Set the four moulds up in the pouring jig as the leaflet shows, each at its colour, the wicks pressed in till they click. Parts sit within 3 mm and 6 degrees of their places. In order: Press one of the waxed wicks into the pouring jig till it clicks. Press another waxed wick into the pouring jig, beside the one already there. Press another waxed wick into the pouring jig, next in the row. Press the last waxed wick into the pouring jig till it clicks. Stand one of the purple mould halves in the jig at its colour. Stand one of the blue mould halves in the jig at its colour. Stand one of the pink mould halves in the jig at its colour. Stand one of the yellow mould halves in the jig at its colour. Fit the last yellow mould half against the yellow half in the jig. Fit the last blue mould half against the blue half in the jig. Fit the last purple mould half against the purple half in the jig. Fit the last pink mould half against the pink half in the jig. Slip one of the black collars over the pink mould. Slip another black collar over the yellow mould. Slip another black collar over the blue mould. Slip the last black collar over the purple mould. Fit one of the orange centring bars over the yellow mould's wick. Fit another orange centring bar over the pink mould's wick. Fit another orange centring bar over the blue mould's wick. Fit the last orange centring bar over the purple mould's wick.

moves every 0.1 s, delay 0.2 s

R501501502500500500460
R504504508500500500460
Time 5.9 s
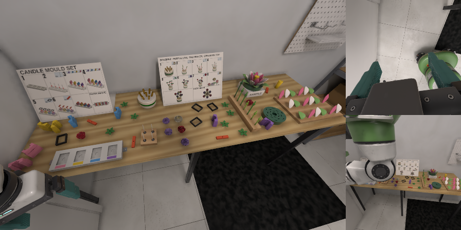C549 R429599261500600500584500554094e477542195 E467550

R508509519500500500460
R513515533
R518519545499500500460
R523523554500500500460e491512527
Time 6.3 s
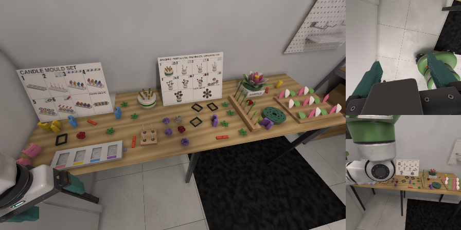C549 R432602267500600500584500554081e475545199 E467550

R525525558500500500460
R525525560500500500460
R526526561
R525526560e496513539
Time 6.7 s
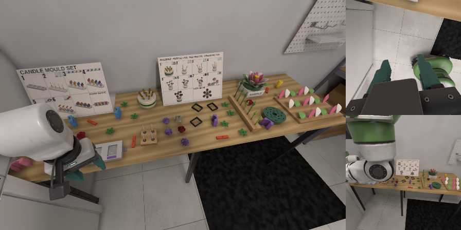C549 R442611291500600500584500554045e470550216 E467550

R525526559e498512541
R525525559e501513541
R526526560e503512545
R524524556
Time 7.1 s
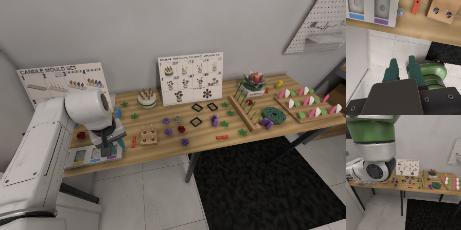C549 R452621315500600500584500555023e469556237 E467550

R521522551
R516518541
R512513529
R506508517
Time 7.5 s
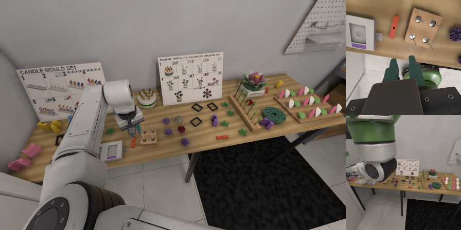C549 R461630336501600499584500554023e473561258 E467550

R503504509
R501503505
hold
hold
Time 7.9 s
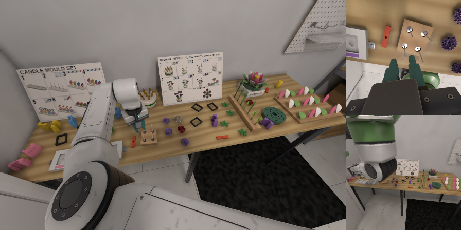C549 R462632340500600500584500555023e474561262 E467550

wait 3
R500503502
R500504503
hold
hold
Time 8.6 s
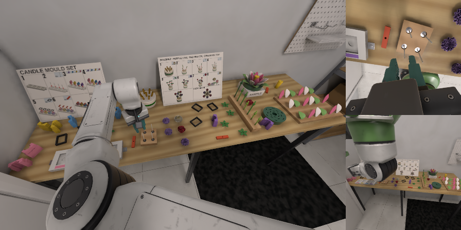C549 R462632340500600500584500554023e474562262 E467550

hold
R503512499
R505523498
R504532499e502512490
R501532501500500500477
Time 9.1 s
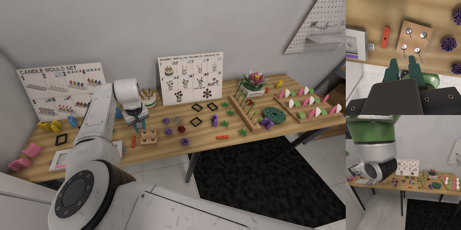C549 R463635340500600500584500554023e475564262 E467550

R500528501
R500520501
R500511502
hold
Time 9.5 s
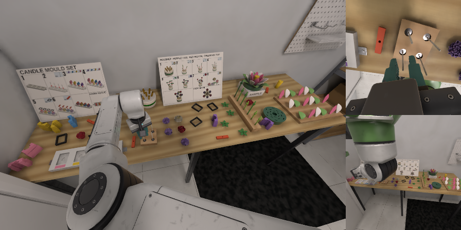C549 R464646339500600500584500554018e477569263 E467550

hold
hold
R500496501
R500489501
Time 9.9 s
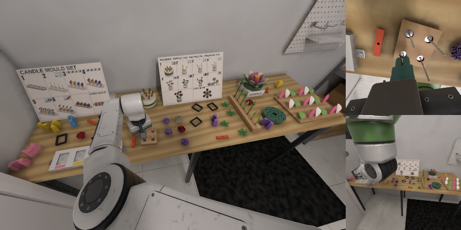C549 R464648340500600500584500554002e478569263 E467550

R499483501
R500481502
R500482502
R501486501
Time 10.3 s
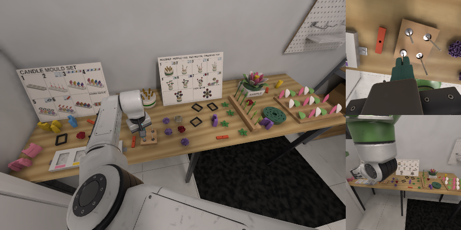C549 R464642339500600500584500554001e476566262 E467550

R500493501
hold
hold
hold
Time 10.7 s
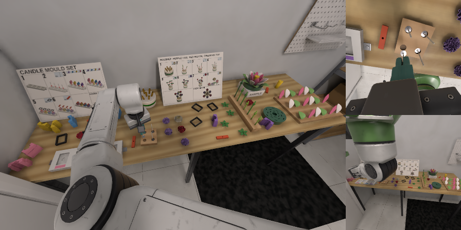C549 R464636339500600500584500554001e475564261 E467550

R501492502e494491489
R500481502
R499471502
R500469502
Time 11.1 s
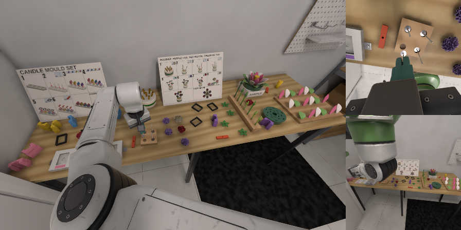C549 R464634339500600500584500554001e475563261 E467550

R500472501
R501481501
R500491502
hold
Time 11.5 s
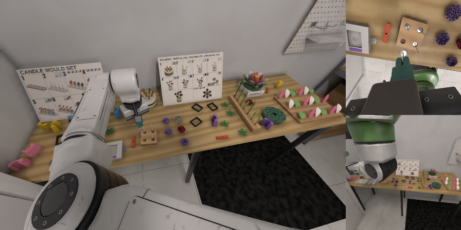C549 R464621339500600500584500554001e472557260 E467550

hold
hold
B503504497
B507512492
B512521488
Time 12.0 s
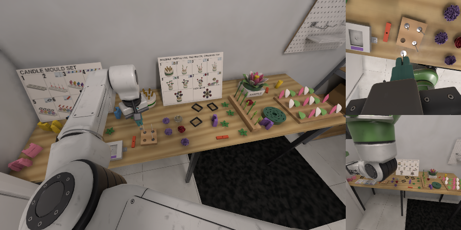C549 R464620339500600500584500554001e471556261 E467550

B518528483
B523534478
B526541473
B530547470
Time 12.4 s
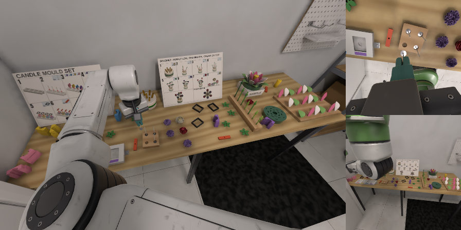C549 R464620339500600500584500554001e470556262 E467550

B533551468
B535554465
B536556464
B537557464
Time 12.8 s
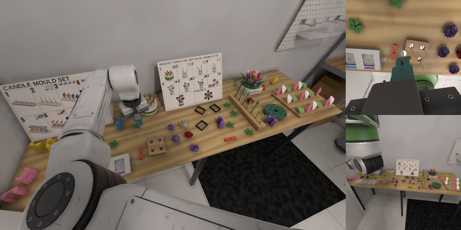C549 R464620339500600500584500554001e472556260 E467550

B537556465
B535553466
B532548466
B527547471
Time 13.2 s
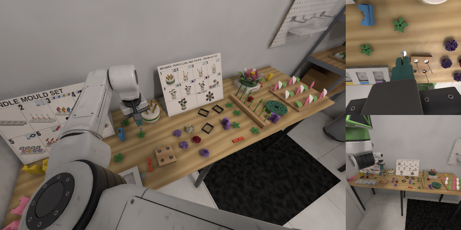C550 R463620337500600499584500554001e468555256 E467550

B525542474
B522534479
B516526484
B511517490
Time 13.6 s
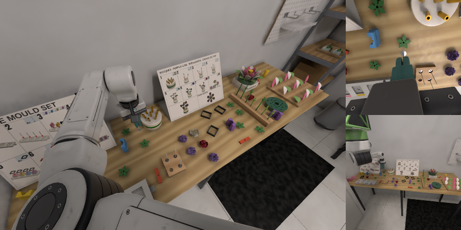C550 R462620336501600500584500554001e469555254 E467550

B506508495
hold
hold
hold
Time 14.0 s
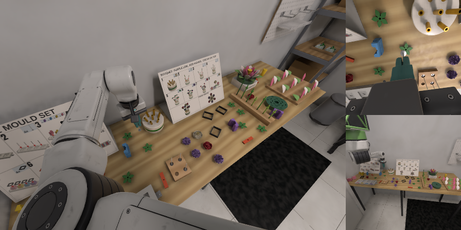C550 R462620336500600500584500554001e470555254 E467550

hold
hold
R496501489500499500500
R491503477500498500500
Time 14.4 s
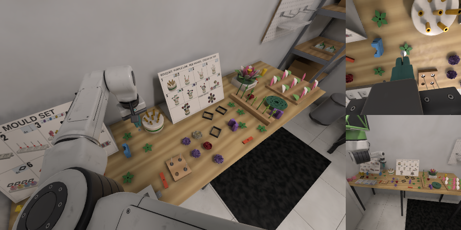C550 R462620336500600500584500554001e469555254 E467550

R486505462500496500500
R482507452500495500500
R479507445500494500500e498503448
R478508442500494500500
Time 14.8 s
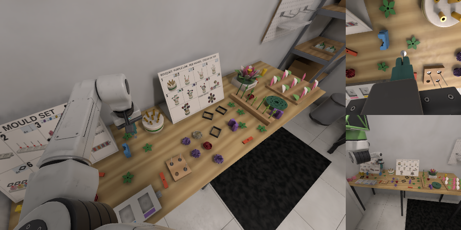C550 R456622322500600500581500559001e468558240 E467550

R478508440499494500500
R477509440499494499500
R477509440500493499500e510502452
R477509440500493500500
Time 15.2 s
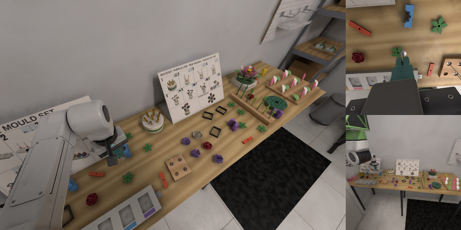C550 R447625297500600500575500566001e470560218 E467550

R477507440500494501500
R478508440499494500500
R478508440499494500500e516500464
R477509441500494500500e516499467
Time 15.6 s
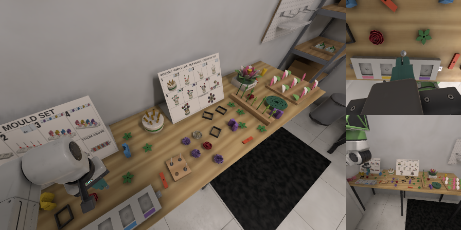C550 R439628275500600501570500572001e474560203 E467550

R477508441500493500500e516499470
R478509442500493500500e515501475
R482515451500495500500e513504482
R486521463499496500500
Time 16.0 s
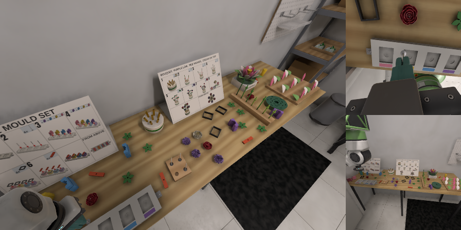C550 R429632250501600500563499578001e481561189 E467550

R492522479
R497518492
R500511499500500501500
R500505500
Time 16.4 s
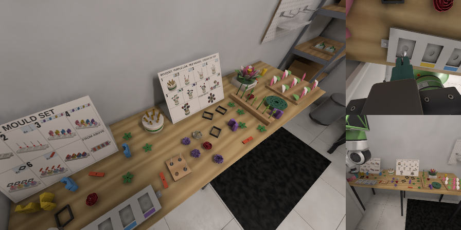C550 R424641237501600500559500581001e486564185 E467550

hold
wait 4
R500498500
R500497499
hold
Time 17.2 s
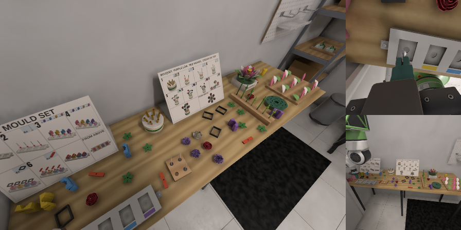C550 R424643237500600500559500581001e486565185 E467550

hold
hold
R502505503500501500500
R504510506
R504513505500501500500
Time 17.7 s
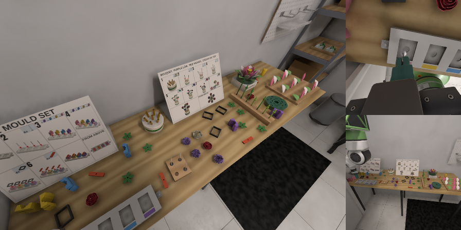C550 R424642236500600500559500581001e486565185 E467550

R502512502
R500509500
R500506500
R500504500
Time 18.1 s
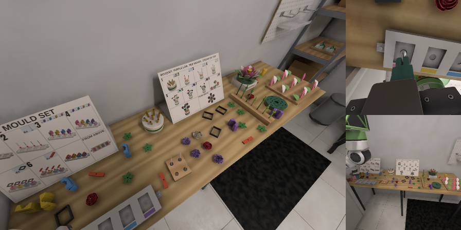C550 R425647238500600500560500580001e486568186 E467550

R500504500
hold
hold
R499501501
R499499501
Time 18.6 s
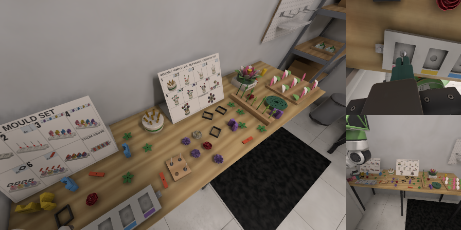C550 R425648238501600500560500580001e486568187 E467550

hold
hold
R499500500
R499501500501500501518
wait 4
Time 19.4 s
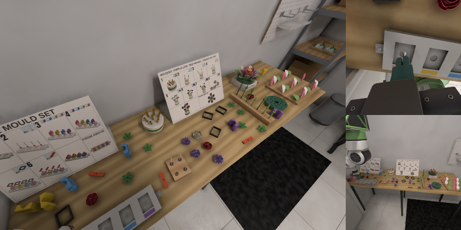C550 R425648238501600500560500580001e486568187 E467550

hold
hold
hold
R500487500e498492497
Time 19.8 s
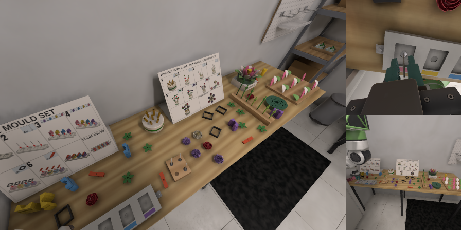C550 R425648238500600500560500580019e487568186 E467550

R501473501e497484493
R505458505e496478490
R512451510e497477489
R526458523e498483492
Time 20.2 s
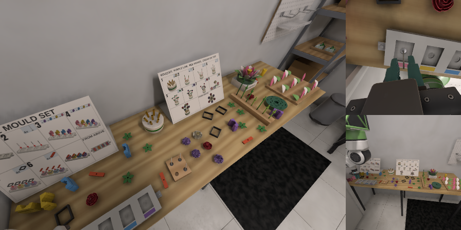C550 R426639239500600500560500580019e486563184 E467550

R539472535500500499503e498493499
R547487544e497503506
R549495546e495506511
R550501546e493509516
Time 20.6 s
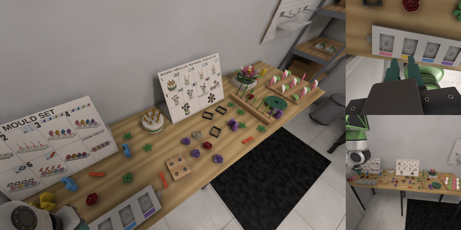C550 R440626252500600500560500580019e485559182 E467550

R550500546e491511521
R550500546e489511525
R550500546e488512530
R550500545e488513535
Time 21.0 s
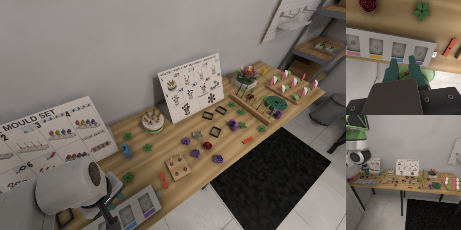C550 R461626271500600500560500580022e481563191 E467550

R550499545e488513540
R550499546e489513546
R549500545e491513550
R545503541e495513548
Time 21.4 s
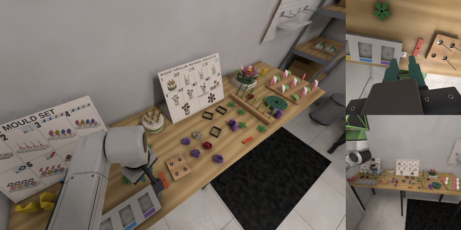C550 R479625288500600500560500580022e477567203 E467550

R538505534e498513542
R524510522
R511514511
R503511503
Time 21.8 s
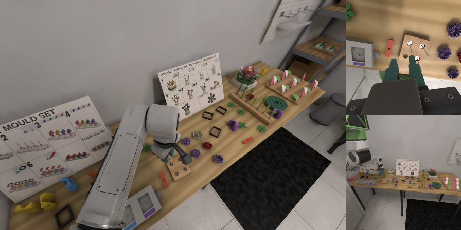C550 R497628304500600500560500580022e475573225 E467550

R501506500
hold
hold
hold
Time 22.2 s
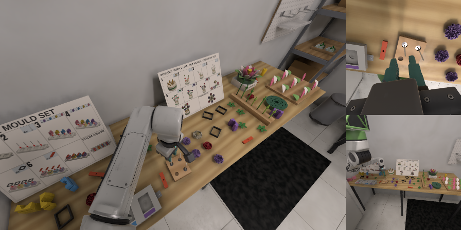C550 R498631305500600500560500580022e476575225 E467550

R501510502
R502522503
R502529502
R501529501500500501477
R501525500e505507499
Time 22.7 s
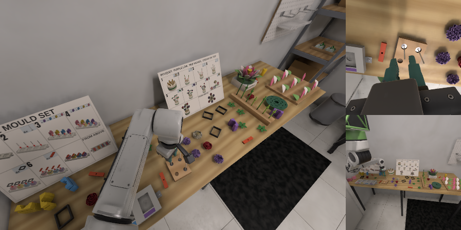C550 R499637306501600500560500580022e478579226 E467550

R500518500
R500509500
hold
hold
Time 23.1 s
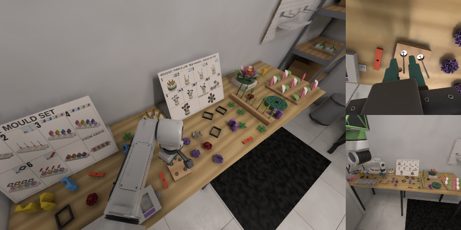C550 R499646306500600500560500580022e479581226 E467550

hold
hold
hold
hold
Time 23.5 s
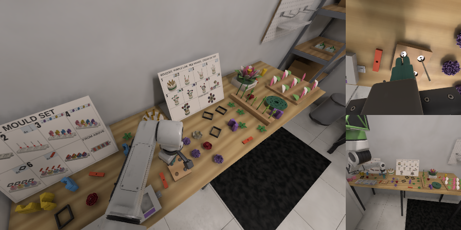C550 R499647306500600500560500580001e480581226 E467550

R500493500
R500487500
R500481500
R500478500
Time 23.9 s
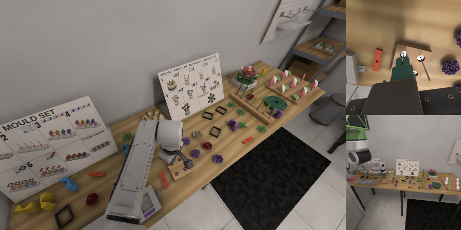C550 R499645306500600500560500580001e479580226 E467550

R500479500
R500485499
R501492499
R500497500
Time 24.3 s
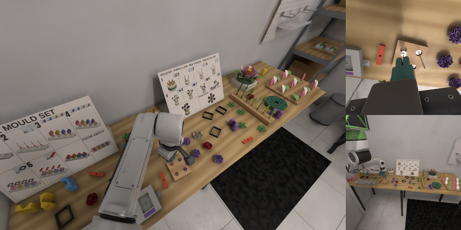C550 R499637306500600500560500580001e477578226 E467550

hold
hold
hold
R493496493
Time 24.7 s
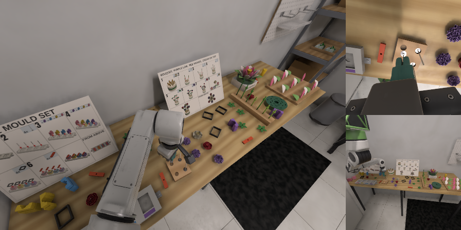C550 R499636306500600500560500580001e477577226 E467550

R484493484
R471494471e499488465
R463498462e501485455
R457499456e505485451
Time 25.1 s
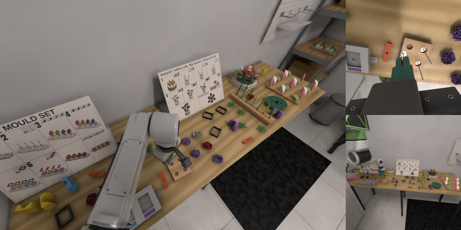C550 R492634300500600500560500580001e477575218 E467550

R455500455e508486453
R454500454e510485456
R454500454e512486460
R454499454e512486465
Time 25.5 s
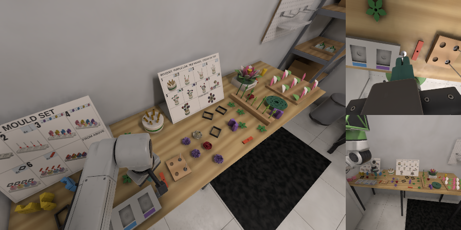C550 R474634281500600500560500580001e480568199 E467550

R454500454e512488469
R454500454e511489474
R455501455e509489479
R461507461
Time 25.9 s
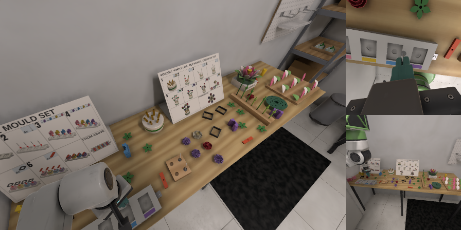C550 R454634262500600500560500580001e485563185 E467550

R470515470
R483519483
R493517493
R499511498
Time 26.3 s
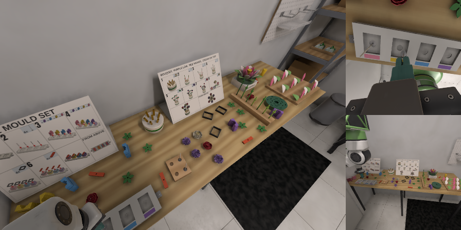C550 R442638249500600500560500580001e487563182 E467550

R500505500
hold
hold
R500500500
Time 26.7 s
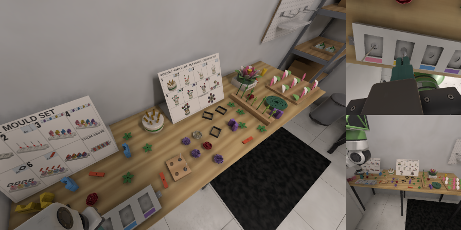C550 R441642248500600500560500580001e488565182 E467550

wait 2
R500507500
R501514500
R501514500
R500510499
R500507500
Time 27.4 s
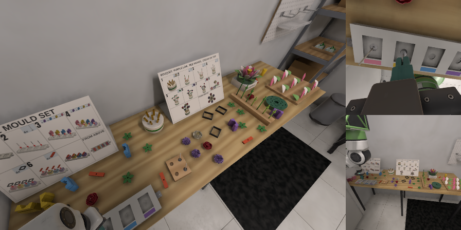C550 R441645248500600500560500580001e488567183 E467550

R500505500
R500505500
hold
hold
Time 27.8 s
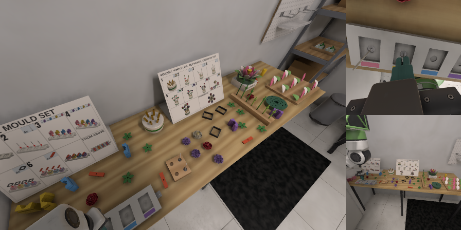C550 R441648248500600500560500580001e489568184 E467550

R499502500
R499500500
hold
R499499500
hold
hold
R499500500
R499501500500500500518
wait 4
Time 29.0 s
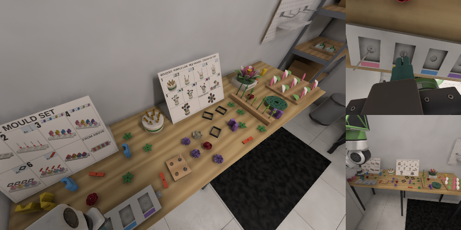C550 R441648248501600500560499580002e488568184 E467550

hold
hold
hold
R501488500e498491496
R502474501e497484493
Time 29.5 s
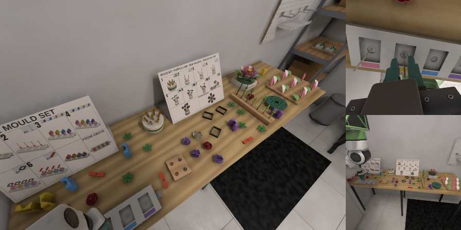C550 R441648248500600500560500580019e489569184 E467550

R507460505e496480492
R517455512500500500503e496480493
R533466523e496488498
R547483532e496500505
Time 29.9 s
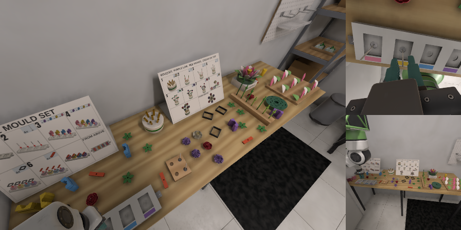C550 R443636250500600500560500580019e487561181 E467550

R554495538e494508513
R555499539e493512517
R555500539e491514524
R555500539e489515529
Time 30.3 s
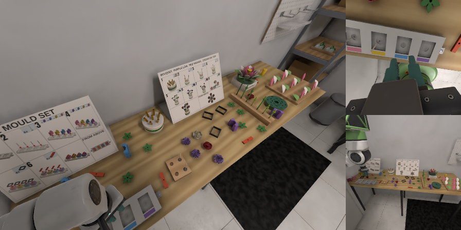C550 R460629261500600500560500580022e486561183 E467550

R555500539e488516535
R556500539e489519540
R555500539e491520546
R555500538e493520550
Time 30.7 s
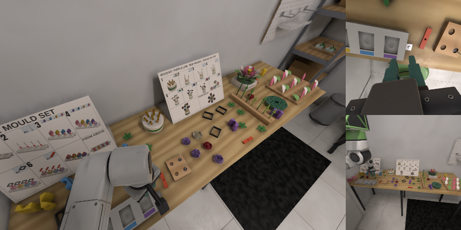C550 R483629278500600500560500580022e481568195 E467550

R550499535e496519550
R543500530e499517547
R531502522e501513534
R519504514e502509520
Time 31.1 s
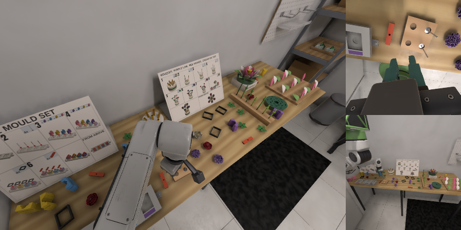C550 R505630293500600500560500580022e478576215 E467550

R509504506e502505508
R503504502
R500502500
hold
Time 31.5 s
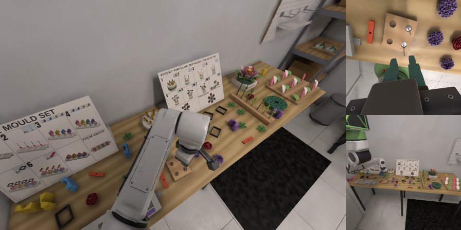C550 R514631300500600500560500580022e479580226 E467550

hold
hold
R500510500
R500522500
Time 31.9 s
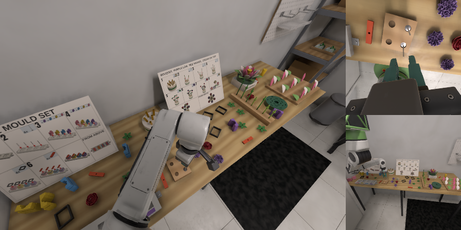C550 R514631300500600500560500580022e479580226 E467550

R500529500
R500529500500500500477
R500524500
R501517500
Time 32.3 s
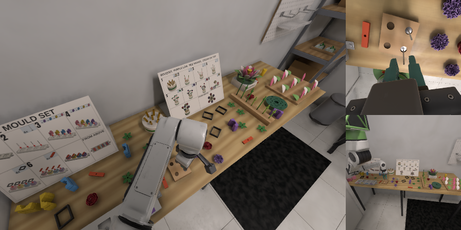C550 R514641300500600500560500580022e481583224 E467550

R500509500
hold
hold
hold
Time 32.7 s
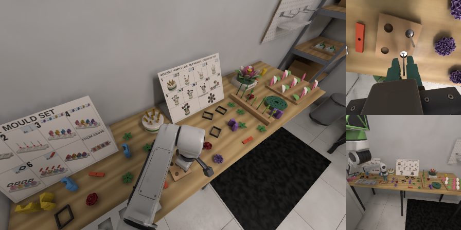C550 R514647300500600500560500580006e483586223 E467550

hold
hold
hold
R500493500
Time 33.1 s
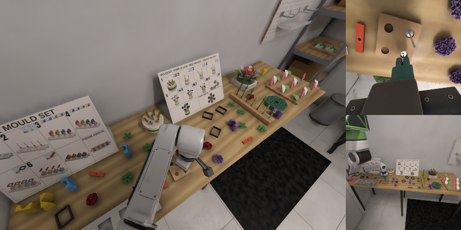C550 R514647300500600500560500580001e483586223 E467550

R500487500
R501481500e494492502
R501478500e493491503
R500480500e494493503
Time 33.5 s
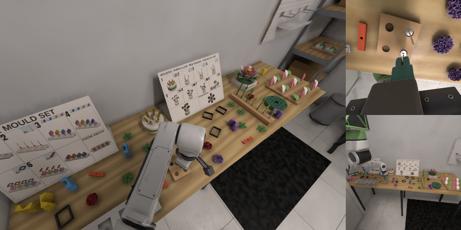C550 R514643300500600500560500580001e482585224 E467550

R500485500e496495502
R500491500
hold
hold
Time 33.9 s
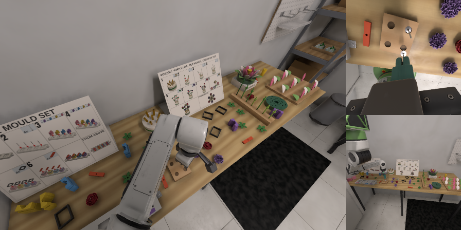C550 R514636300500600500560500580001e480582225 E467550

hold
R491496494
R481493486
R466494475
R456498467
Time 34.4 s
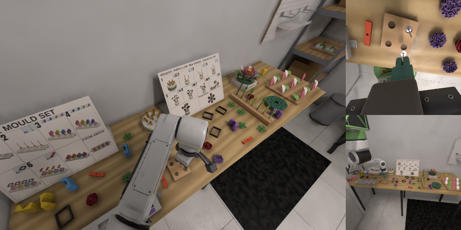C550 R513635299500600500560500580001e480581224 E467550

R449500462e503478448
R447500461e505477451
R446500461e508479455
R446500461e510481460
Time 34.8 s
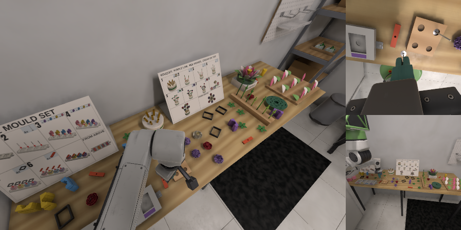C550 R493634285500600500560500580001e480571200 E467550

R446500460e511483466
R447501461e510485472
R454507466e509491480
R463514473e507498488
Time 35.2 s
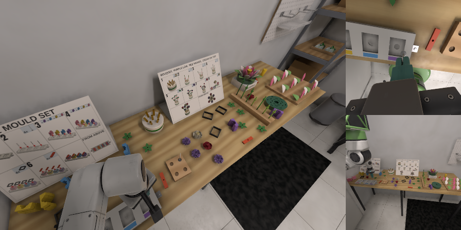C550 R473634270500600500560500580001e484566189 E467550

R478518484e505504495
R491517493e503507501
R498512499e502505501
R500506500
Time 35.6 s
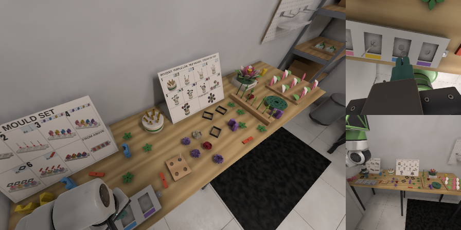C550 R458639259501600500560499580001e487564183 E467550

R500502500
hold
hold
R500507500
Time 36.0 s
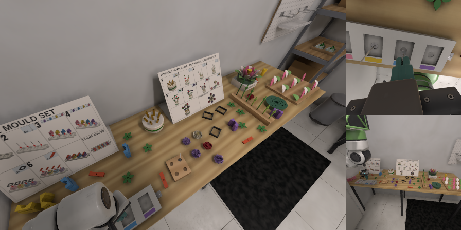C550 R457642258500600500560500580001e487566183 E467550

R500514500
R501514500
R501510501
R500507500
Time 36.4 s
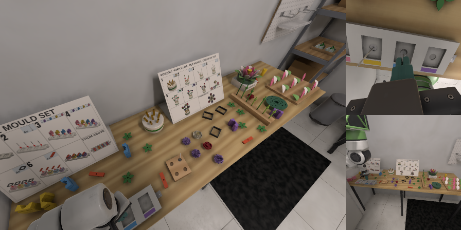C550 R457647258500600500560500580001e488568184 E467550

R500505500
R499504500
hold
hold
R500502500
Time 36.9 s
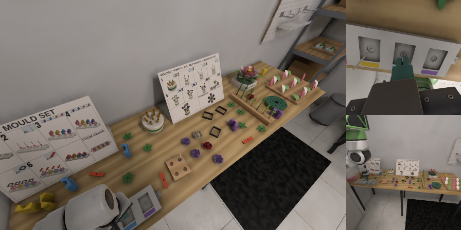C549 R457648258501600500560500580001e488569185 E467550

R500500500
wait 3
R499501500500500500518
hold
hold
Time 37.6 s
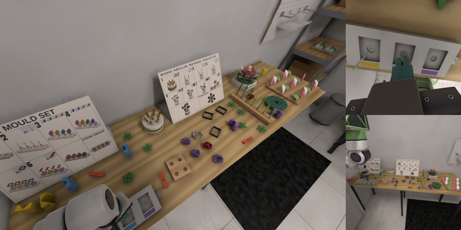C550 R457648258500600500560500580001e488569184 E467550

hold
hold
hold
R501500500
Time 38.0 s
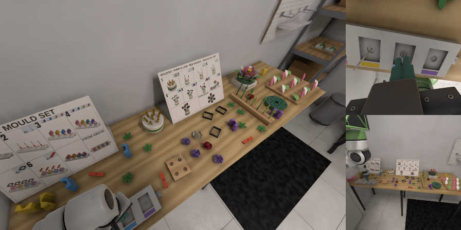C550 R457648258501600500560500580013e488569185 E467550

hold
hold
hold
R500488500
R501474501
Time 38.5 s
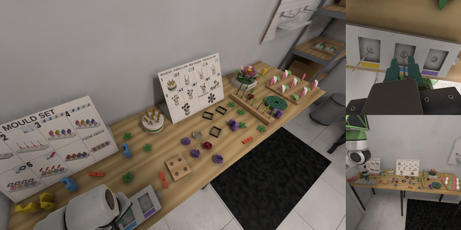C550 R457648258500600500560500580019e488569184 E467550

R506460506e493481496
R514455514e490479499
R526466528e486488512
R539483540500500500503e485502525
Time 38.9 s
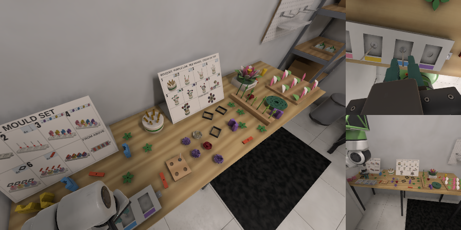C550 R459636260500600500560500580019e486562183 E467550

R546495547e484511535
R547499547e484514541
R546500547e485515546
R546499548e488516550
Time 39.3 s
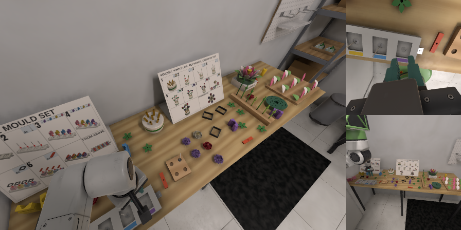C550 R472630274500600500560500580019e481563192 E467550

R547499548e491517555
R546500547e493515556
R542500542e497513554
R536500536e500510548
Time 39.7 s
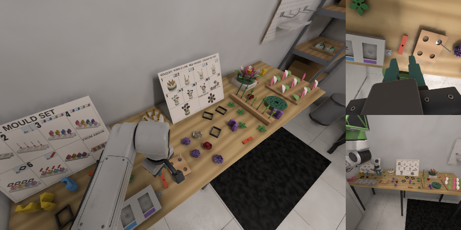C550 R494629297500600500560500580022e475572219 E467550

R525502526
R515505516
R506504507
R503503502
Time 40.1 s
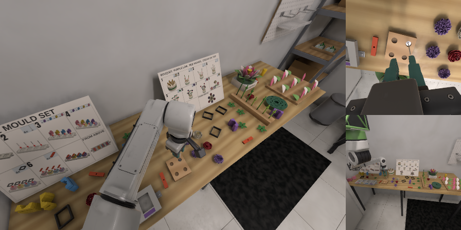C550 R507630309500600500560500580022e475574233 E467550

hold
R500501500
hold
hold
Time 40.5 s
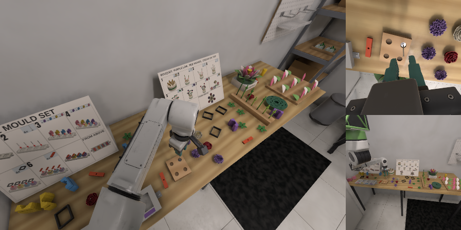C550 R509631311500600500560500580022e475576235 E467550

hold
R500510500
R500521500
R500529500
R500529500500500500477
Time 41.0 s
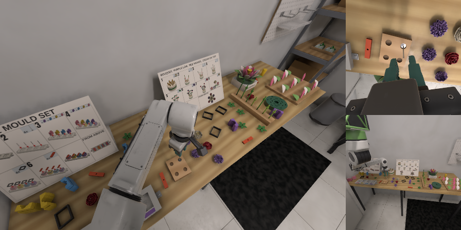C550 R508634311500600500560500580022e476576235 E467550

R501524500
R500517500
R500509499
hold
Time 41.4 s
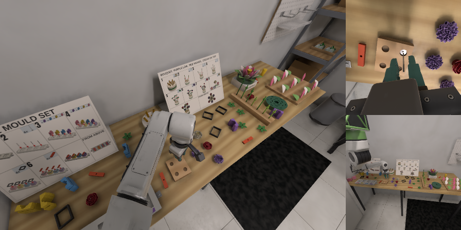C550 R508645311500600500560500580016e479581234 E467550

hold
hold
R500494500e497495501
R500487500e495492501
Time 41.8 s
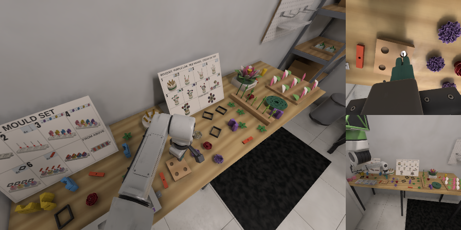C550 R508647311500600500560500580001e480582234 E467550

R500481500e494491501
R500478500
R500480500
R500484500
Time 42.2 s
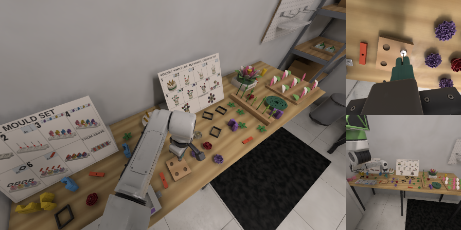C550 R508640311500600500560500580001e477579234 E467550

R501491500
hold
hold
hold
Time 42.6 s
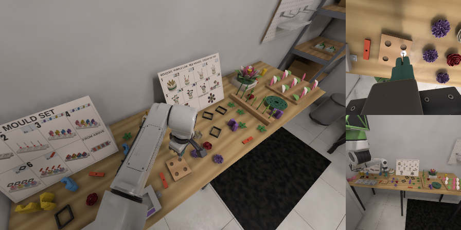C550 R509636311500600500560500580001e477577235 E467550

R493494493
R485489484501500500500
R474491471
R465497461501500500500e499487447
R458500454501499501500e503484440
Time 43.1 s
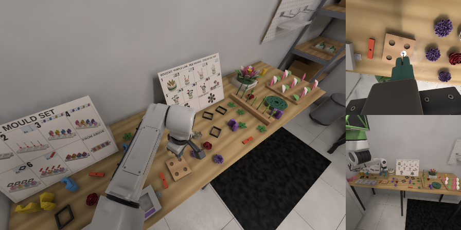C550 R504633307500600501560499580001e476575226 E467550

R456500451501500501500e508483439
R456500450501500500500e512483441
R457501451501500500500e515484446
R462507458501500501500e517490457
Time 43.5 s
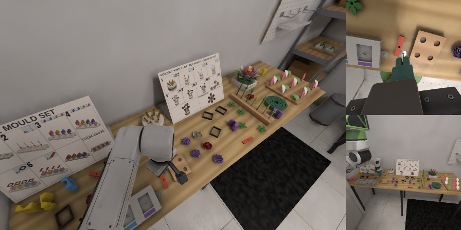C550 R489633290499600503560498580001e477570207 E467550

R470514466e516497470
R482518480e510502485
R492517492
R499512499
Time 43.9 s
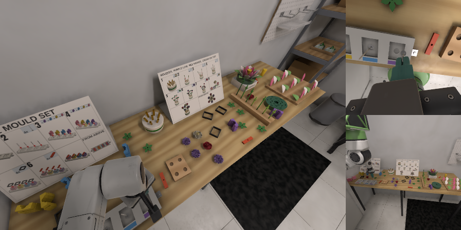C550 R474636272499600504560497580001e484566188 E467550

R500506500
hold
R500500500
hold
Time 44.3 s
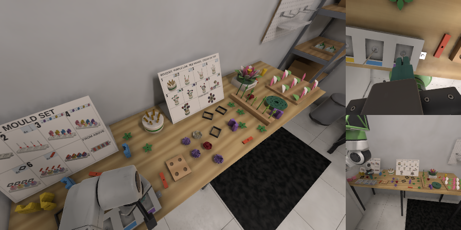C550 R471641270499600504560498580001e486568187 E467550

hold
R501507500
R501514500
R500514500
R500509500
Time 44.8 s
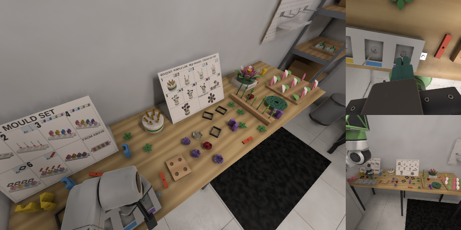C550 R472644270499600504560498580001e486569188 E467550

R500507500
R500505500
R500503500
hold
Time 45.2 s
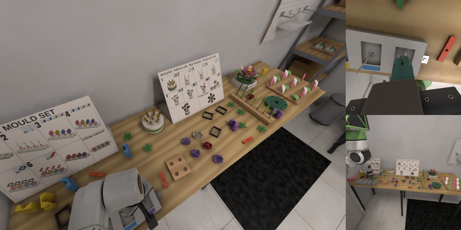C550 R472647270499600504560498580001e487571188 E467550

hold
R500501500
R500500500
hold
hold
hold
R500501500501500500518
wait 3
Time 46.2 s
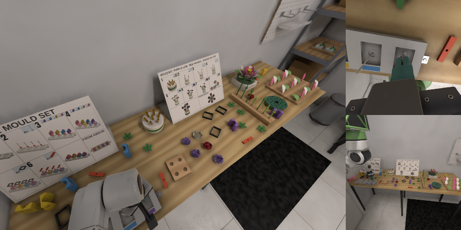C550 R472647270499600505560497580001e487571188 E467550

hold
hold
hold
hold
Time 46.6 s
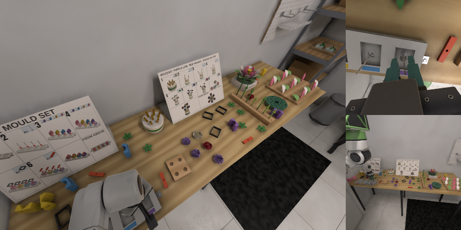C550 R472647270499600505560497580019e487571188 E467550

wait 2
R500500500499500500500
R500500500498500500500
R500499500498500499500
R500499501498500499480
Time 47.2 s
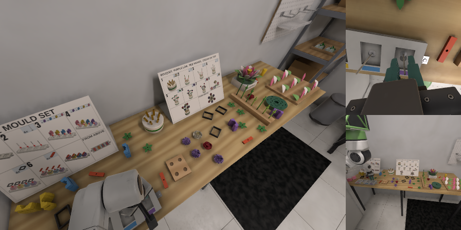C550 R472648270499600504560498580019e487571189 E467550

R500499501498500499500
hold
R500499500499500500500
hold
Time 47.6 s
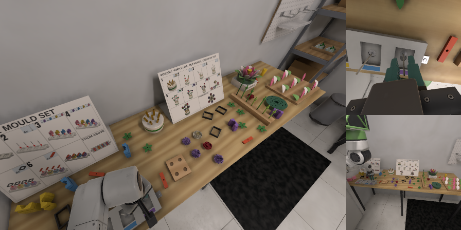C550 R472647271500600501560499580019e485571190 E467550

hold
hold
R501494499
R503488497
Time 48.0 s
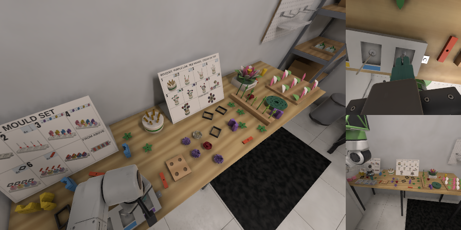C550 R472647271500600500560500580001e485570191 E467550

R504487495
R505491495
R504495496
R502497498
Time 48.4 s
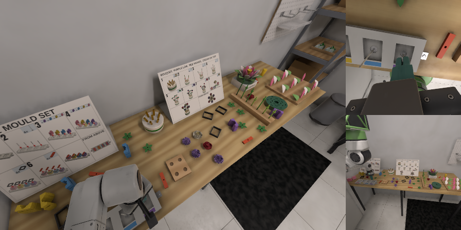C550 R473643269500600501560500580001e485568188 E467550

R501499499
hold
hold
hold
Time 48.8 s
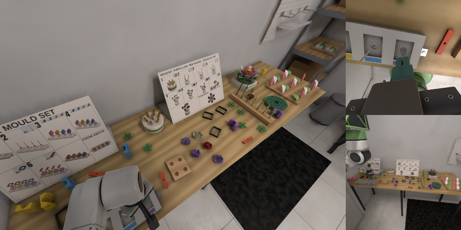C550 R474642268500600500560500580001e486568188 E467550

R500507500
R500514500
R500514500
R500510500e500502502
R500507500
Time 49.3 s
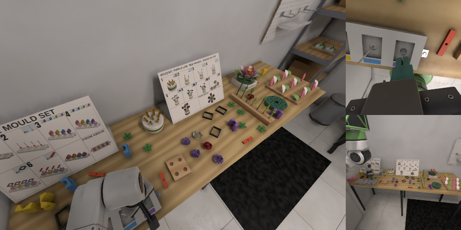C550 R474645268500600500560500580001e486570188 E467550

R500505500
hold
hold
R499502500
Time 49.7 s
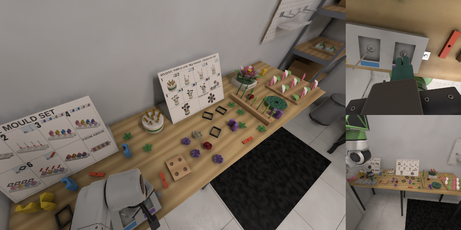C550 R474648268500600500560499580001e486570188 E467550

R499500500
hold
hold
hold
R499501501500500500518
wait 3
R500501500
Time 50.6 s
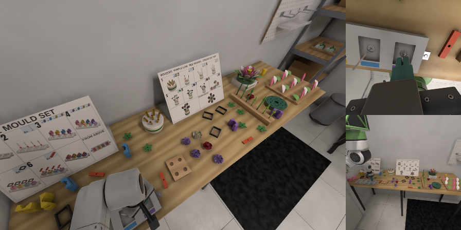C550 R473648268501600500560500580005e486570189 E467550

hold
hold
hold
E509502
E532507
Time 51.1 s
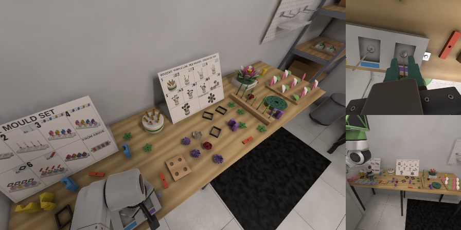C550 R473648268500600500560499580019e486570189 E467550

E565515
E592521
E603523
E594521
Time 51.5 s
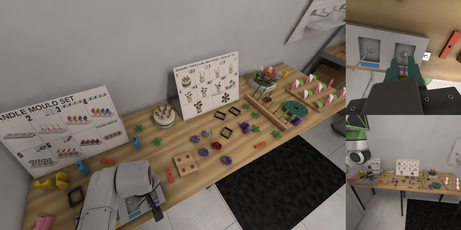C552 R480648273500600500573499569019e479570192 E477552

E565515
hold
hold
hold
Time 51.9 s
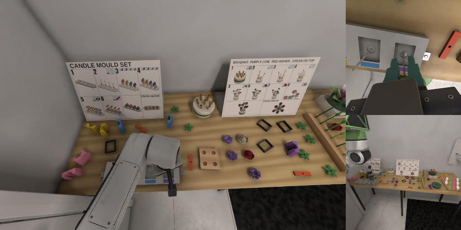C557 R497646279501600500593499536019e466568204 E499557

hold
hold
hold
R500489500
R501476500
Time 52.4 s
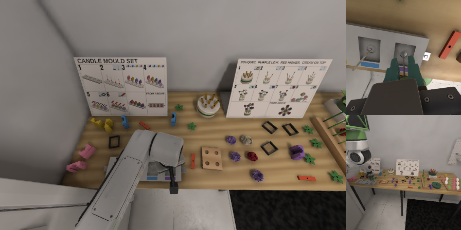C557 R498646279501600500594499535019e466568205 E500557

R506461500500502500500
R515455501500506500500
R534465504500515500500e494483524
R552482507500523500540
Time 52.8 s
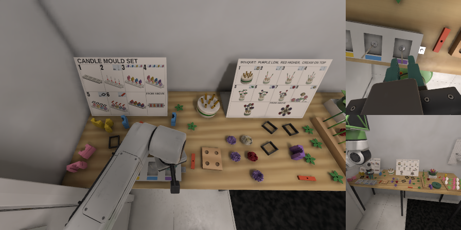C557 R499634279500600500594499533019e464564205 E500557

R562494508500528500540
R563498507500528500540
R564499507500528500540
R564500507500528500540e522504561
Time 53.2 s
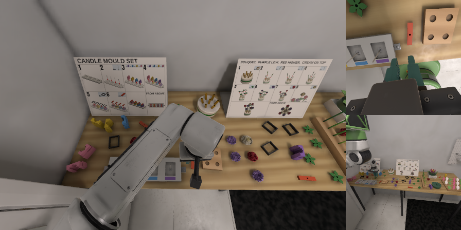C557 R524627282500600500600500495024e465561224 E500557

R564500508500528500535
R563500508500528500500
R563499508500528500500
R563499508500528500500
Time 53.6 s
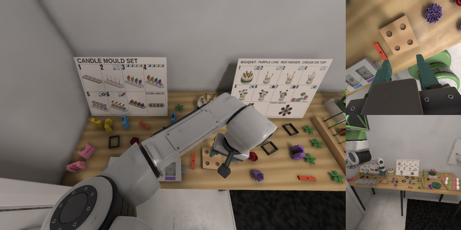C557 R551627286500600500590500456060e476563250 E500557

R564499507500529499500e548499552
R564500507500529499500e552497548
R563499508501528500500e555497543
R563500508501528500500e558497538
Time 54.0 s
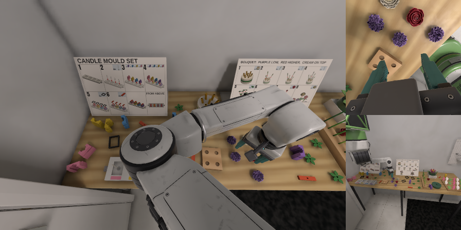C557 R577627289500600500564500423068e496564273 E500557

R563499508500528499500e559495533
R563499508500528499500e560493528
R563499508500528499500
R563500508501528500500
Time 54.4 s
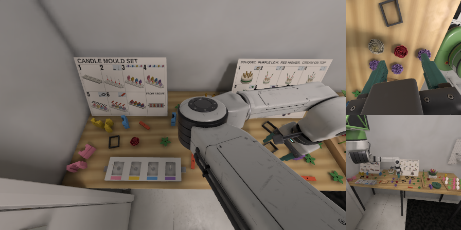C557 R604627292500600500528500404068e522562287 E500557

R563500508501528500500
R560502507501527499500e560493507
R548513506500521499500e548498501
R532525505500514499500
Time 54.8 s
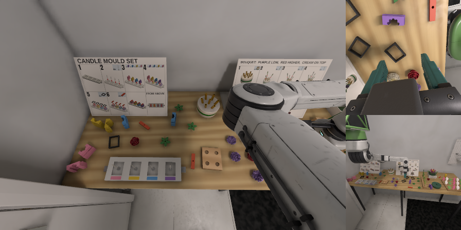C557 R630627296500600500487500401068e548559293 E500557

R516526503501507499500
R505519502
R500511502501500500500
R499506501
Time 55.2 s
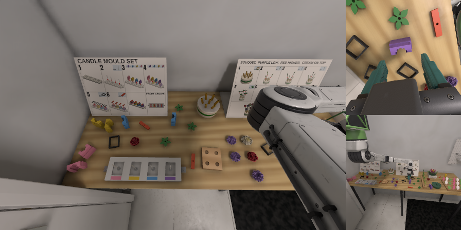C557 R639636297500600500474500404068e558562292 E500557

hold
hold
hold
hold
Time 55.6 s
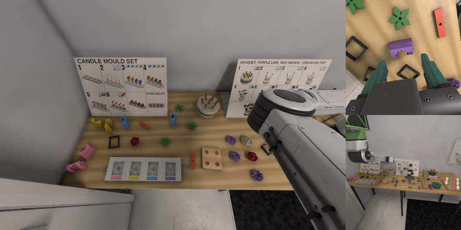C557 R639638297500600500474500403068e558563291 E500557

hold
R508504499
R514509498500499500500
R513517498
R506521500500499500460
R501520500500500500460
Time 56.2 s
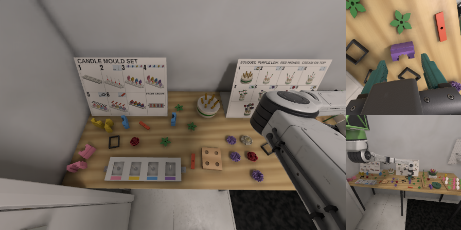C557 R643641297500600500475500403068e563565290 E500557

R500515499500500500460
R500508499
hold
R500499501500500500460
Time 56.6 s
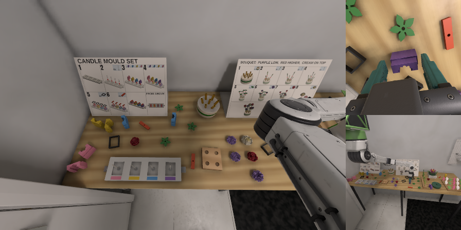C557 R643648297500600500475500403068e564568288 E500557

R500499500500500500460
R500499500500500500490
R500499500500500500490
R500500500500500500490
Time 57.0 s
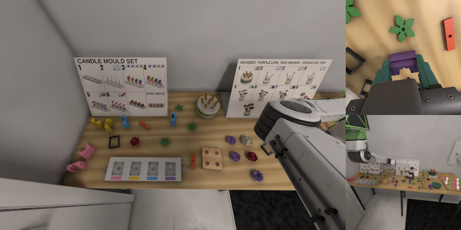C557 R644649297500600500475500403049e564569288 E500557

hold
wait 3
R500491500e498493504
R500482500e497489506
R500472500e495486507
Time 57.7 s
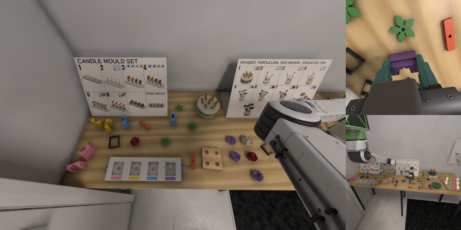C557 R644649296500600500475500403049e564568288 E500557

R500467500e495485507
R500469500500500500500e496485507
R500476499e497488505
R500487499e499492503
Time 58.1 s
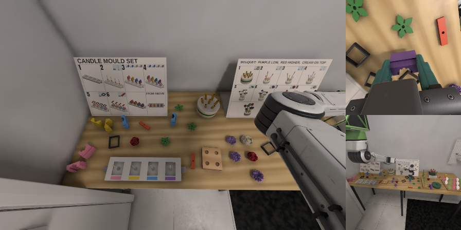C557 R644637297500600500475500403049e562561291 E500557

Re500497501
hold
hold
hold
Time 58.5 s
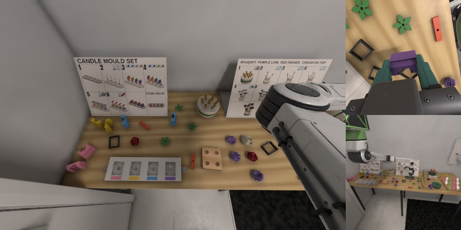C557 R643632297500600500475500403049e562559292 E500557

hold
hold
hold
R500500499
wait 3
R488499498
R475498497500499500500
R459497496500497500500
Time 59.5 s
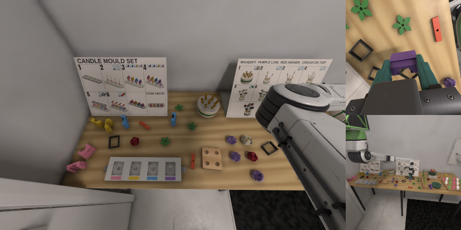C557 R642632296500600500475500403049e560560292 E500557

R448497494500497500500e447500501
R439496493500497500500e439497498
R436496492499497501500e437497493
R435496492499497501500e436497488
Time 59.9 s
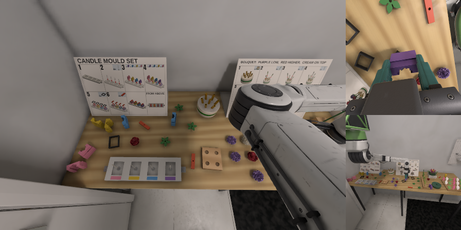C557 R622631294501600501479501402049e539560292 E500557

R434496492499497501500e436496483
R434496492500496501500e435494478
R434496492500496501500e438491474
R434496492499497501500e439489469
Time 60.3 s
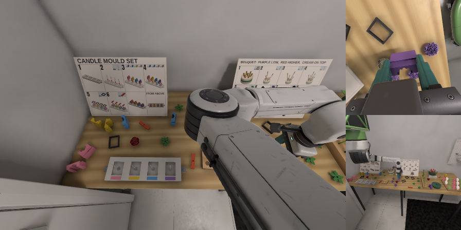C557 R594629290501600501484501401049e512559285 E500557

R434496492499497500500e441486464
R435496492500497500500
R435496492500496501500
R435496492500496501500
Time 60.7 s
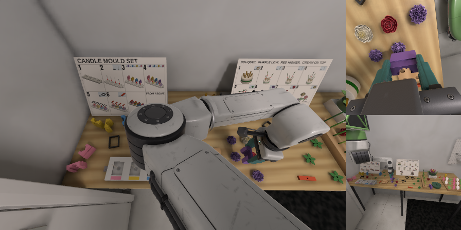C557 R570628287501600500488500401049e493555274 E500557

R434497492500497501500
R435496492499497500500e461477446
R436496492499497500500e467480444
R435496493500496500500e472492436
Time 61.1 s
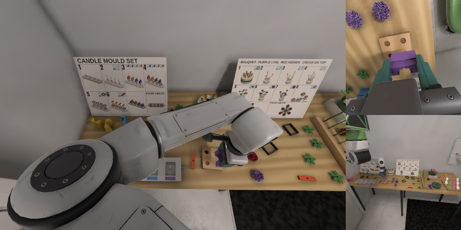C557 R543627284500600501492500400049e472548253 E500557

R436497492500496500500e479497437
R442497492500497501500
R450497494500498501500
R464497496
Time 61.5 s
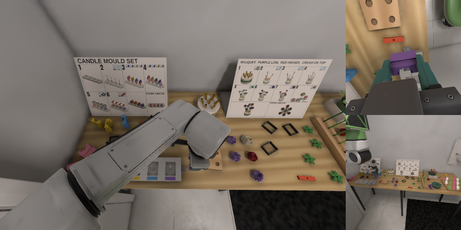C557 R514625280500600500498500400049e459542223 E500557

R477498497500499500500
R488499498
R494500500500499501500
R498500500
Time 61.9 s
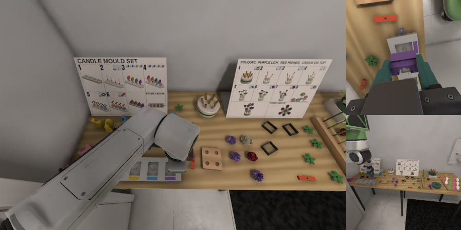C557 R503625278500600500500500400049e458539215 E500557

hold
hold
R500499500
hold
hold
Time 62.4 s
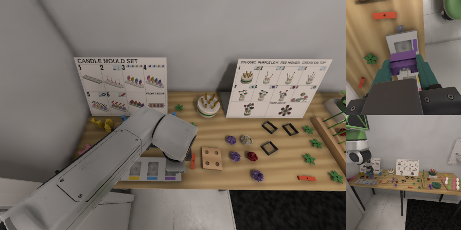C557 R502625278499600500500500400049e457539214 E500557

R500510500
R499521500
R500527500
R500528501
R500528500
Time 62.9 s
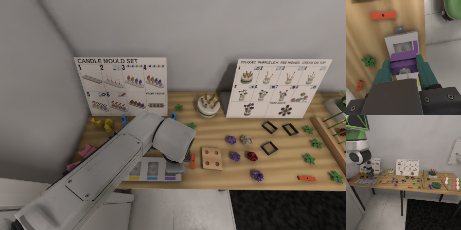C557 R502632279499600500500500400049e458544215 E500557

R500526500
R500519500
R500512500
R500507500
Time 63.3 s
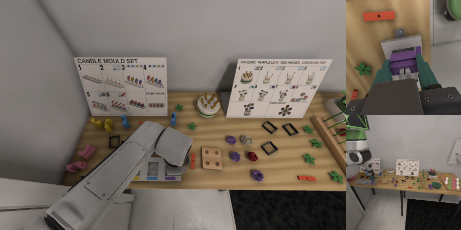C557 R502642279499600500500500400049e459549216 E500557

R501505500
R502505500
R502505500
hold
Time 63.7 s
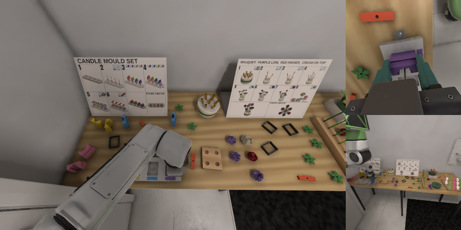C557 R502645279499600500500500400049e460552216 E500557

hold
R500501499500500499516
Re499497500
R500501500500500500500
hold
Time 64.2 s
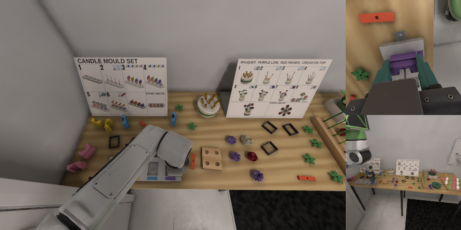C557 R502646279500600500500500400049e460553216 E500557

hold
hold
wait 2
R501489499
R500477501
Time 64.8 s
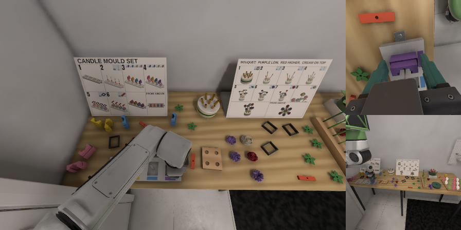C557 R502646279500600500500500400065e460552217 E500557

R499464508
R499458519500501500500
R500465535500502500500
R500478551500503500503
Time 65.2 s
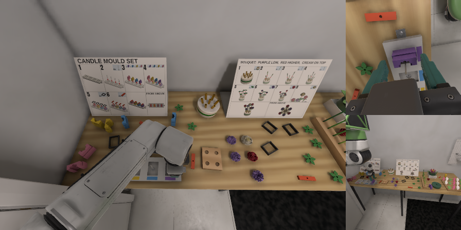C557 R502638280500600500500500400065e459547217 E500557

R500491560500504500500
R499497562500504500500e516502550
R499500562500503500500e519502549
R499500563501503500500e523504549
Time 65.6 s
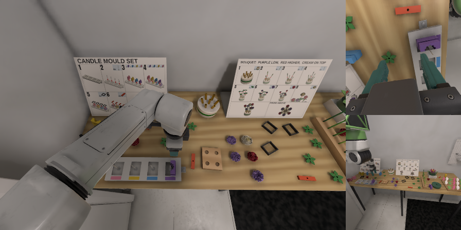C557 R502627302500600500495500400068e463544237 E500557

R499501562501504500500e526505547
R499504559501503500500
R499516546501502500500
R500526530501502500500
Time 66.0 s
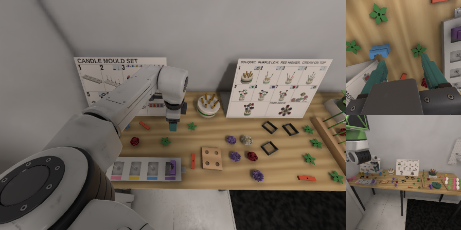C557 R501627328500600500490500400068e474546257 E500557

R499525515
R499518506
R499511501
R500506500
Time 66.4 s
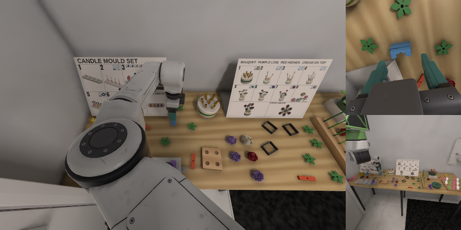C557 R501636339501600500488500401068e481552264 E500557

hold
hold
hold
R502507500
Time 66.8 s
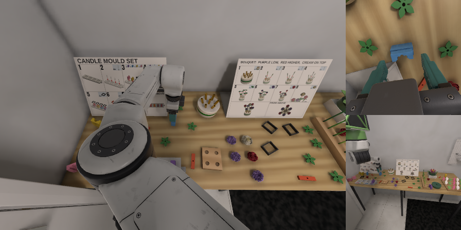C557 R501638340500600500488500401068e481553264 E500557

R504514501500501500500
R505519502
R503519501500500500460e508508505
R501517500500500500460
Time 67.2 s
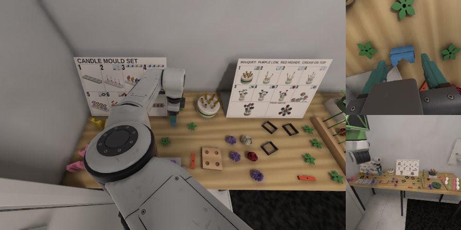C557 R502643340500600500487500401068e483556265 E500557

R500512500500500500460
R500506500
R500501500500500500460
R500499500500500501460
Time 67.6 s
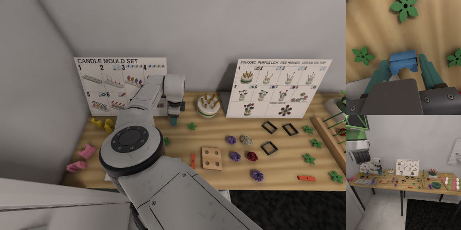C557 R503649340501600500488500401056e485558266 E500557

R500500500500500500490
R500500500500500500490
R500499499500500500490
hold
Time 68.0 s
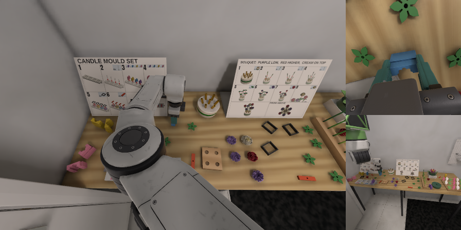C557 R502649340500600500488500401049e486559266 E500557

hold
R500500500
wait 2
R500492500
R500483500
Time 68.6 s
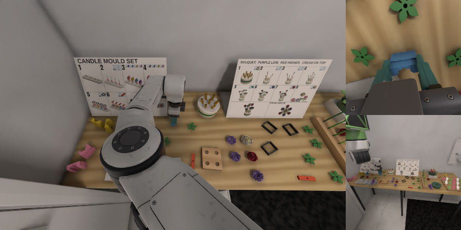C557 R502649340500600500488500401049e486559266 E500557

R500472500
R500467500
R500469500e492481500
R500477500
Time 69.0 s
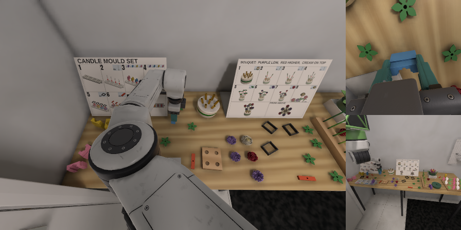C557 R503639340500600500488500401049e482554264 E500557

R500487500
hold
hold
hold
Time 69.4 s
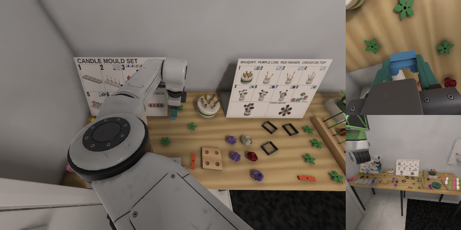C557 R502633340500600500488500401049e481549264 E500557

R500487497
R498476492
R492471477500499500500
R487476460500497500500e470483463
R482485447500497500500e467485453
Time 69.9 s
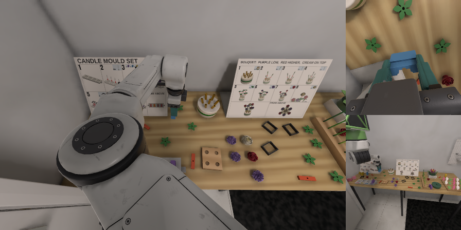C557 R502626338500600500488500401049e476545260 E500557

R480495440499497499500e470495447
R480500437499496499500e474508439
R480501437499496500500
R480501437499496500500
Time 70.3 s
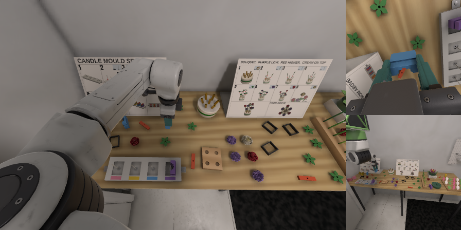C557 R495621319500600501491501400049e466541244 E500557

R480501439499497500500
R482500444500497500500
R486501453500497500500e495494451
R490505469
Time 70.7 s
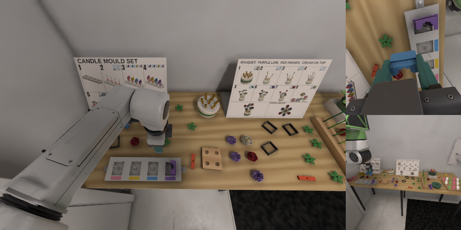C557 R487622293500600500497500400049e459543218 E500557

R495509484
R498508494
R500505498
hold
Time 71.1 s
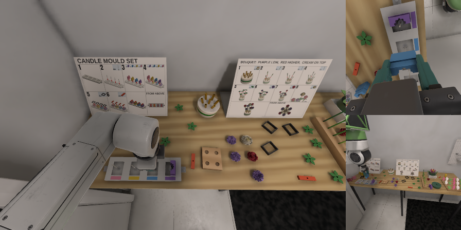C557 R483624279500600500499500400049e458543203 E500557

hold
hold
hold
R499510500
R499520500
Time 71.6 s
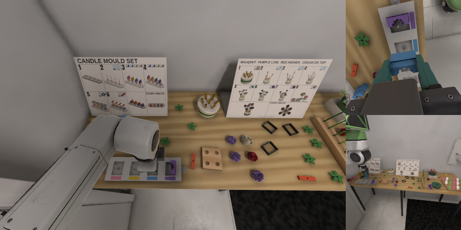C557 R483625279500600500499500400049e458543203 E500557

R500527500
R500528500
R500528500
R500526500
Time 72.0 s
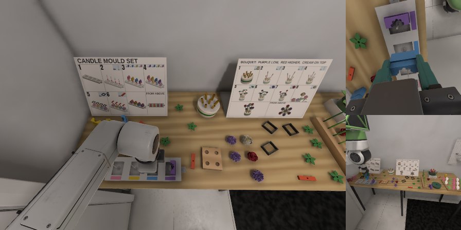C557 R483633279500600500499500400049e459549204 E500557

R500519500500500500500
R500512500
R501507500
R501506500
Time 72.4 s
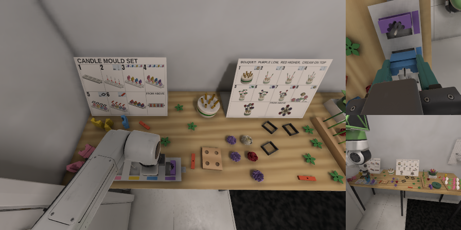C557 R482643279500600500499500400049e460554205 E500557

R501505500
R501505500
R501503500
hold
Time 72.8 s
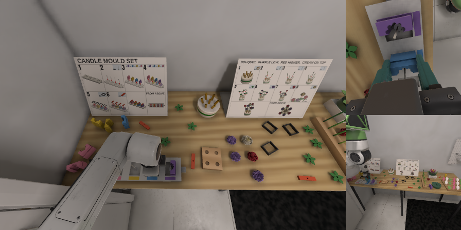C557 R483646279500600500499500400049e461556205 E500557

hold
R501501500500500500516
hold
hold
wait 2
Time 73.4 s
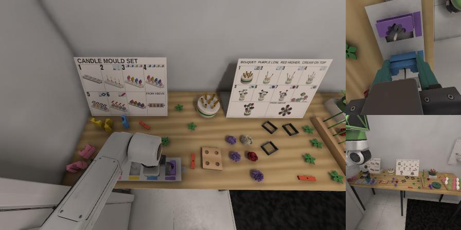C557 R483646279500600500499500400051e461556205 E500557

hold
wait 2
R500489499
R498476500e495483498
R488465503500502501500
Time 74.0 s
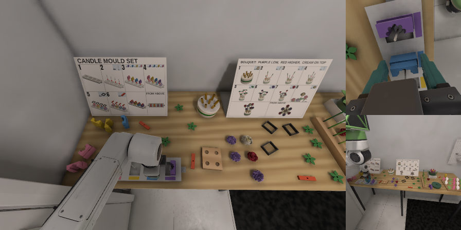C557 R483646279500600500499500400065e461556205 E500557

R475462506501505503503
R457474509501508506500
R444489512501510508500
R437498515501511509500e498489507
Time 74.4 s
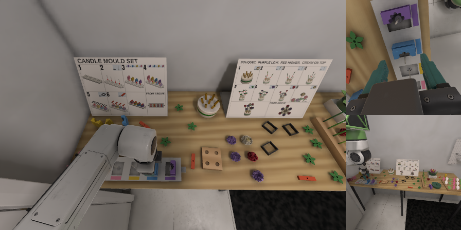C557 R476632280497600501495501400065e458546204 E500557

R436499515501512510500e499492509
R435499514501512511500e499493510
R435499514501512510500e500498511
R435499515500511510500e501500514
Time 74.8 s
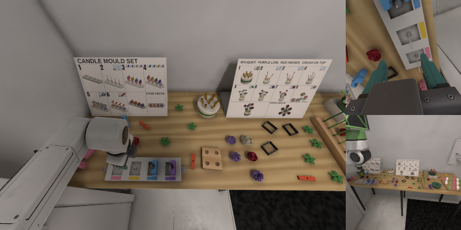C557 R450631286484599504478500402068e458542208 E500557

R436499515500511511500e501501520
R437500515499512511500e503503520
R438501514499511511500e504507523
R446506512499509509500e506512524
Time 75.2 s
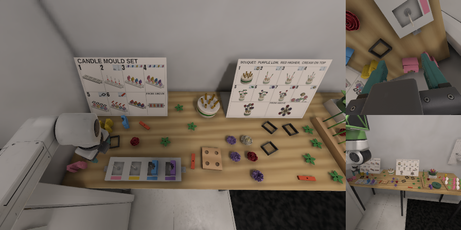C557 R423631292471596507463496407068e458543215 E500557

R458513510499507507500e508515523
R476516505500505505500
R491516502
R499511501
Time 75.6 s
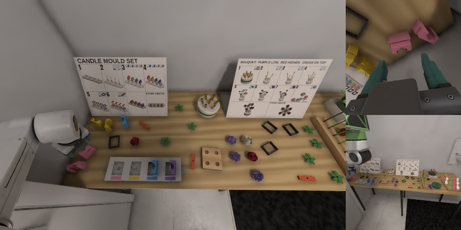C557 R402634297462592509453489413068e461548225 E500557

R500506501
hold
hold
hold
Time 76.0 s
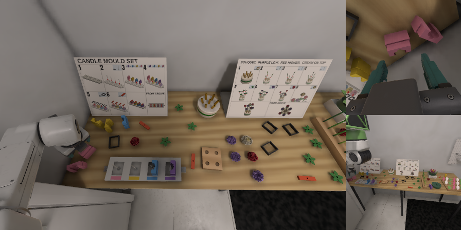C557 R401638297461592510452489413068e461550226 E500557

hold
R501511500
R502521501500499500460
R503523501500499500460
R501517500500500500460
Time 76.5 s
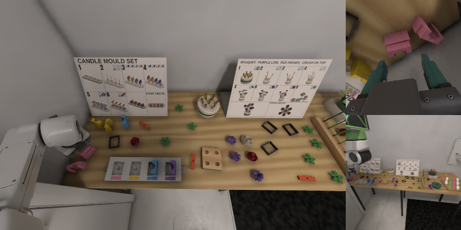C557 R401640297461591510452489413068e462551226 E500557

R500509499
R500503500
R501500501500500500460
R501500500500500500460
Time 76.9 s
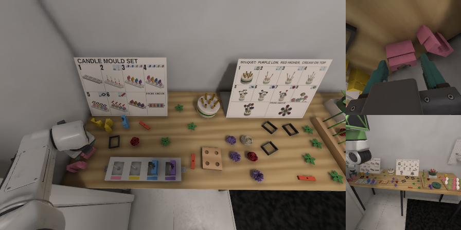C557 R402647297461592510452489413060e464557229 E500557

R500500500500500500490
R500502499499500500490
R500502499499500500490
hold
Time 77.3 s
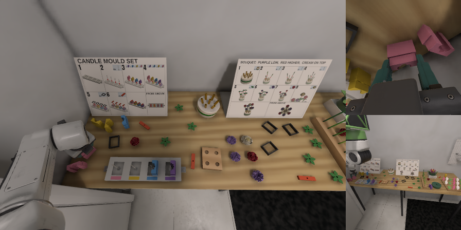C557 R402647298461592510452489413049e464556229 E500557

hold
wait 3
R500494499
R500485499
R500473500
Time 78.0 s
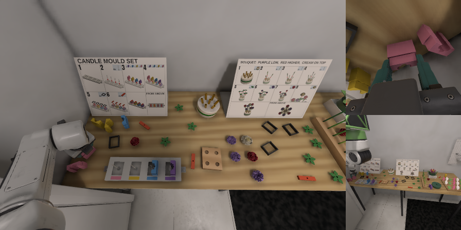C557 R402646297461592510452489413049e464556228 E500557

R500468499e491477490
R500470500
R500477500
R500487500
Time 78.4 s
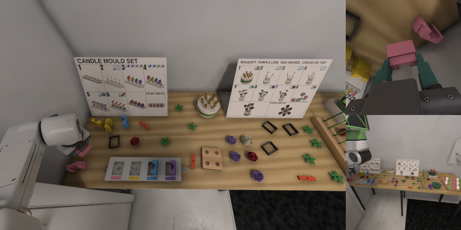C557 R402636297461591510452489413049e461550226 E500557

hold
hold
hold
hold
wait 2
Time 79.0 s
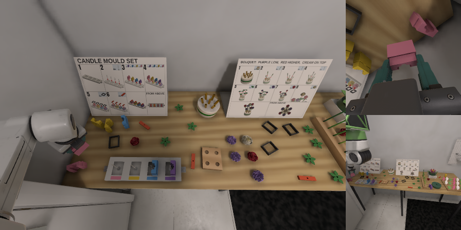C557 R402631297461592509452489413049e460546224 E500557

hold
R502488500500499500500
R506477498500498500500
R518472492500494500500
R532476485500488499500e494484476
R545484479500483499500
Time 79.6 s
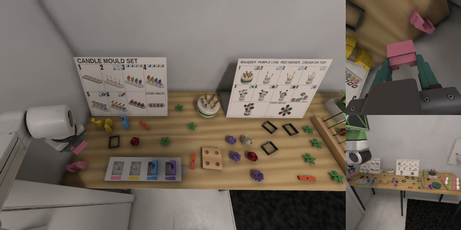C557 R405624296460592508456489411049e458541220 E500557

R552493476501481499500
R556499475500480499500
R554501475500480499500
R548501478500482500500e499496493
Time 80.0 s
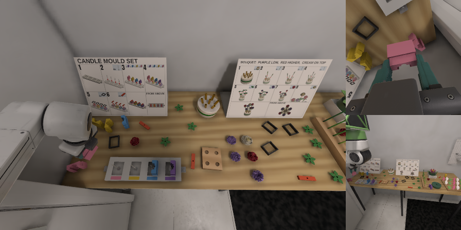C557 R425620287460592499479490403049e457537210 E500557

R539501482500485500500
R525504488499490500500
R513507494499495500500
R506507498
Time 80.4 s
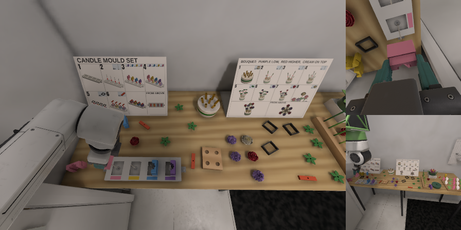C557 R441619280461592492499491400049e457535208 E500557

R502504499
hold
hold
hold
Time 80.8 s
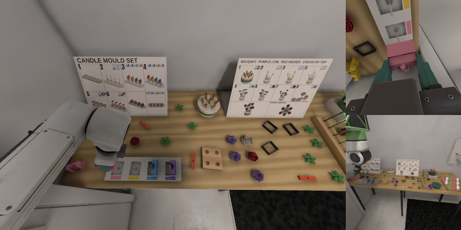C557 R443622279461592490502490401049e457537209 E500557

R500510500
R499521501501500500500
R499528501
R500528500
R500528500
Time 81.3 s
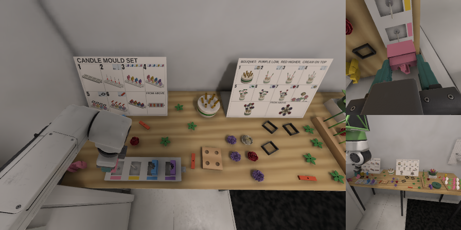C557 R442628279461592491502491400049e457541209 E500557

R501525500
R501519500
R500512500
R500507500
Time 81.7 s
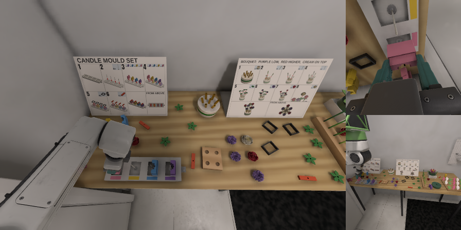C557 R443639279461592491502491400049e459548211 E500557

R501505500
R501505500
R502505500
R501503500
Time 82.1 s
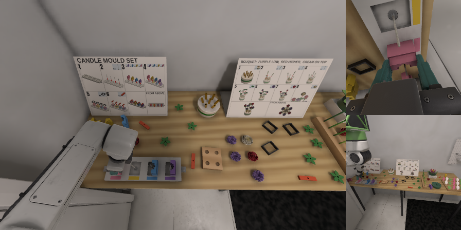C557 R443642279461592491501491400049e459550212 E500557

hold
hold
R501501500500500500515
hold
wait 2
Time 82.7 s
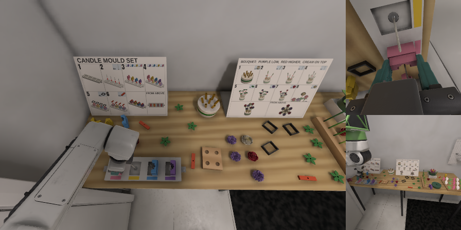C557 R443643279461592491502491400049e459550212 E500557

hold
hold
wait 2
R500489499
R500478499
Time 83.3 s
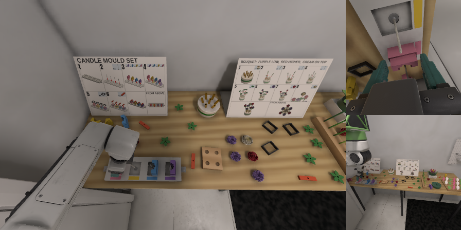C557 R443644279461592491501491400064e459551212 E500557

R500464500501500498500e495476493
R501456501501500496500
R501453500501500493500
R502457500502500491500
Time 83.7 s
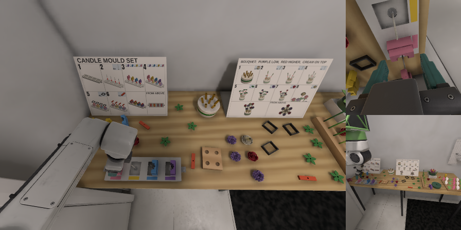C557 R443633279462592492501492400064e458543209 E500557

R502460500502500490500
R502465500502500491500
R501473501502500493500
R501482500501500495500
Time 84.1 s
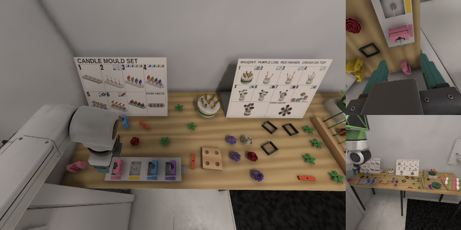C557 R444618279473596494500494400064e457537204 E500557

R501491500
R500497500500500499500
hold
hold
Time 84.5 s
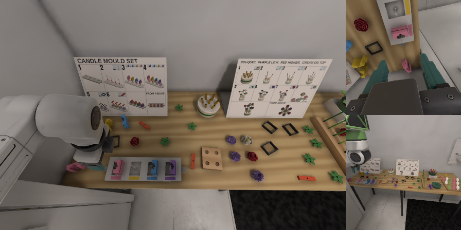C557 R444609279480598496500496400064e457534201 E500557

hold
B502501500
B507503500
B515505500
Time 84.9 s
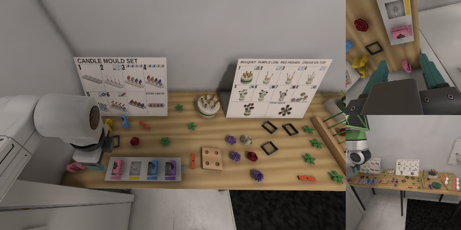C557 R444609280480598496500496400064e456534202 E500557

B522508500
B527510500
B531511501
B535512501
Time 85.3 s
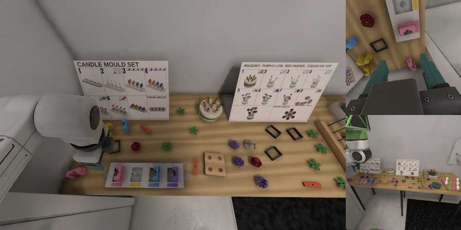C557 R444609280480598496500496400064e457534201 E500557

B537513500
B537513500
B536512501
B533511501
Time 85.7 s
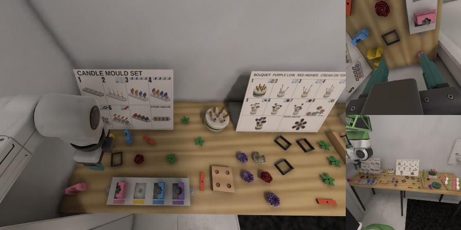C557 R444609279480598496500495400064e457534199 E500557

B528510500
B521508500
B514505500
B507502500
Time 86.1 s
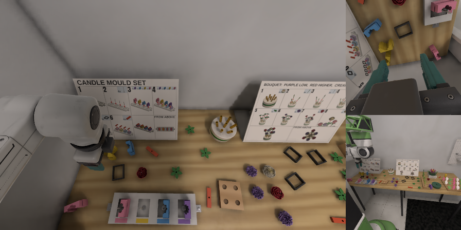C557 R444609279480598495500495400064e457534201 E500557

hold
hold
hold
hold
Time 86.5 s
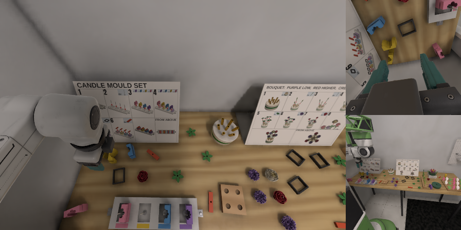C557 R444609279480598496500495400064e457534201 E500557

R500503500e500504500
R500511500e500511500
R500519500e500519500
R500525500e500524500
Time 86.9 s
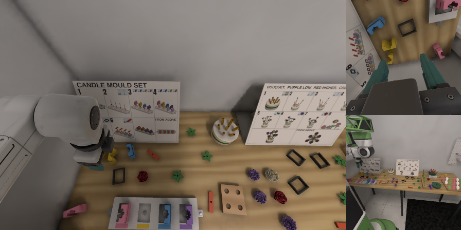C557 R444609280480598496500496400064e457533201 E500557

R500527500e500526500
R501526500e500525500
R501522500e500523500
R500516500e500519499
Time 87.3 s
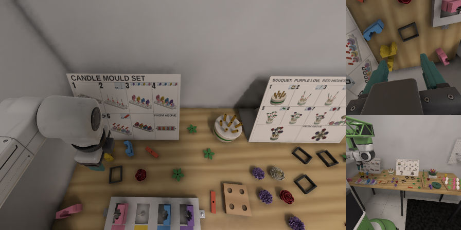C557 R444611279480598496500495400064e457535202 E500557

R500507500e500511500
Re500504501
hold
hold
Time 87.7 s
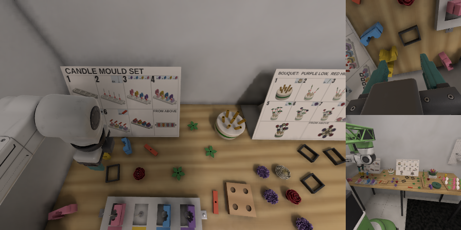C557 R444609280480598496500496400064e457534201 E500557

R495505504501499498503
R489510509501497496500
R483515515502496493500
R479519519503495491500
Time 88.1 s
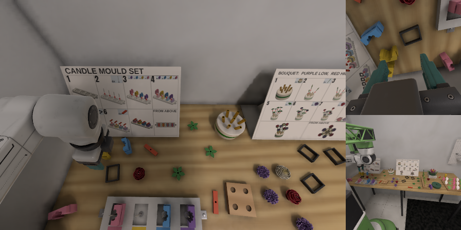C557 R443611281482598496501496400064e457535202 E500557

R478519520503495490500
R480517518503495492500
R486512513502496495500
R491508508501498497500
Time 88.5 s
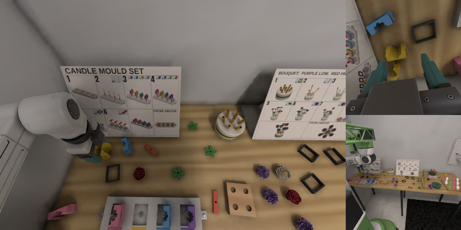C557 R433619289497600499509499400067e458544212 E500557

R495504504501499498500
R498502502
R499500501
hold
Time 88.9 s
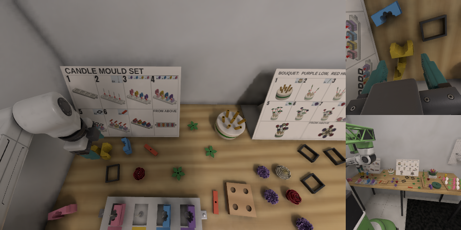C557 R431621291500600500511500401067e459547215 E500557

hold
hold
R502507500
R503514501500501500500
R502519501e502507504
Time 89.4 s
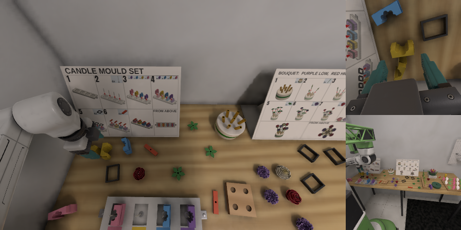C557 R431621292500600500511500401067e459547215 E500557

R501518500500501500460
R501516500500500500460
R501512500500500500460
R500506499
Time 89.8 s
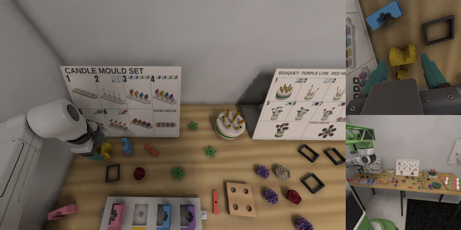C557 R431629292500600500510500400067e460550217 E500557

hold
R500500500500500500460
R500500500500500500460
R500500500500500500490
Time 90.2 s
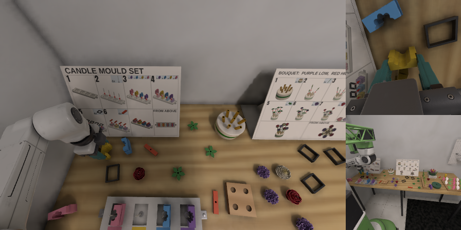C557 R432631292500600500510500400050e460552217 E500557

R500500500500500500490
R500500500500500500490
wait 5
R500492500
R500483500
R500472500
R500467500
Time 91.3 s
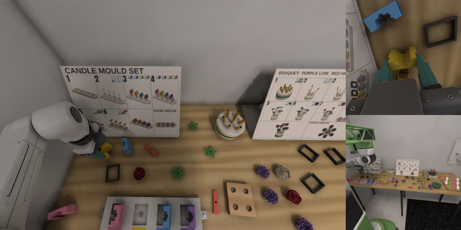C557 R432628292500600500510500400049e460550217 E500557

R500469500
R500476500e497485498
R500487500
R500495500
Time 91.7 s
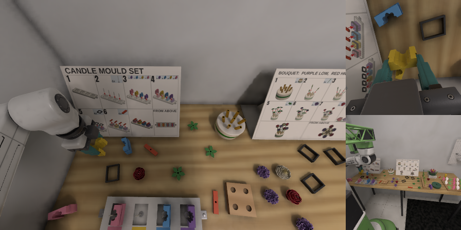C557 R431617292500600500510500400049e459545215 E500557

hold
hold
R501487499500499500500
R502473497500496500500
R508464491500485500500
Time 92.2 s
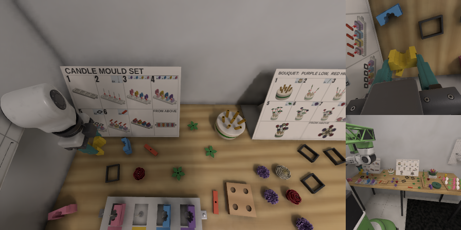C557 R432615292500600500510500400049e458542214 E500557

R514465484500473500500e496481479
R520476479500464500500e497484474
R522490476500459499500
R524499474500457499500
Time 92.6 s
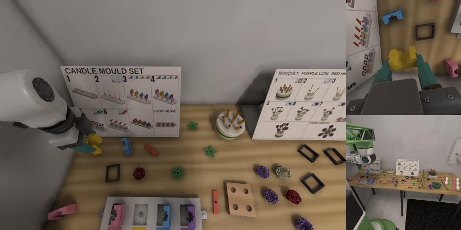C557 R436601287499600501536501407049e457535206 E500557

R524500474500457499500
R524500474499457499500e503502472
R523500474499456499500e504501473
R523500474500456499500e505502473
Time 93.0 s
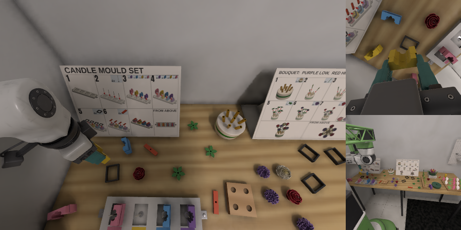C557 R445600277500600501584501445049e457536193 E500557

R524500475500456499500e505502475
R524500475500456499500
R523499475499457499500
R523499474499457499500
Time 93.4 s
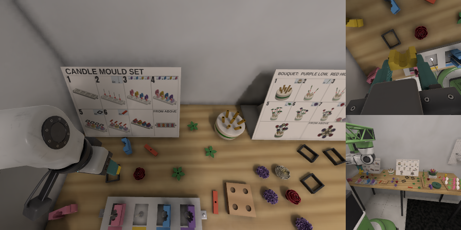C557 R454601267500600501600500498049e459537185 E500557

R524500474500456500500e509504475
R524500474500456500500e510505474
R523499475500456499500e511507476
R523499475500456499500e512508476
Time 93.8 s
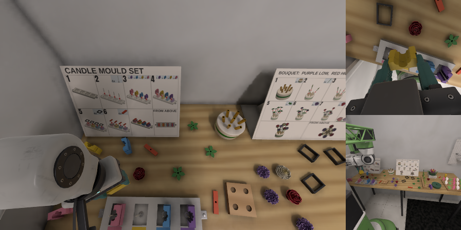C557 R465600255500600500577500564049e464540171 E500557

R523500475499457500500e511506477
R521505477499462500500
R517510481500468499500
R511514489500480499500
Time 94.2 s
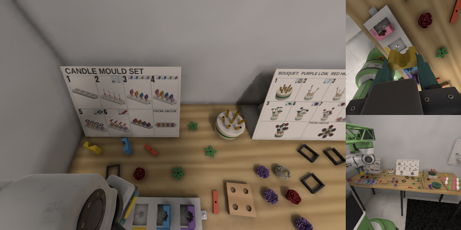C557 R474600246500600500532500595049e467542164 E500557

R505515495500491500500
R502511499
R500506500
hold
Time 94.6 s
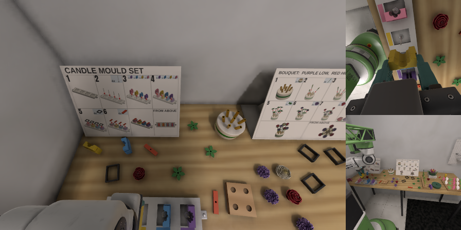C557 R479605241500600500501500600049e471547158 E500557

R500500500
hold
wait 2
R498509499
R497519497
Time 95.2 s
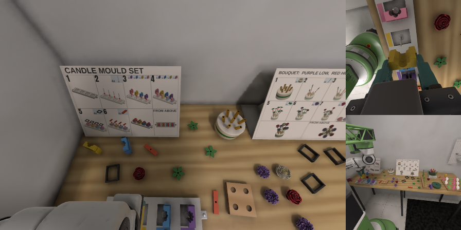C557 R479607241500600500501500600049e472548158 E500557

R497527498
R499529499e504511501
R500529500e504512501
R501526500
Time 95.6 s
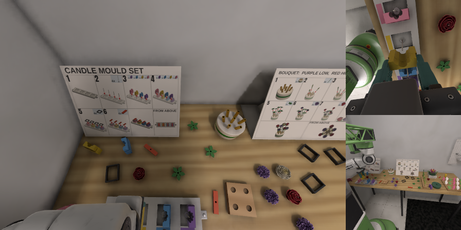C557 R478614240500600500501500600049e473552157 E500557

R500519500
R500512500
R500507499
R501506500
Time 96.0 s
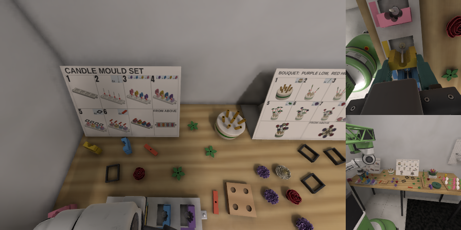C557 R478625240500600500501500600049e475557158 E500557

R501505500
R502505500
hold
hold
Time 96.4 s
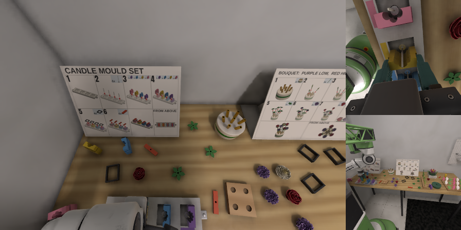C557 R478628240500600500501500600049e476559158 E500557

hold
R500500500500500500516
hold
hold
hold
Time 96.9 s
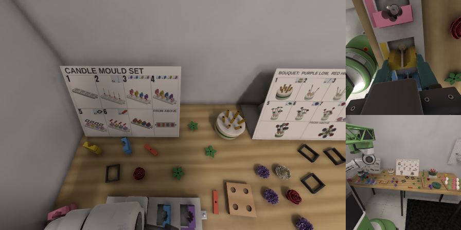C557 R478628240500600500501500600049e476559158 E500557

hold
hold
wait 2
R500489500
R499477501500499500500
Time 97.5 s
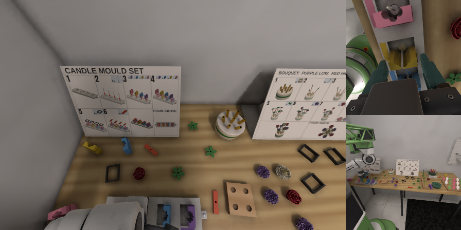C557 R478628240500600500501500600065e476559158 E500557

R492466507499495500500
R482462516499490501503e483481518
R468473527498482503500e479487531
R457489536498476504500e478493543
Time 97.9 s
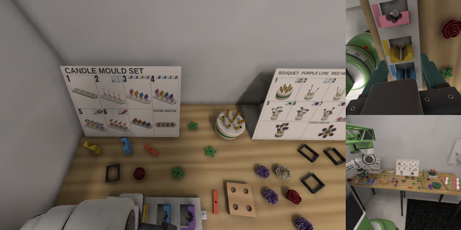C557 R476618242500600500496500600065e474556159 E500557

R453499542498474505500
R452500542498473506500
R452500542499472506500
R451500542500472507500
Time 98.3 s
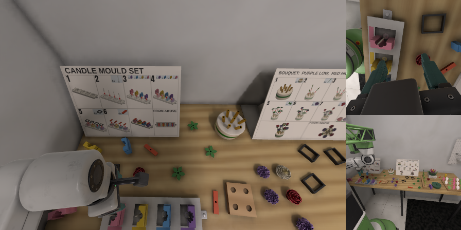C557 R459613257495600495463502593068e465552175 E500557

R451500541500473508500e491495551
R451500541500473508500e493492553
R451500542501473508500e496490555
R453501541501474508500
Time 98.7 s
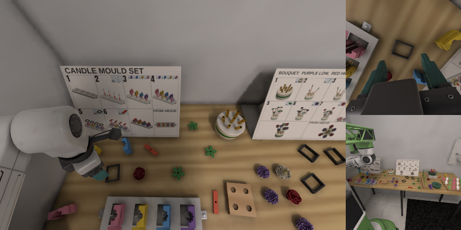C557 R436613277488599490426498568068e459550202 E500557

R460507534501478507500
R469513526501483506500
R481516514501490505500
R491515506
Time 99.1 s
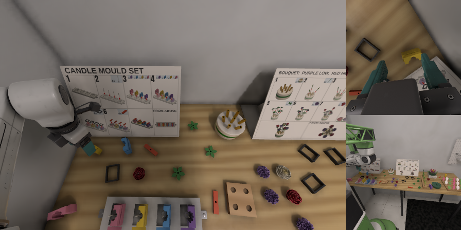C557 R419616291484598486409491541068e461549223 E500557

R497512500
R499507500
hold
hold
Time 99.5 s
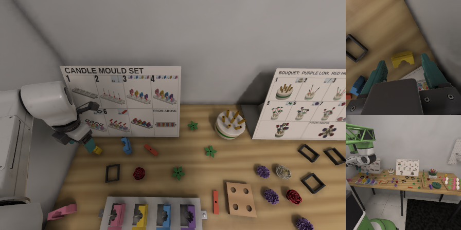C557 R417620293482597486408488538068e462551226 E500557

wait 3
R500499499
hold
hold
R500500499
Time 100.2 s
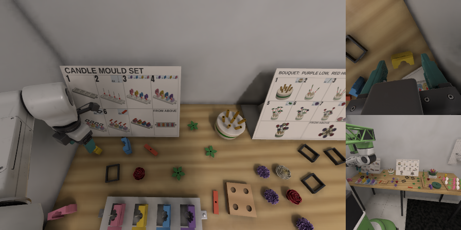C557 R417620292482597486408488538068e462551226 E500557

hold
hold
R501511501
R501521501500500500460
R501523500500500500460
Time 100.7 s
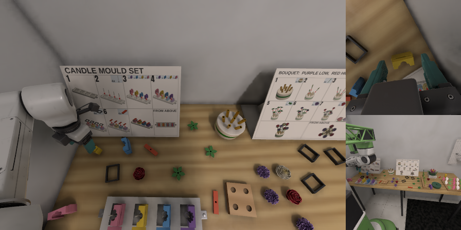C557 R417620292482597486408488538068e462551226 E500557

R501517500500500500460
R500510500
hold
R500500500500500500460
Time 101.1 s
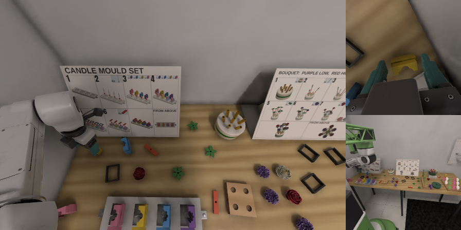C557 R417629292482597486408488538068e463555227 E500557

R501499500500500500460
R500499500500500500490
R500499500500500500490
R500499500500500500490
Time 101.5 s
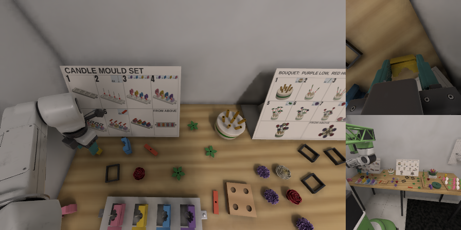C557 R417630292482597486408488538050e464556228 E500557

hold
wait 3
R500492500
R500483500e496489496
R500473500e495485494
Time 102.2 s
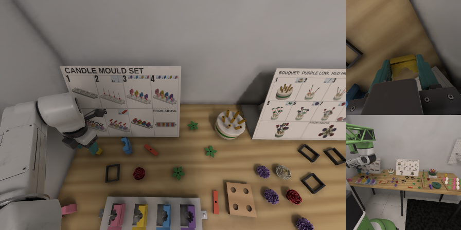C557 R417630292482597486408488538050e464556228 E500557

R500468499e494483495
R500471500
R500477500
R501487500
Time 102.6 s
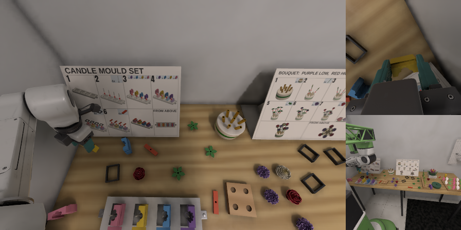C557 R417618292482597486408488538050e461549226 E500557

hold
hold
hold
R508499492501506499500
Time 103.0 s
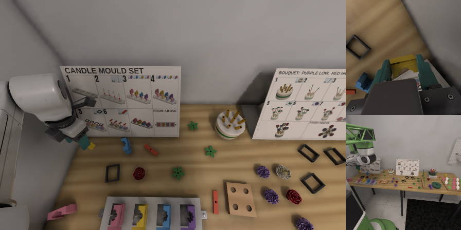C557 R417614292482597486408488538050e461548225 E500557

R517497482501512499500
R528494470501519498500
R536493462500524497500e497502440
R542493455500528497500e500499435
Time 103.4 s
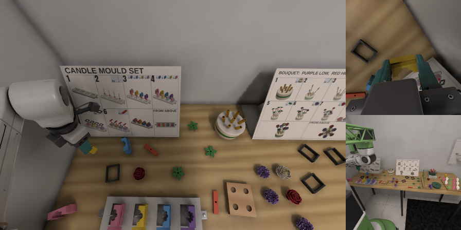C557 R424613286481598490415489552050e459549213 E500557

R544493453500530498500e505499434
R545492453500531499500e510500435
R545492453500531499500e514497437
R545492453500530500500e517492440
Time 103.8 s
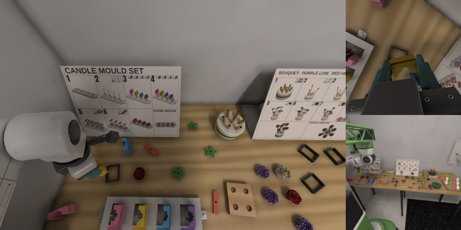C557 R439610269480598498439490579050e460549192 E500557

R545492454500530500500e521491441
R541493458500528501500e523491447
R535494463500524501500e523490455
R526495473500517501500
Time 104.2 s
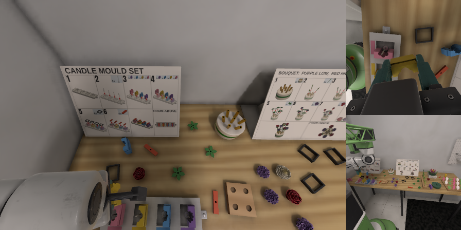C557 R458607250480598507478488597050e467547166 E500557

R517497483500511501500
R508498491500506500500
R504499496500503500500
hold
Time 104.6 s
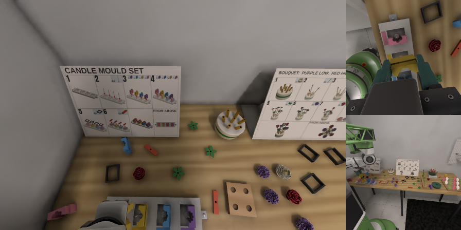C557 R468605240481597512501488599050e476544151 E500557

hold
hold
R500509500
R501520500
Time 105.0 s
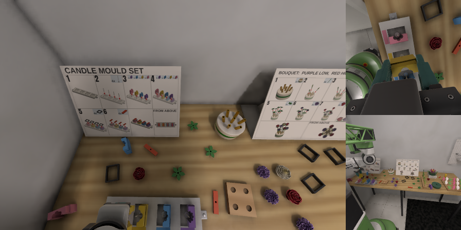C557 R468605240481597512502488599050e476543150 E500557

R501527500501500500500
R501528500
R502527500
R502525500e503512501
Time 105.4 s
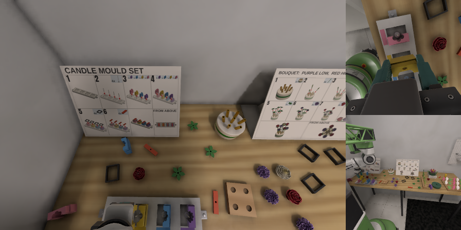C557 R468614240481597513502487599050e477548150 E500557

R502519500
R501513500
R500508500
R500506499
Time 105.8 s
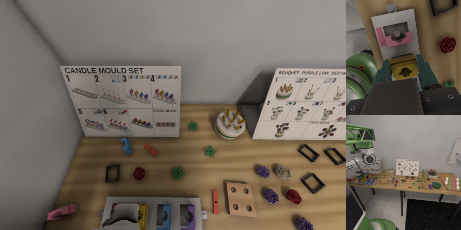C557 R469624240481597513502487599050e479554151 E500557

R501505500
R501505500
R500503500
hold
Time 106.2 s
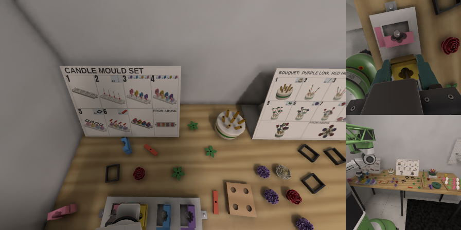C557 R469627240481597513502487599050e480556151 E500557

hold
R500500500500500500515
hold
hold
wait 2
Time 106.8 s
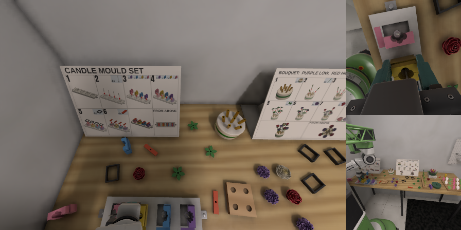C557 R469627240481597513502487599052e480556151 E500557

hold
hold
hold
R500489500
R500476501
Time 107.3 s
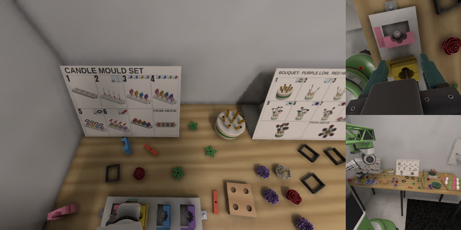C557 R469627240481597513502487599065e480556151 E500557

R498464508500498499500
R495459517499497498500e480480519
R490468534499494496500e472487539
R486482549498491494503e468496556
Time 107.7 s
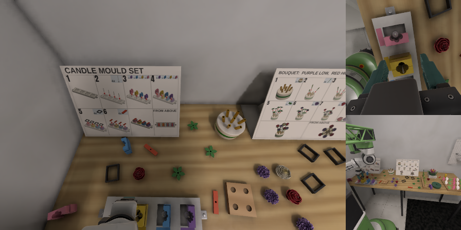C557 R469616242481597513500487599065e478552151 E500557

R485494558498489493500e470503565
R484499559498489494500e476504567
R484500559498489494500e482503566
R484500559497489494500e487501566
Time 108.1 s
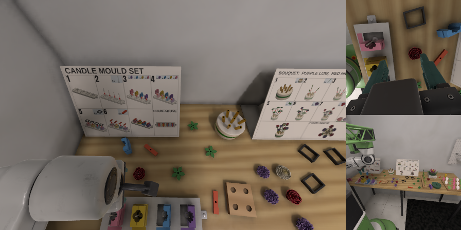C557 R462609266490599507484491598068e463550179 E500557

R484501559497489494500e493502566
R485504556497489495500e498502562
R488515543498491496500e502505548
R492526528499494498500e505511531
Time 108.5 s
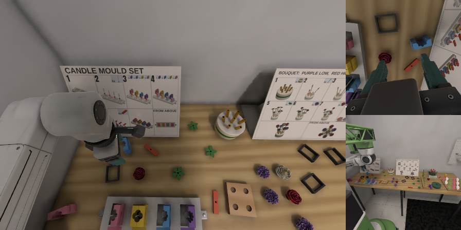C557 R455610290498600501468498595068e459551207 E500557

R496525513e504510515
R498518505e503509505
R499511500e502506500
R500506499
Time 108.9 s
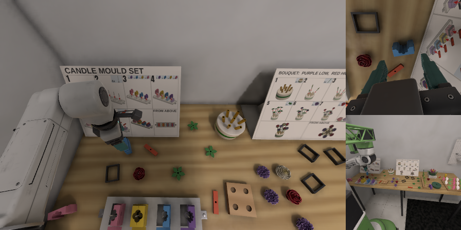C557 R453619298500600500463500593068e461554216 E500557

hold
hold
hold
R501507500
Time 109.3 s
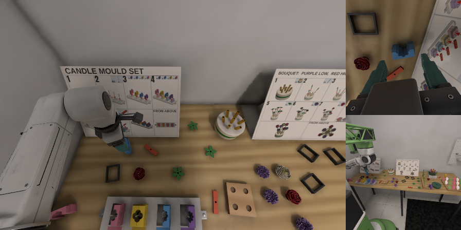C557 R453621298500600500463500593068e461555216 E500557

R501515500500501500500
R502519500
R501519500500501500460
R501516500500500500460
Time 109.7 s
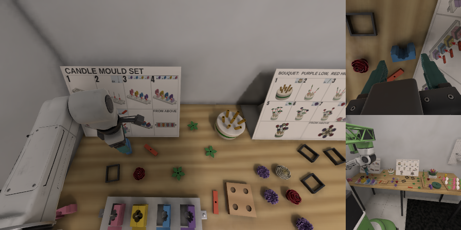C557 R454626298500600500464500593068e462558216 E500557

R500512500500500500460
R500506500
hold
R500500500500500500460
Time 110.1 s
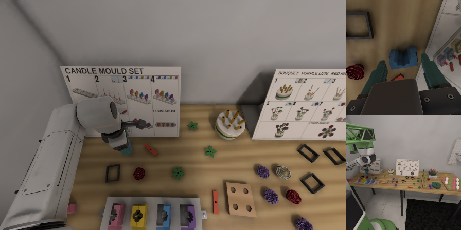C557 R454631298500600500464500593065e463561216 E500557

R500499500500500500460
R500500500500500500490
R500500500500500500490
R500500500500500500490
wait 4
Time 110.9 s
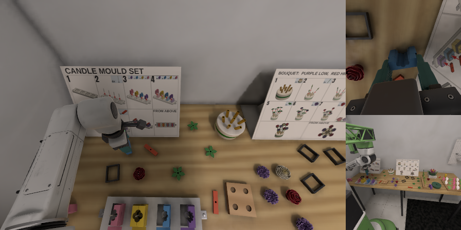C557 R454631298500600500464500593049e463561217 E500557

R500493499
R500486499
R500477500e495487498
R500472500e494484499
R500468500e494483499
R500467500e495484499
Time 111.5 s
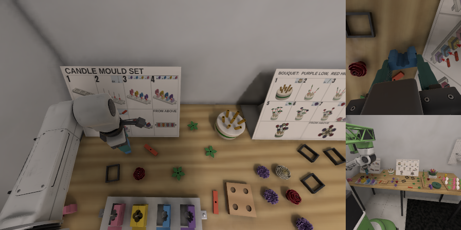C557 R454625298500600500464500593049e461556216 E500557

R500472500e496486499
R500480500e497489500
R500490500
hold
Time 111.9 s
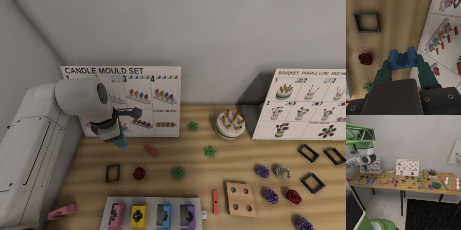C557 R454613298500600500464500593049e460552215 E500557

hold
hold
hold
B499497500
B496489500
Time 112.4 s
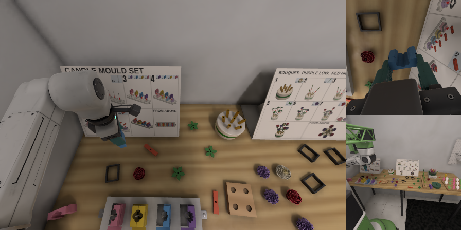C557 R454611298500600500464500593049e460550215 E500557

B491478500
B487468500
B484460500
B482455499
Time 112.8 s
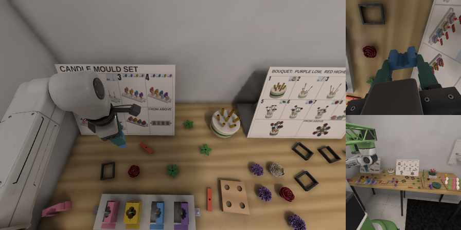C557 R454611298500600500464500593049e460550215 E500557

B481454499
R500499500 B482456500
B484461500
B487469500
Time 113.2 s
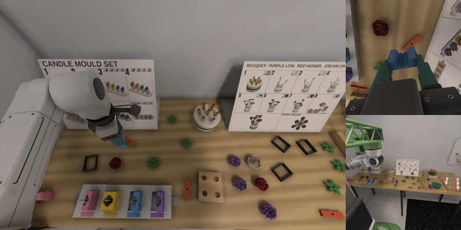C557 R454611298500600500464500593049e457550216 E500557

B491479500
hold
hold
hold
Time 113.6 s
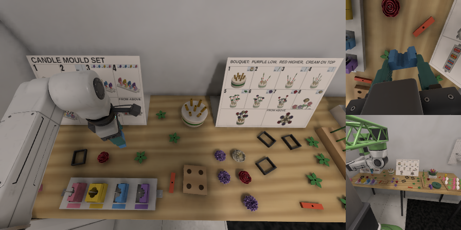C557 R453611298500600500464500593049e459550215 E500557

hold
hold
hold
R500486499500502500500 B500500500
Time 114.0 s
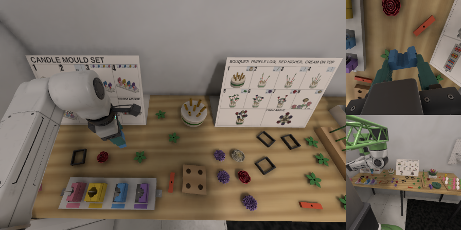C557 R454611298500600500464500593049e460550215 E500557

R500474497500506500500
R499471491500519500500
R499479486500533500500e496486486
R499488482500541500500e496487483
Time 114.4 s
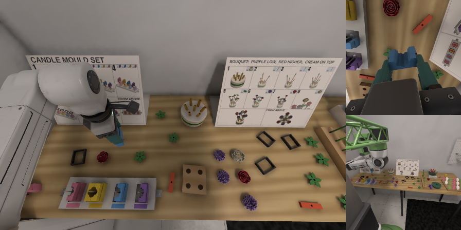C557 R453604297500600500471500596049e459548215 E500557

R499495482500543500500
R498499482499544500500
R498500481499544500500
R499500481500544500500e500496481
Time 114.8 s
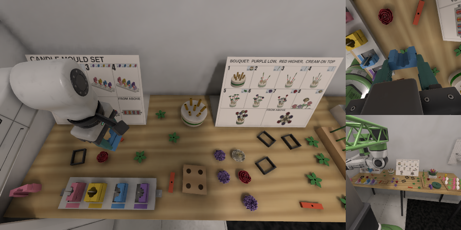C557 R453599289500600500537500593049e457542206 E500557

R499500481500544500500e500494480
R498499481500545500500e500493482
R498500481499545500500e500494483
R498499482500544500500e501495482
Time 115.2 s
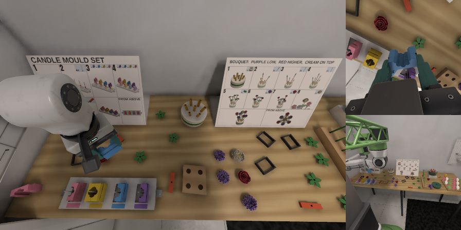C557 R452600281500600500585500552049e458541198 E500557

R499499482500544500500e502497481
R499499481500544500500e502495482
R499500481499544500500
R498500481500545500500
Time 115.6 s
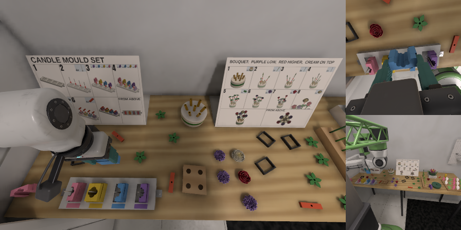C557 R452600273500600500600500490049e458539191 E500557

R498499482500545500500
R498499481500544500500e503493483
R499499481500544500500e503491484
R499500481500545500500
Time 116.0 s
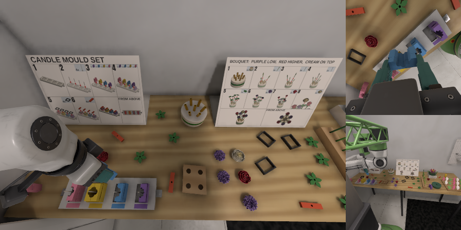C557 R451599265500600500574500432049e459537183 E500557

R499500482500544500500
R498504483500540500500
R499508486500534500500e504499489
R499514491500522500500e503503493
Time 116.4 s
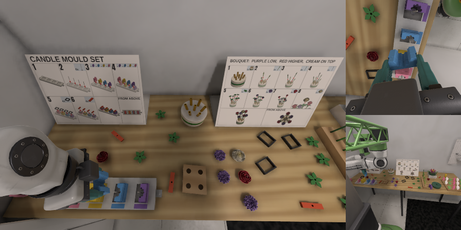C557 R450599259500600500527500404049e461535178 E500557

R499516496500510500500
R500513499500503500500
R501506500
hold
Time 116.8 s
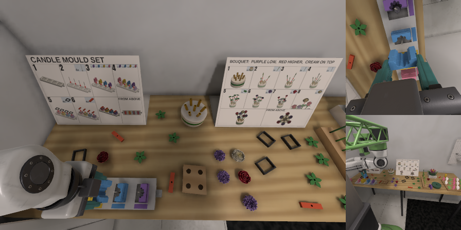C557 R450606255500600500500500400049e462538174 E500557

hold
hold
R500509500
R500520499
R500527499
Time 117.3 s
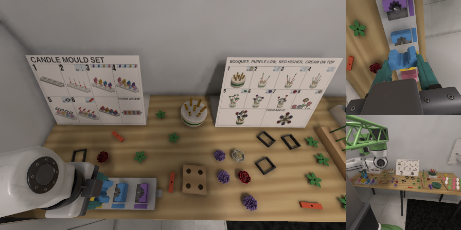C557 R450607255500600500500500400049e462540174 E500557

R501528500
R502527500
R502526500
R501519500
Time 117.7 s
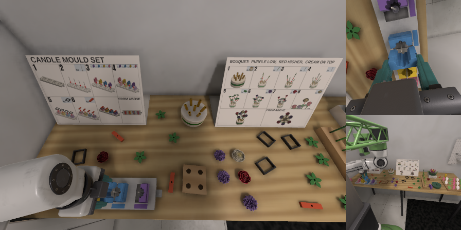C557 R450618255500600500500500400049e463547175 E500557

R501513500e500503502
R500508499e500501501
R500506500
R501505500
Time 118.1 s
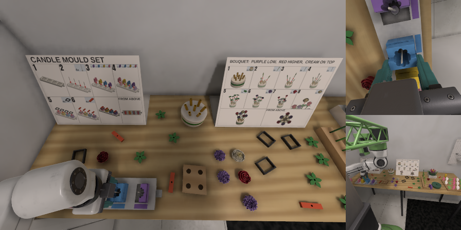C557 R451626255500600500500500400049e464549176 E500557

R501505500
R500503500
R500501500
hold
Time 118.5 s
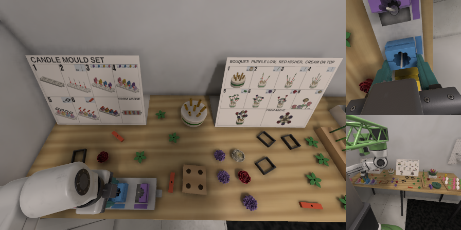C557 R451628255500600500500500400049e464551176 E500557

hold
R500500500500500500516
hold
hold
hold
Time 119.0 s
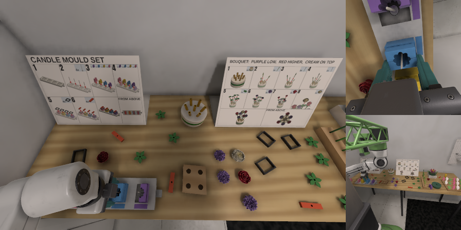C557 R451628255500600500500500400049e464551176 E500557

hold
hold
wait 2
R501488500
R502474500
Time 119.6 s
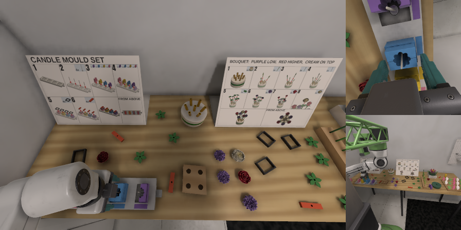C557 R451628255500600500500500400065e464551176 E500557

R509460502
R520454506500499500500
R538463511500498500500e494480507
R553477515500497500503
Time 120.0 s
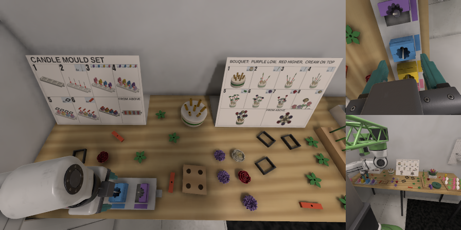C557 R455614256500600500500500400065e463544175 E500557

R562487517500497500500
R564491518500497499500
R565494518500497499500
R565494519500497499500e493505544
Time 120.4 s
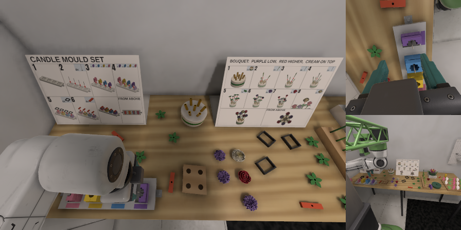C557 R479606263500600500504500400065e460541183 E500557

R564493519500497500500
R564493518500497500500
R565493517500497499500
R565493516500497499500
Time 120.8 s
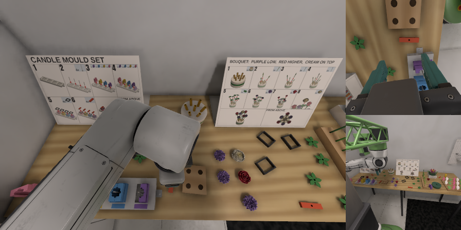C557 R506604271499600500509500400068e458544204 E500557

R565493515500497499500
R565493513500497500500e521506575
R565493510500497500500e528504575
R566493509500497499500e537506573
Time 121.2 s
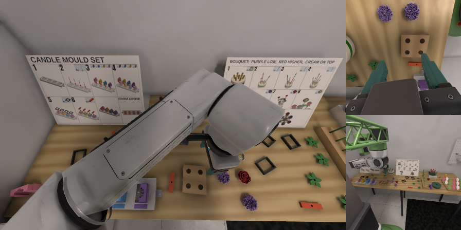C557 R530601277500600500513500401068e461548226 E500557

R567494506500497499500e543505570
R567494504500497500500e548489570
R566494501500497500500e555484565
R566493499500497499500e560491556
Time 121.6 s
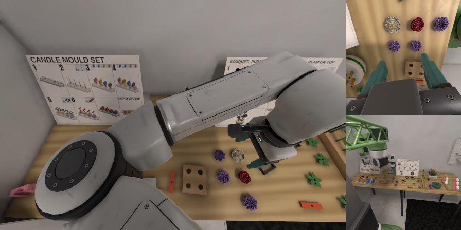C557 R561598280500600500517500402068e481548265 E500557

R567493497500496499500
R567494495500496499500
R566494492500497499500
R565494490500497500500e571497528
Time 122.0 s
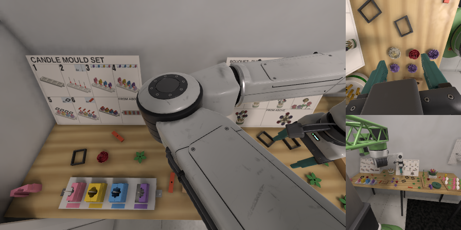C557 R585596280500600500522500402068e500546282 E500557

R565494488500497500500e571495522
R565495486501497499500e571495515
R565495484501497499500e569496509
R565494482500497499500e569495503
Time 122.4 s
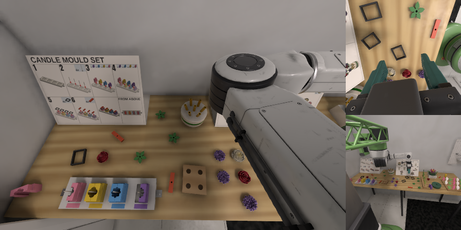C557 R616593275499600500527500404068e538545296 E500557

R564494481500497500500
R563495480500497500500
R563495480500497499500
R563495481500497499500e562492483
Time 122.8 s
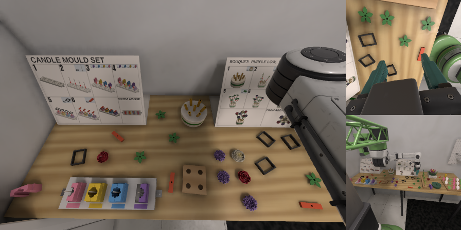C557 R644591267499600500531500405068e567543296 E500557

R564495481501498499500e560489479
R564496481501498499500e559490474
R562504481500497499500e555495470
R558515483500497499500
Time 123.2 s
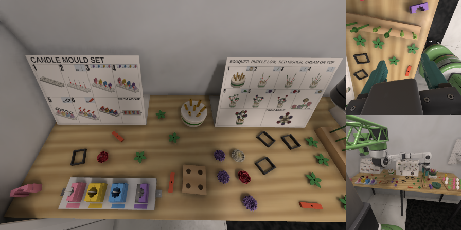C557 R670589259499600500535500406068e594539287 E500557

R545534487
R531550492501499499500
R515556498
R505552500
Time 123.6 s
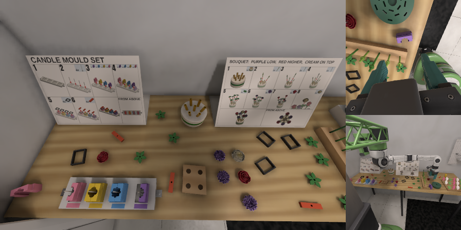C557 R689599253499600500538500407068e608541276 E500557

R499540502500500499500
R499526502
R500513502
R500507500
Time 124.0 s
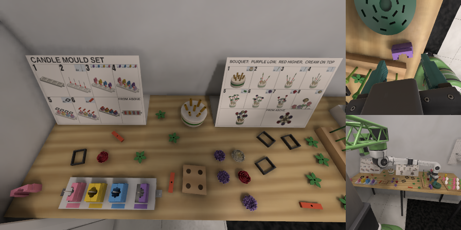C557 R691619252500600500538500408068e611553271 E500557

hold
hold
hold
R499507502500501500500
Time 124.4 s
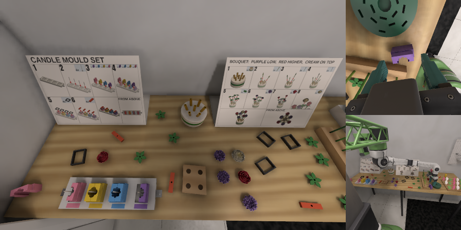C557 R691621252500600500538500408068e611554270 E500557

R499514502
R499519502500501500500
R499519500500501500460
R499516500500501500460
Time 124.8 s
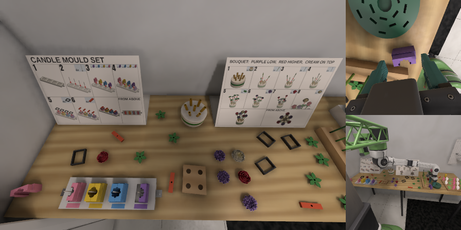C557 R691625253500600500537500407068e611556270 E500557

R500511500500500500460
R500506500500500500460
R500502500500500500460
R500501500500500500490
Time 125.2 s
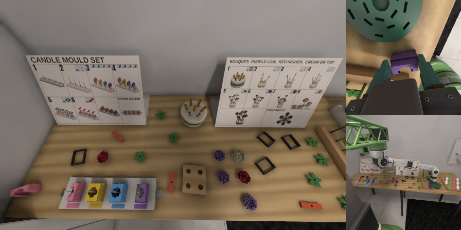C557 R691631253500600500537500407050e611559268 E500557

R500501500500500500490
R500501500501500500490
hold
hold
hold
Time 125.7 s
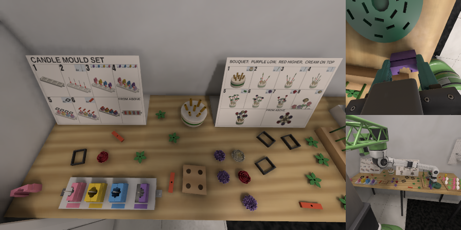C557 R691631253500600500536500407049e611559268 E500557

hold
R500494500
R500487500
R500477500e500487506
R500472500e500484507
R500467500e500483507
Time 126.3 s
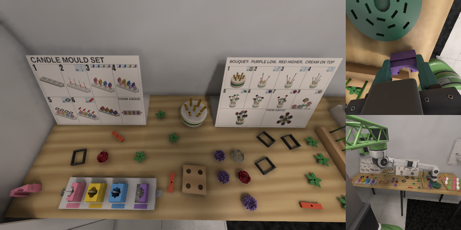C557 R691626253500600501536501407049e611557269 E500557

R500466499e500484506
R500471500e500485505
R500480500
R500490500
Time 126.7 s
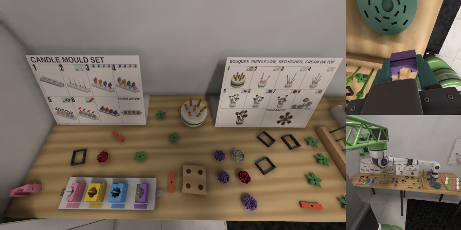C557 R691613253500600501536501407049e611550272 E500557

hold
hold
hold
R500488500
R500474500
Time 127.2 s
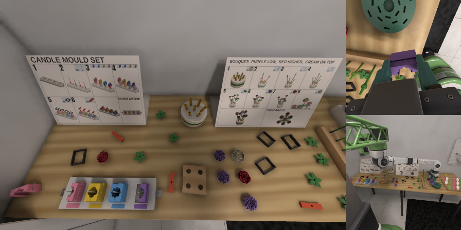C557 R691610253500600501536501407049e611549272 E500557

R499457500
R495448502499498500500
R484444508500494500500e488474515
R470450515500489500500e476477523
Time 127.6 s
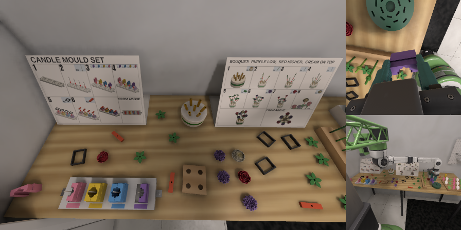C557 R691601253500600501536500407049e611544273 E500557

R457466522500485500500e463488529
R447483527499481501500e451497532
R442494530499479501500e444493532
R441498531500479501500e442493528
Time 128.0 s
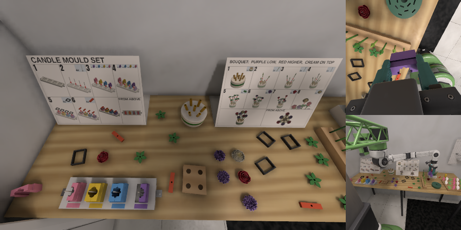C557 R677580260501600501552500415049e596536286 E500557

R440501530500479501500e440499523
R440501530499479500500e437494519
R440501530499478500500e434492515
R441500530499478501500e437497509
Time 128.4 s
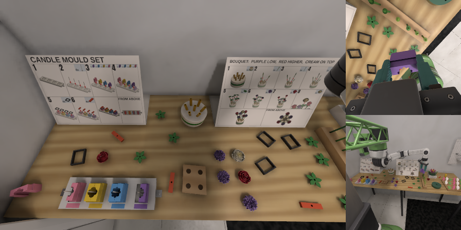C557 R655579271500600501573500432049e577534294 E500557

R440501529500478501500e438502504
R439501527500478500500e436503499
R438501524500478500500e434503495
R438499521500478500500
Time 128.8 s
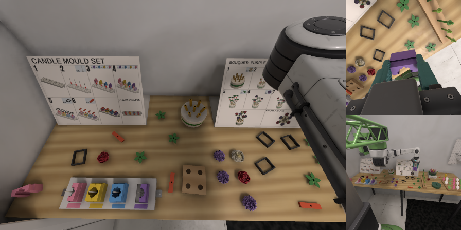C557 R630580284500600500591500458049e550533298 E500557

R436500517499477501500e434493485
R436498514499477501500e434485480
R435500510500477501500e436491474
R435500506500477500500e439500469
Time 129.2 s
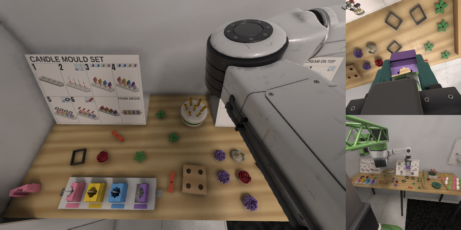C557 R601579293500600500600500493049e515531292 E500557

R435499502500477500500e441502464
R434500498500477500500e445515459
R435498494500476500500e448521454
R435500490499476500500e452526449
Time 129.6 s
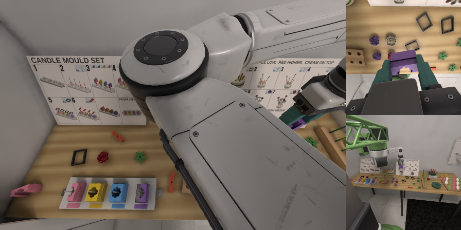C557 R577580295501600500597499523049e496531281 E500557

R436500486499477501500e456513446
R437500483500478501500e456501439
R438500479500478501500e461498435
R439499476499478500500e467502431
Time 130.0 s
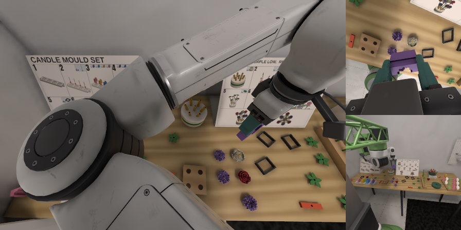C557 R546579290501600500582499558049e470539253 E500557

R440499474499479500500e474505429
R440499473500479500500e479496425
R441500472500479501500e484478424
R441500471500479501500e490470422
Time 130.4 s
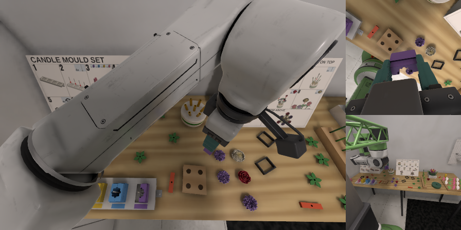C557 R523579282501600500563499578049e461540231 E500557

R441499472500479500500e498482427
R440500472499479500500e504495435
R441503472499479500500e508502441
R443508472500480500500e511504448
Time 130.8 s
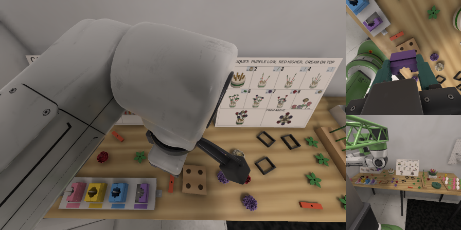C557 R499579270500600501536499593049e457532199 E500557

R451524476500483500500
R462539482500486501500
R478548490500492501500
R490547495500496501500
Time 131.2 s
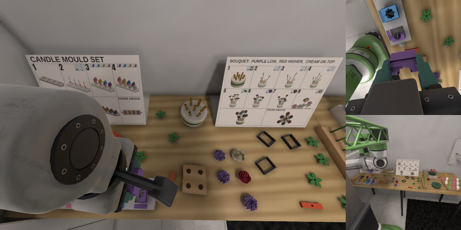C557 R475584258501600500508499600049e461534177 E500557

R498537499e504517498
R500524500500500500500e503511500
R500512501e501505501
R501506500e501504500
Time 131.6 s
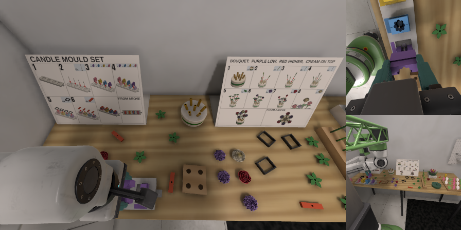C557 R469604255500600500500500600049e464546172 E500557

hold
hold
hold
R500509500
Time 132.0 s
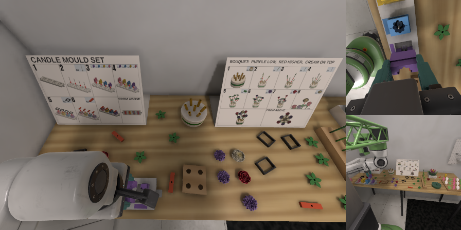C557 R469606255500600500500500600049e465547172 E500557

R500520500
R500527500
R501528500
R502527500
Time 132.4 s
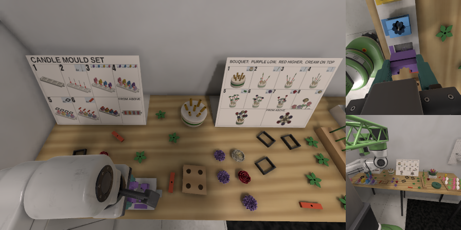C557 R469612255501600500500500600049e465550172 E500557

R502526500
R501519500e502507501
R501512500
R500507500
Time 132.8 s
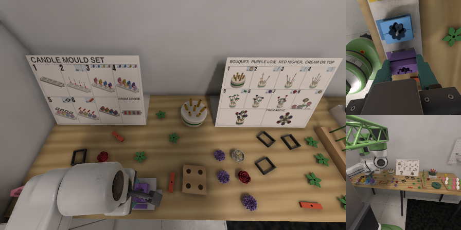C557 R470624255501600500500500600049e467557173 E500557

R500506500
R500506500
R500506500
hold
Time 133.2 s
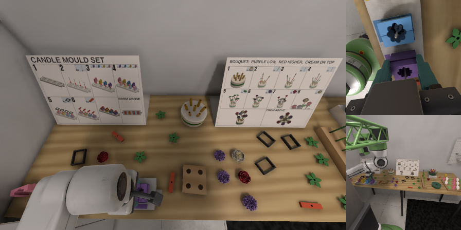C557 R470627255501600500500500600049e467558173 E500557

hold
hold
R500500500500500500516
hold
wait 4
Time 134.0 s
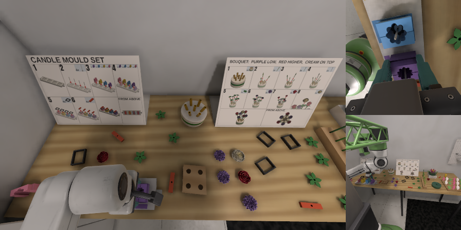C557 R470628255501600500500500600049e468559173 E500557

hold
hold
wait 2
R500487500
R498474501500502501500
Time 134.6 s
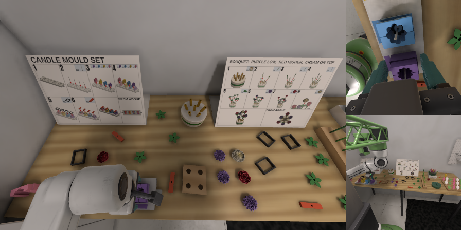C557 R470628255501600500500500600065e468559173 E500557

R489465504499510502500
R479465509498519504474
R469476513497527505500e486470519
R462490516495533505500e487475524
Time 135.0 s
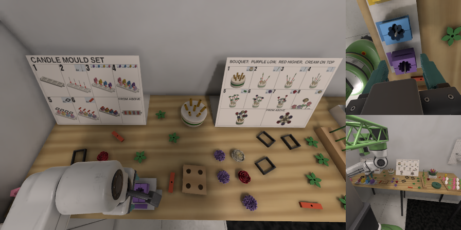C557 R468619256499600500506500600065e466554174 E500557

R458498517494535506500e489481527
R459500518494536506500e491484526
R459500516493536506500e492483526
R458499515492536505500
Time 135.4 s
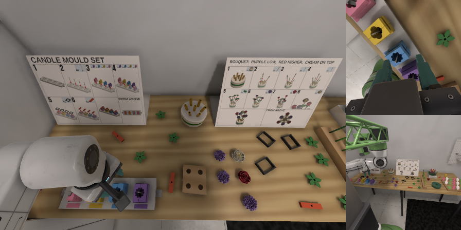C557 R453613262491599496548508587045e460543183 E500557

R458499512491536505500
R458499509490535505500
R458499505489535504500
R457499503488535504500e498489517
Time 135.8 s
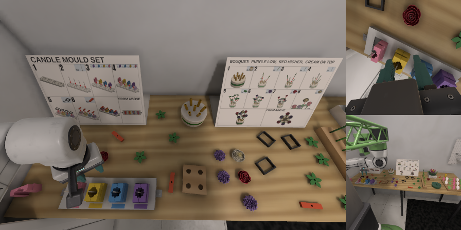C557 R435613268481598492584521550039e458537193 E500557

R457499499487535504500e498488517
R458499497486534503500
R458499493485534502500
R457498491485534502500
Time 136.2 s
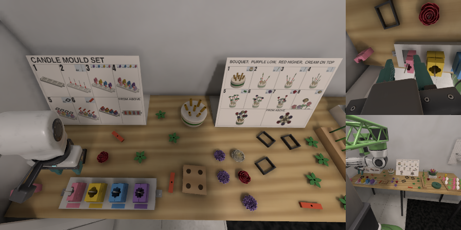C557 R417612270470595487595530499039e457532201 E500557

R457499487484533502500
R457499486483533502500
R457499486482533501500e501506506
R458500486482531501500e501507508
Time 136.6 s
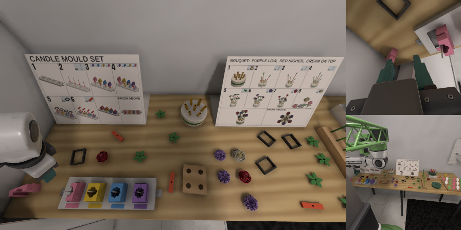C557 R397611265460590483579524443039e456531206 E500557

R462507487483528501500e501508512
R469513489485523501500
R481518494490514500500
R492518498496506500500
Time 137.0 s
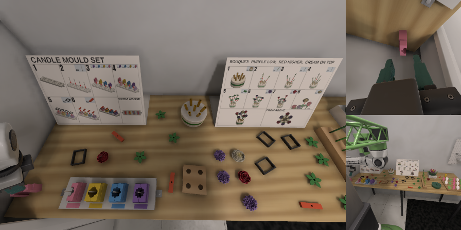C557 R380614259451585480547505412039e457536211 E500557

R499514500
R500507499
hold
hold
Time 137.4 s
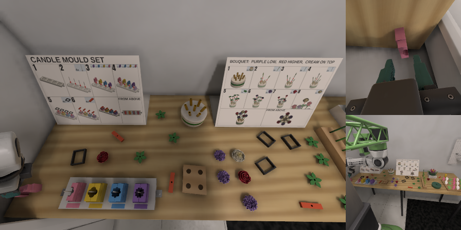C557 R377620259450584479539500408039e457540214 E500557

hold
hold
hold
R500510500
R500521500
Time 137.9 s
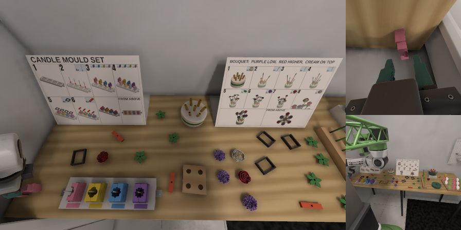C557 R377620258450584479539500408039e457540214 E500557

R501528501
R500528501500500500461
R500524500
R500517499
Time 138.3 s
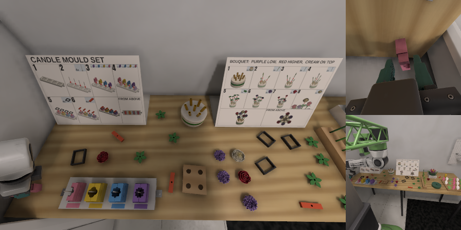C557 R377631259450584479539500408039e459547218 E500557

R501508500
hold
hold
hold
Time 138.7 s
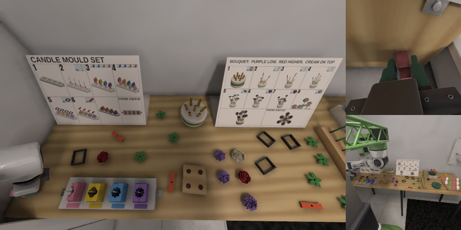C557 R377635259450584479539500408024e460550219 E500557

hold
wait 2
R500492500
R500484500
R499474500
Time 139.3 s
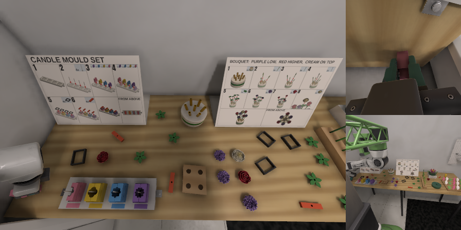C557 R377635258450584479539500408022e460549219 E500557

R500470500e495478490
R500472500
R500478500500500500500
R501488500
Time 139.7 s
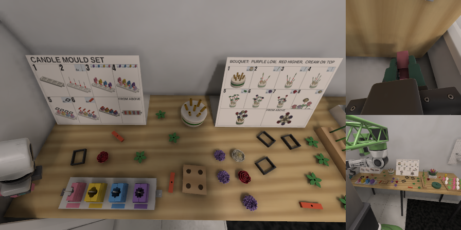C557 R377625258450584479539500408022e458542215 E500557

R500495500
hold
hold
hold
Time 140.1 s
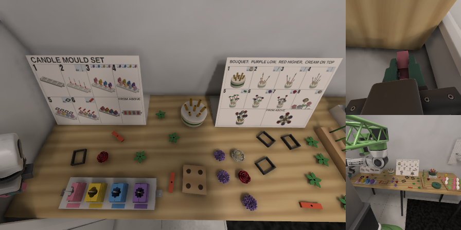C557 R377620259450584479539500408022e458540214 E500557

R504488501500499500500
R511477503500498500500
R528478509501495500500e497487489
R547488516501491499500
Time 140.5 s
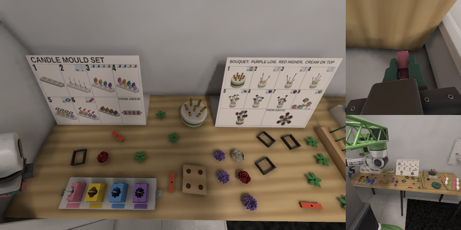C557 R377619259450584479539500408022e457539213 E500557

R559495519501489499500e500501495
R562497521500488500500e501505502
R563500520500488500500e501506510
R565501522500488500500e502507514
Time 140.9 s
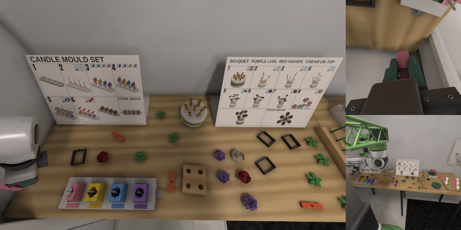C557 R398613265453584474550502414022e457536209 E500557

R565500521500488500500e503511518
R564501521500487500500e504512523
R564502522500487500500e505512528
R562504521500488500500e506510530
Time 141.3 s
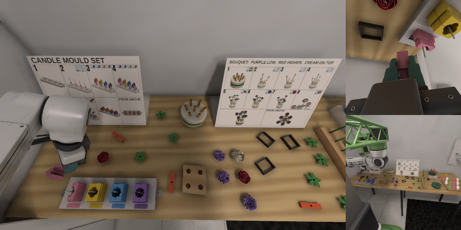C557 R424613274457584467564503424022e458540216 E500557

R550521516500491500500e507510529
R534538511499494500500e509516526
R517543506499497500500e509522518
R506537502e507521509
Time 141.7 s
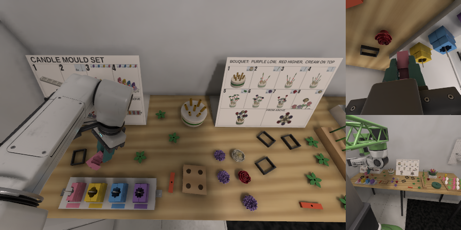C557 R445616281462584462574503433022e460542225 E500557

R501527500
R501519500501500500500
R500512500
R500508500
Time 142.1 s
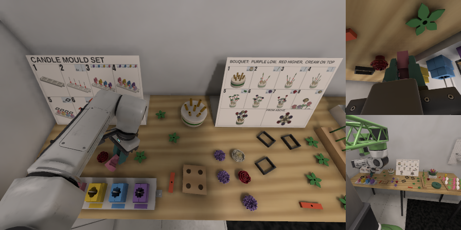C557 R449631283463584460576503435022e463550230 E500557

R500504500
hold
hold
R500500500500500500520
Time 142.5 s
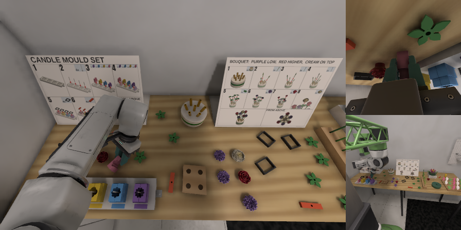C557 R449635283463584460576503435022e463553231 E500557

hold
hold
hold
hold
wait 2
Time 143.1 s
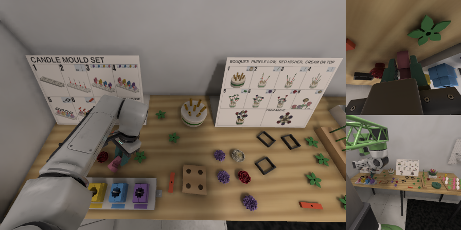C557 R449636283463584460576503435036e463553231 E500557

hold
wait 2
R500488500
R500475499
R499459499502498500500
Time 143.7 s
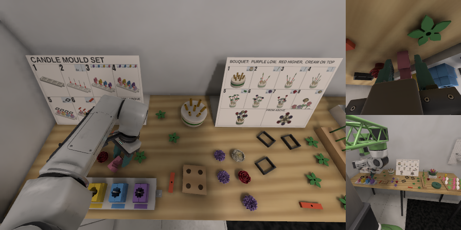C557 R449634283463584460576503435042e463552230 E500557

R500453499504494501500e491473488
R499463499509487502500
R498481499513481502526
R497495498515477502500
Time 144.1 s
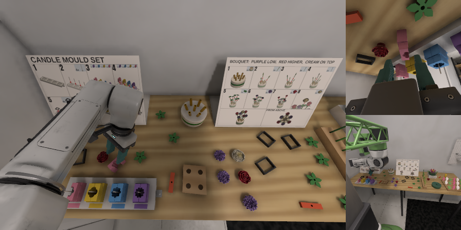C557 R449619283464585462580507440042e461545227 E500557

R498500499515476502500
R498501499514476501500
R498500498514476501500
R498501498513475500500
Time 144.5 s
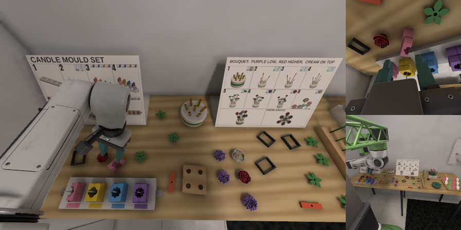C557 R448616282473592471594519472050e459546219 E500557

R498501498513475499500e501511483
R497501499512475499500
R498500498512475498500
R498501498511475497500
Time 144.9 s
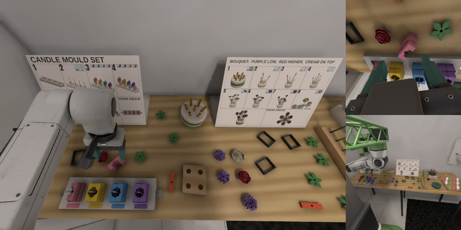C557 R447616281483597482597520516068e460552210 E500557

R498500498510474497500
R498500499509474496500
R498500499509475495500e504511488
R498500499508477495500
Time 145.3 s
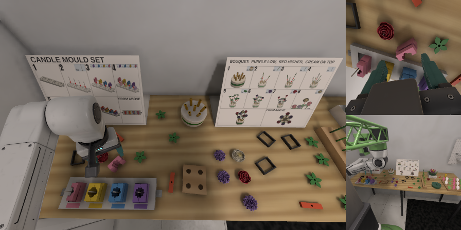C557 R446617281492599492584511553068e462559204 E500557

R498501499506480496500
R500507499504487497500
R500510499502493499500
R500509500
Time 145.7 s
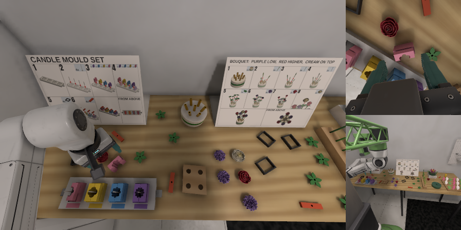C557 R445618280500600500566500575068e463563200 E500557

R500505500
R500502500
hold
hold
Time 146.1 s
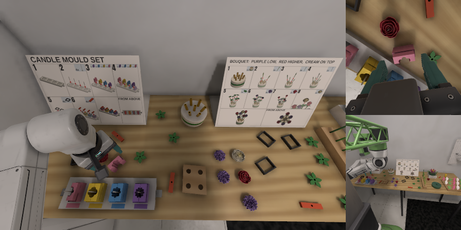C557 R445620280500600500564500577068e464565200 E500557

hold
R500507500
R500514499
R501519499
R501519500500500500460
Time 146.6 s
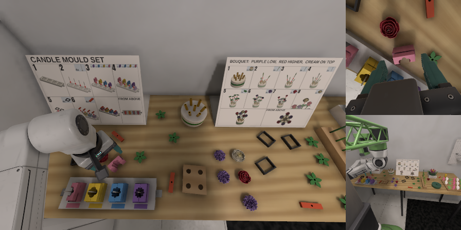C557 R445622280500600500564500577068e465566200 E500557

R500516500500500500460
R500512500500500500460
hold
hold
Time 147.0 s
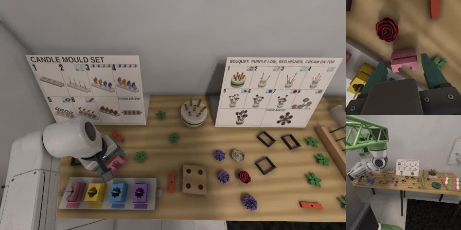C557 R445629280500600500564500577068e466569200 E500557

R500500500500500500460
R500500500500500500460
R500500500500500500490
R500500500500500500490
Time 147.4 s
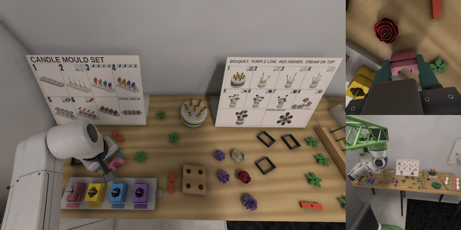C557 R445631280500600500564500577050e466570200 E500557

R500500500500500500490
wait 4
R500492500e497493498
R500483500
R500472500
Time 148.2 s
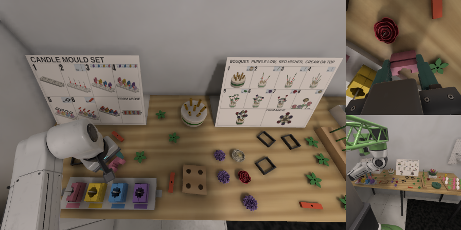C557 R445631280500600500564500577049e466570200 E500557

R500467500
R500469499
R500476500
R501487500
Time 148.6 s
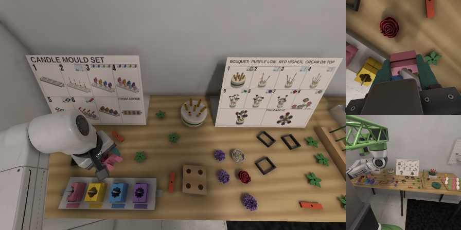C557 R445619280500600500564500577049e464565200 E500557

R501495500
hold
hold
R499489499
R496478497500498500500e495486497
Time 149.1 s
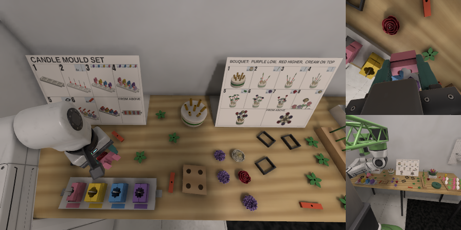C557 R445614280500600500564500577049e463562200 E500557

R485472489500491500500
R473475480500484500500
R462484472500478500500
R456494467500474500500
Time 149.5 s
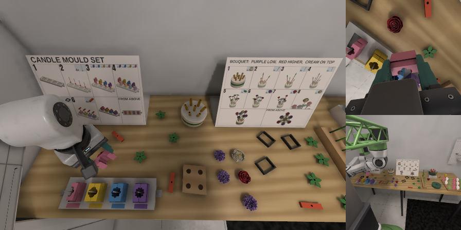C557 R441606277500600500558500582049e461557197 E500557

R454499466500472500500
R455500467500473500500e500494488
R462500471500477501500e499493491
R469501477500482501500e500495494
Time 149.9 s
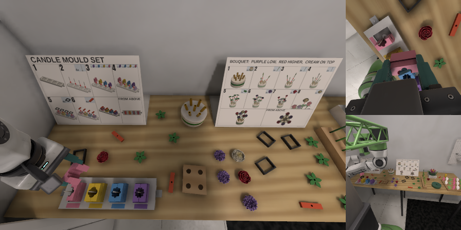C557 R423603264501600500524500597049e462555191 E500557

R482505487500489501500e500499498
R492508494500495500500
R498507498
R499504499
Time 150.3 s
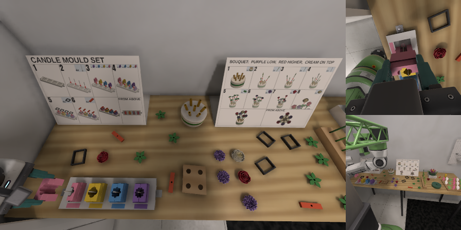C557 R412604256500600500502500600049e462554190 E500557

hold
hold
hold
R500509500
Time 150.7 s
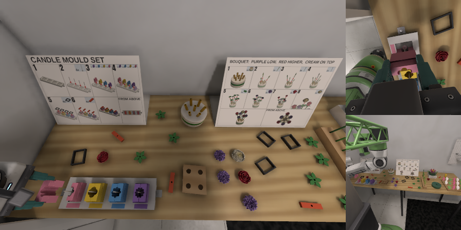C557 R412607255500600500501500600049e462555190 E500557

R500520501
R501527501
R502528501
R502528500
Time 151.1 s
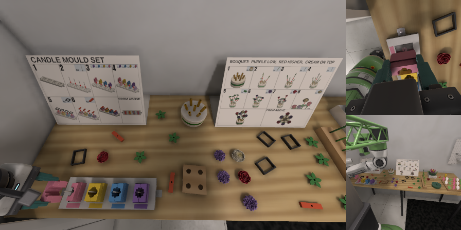C557 R412614255500600500501500600049e463558190 E500557

R502526500
R501519500
R501512500
R500507500
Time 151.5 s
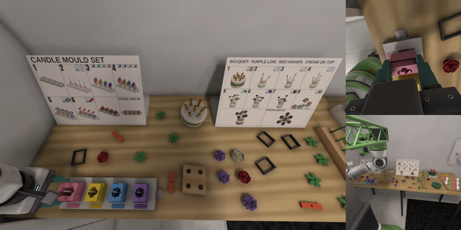C557 R412623256500600500501500600049e464563191 E500557

R500506500e500500500
R501506500
R500505500
R500503500
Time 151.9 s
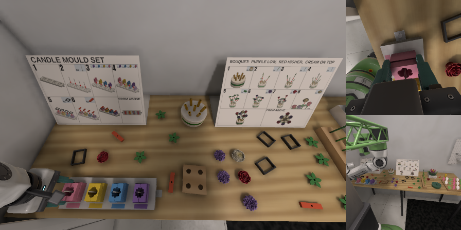C557 R413627256500600500501500600049e465564192 E500557

hold
hold
R501500500500500500516
hold
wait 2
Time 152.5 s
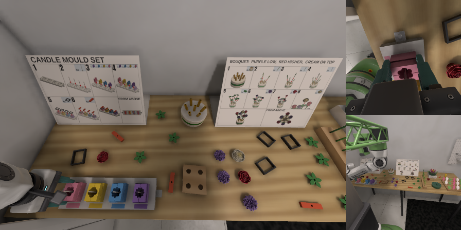C557 R413628256500600500501500600049e465565192 E500557

hold
hold
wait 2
R500487500
R499476501500502501500
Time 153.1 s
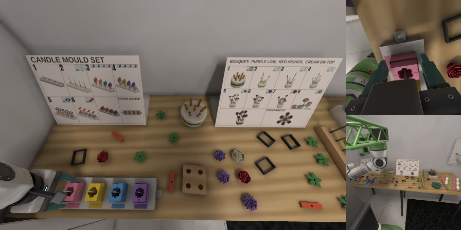C557 R413628256500600500501500600065e465565192 E500557

R498471505500513502500
R497476509499526502509
R497485513498536503500e493483507
R496494515497540503500
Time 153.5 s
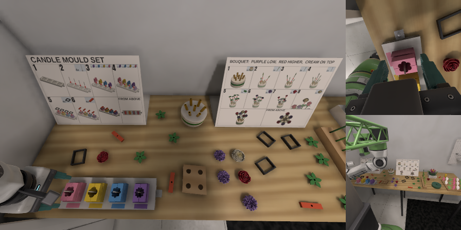C557 R412619257498600500513500599065e463560192 E500557

R496499515497541503500
R496500516497541503500
R496500515496542504500
R496499516496542504500e496490512
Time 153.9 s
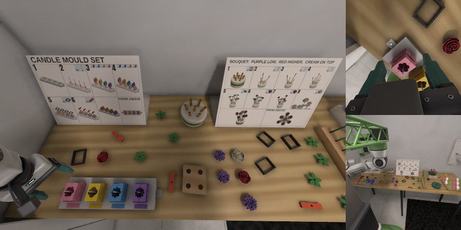C557 R411617263494600498565505576074e461556197 E500557

R496499515495542503500e496489512
R496499515494541503500e496489514
R496500516494541503500
R496499516493541503500
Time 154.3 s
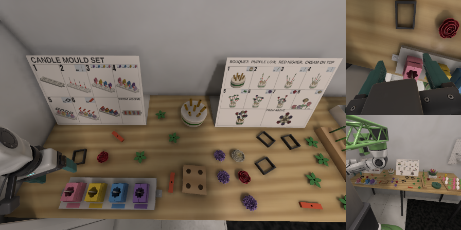C557 R409617270488599497596513524074e460552202 E500557

R495499516493541503500
R496499516492541502500
R496500515491541502500
R496500516491541502500e499491516
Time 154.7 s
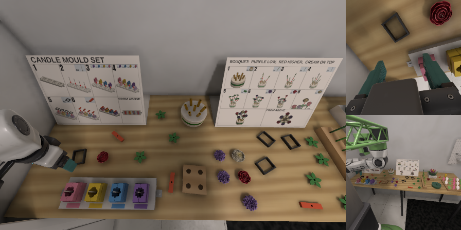C557 R407617276483598496595516472074e459550207 E500557

R496499515490541502500e499490517
R496499515490540502500e500493517
R496504514491537502500e501498515
R496510511492531502500e502501513
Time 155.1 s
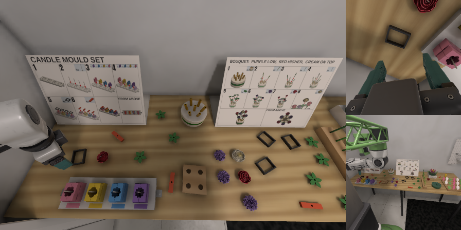C557 R405617282478597495562510422074e459546214 E500557

R498515507495519501500
R500517503498508501500
R500513501499503500500
R500506500500501500500
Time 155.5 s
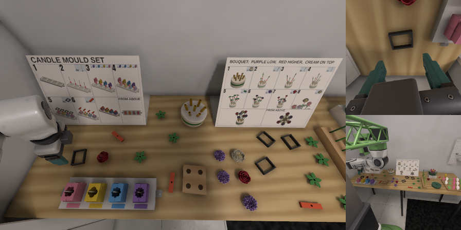C557 R404620287473596495523501403074e459547220 E500557

hold
hold
hold
R500510500
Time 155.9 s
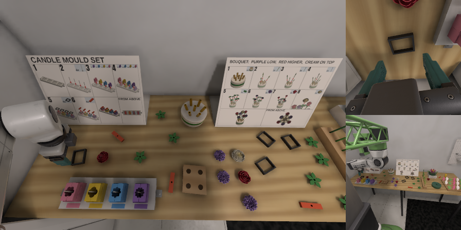C557 R404624287473596495520500402074e460549220 E500557

R500521500
R500529500
R500528500500501500460
R500523500500501500460
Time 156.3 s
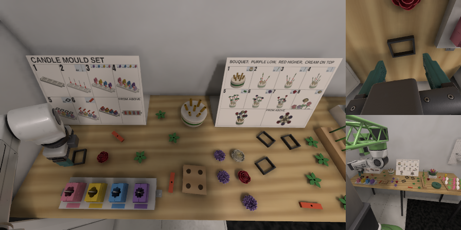C557 R404630287473596495520500402074e461553222 E500557

R501517500500500501460
R500509500
R501503500500500500500
R500499500500500500460
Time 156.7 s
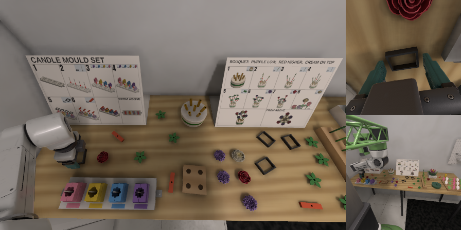C557 R404638287473596495520500402074e463556224 E500557

R500499500500500500490
R500500500500500500490
R500500500500500500490
hold
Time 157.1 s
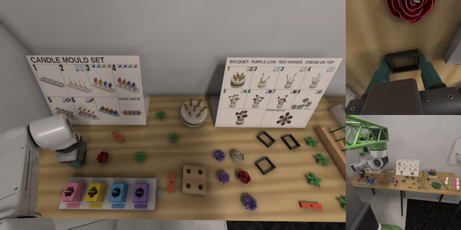C557 R404639287473596495520500402058e463557225 E500557

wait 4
R500491500
R500482500
R500472500
R501467500e492481493
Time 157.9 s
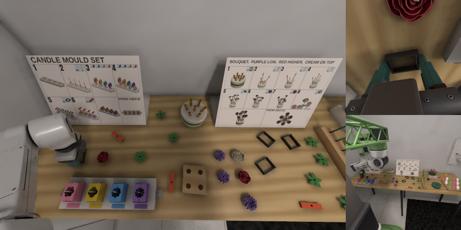C557 R404637287472596495519500402058e463556224 E500557

R500469499
R500476499
R500487500
hold
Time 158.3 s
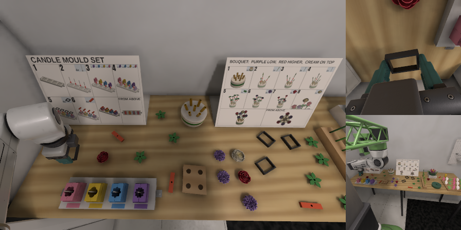C557 R404624287473596495519500402058e460549220 E500557

hold
hold
hold
R501487498
R502473494500501500500
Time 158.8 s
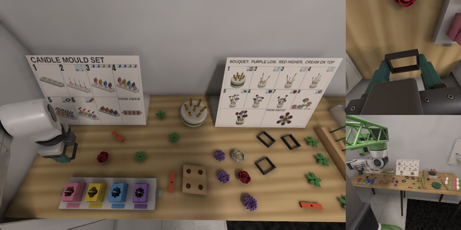C557 R404623287473596495520500402058e460548220 E500557

R507464481500504500500
R514466466500506499500e493482452
R519477451500508499500e497486437
R522491444500510500500e503492432
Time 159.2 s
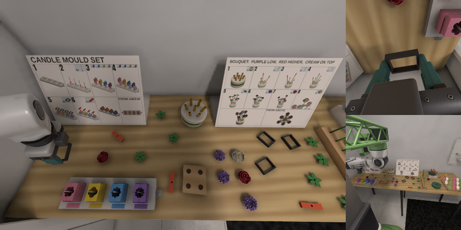C557 R407610280472596496515500401058e457542207 E500557

R522503446500510500500e509502436
R519510455499508499500e511506450
R512516473499505499500e508508472
R505517488
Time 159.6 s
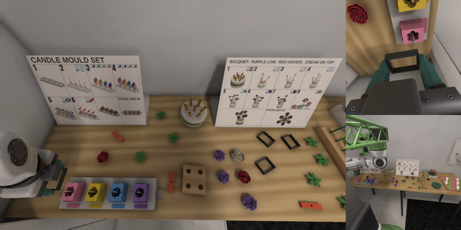C557 R414609260471596500503501400058e459540186 E500557

R501513497
R500506500
hold
hold
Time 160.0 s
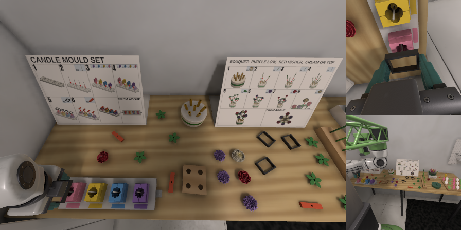C557 R416615256472596500500500400058e461544179 E500557

hold
R501509500
R501518500
R501519500
R500514500
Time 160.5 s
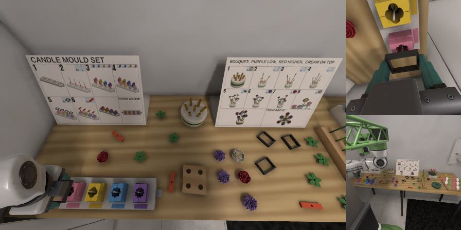C557 R417617256472596500500500400058e462546180 E500557

R500509500
R500507500
R500507499
R500508500
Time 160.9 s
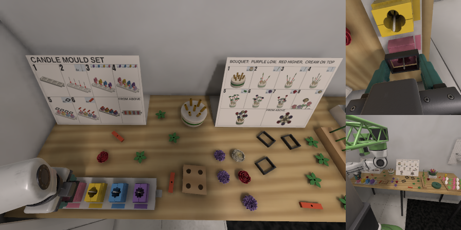C557 R417623256472596500500500400058e462549180 E500557

R500509500
R500509500
R500506500
hold
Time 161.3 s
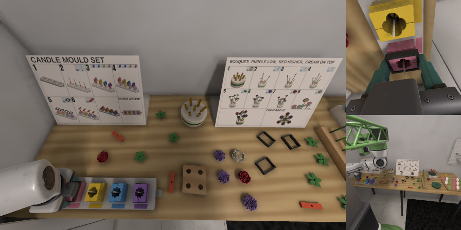C557 R417626256472596500500500400058e462550181 E500557

hold
R501500499500500500514
R501500499500500500513
R500500500
hold
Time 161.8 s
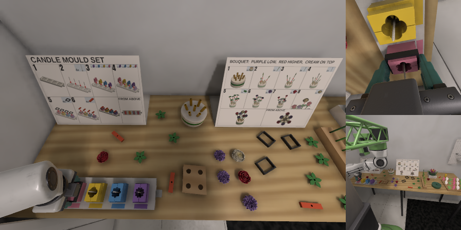C557 R417627256472596500500500400058e463551181 E500557

hold
hold
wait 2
R500488500
R502475500
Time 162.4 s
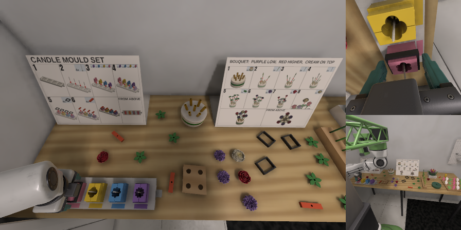C557 R417628256472596500500500400071e463551181 E500557

R511461503501499500500e496476495
R524457508501498499500e496475496
R541467514501497498500
R555483519501496497491
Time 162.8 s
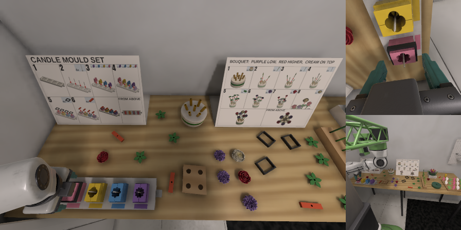C557 R420616257472596501501501400071e462543179 E500557

R562494522501496496500
R564499522501496496500
R565501521500495496500e496507523
R565500521500495497500e496508529
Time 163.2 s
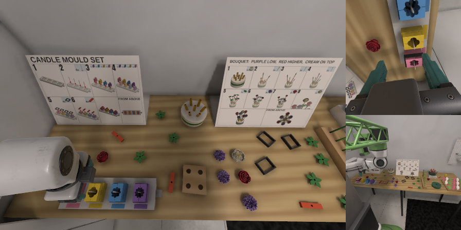C557 R439609263475597501505502400071e461543181 E500557

R564500521501495497500e497511531
R564501520501495496500e498514533
R565500517501496496500e499513535
R565500515501496496500
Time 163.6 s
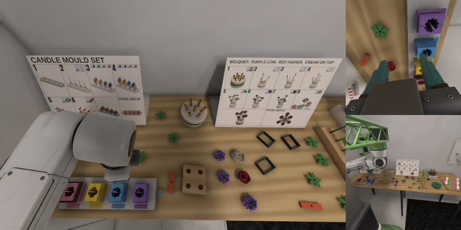C557 R466609272479598500513503401062e459547192 E500557

R566500513500495497500
R566500512500495497500e503503549
R566500509501495496500e506497551
R566500507501495496500e507493553
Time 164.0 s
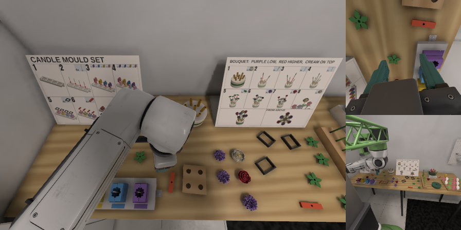C557 R493609279484599500519503402062e460553208 E500557

R567500505500495496500e514501556
R567500503500496497500e520507557
R567500501501495496500e524502557
R567500499501495496500e529503557
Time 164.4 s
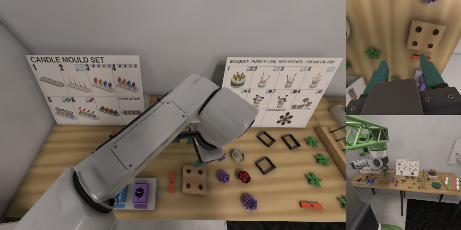C557 R525609283489599500527503404062e465553237 E500557

R566499497500495497500e535510555
R567500496500496496500e541505555
R566500496500495496500e546501553
R566500496500495497500e551507549
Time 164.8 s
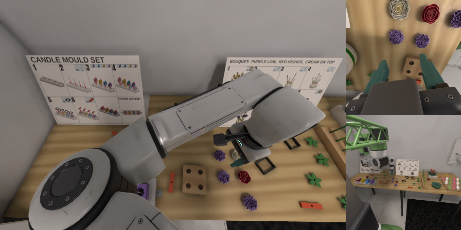C557 R549609282493600500533503406062e475554255 E500557

R566503496500495497500e555516541
R563509495500496496500e554518532
R549521497501497497500
R532532498501498498500
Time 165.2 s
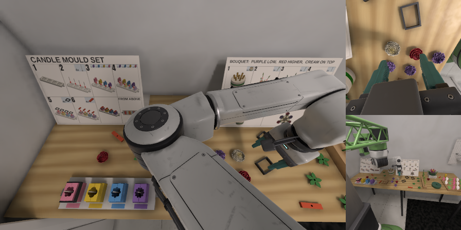C557 R580610280497600500540501409062e502559279 E500557

R516531499
R505522500500499499500
R500512501
R499506500
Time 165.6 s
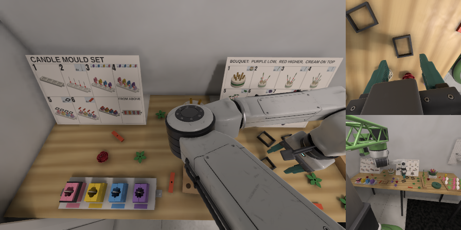C557 R592622280500600500543500410062e510566280 E500557

R500502500
hold
hold
R500511500
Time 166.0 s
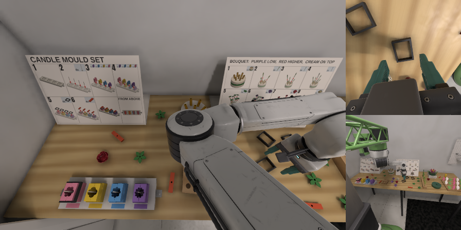C557 R592624280500600500543500410062e510567280 E500557

R499522500
R499529500500499500500
R500529499500499500460
R500525500500500500460
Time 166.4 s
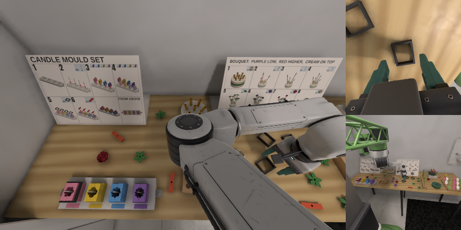C557 R592632280500600500544500410062e509571277 E500557

R500518500500500500460
R500509500e500500499
hold
R500500500500500500460
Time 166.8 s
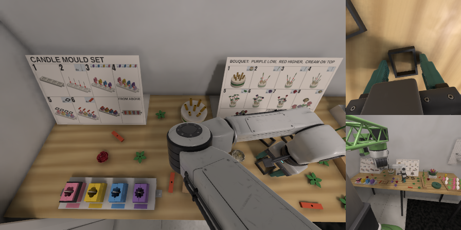C557 R592640280500600500544500410060e510574276 E500557

R500500500500500500460
R500500500500500500490
R500500500500500500490
R500500500500500500490
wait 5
R500492500
R500483500
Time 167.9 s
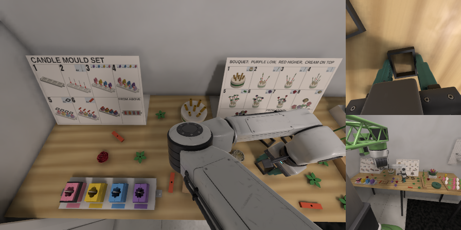C557 R592640280500600500544500410047e510574276 E500557

R500472500
R500467499
R500470499
R500477500
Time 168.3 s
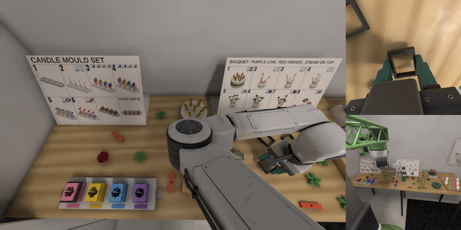C557 R592634280500600500544500410047e509571277 E500557

R500487500
hold
hold
hold
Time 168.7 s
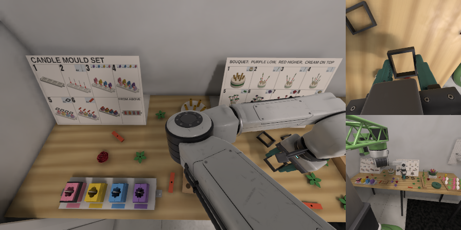C557 R592624280500600500544500410047e509568279 E500557

R498487500
R494473500500499500500
R479465501500496500500e481481499
R463466503500493500500e465479489
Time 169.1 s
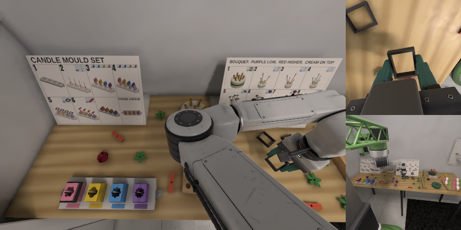C557 R591619280500600500544500410047e508565280 E500557

R448477504500490500500e450485473
R439490504500488500500e444491458
R434498504500487500500e443493448
R433500504500486501500e447492444
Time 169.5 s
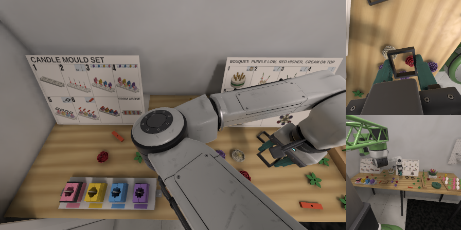C557 R571609281501600500556500417047e490559269 E500557

R433500504499486501500e454491442
R434500503499487501500e461491441
R434500501500487500500e467489439
R434500499500487500500e473490439
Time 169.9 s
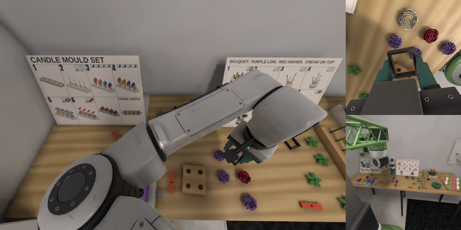C557 R543609283500600500571500430047e470556245 E500557

R433499496500487501500e478490439
R434499494500487501500e484492441
R434500491500486500500e489491443
R435500488500486500500
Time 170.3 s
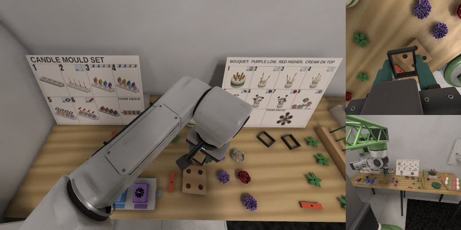C557 R519609281500600500582500443047e462552225 E500557

R435500485500487501500
R436499483500487501500
R437500481500486500500
R437500479500487500500e504494463
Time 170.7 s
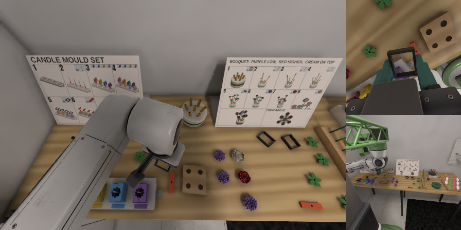C557 R491609276500600500592500460047e459549202 E500557

R437500478500487501500e504492466
R438499477500487501500e505494470
R438499476500487501500e505496476
R440500476500487500500e504496482
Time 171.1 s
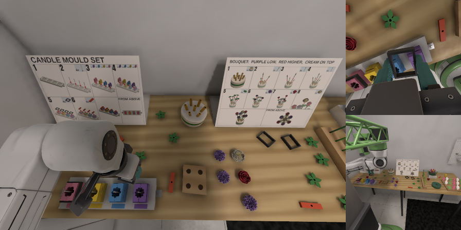C557 R465609267500600500598500478047e460547186 E500557

R446505479500488500500e503498488
R455509483500490501500e502501494
R473514490500494501500
R488516496
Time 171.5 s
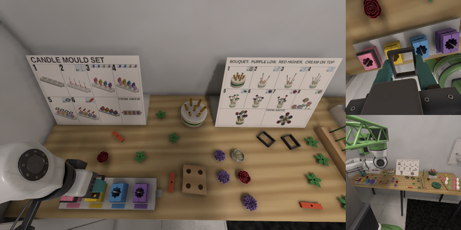C557 R441610258501600500600499496047e462546178 E500557

R497512499
R500506500
hold
hold
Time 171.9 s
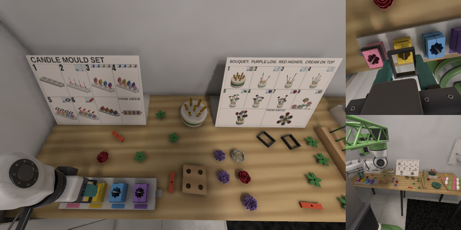C557 R436616256500600500600500500047e463549178 E500557

hold
hold
hold
R501500500
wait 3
R500508500
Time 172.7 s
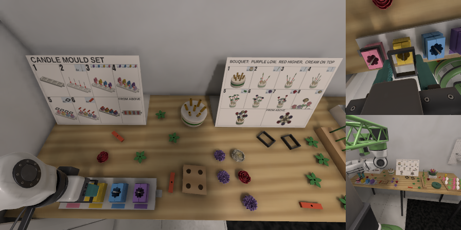C557 R436616256500600500600500499047e463549178 E500557

R500517500
R500519500
R500514500
R500509499
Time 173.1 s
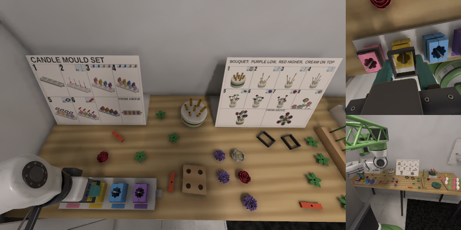C557 R436620256500600500600500499047e463551178 E500557

R500507500
R500507500
R501508500
R500509500
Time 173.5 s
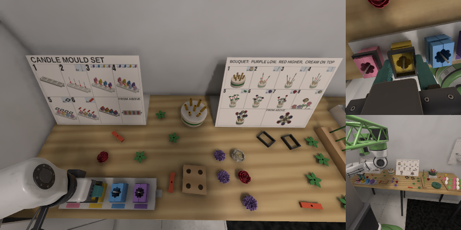C557 R436625256500600500600500499047e464554179 E500557

R500509500
R500506500
hold
hold
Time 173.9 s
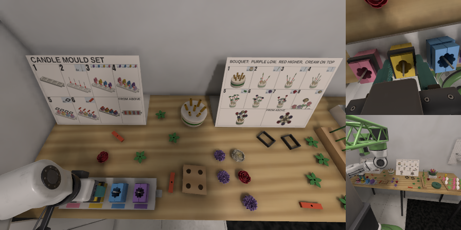C557 R436628256500600500600500500047e465556179 E500557

R500500500500499500514
R500500500500500500512e499497500
hold
hold
hold
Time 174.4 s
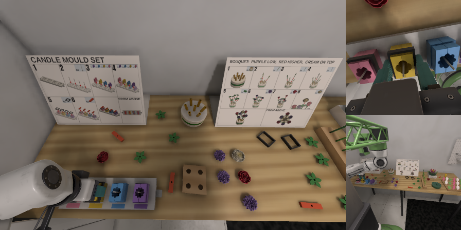C557 R436628256500600500600500500047e464555179 E500557

hold
hold
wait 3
R501488500
R502474500500499500500
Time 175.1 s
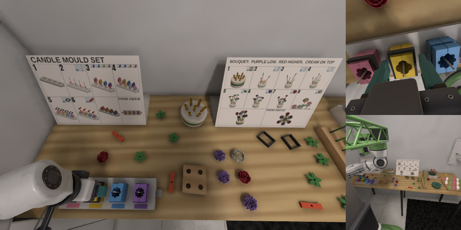C557 R436628256500600500600500500059e464555179 E500557

R509459502
R519452506500498500500e495476496
R536458511500496500500e495478499
R551471515500495500503
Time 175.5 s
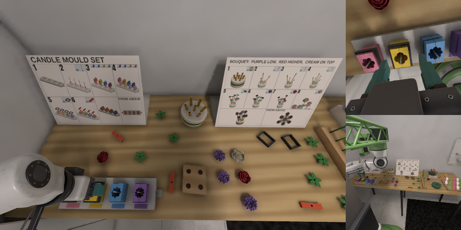C557 R439616256500600500600500501059e464551178 E500557

R561486519500494499500
R563495520500493499500
R565500520500493499500e496508524
R565500520500493500500e495507529
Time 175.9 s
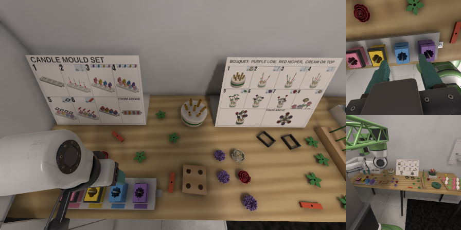C557 R463605264500600501599500510062e461547181 E500557

R565500520500493500500e495508536
R564500520500493499500
R564500519500493499500
R564500520500494499500
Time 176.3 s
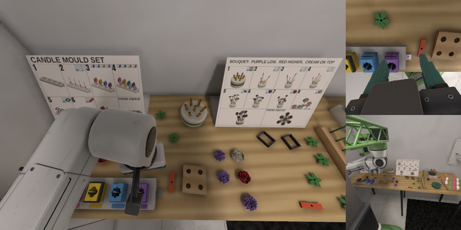C557 R490606273499600500598501520062e460550196 E500557

R565500520500494499500
R564500520500493499500e511512563
R564500519500493500500e514503567
R564500519500493500500e518494570
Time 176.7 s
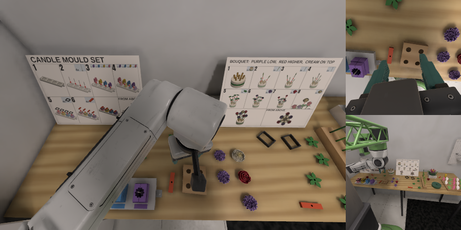C557 R517606281500600500596500529062e462556220 E500557

R564500519500493500500e525497569
R564500520500493499500e534505566
R565499520500493499500e540509562
R564499520500493499500e545504559
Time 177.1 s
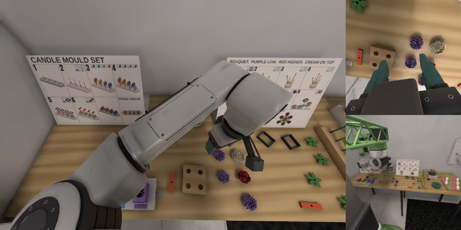C557 R544606289500600500592501539062e472556249 E500557

R564500519501493500500e545491557
R564500519501493500500e550489553
R564500520500494499500e553495545
R563501520500494499500
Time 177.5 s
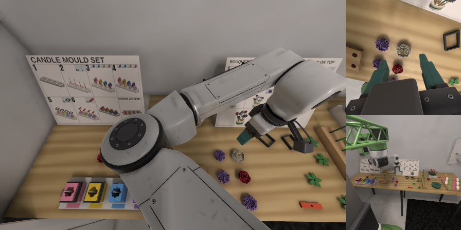C557 R571606298499600500588501548062e492554274 E500557

R562507519501493499500
R558517518501494500500
R542530514501496500500e541513512
R525539509500497499500e524515503
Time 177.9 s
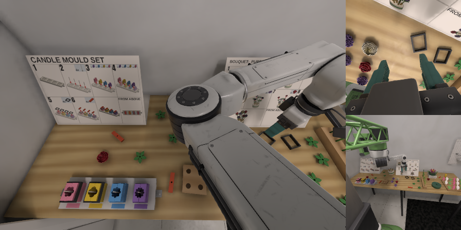C557 R594608305500600500583500555062e511555285 E500557

R511535505e510516497
R503525502
R499513501
R499506501501500500500
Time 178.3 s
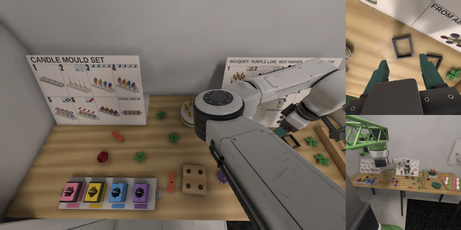C557 R604622308500600499581501558062e524561288 E500557

R499502500
hold
hold
hold
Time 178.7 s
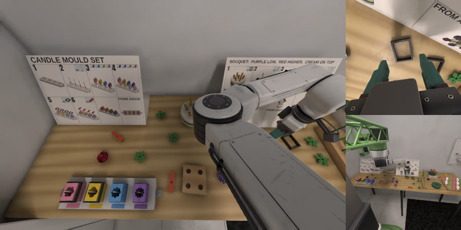C557 R604625308500600500581500558062e524563287 E500557

R500510500
R500522499
R500530499
R500530500500500500460e502512495
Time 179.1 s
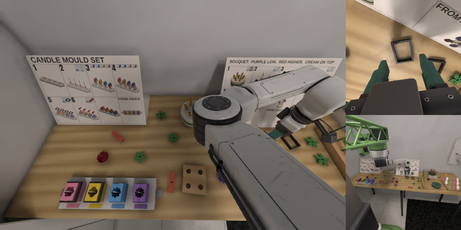C557 R604627308500600500581500558062e524564287 E500557

R500525500500500500460
R500517500500500500460
R500508500
R499503500500500500460
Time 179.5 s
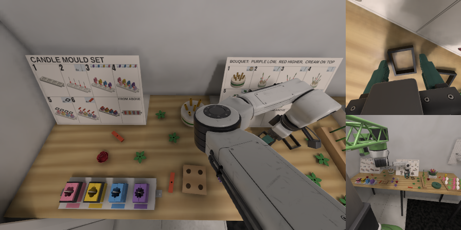C557 R604639308500600500581500558057e525570285 E500557

R500500500500500500460
R500500500500500500490
R500500500500500500490
R500500500500500500490
hold
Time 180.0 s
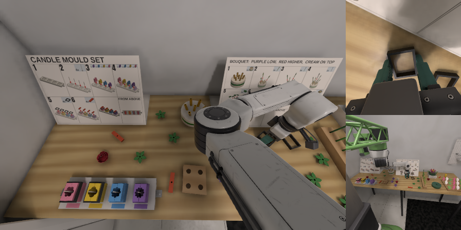C557 R604640308500600500581500558047e525570284 E500557

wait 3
R500492499
R500483499
R500472500
R500467500e497483507
R500469500e497483507
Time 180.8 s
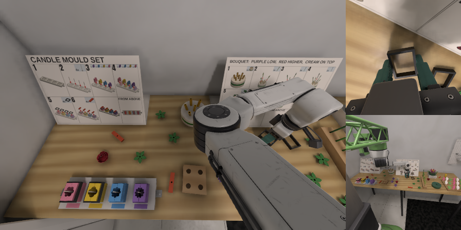C557 R604635308500600500581500558047e525569285 E500557

R500477500
R500487500
hold
hold
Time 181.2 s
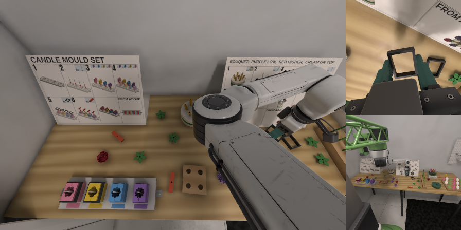C557 R604624308500600500581500558047e523563288 E500557

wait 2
R499487499
R495474497500501500500
R481465493500502500500
R466466488500504500500e464483493
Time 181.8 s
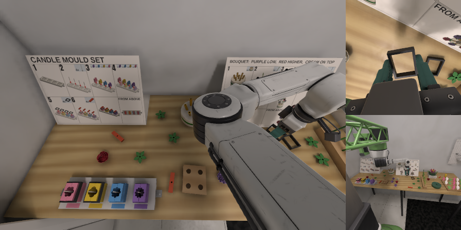C557 R603622308500600500581500558047e523562288 E500557

R451476484500506500500e452486484
R442490480500507500500e445493474
R438498478499507500500e442498465
R438500477499508501500e444498460
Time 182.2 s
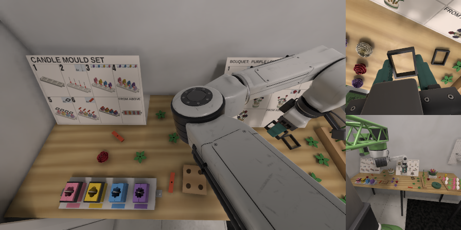C557 R591609303500600501584499554047e510556285 E500557

R438500478499508501500e446495455
R438500478500507501500e448493450
R437500478500507500500e452491444
R437500478499508500500e455490439
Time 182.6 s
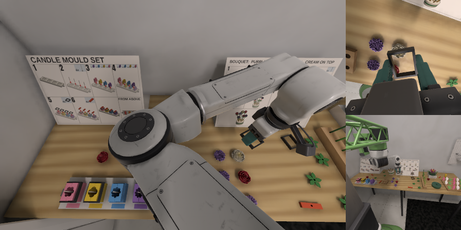C557 R562609293500600500590500543047e481554263 E500557

R438500479499508500500e461488436
R438500478500507501500e467486434
R438500478500507501500e473485432
R438500478499507500500e479485431
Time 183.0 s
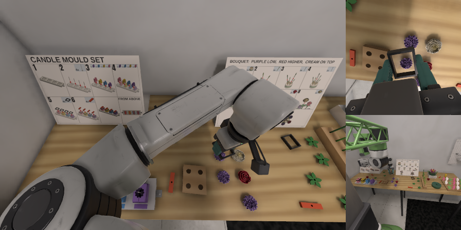C557 R539609285501600500594499534047e467551243 E500557

R438500479500508500500e487484434
R438500479500508501500e491485435
R438499478500507501500e497485440
R438500478500507500500e501486443
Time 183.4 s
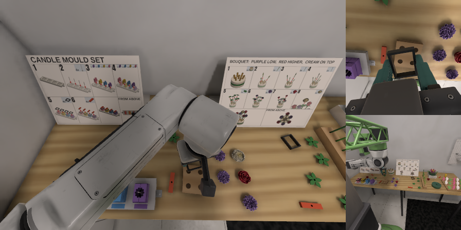C557 R513609276500600500597499523047e458544214 E500557

R438500478500508500500e504486449
R439500479500508500500
R439499479500507501500
R440500479500507501500
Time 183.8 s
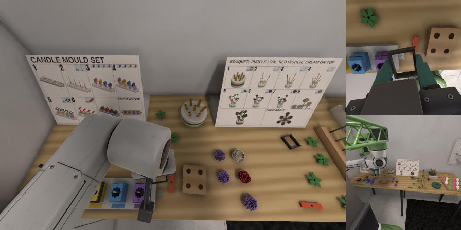C557 R487609267501600500599499513047e458539190 E500557

R446505481500507501500
R456510485500506500500e504499487
R474514491e502502494
R489515496500501501500e501506500
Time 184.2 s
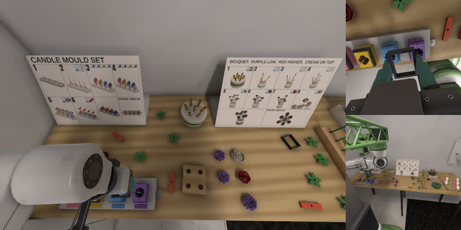C557 R462610258500600500600500502047e461537176 E500557

R498511499e501508501
R500506500e500503502
Re500502501
hold
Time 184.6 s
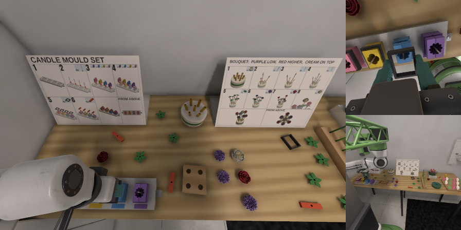C557 R455615255500600500600500500047e462539175 E500557

hold
R500500500
hold
R500505500
R500513500
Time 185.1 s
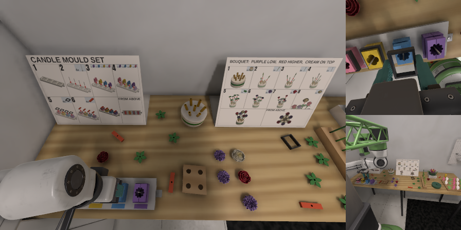C557 R455616256500600500600500500047e462539175 E500557

R500517500
R501515500
R501512500
R500509499
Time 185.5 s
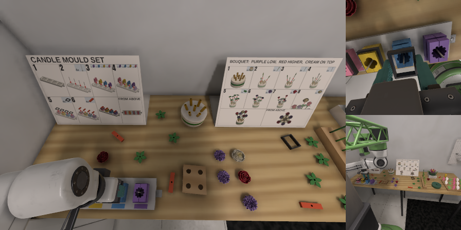C557 R455621256500600500600500500047e463543175 E500557

R500507500
R500507500
R500508500
R500509500
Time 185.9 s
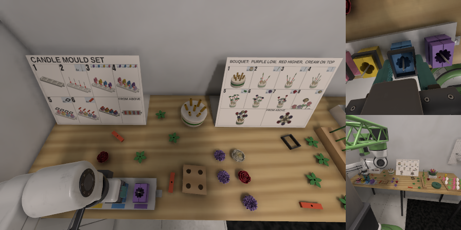C557 R455625255500600500600500500047e463545176 E500557

R500508500
hold
hold
R500501500500500500514
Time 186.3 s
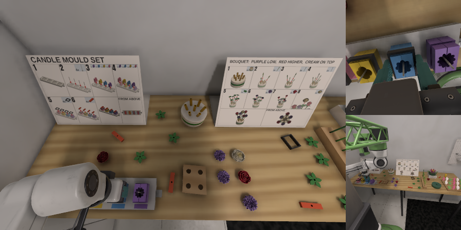C557 R455628256500600500600500500047e463547176 E500557

R500501500500500500512
hold
hold
hold
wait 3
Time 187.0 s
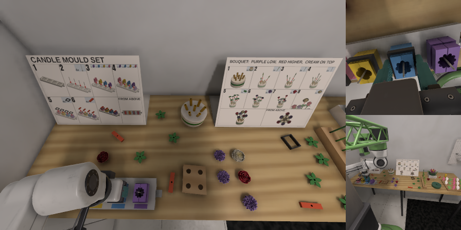C557 R455628256500600500600500500051e463547176 E500557

hold
hold
R501487500
R503473501e497482498
R511460505e495474502
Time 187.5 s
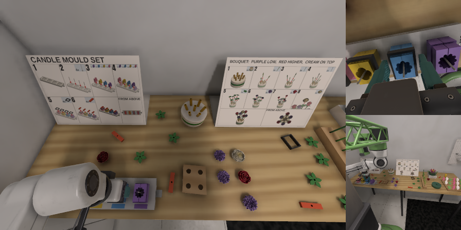C557 R455628255500600500600500500059e463546176 E500557

R524456512500499500500
R540467520500498500500
R553482526500497500503
R560494530500497500500e491503539
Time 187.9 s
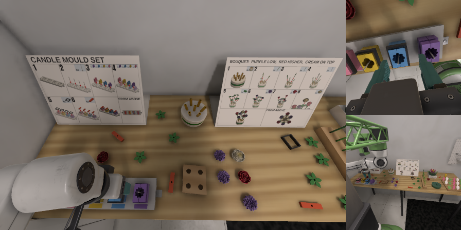C557 R460614258500600501600500500059e461538177 E500557

R561498530500497499500e492504546
R561500530500497499500
R561500530500497500500
R562500529500497500500
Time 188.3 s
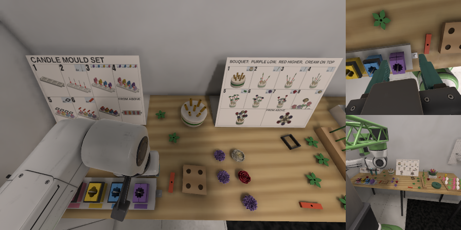C557 R483610270500600501600500505059e458538192 E500557

R562500528500497499500e507512564
R562500526500497499500e512511565
R563500524500496500500e517511566
R564499522500496500500e523511566
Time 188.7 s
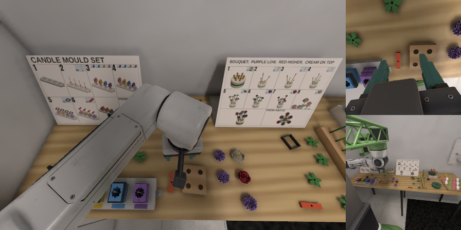C557 R512610284500600500600500510062e460544224 E500557

R565499521500497500500e529511565
R565500519500497499500e535511562
R566500517500497499500e539509559
R566500514501497499500
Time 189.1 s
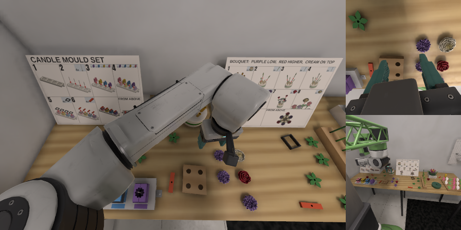C557 R536609292499600500599501514062e468548245 E500557

R566499512501497500500
R567499511500497500500
R568500509500497500500e556505544
R567500507500497500500e557503538
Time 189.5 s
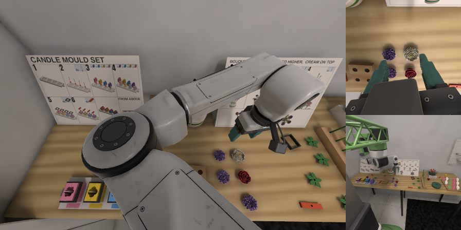C557 R567609299500600500598500519062e492553274 E500557

R567499505501497499500e560500533
R568499505501497499500e562500528
R568500505501497499500e564500523
R567503506500497499500e564501517
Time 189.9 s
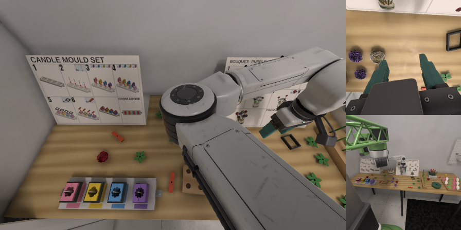C557 R592609302499600500597501523062e511553286 E500557

R564507506500497499500e562503511
R551520504e550508504
R535532503501498500500
R518532503
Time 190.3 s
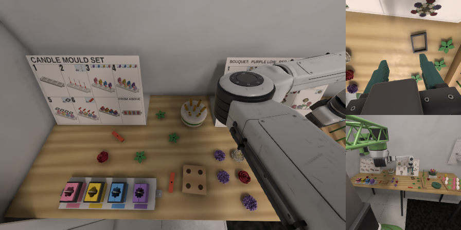C557 R623612304500600499596500528062e543555294 E500557

R506524502
R500513501
R499507500
hold
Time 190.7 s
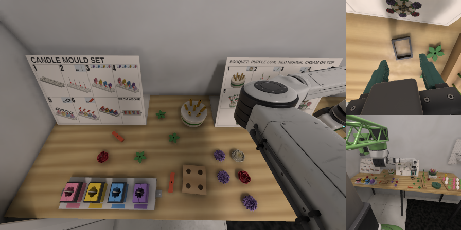C557 R630623305499600500596501529062e548559293 E500557

hold
hold
hold
hold
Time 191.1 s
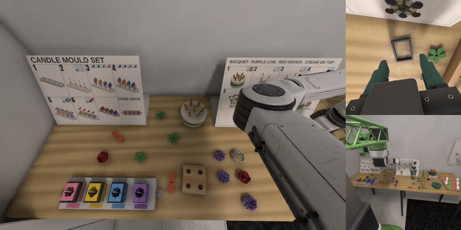C557 R629625305500600500596500529062e548560293 E500557

R499500500
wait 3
R499510500
R499522500
R499530499e501513495
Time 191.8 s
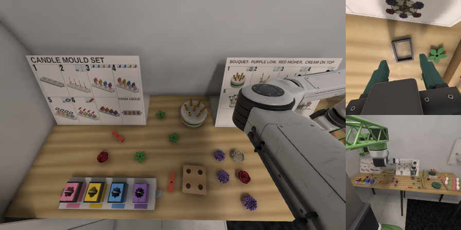C557 R629625305500600500596500529062e548560293 E500557

R500530499500500500460e502512495
R500524500500500500460e502510496
R500517500500500499460
R500509500
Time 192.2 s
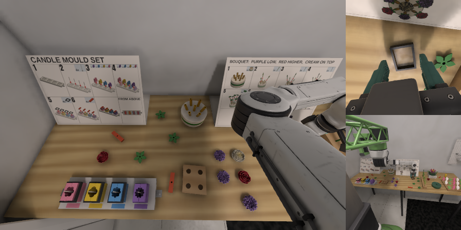C557 R629637305500600500596500529062e549566290 E500557

hold
R500500500500500500460
R500499499500500500460
R500499499500500500490
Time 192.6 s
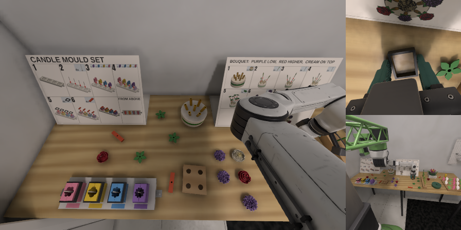C557 R629640305500600500596500529047e549567290 E500557

R500500500500500500490
R500500500500500500490
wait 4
R500491500
R500482500
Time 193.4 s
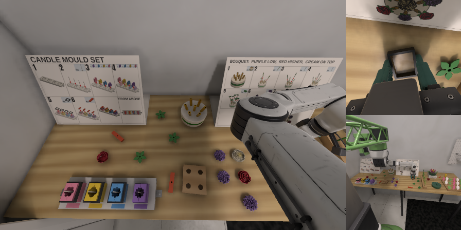C557 R629640305500600500596500529047e549567290 E500557

R500472500
R500468500e498483507
R500470500
R500477500
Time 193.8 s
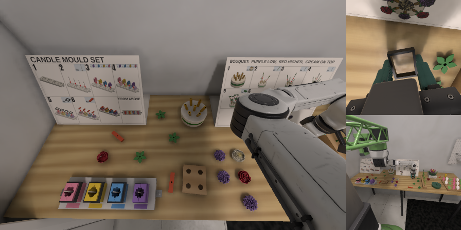C557 R629632305501600500596499529047e547563292 E500557

R500487500
hold
hold
hold
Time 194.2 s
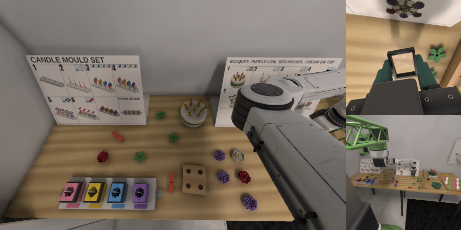C557 R629624305500600500596500529047e547560293 E500557

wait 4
R499487499
R494473499500501500500
R478464498e478481505
R460466496500502501500
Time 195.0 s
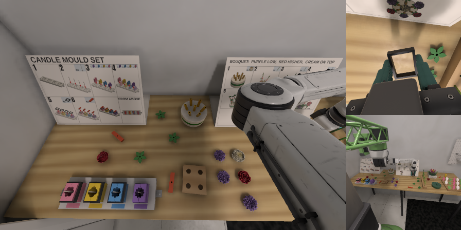C557 R629620305501600500596499529047e546558293 E500557

R444477495500503501500
R436490494499504500500
R432498494499504500500e435500481
R432500493499503501500e435498476
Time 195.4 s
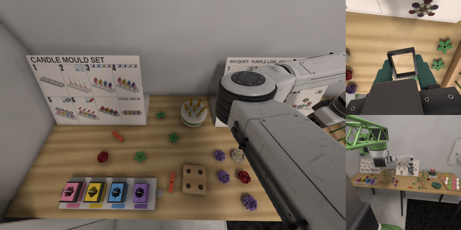C557 R611609303500600501597499526047e525554291 E500557

R432501493500503501500e438497471
R432501492500504501500e438497465
R431500490499504500500e440496459
R432500487499503500500e443494454
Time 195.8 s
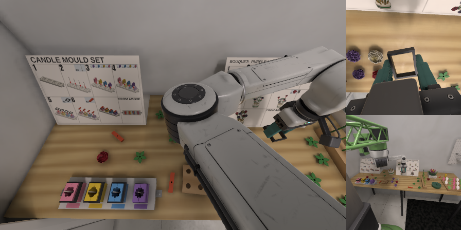C557 R586609301500600501598499522047e505553283 E500557

R433500485500503501500e447493450
R434500483500504501500e451492445
R435500480499504501500e456492441
R435500478499503500500e460488436
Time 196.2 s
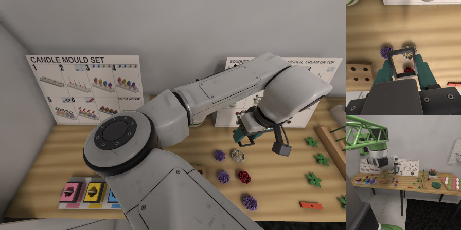C557 R554609295500600501599500516047e476550258 E500557

R437500475500503500500
R438500474500504500500
R439500471500504501500
R439500469500503501500
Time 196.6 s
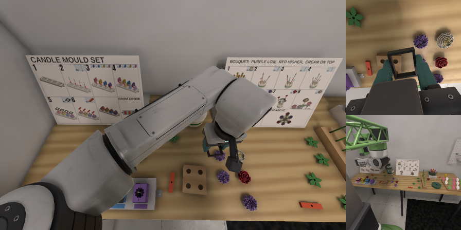C557 R531609286501600500599499511047e464547237 E500557

R440499467500503501500e492484430
R441499467499504500500e497483432
R441500467499504500500e503486436
R442501467500503500500e508489440
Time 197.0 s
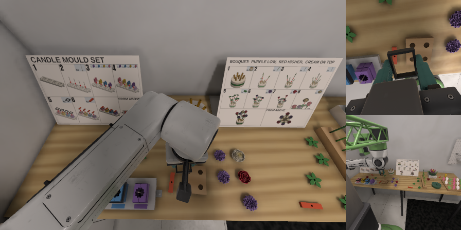C557 R505609273500600501600500506047e457542206 E500557

R447504470500503500500e509490449
R455508475500503501500
R472513485
R488516493
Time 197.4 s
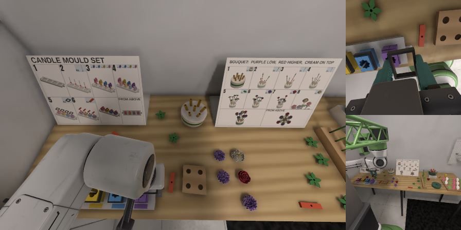C557 R479610259501600500600499501047e461537178 E500557

R497513498
R499507500
hold
hold
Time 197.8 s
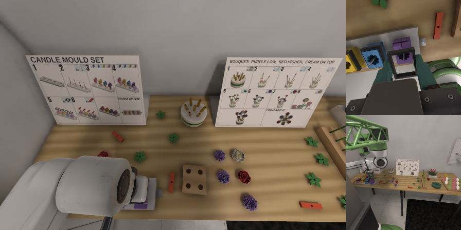C557 R474616256500600500600500500047e462539176 E500557

hold
R501508499
R501517499
R500518500
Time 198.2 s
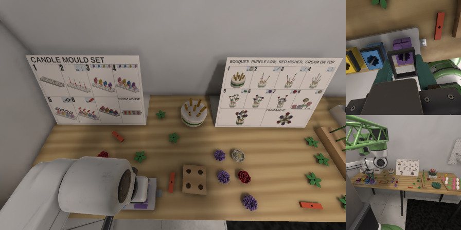C557 R474616256500600500600500500047e462540176 E500557

R500514500
R500510500
R500507500
R500506500
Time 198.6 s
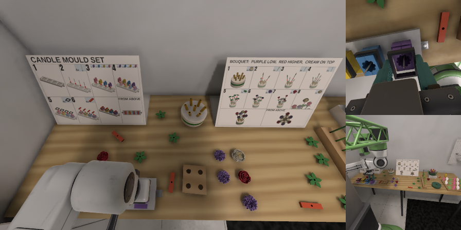C557 R474623255500600500600500500047e463544176 E500557

R500508500
R500509500
R501509500
R500506500
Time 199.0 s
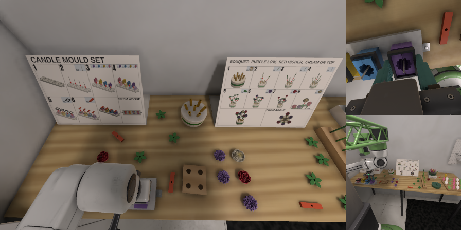C557 R474627256500600500600500500047e463546176 E500557

R500502500
hold
hold
R500501500500500500515
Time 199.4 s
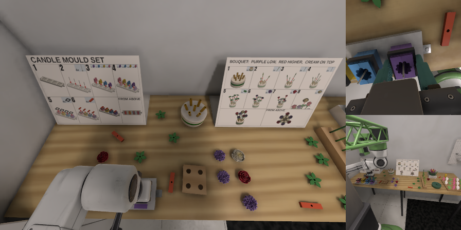C557 R474628256500600500600500499047e463547177 E500557

R500501500500500500512
hold
hold
hold
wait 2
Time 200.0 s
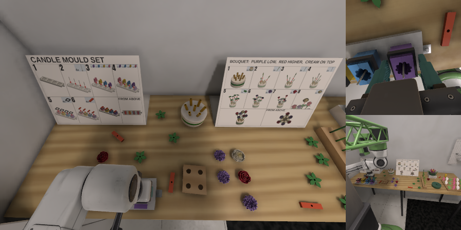C557 R474629256500600500600500499059e463547177 E500557

hold
R500490500
R500478500
R505465501e496478499
R513460504500502500500e494473504
R528465510500504500500e493481514
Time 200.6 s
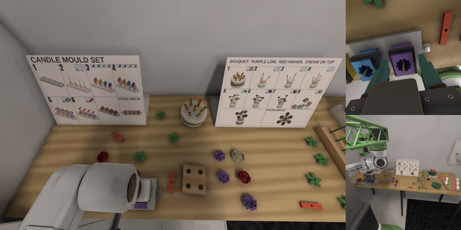C557 R474624256500600500600500500059e463545176 E500557

R542477514500506500471e492492524
R549497517500506500500
R546514515499506500500
R533526511500504499500
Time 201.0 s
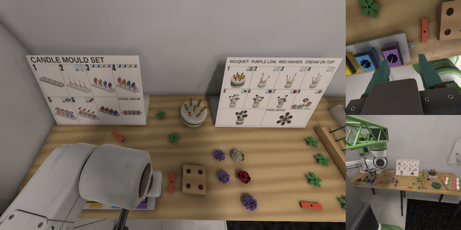C557 R487610260500600501600501493059e459538186 E500557

R518530506500502499500
R507525502500501500500
R503516501
R501508500
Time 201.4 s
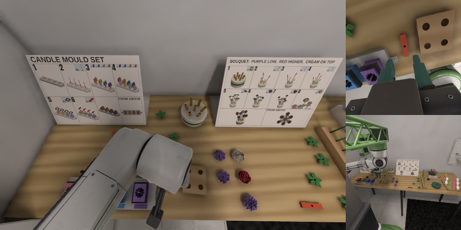C557 R499621264500600500599500488030e459547194 E500557

R500504500
hold
hold
R500500500
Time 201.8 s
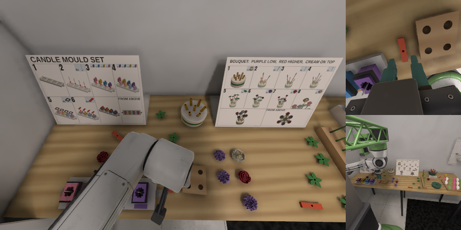C557 R500624264500600500599500488030e459548194 E500557

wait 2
R500511499
R500522499
R500529500
R500530500500500500470e504514502
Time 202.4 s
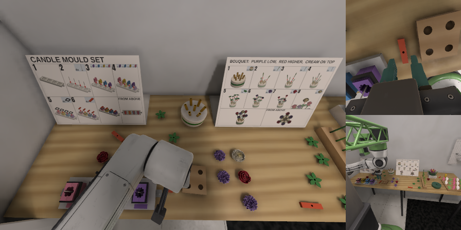C557 R499629264500600500599500488030e460551194 E500557

R500525500
R500517500
R500509500
hold
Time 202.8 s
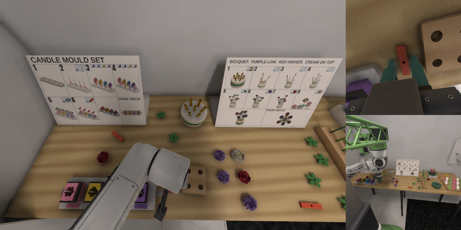C557 R499640264500600500599500488028e462557195 E500557

hold
hold
hold
hold
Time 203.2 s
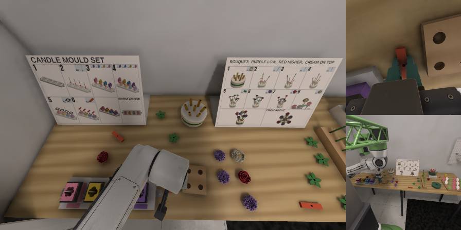C557 R499641264500600500599500488015e462557195 E500557

R500492500
R500483500
R500473499
R501468499
R500470500
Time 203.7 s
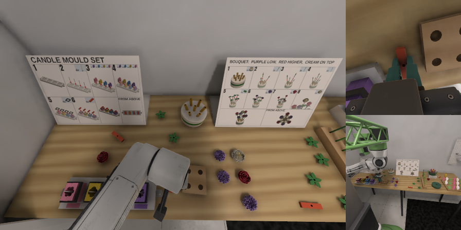C557 R499636264500600500599500488015e461555195 E500557

R500477500
R500487500
hold
hold
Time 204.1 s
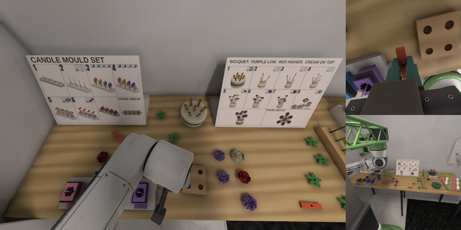C557 R499625264500600500599500488015e460549194 E500557

hold
R499487500
R494473499
R478465497500499500500
R462466495500498500500e499470476
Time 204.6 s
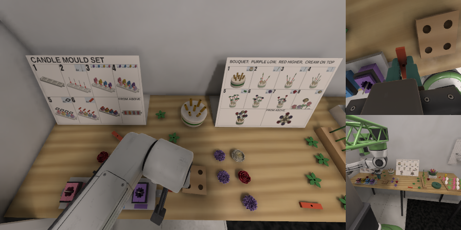C557 R499621264500600500599500488015e459545193 E500557

R447478493500497500500e502476470
R438491492500497500500e505487472
R433498491500496500500e505493475
R433499491500496500500e504494483
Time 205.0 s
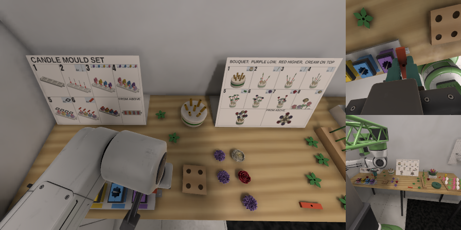C557 R481610262500600500600500491015e460536182 E500557

R434500491500497500500
R435500491500497501500
R441506492500497501500
R451510493501497501500e500506502
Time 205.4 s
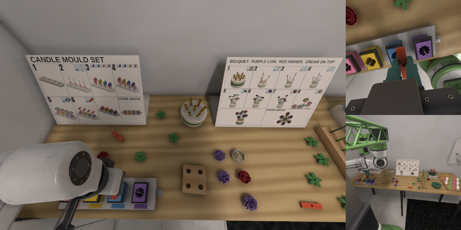C557 R453609258501600500600499496015e461535177 E500557

R470514496e499506505
R487516498500499501500
R497513500
R500507501
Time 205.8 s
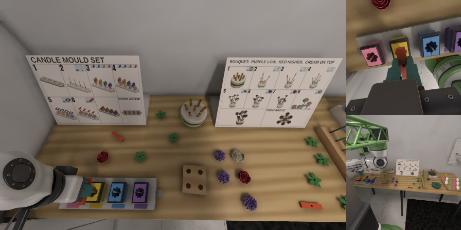C557 R437613255501600501600499499015e461537178 E500557

hold
hold
hold
R500503500
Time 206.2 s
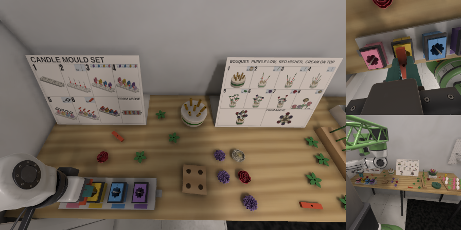C557 R436616255500600500600500500015e461539179 E500557

R500506500
R500508500
R500508500
R501509500
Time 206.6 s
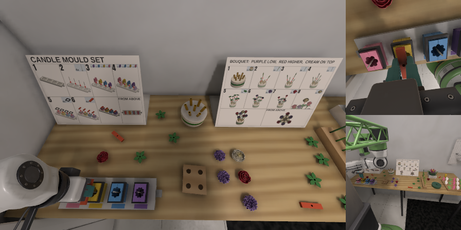C557 R436618256500600500600500500015e461540179 E500557

R501510500
R500511500
R500510500
R500506500
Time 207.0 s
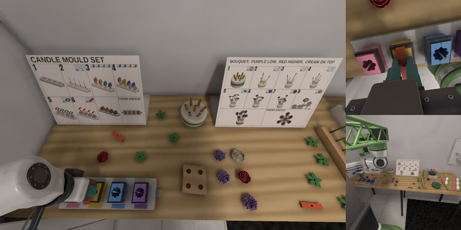C557 R436622256500600500600500500015e461542180 E500557

hold
hold
R500501500500500500515
R500501500500500500512
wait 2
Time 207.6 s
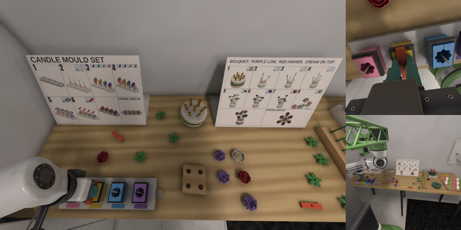C557 R436624256500600500600500500015e461544180 E500557

hold
hold
hold
hold
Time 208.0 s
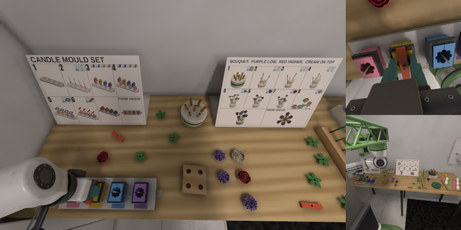C557 R436624256500600500600500500027e461544180 E500557

hold
hold
hold
hold
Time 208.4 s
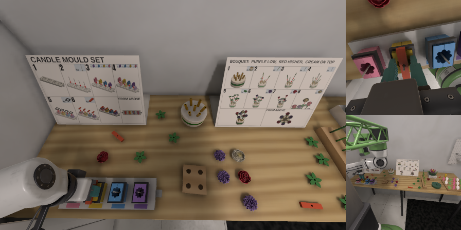C557 R436624256500600500600500500027e461544180 E500557

hold
hold
hold
hold
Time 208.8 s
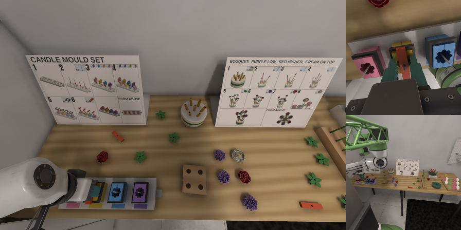C557 R436624256500600500600500500027e461544180 E500557

hold
R500489500
R501477503500498500500
R501472518500491500500e494483513
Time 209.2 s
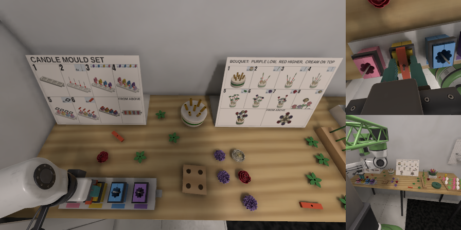C557 R436624256500600500600500500027e461544180 E500557

R502475535500484500503
R503485551500477500500
R503494559500472500500
R504499563500469500500e496503560
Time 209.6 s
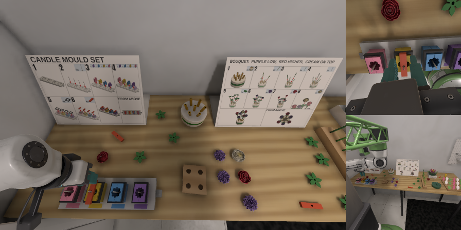C557 R436614265500600500599500516027e459539185 E500557

R504500563500469500500e500502562
R503500563500470500500e505502562
R503503561501471500500e509506560
R503514548501477501500e511510549
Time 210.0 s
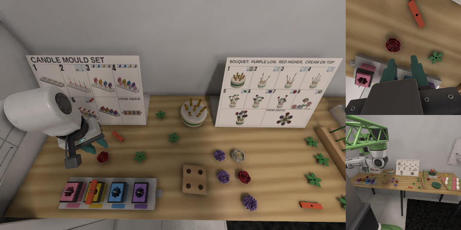C557 R438614295501600499579500561030e458541217 E500557

R502525532500484501500e512515535
R500526516500492501500e508512522
R500519506e504510510
R499511501
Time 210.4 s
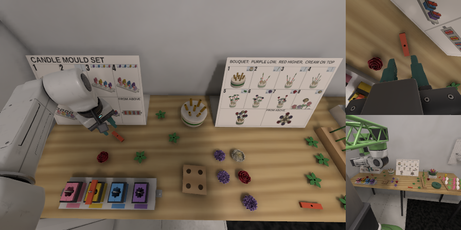C557 R439622310500600499562500579030e462545233 E500557

R500505500501500500500
R500502500
hold
hold
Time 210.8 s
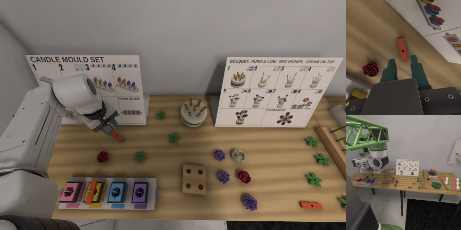C557 R438624310500600500561500579030e463547234 E500557

hold
R500510499500499500500
R500522499
R500530500500499500500
R500530500500499500470
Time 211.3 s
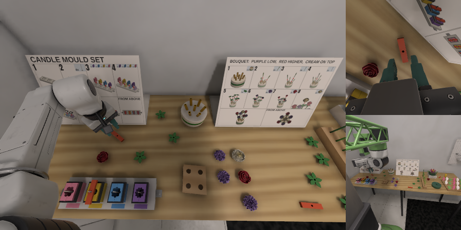C557 R438627310500600500561500580030e464550234 E500557

R500525500
R500518500
R500509500
hold
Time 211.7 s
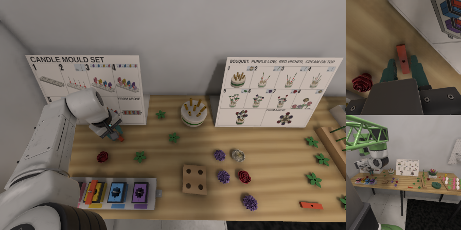C557 R438638310501600500560500580030e466555236 E500557

hold
hold
R500491500
R500482500e495487496
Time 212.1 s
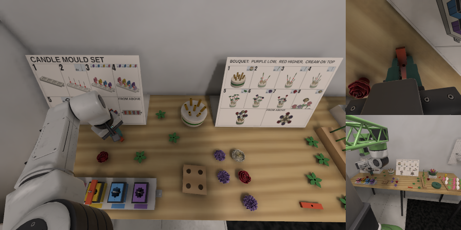C557 R438640310500600500560500580015e467556237 E500557

R500472499
R500468499
R500470500
R500477500
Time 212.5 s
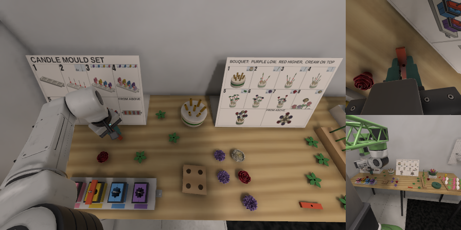C557 R438632310500600500560500580015e464550234 E500557

R500488500
R500495500
hold
hold
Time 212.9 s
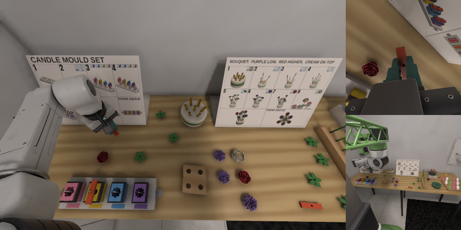C557 R438624310500600500560500580015e463548233 E500557

hold
R500489498500501500500
R498477494500503500500
R492472480500510500500e490481479
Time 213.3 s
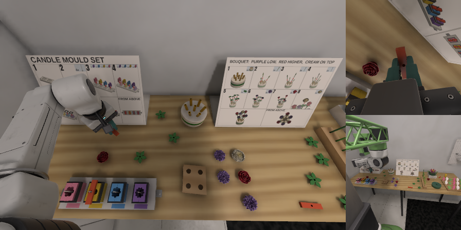C557 R438623310500600500560500580015e463547233 E500557

R486476466500517500500
R481484453500522500500
R479494446500526500500
R478500442499528500500e495497451
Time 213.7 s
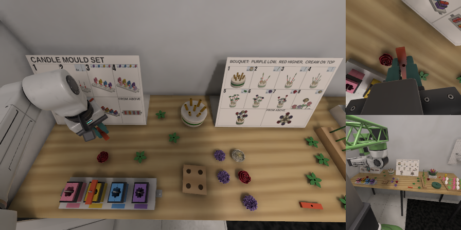C557 R433613297500600501576500565015e458541220 E500557

R477500442499528500500e498495452
R477499443500528500500e500497455
R478500444500527500500e503500456
R481500451499524500500e504500465
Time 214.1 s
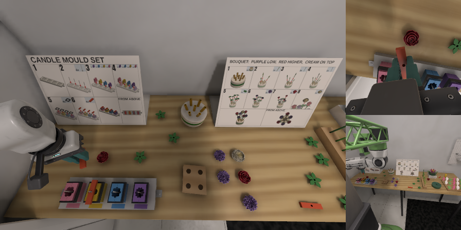C557 R424613273500600500596500529015e457539199 E500557

R485502461499519500500e504500474
R490505475500512500500e502500485
R495509488500506500500
R498507496
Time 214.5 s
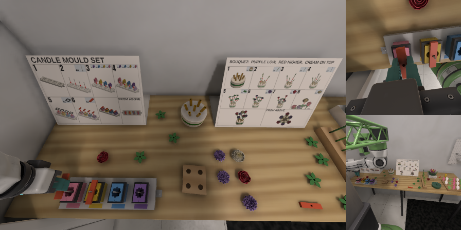C557 R418614257500600500600500503015e459540188 E500557

R500504499
hold
hold
hold
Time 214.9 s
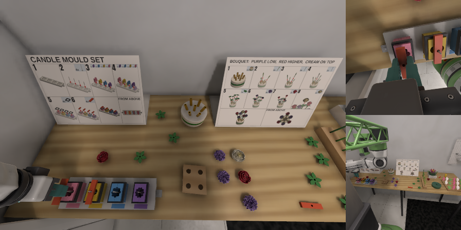C557 R417616255500600500600500500015e459540187 E500557

R500504500
R500507500
R500508500
R500507500
R500509500
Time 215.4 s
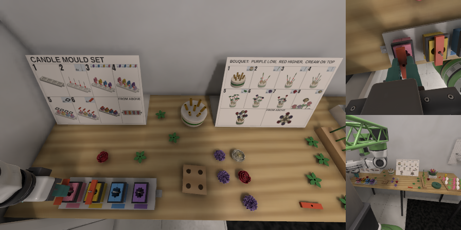C557 R417618256500600500600500500015e459542187 E500557

R500510500
R500511501
R501510501
R501506500
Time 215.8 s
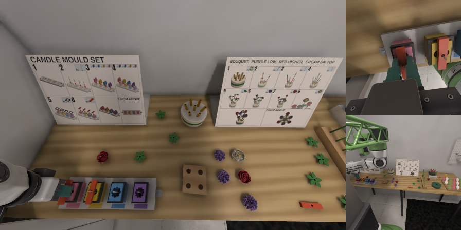C557 R417623256500600500600500500015e460544188 E500557

hold
hold
R500501499500500500514
R500501499500500500512
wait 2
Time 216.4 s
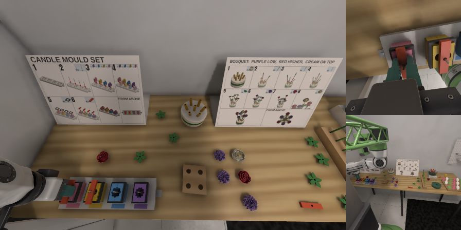C557 R417624256500600500600500500015e460545188 E500557

hold
hold
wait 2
R500487501
R503475503
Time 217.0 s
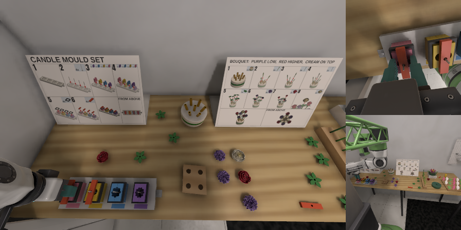C557 R417624256500600500600500500027e460546188 E500557

R514465510e497479498
R528465519500501500540e497478500
R541475529500501500540e497484506
R550490536500501500540e497495514
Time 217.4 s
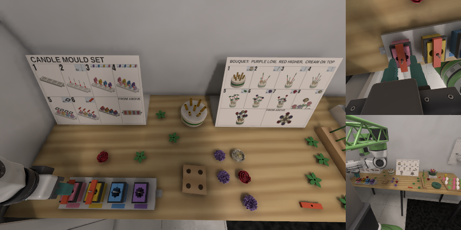C557 R421614258500600500600500500027e459538187 E500557

R555499539500500499540e496499523
R555500539500500499540
R555500539500501499540
R555499539500501500540
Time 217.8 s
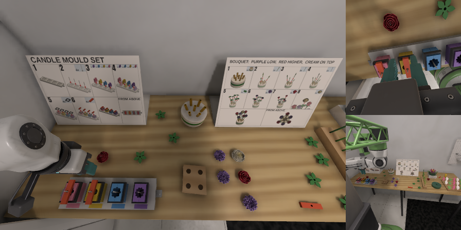C557 R441609273500600500600500500036e457537195 E500557

R555500539500500500532e500502540
R555500539e501500541
R556500537500501499500e504507542
R557500535e508520542
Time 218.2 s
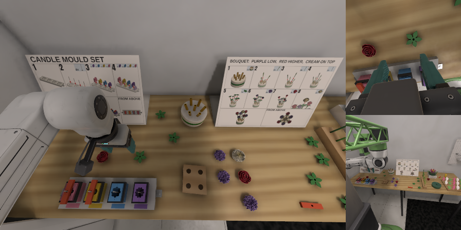C557 R461610288500600500600500499068e457538206 E500557

R559499532e510517542
R561500528e512509545
R562499523500501500500e513504543
R564499518e515505541
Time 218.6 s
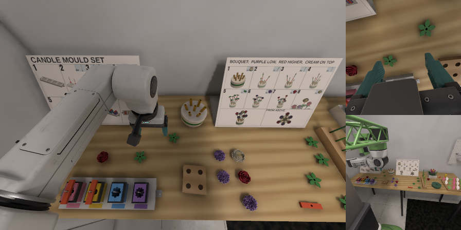C557 R489610304500600500600500498082e461543230 E500557

R566499511501501500500e517505539
R567500504e518505537
R566500496e520507535
R566500490500501500500e520506533
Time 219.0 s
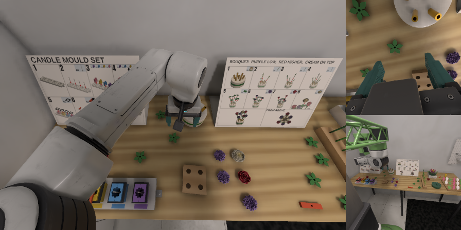C557 R512610311500600500600500497082e466545243 E500557

R565499483e521506531
R563500477e523505531
R560500471500501499500e524501530
R558500467e527502530
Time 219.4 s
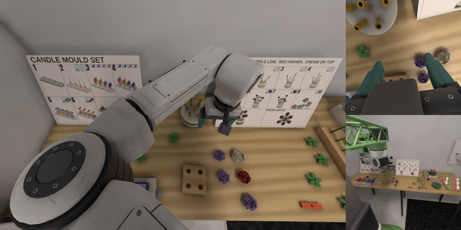C557 R543610306499600501600501496082e477548260 E500557

R555499462e529507528
R553500459e533511528
R552500457
R551500456499501500500
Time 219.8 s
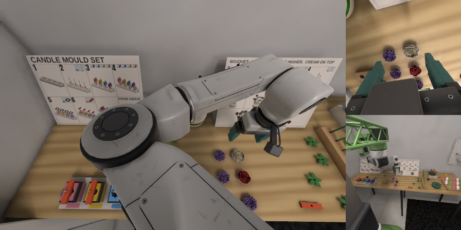C557 R567610292500600501600500495082e489550273 E500557

R551499456
R550500456e557515527
R550500456e563513525
R551500456500501499500e569513520
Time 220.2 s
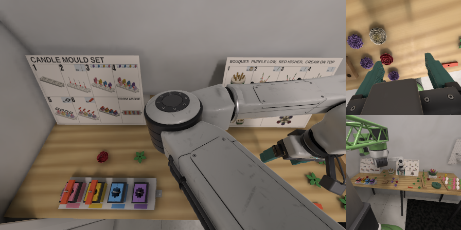C557 R586610276500600500600500494082e504555282 E500557

R551502456e574515513
R548507458e571509509
R538521467e555510502
R526532478e534515495
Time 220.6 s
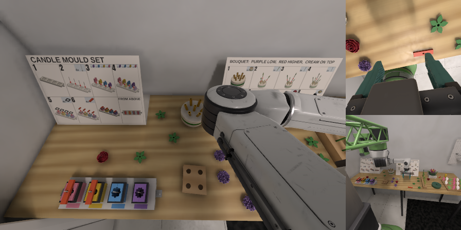C557 R607610257500600500600500494082e533560291 E500557

R513532488
R505523496
R501513499
R500506500
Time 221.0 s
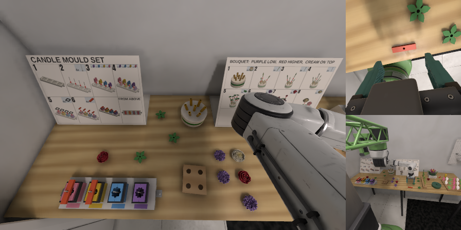C557 R619622247500600500600500494082e549567290 E500557

R499502500
hold
hold
hold
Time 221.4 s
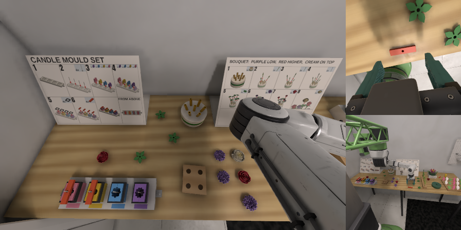C557 R620625247500600500600500494082e549568289 E500557

R500511500
R499522500
R499529500e497510495
R500529500500500500460
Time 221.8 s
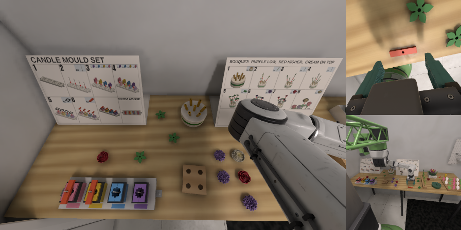C557 R620628247500600500600500494082e548569289 E500557

R500525500500500500460
R500518500500500500460
R500509500
hold
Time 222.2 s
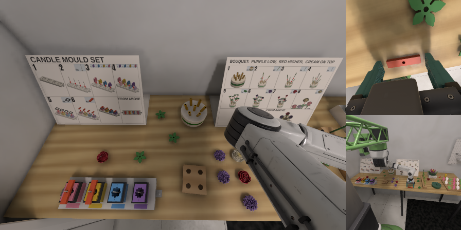C557 R619639247500600500600500494082e547574286 E500557

R500500500500500500460
R500499500500500500460
R500499500500500500490
R500500499500500500490
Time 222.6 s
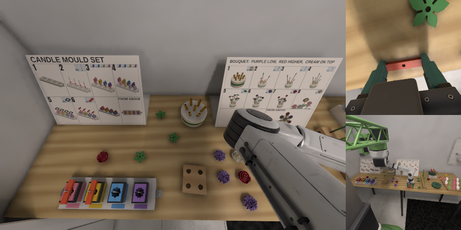C557 R619640247500600500600500494067e547574286 E500557

R500500499500500500490
hold
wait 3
R500492500
R500483500
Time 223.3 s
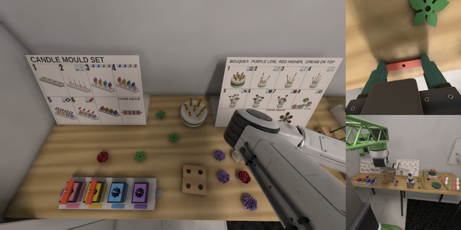C557 R619640247500600500600500494067e547574286 E500557

R500473500e503487507
R500468500
R500470500
R500477500
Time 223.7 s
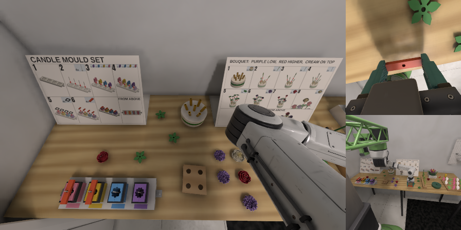C557 R619631247500600500600500494067e548570288 E500557

R500487500
hold
hold
hold
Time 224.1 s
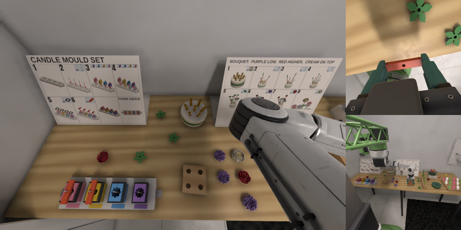C557 R619624247500600500600500494067e548568289 E500557

R498488501500501500500
R494476505500502500500
R480472515500505500500e478478508
R466476525500509500500e458474506
R456485533500512500500e439475501
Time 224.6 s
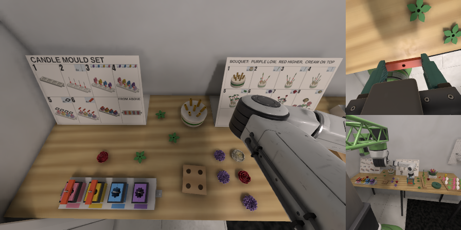C557 R618619248500600500600500492067e548566290 E500557

R451495537500513501500e431478493
R448500539500514501500e429479485
R448500539500514501500e431477480
R448500539500514500500e436478474
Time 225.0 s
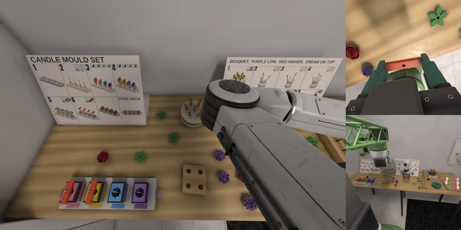C557 R599613262500600500597500474067e517553289 E500557

R448499538500514500500e442477471
R447499536500515500500e447478468
R445500534501515501500e452479466
R442500529501515501500
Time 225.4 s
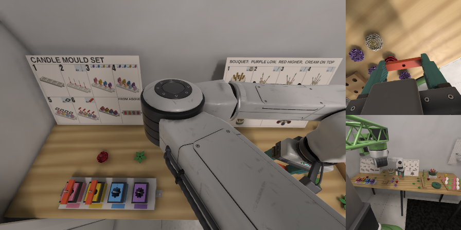C557 R579613276500600500590500457067e497546280 E500557

R441499525500516500500e458498455
R439499519500517500500e461502451
R437500512500517501500e464508447
R436500505500517501500e469503447
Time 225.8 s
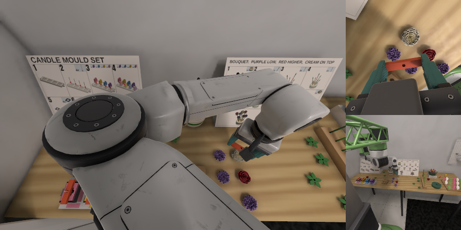C557 R552613290501600500577499436067e474541258 E500557

R436500499500517500500e473504444
R436499492501517501500e477502442
R437500485500517501500e480498441
R439500479500516501500e484490442
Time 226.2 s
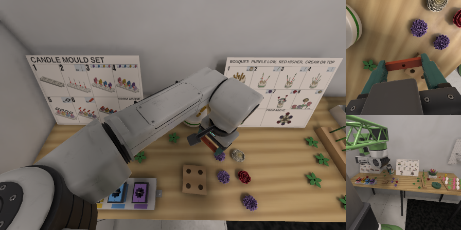C557 R529613292500600500561500421067e465542241 E500557

R441500475500515500500e488487442
R443500471500515500500e492487442
R443500469500515500500e496486443
R444500467500514501500
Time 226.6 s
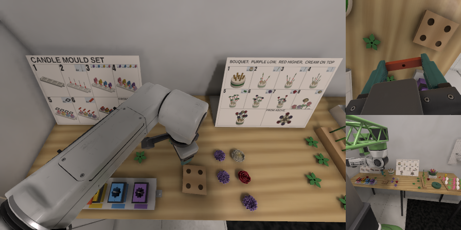C557 R500613282500600500539500408067e457539210 E500557

R444499467500514501500
R445500467499514500500
R445500468499514500500
R451500471500513500500
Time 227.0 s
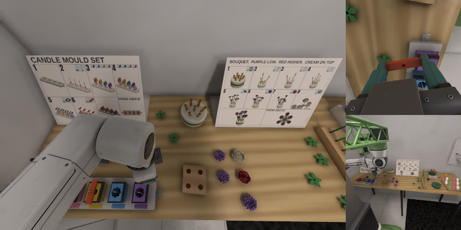C557 R479613270500600501522501402067e457535193 E500557

R459500475500511500500e507496473
R473504484500507501500e504498486
R485509492500504501500e502503493
R495509497e500503500
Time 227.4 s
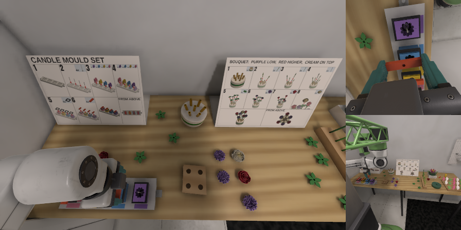C557 R459614258500600500504500400067e461533178 E500557

R499504499e500501500
hold
R500500500
hold
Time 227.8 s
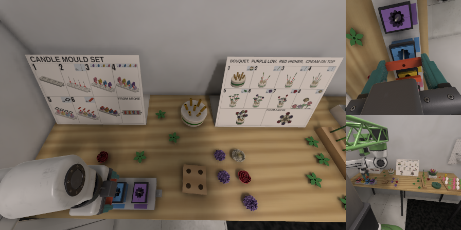C557 R455616256500600500500500400067e461534177 E500557

hold
hold
R500503500
R501506499
R501508499
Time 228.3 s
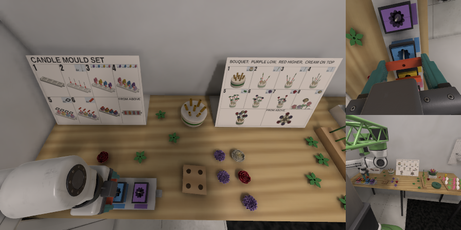C557 R455617256500600500500500400067e461534177 E500557

R500507500
R500509500
R500510500
R500511500
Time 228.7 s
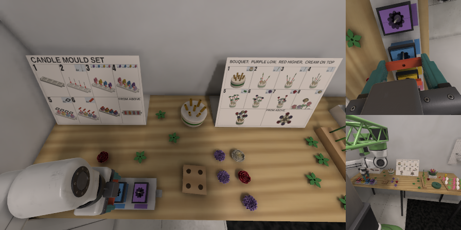C557 R455620255500600500500500400067e461536177 E500557

R500510500
R500506500
R500502500
hold
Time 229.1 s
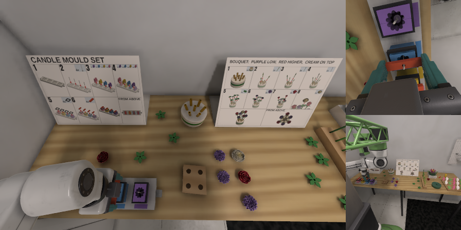C557 R455624255500600500500500400067e461539177 E500557

hold
R500500500500500500514
R500500500500500500512
hold
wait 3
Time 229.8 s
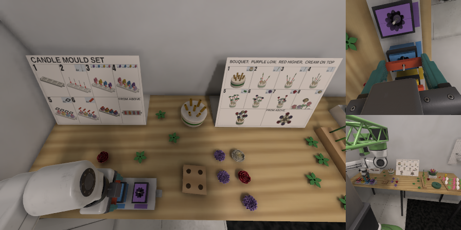C557 R455624255500600500500500400071e461539178 E500557

hold
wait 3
R500490500
R500479500
R500469500e499480497
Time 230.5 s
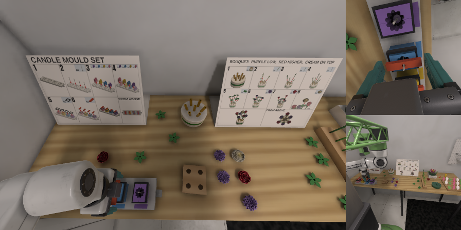C557 R455623255500600500500500400079e461538177 E500557

R500465500e500478495
R500469500e500480496
R500477499e499485497
R501489500
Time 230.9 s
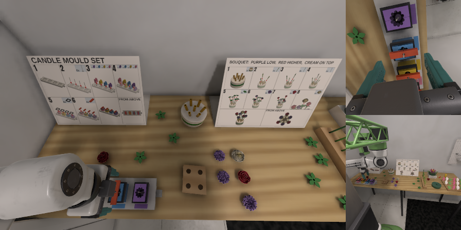C557 R455612256500600500500500400079e461533176 E500557

hold
R500500500
hold
hold
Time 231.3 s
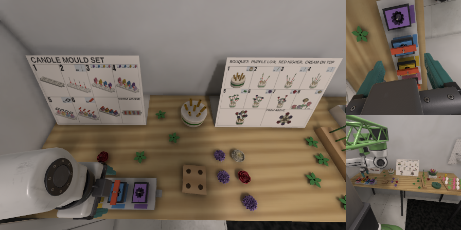C557 R455607255500600500500500400079e461528176 E500557

B500498500
B501491500
B503481500
B505471500
R502500501500500500500 B505461499
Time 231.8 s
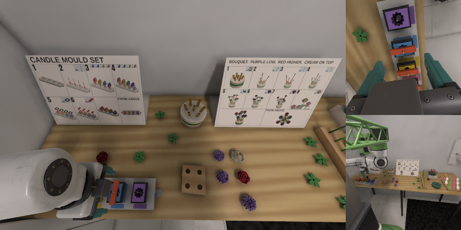C557 R455607255500600500500500400079e463528176 E500557

B506452500
B507444497
B509442500
R502502502 B510439501
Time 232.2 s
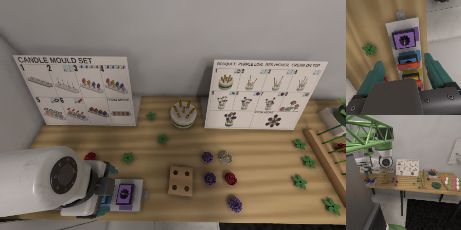C557 R458607257500600500500500400079e468528179 E500557

B510436501
B510435501
B511436501
B510438501
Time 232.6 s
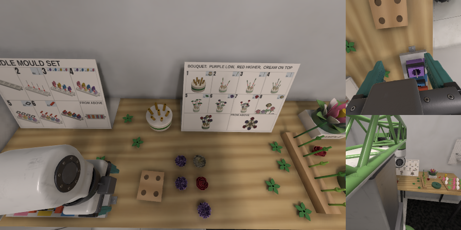C557 R458607257500600500500500400079e468528179 E500557

B509442500
B508448500
B507455500
B506464500
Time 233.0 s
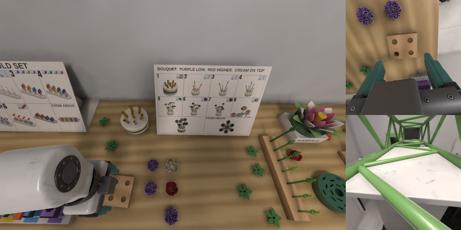C557 R458607257500600500500500400079e464529179 E500557

B504473500
B502483500
B501493500
hold
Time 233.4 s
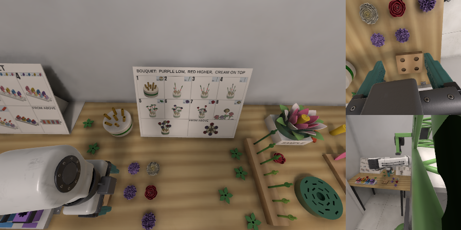C557 R458607257500600500500500400079e465528179 E500557

hold
hold
hold
hold
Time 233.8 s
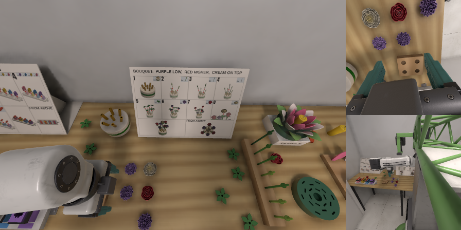C557 R458607257500600500500500400079e464528179 E500557

R513499505500501501503 B500500500
R526497509501502501500
R541495515501504501500
R551493519501505501500e496497515
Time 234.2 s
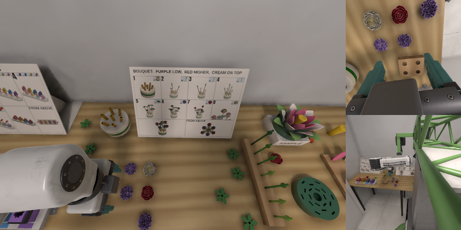C557 R463606259499600501499501400079e464528180 E500557

R559492522501506502500e494495524
R562491522501506502500e494494528
R564491523501506502500
R564492523501506502500e495509540
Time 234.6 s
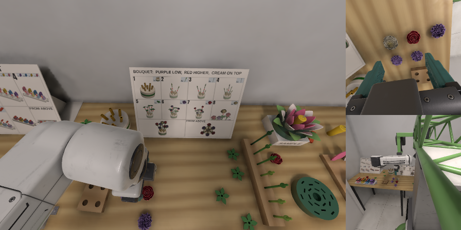C557 R486603267497600503491503400082e461526192 E500557

R563491523501506502500e498532541
R563492522502506502500e503546544
R564493522502506502500e509536554
R564493521501506502500e513518561
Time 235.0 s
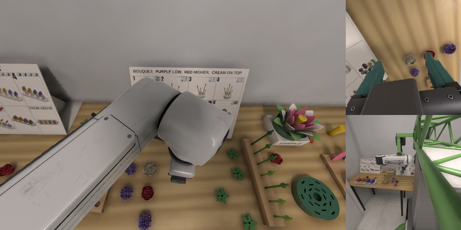C557 R512598276494600506482504402082e461537216 E500557

R564494521501506503500e519504567
R564494520501506503500e525498567
R564494520501506503500e532497565
R565495519501506502500e540492562
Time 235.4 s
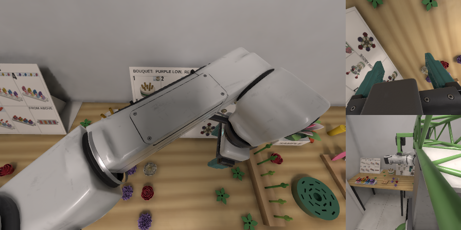C557 R538595284490599508473505404082e471541249 E500557

R565496519501506502500e543484557
R565496518501507502500e548471552
R565496517501507503500e551474546
R565496517501507503500e555483539
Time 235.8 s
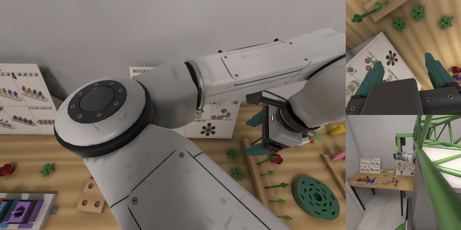C557 R561592291488599510466506406082e487538272 E500557

R566498517501506502500e555490532
R566498516501506502500
R566497515501506503500
R566498515501507503500
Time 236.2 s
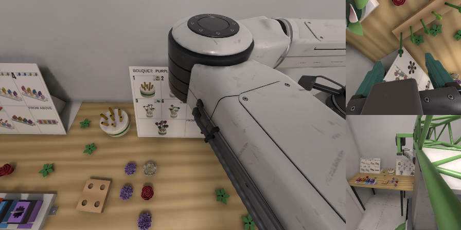C557 R588589297485598513457505410082e515529292 E500557

R566500514501507503500
R566500514501507502500e556492506
R566500514501507503500e557489501
R566500515502506503500
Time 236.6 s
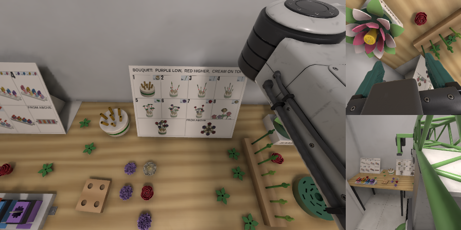C557 R619588304481597515447503415082e551529301 E500557

R566501515501506503500
R565502515501507503500
R564510514501507503500
R559522513501506502500e552503480
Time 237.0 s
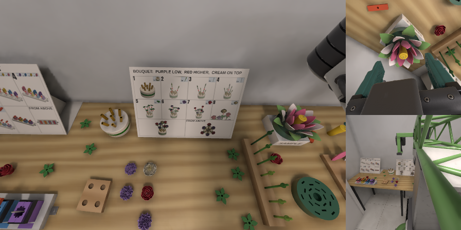C557 R643588308478596518441501419082e573528298 E500557

R543536511501504501500
R526543509501503501500
R512538506
R506528504
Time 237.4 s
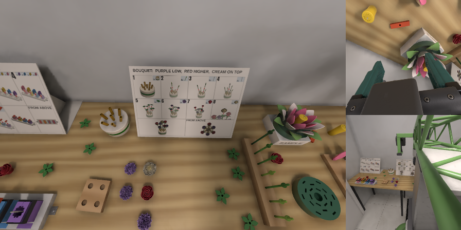C557 R664599312476595520435499424082e601534287 E500557

R502517503
R502510503
hold
hold
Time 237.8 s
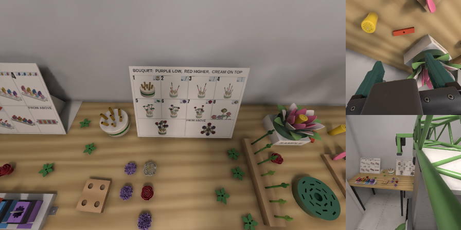C557 R665606313476595521435500424082e602538286 E500557

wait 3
R503503502
R504504503
R504505504
hold
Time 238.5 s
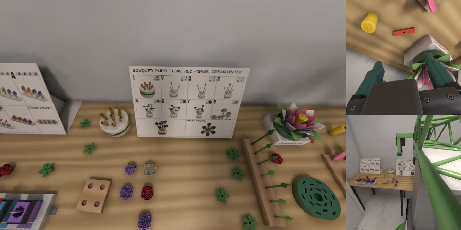C557 R665606313476595521435500424082e602538286 E500557

hold
R503502502
hold
R502506502
R501516502
R500528502
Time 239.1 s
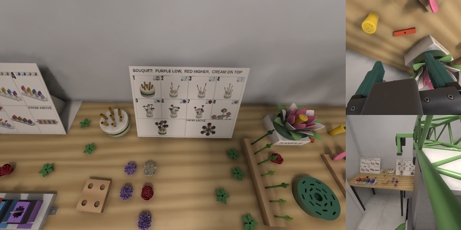C557 R665607313476595521435500424082e603539285 E500557

R499537502
R497542502e487515504
R495542503e486513505
R495539504
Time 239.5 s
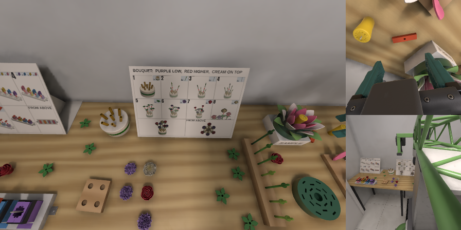C557 R663621313476595521435500424082e603546284 E500557

R496537503
R498532503500500499460
R501526503500500499460
R503519503500500500460
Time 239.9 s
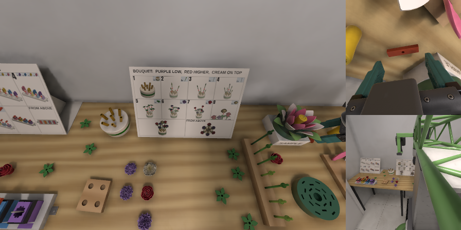C557 R660635314476595521435500424082e602554282 E500557

R504511502500501500460
R503505502500501500460
R503503503500500500490
R503503503500500500490
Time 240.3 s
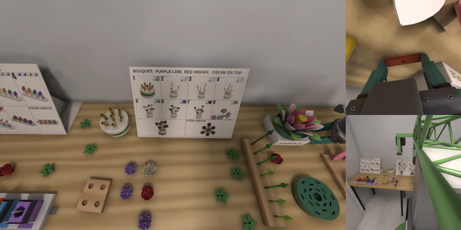C557 R660640314477595521434500425067e603556281 E500557

R503503502500500500490
hold
hold
hold
hold
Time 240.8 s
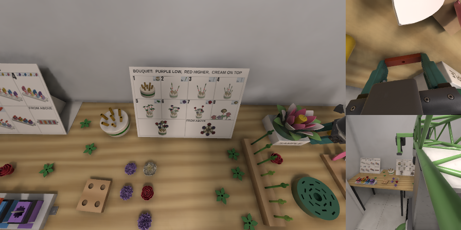C557 R660640314477595521434500425067e603556281 E500557

R503495502
R504485502
R507473502
R510468501
R510470501e491477512
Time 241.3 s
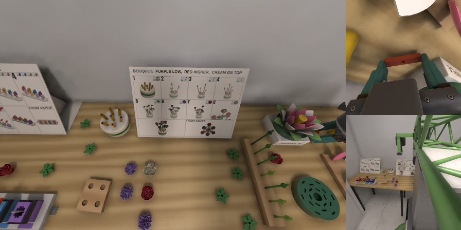C557 R661633314477595521434501425067e602553283 E500557

R508478501e490478511
R506489501e489486510
hold
hold
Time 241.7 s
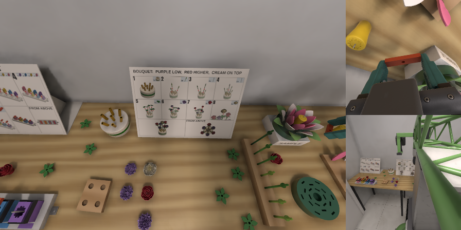C557 R663622313477595521434501425067e603546284 E500557

hold
hold
Re487502507
hold
R503501502e486504508
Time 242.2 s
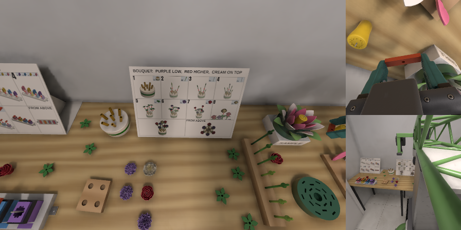C557 R663622313477595521434500425067e602547284 E500557

R503490502e485495511
R502477502e484484514
R502460502e483473516
R498450501e479468518
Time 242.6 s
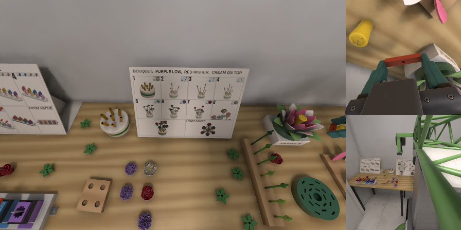C557 R663619313477595521434501425067e602548284 E500557

R487444500500499500500e469467522
R473448498499497501500e455468525
R456464497499496500500
R443481495499496500500e430478526
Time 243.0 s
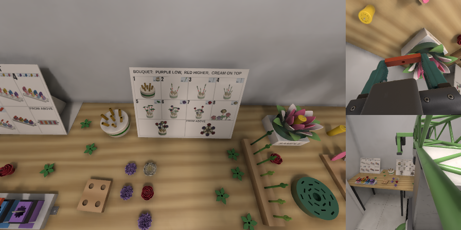C557 R659598313477595521435501424067e596538289 E500557

R436492494499495500500e425482521
R434500492498495501500
R434504493498495501500
R434504493499495501500
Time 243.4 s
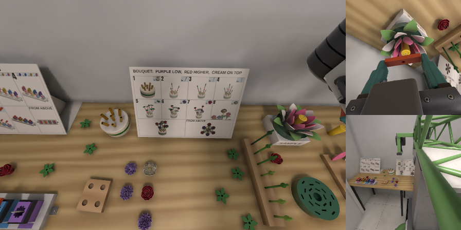C557 R635588310476595520440502420067e573529298 E500557

R434503493499495500500
R434503493499495500500
R434503494499495500500
R434503493499495500500e423496480
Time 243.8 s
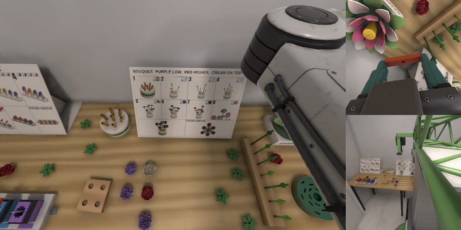C557 R607589307475595518445501416067e546531300 E500557

R434503492499495500500
R434502492499495501500
R435501491499495501500
R435503490499495500500
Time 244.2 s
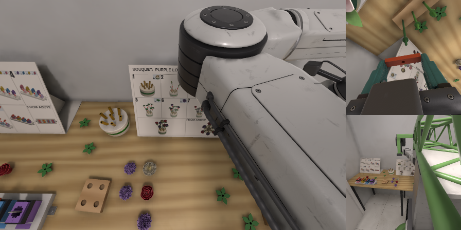C557 R575587302474595515452501412067e511529291 E500557

R435503489499495500500e429517444
R435502489499495500500e434529436
R435502489500495501500e441526431
R435503488500495501500
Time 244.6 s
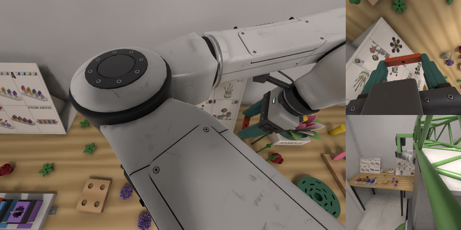C557 R548589297474596513458501409067e486537272 E500557

R436502486500495501500e452505422
R436501486500495501500e459503419
R436501485500495500500
R436501484499495500500
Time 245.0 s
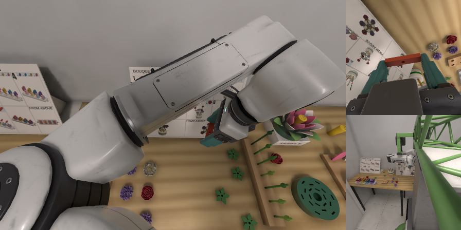C557 R523589292472595511464501407067e472541252 E500557

R436501483499495501500
R437502483500495501500e487486422
R437502482500495500500e493485426
R437501481500495500500
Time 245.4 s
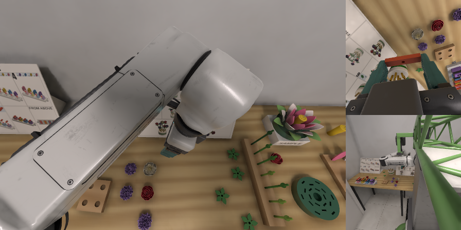C557 R493589284472595508471500404067e461538216 E500557

R437501480500495501500
R437501479500495501500
R438501479500495501500
R438501478500495501500
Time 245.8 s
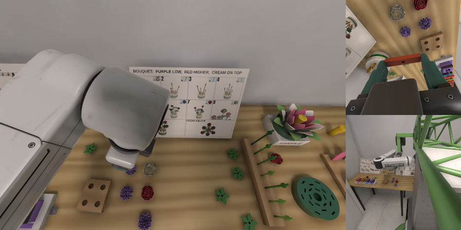C557 R469589276471595507477500403067e461536199 E500557

R438501477500495501500e508497465
R438501477500495501500e508501471
R439501478500496501500e507508478
R439501478500496501500e505507485
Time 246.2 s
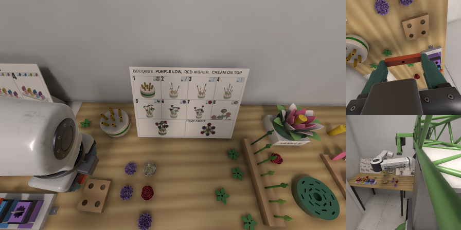C557 R442589266470595504484500401067e463535184 E500557

R439502478500495501500e502502493
R438501478500495501500
R439503478500495501500
R441508479500495501500
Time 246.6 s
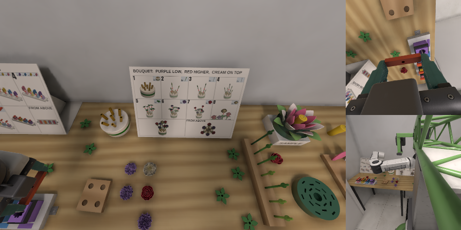C557 R416589256470595502491500400067e465536178 E500557

R448524482500496501500
R458540486500497501500
R474550492500498502500e500524515
R489551498e501524513
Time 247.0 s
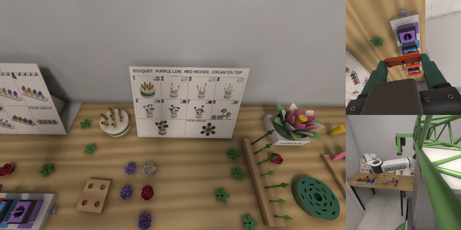C557 R390597246470595501498500400067e464540184 E500557

R499540502
R502527503
R503515502
R503508502
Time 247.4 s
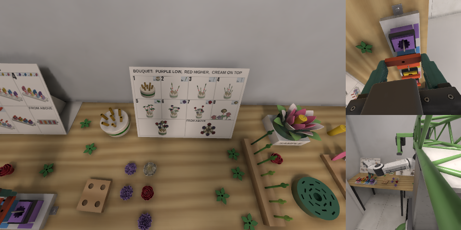C557 R386614244468595500498500400067e464548186 E500557

R502503502
hold
hold
hold
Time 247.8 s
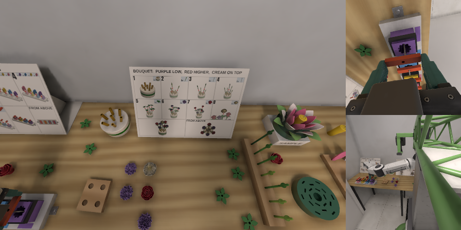C557 R386616245468595500498500400067e465549187 E500557

hold
hold
R502500501
R502499501
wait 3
R500502498500499500500
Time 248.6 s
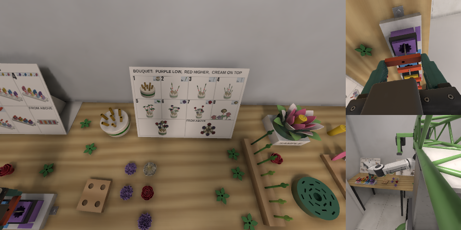C557 R386616245468595500498500400067e465549187 E500557

R499504495
R500506496
R501507499
R502507501
R502508501
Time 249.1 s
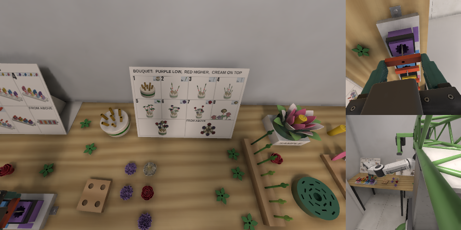C557 R386617243468595500499500400067e465550186 E500557

R502509501
R502511501
R502511502
R502510501
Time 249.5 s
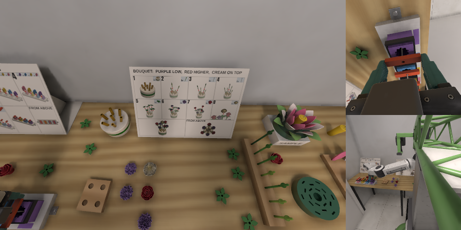C557 R386620243468595500499500400067e465552187 E500557

hold
R502502501
hold
hold
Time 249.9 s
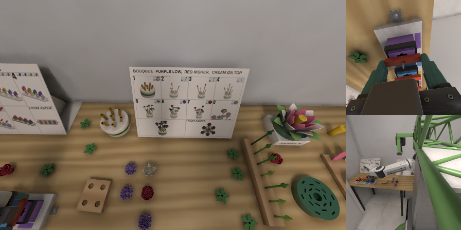C557 R386623243468595500499500400067e465553187 E500557

R502501501500500500514
R502501501500500500512
hold
hold
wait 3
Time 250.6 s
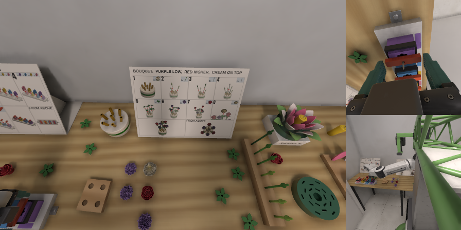C557 R386624243468595500499500400079e466553187 E500557

hold
R501490501
R502477500
R504463495
R509456487500500500515e499478482
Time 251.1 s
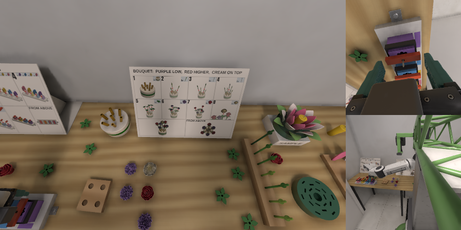C557 R386621243468595500499500400079e465553187 E500557

R516458473e506478466
R522466461
R524473457
R522476460
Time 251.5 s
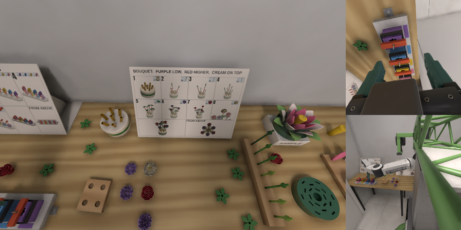C557 R391602233468595501499500400084e468543172 E500557

R518483470
R513489480
R507495490
hold
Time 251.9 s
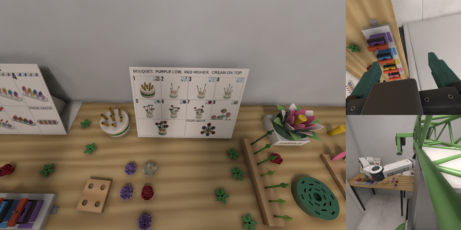C557 R398595220468595501499500400094e474540160 E500557

hold
R502501502
hold
E508500
E532500
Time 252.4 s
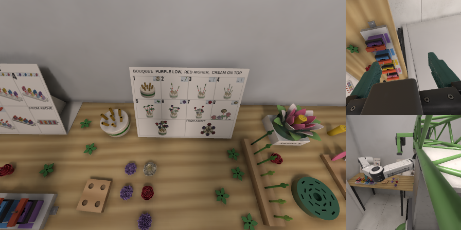C557 R399594218468595501499500400094e475540158 E500557

E564500
E595500
E613500
E613500
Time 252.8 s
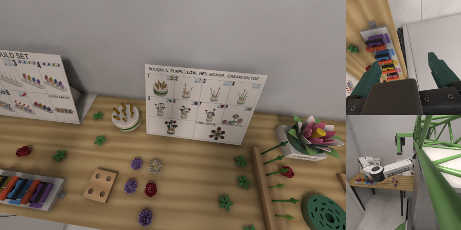C557 R398594241469595508477500403094e459540165 E513557

E595500
E562500
hold
hold
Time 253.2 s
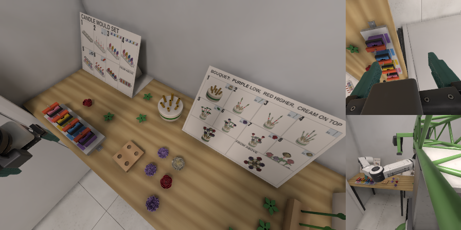C557 R409594281475595519441500420094e436540187 E536557

hold
hold
hold
hold
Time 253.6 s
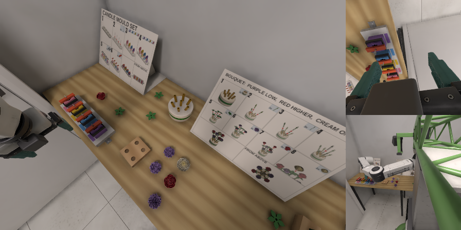C557 R413594287476595521435500424094e433540192 E540557

hold
hold
hold
hold
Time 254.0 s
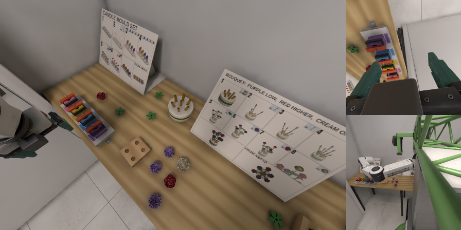C557 R413594287476595521435500424094e433540192 E540557

hold
hold
hold
hold
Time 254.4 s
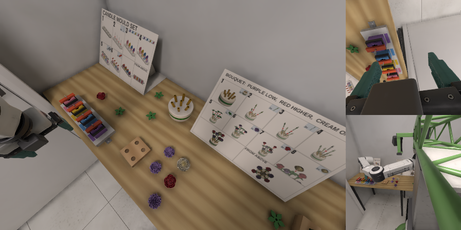C557 R413594287476595521435500424094e433540192 E540557

done
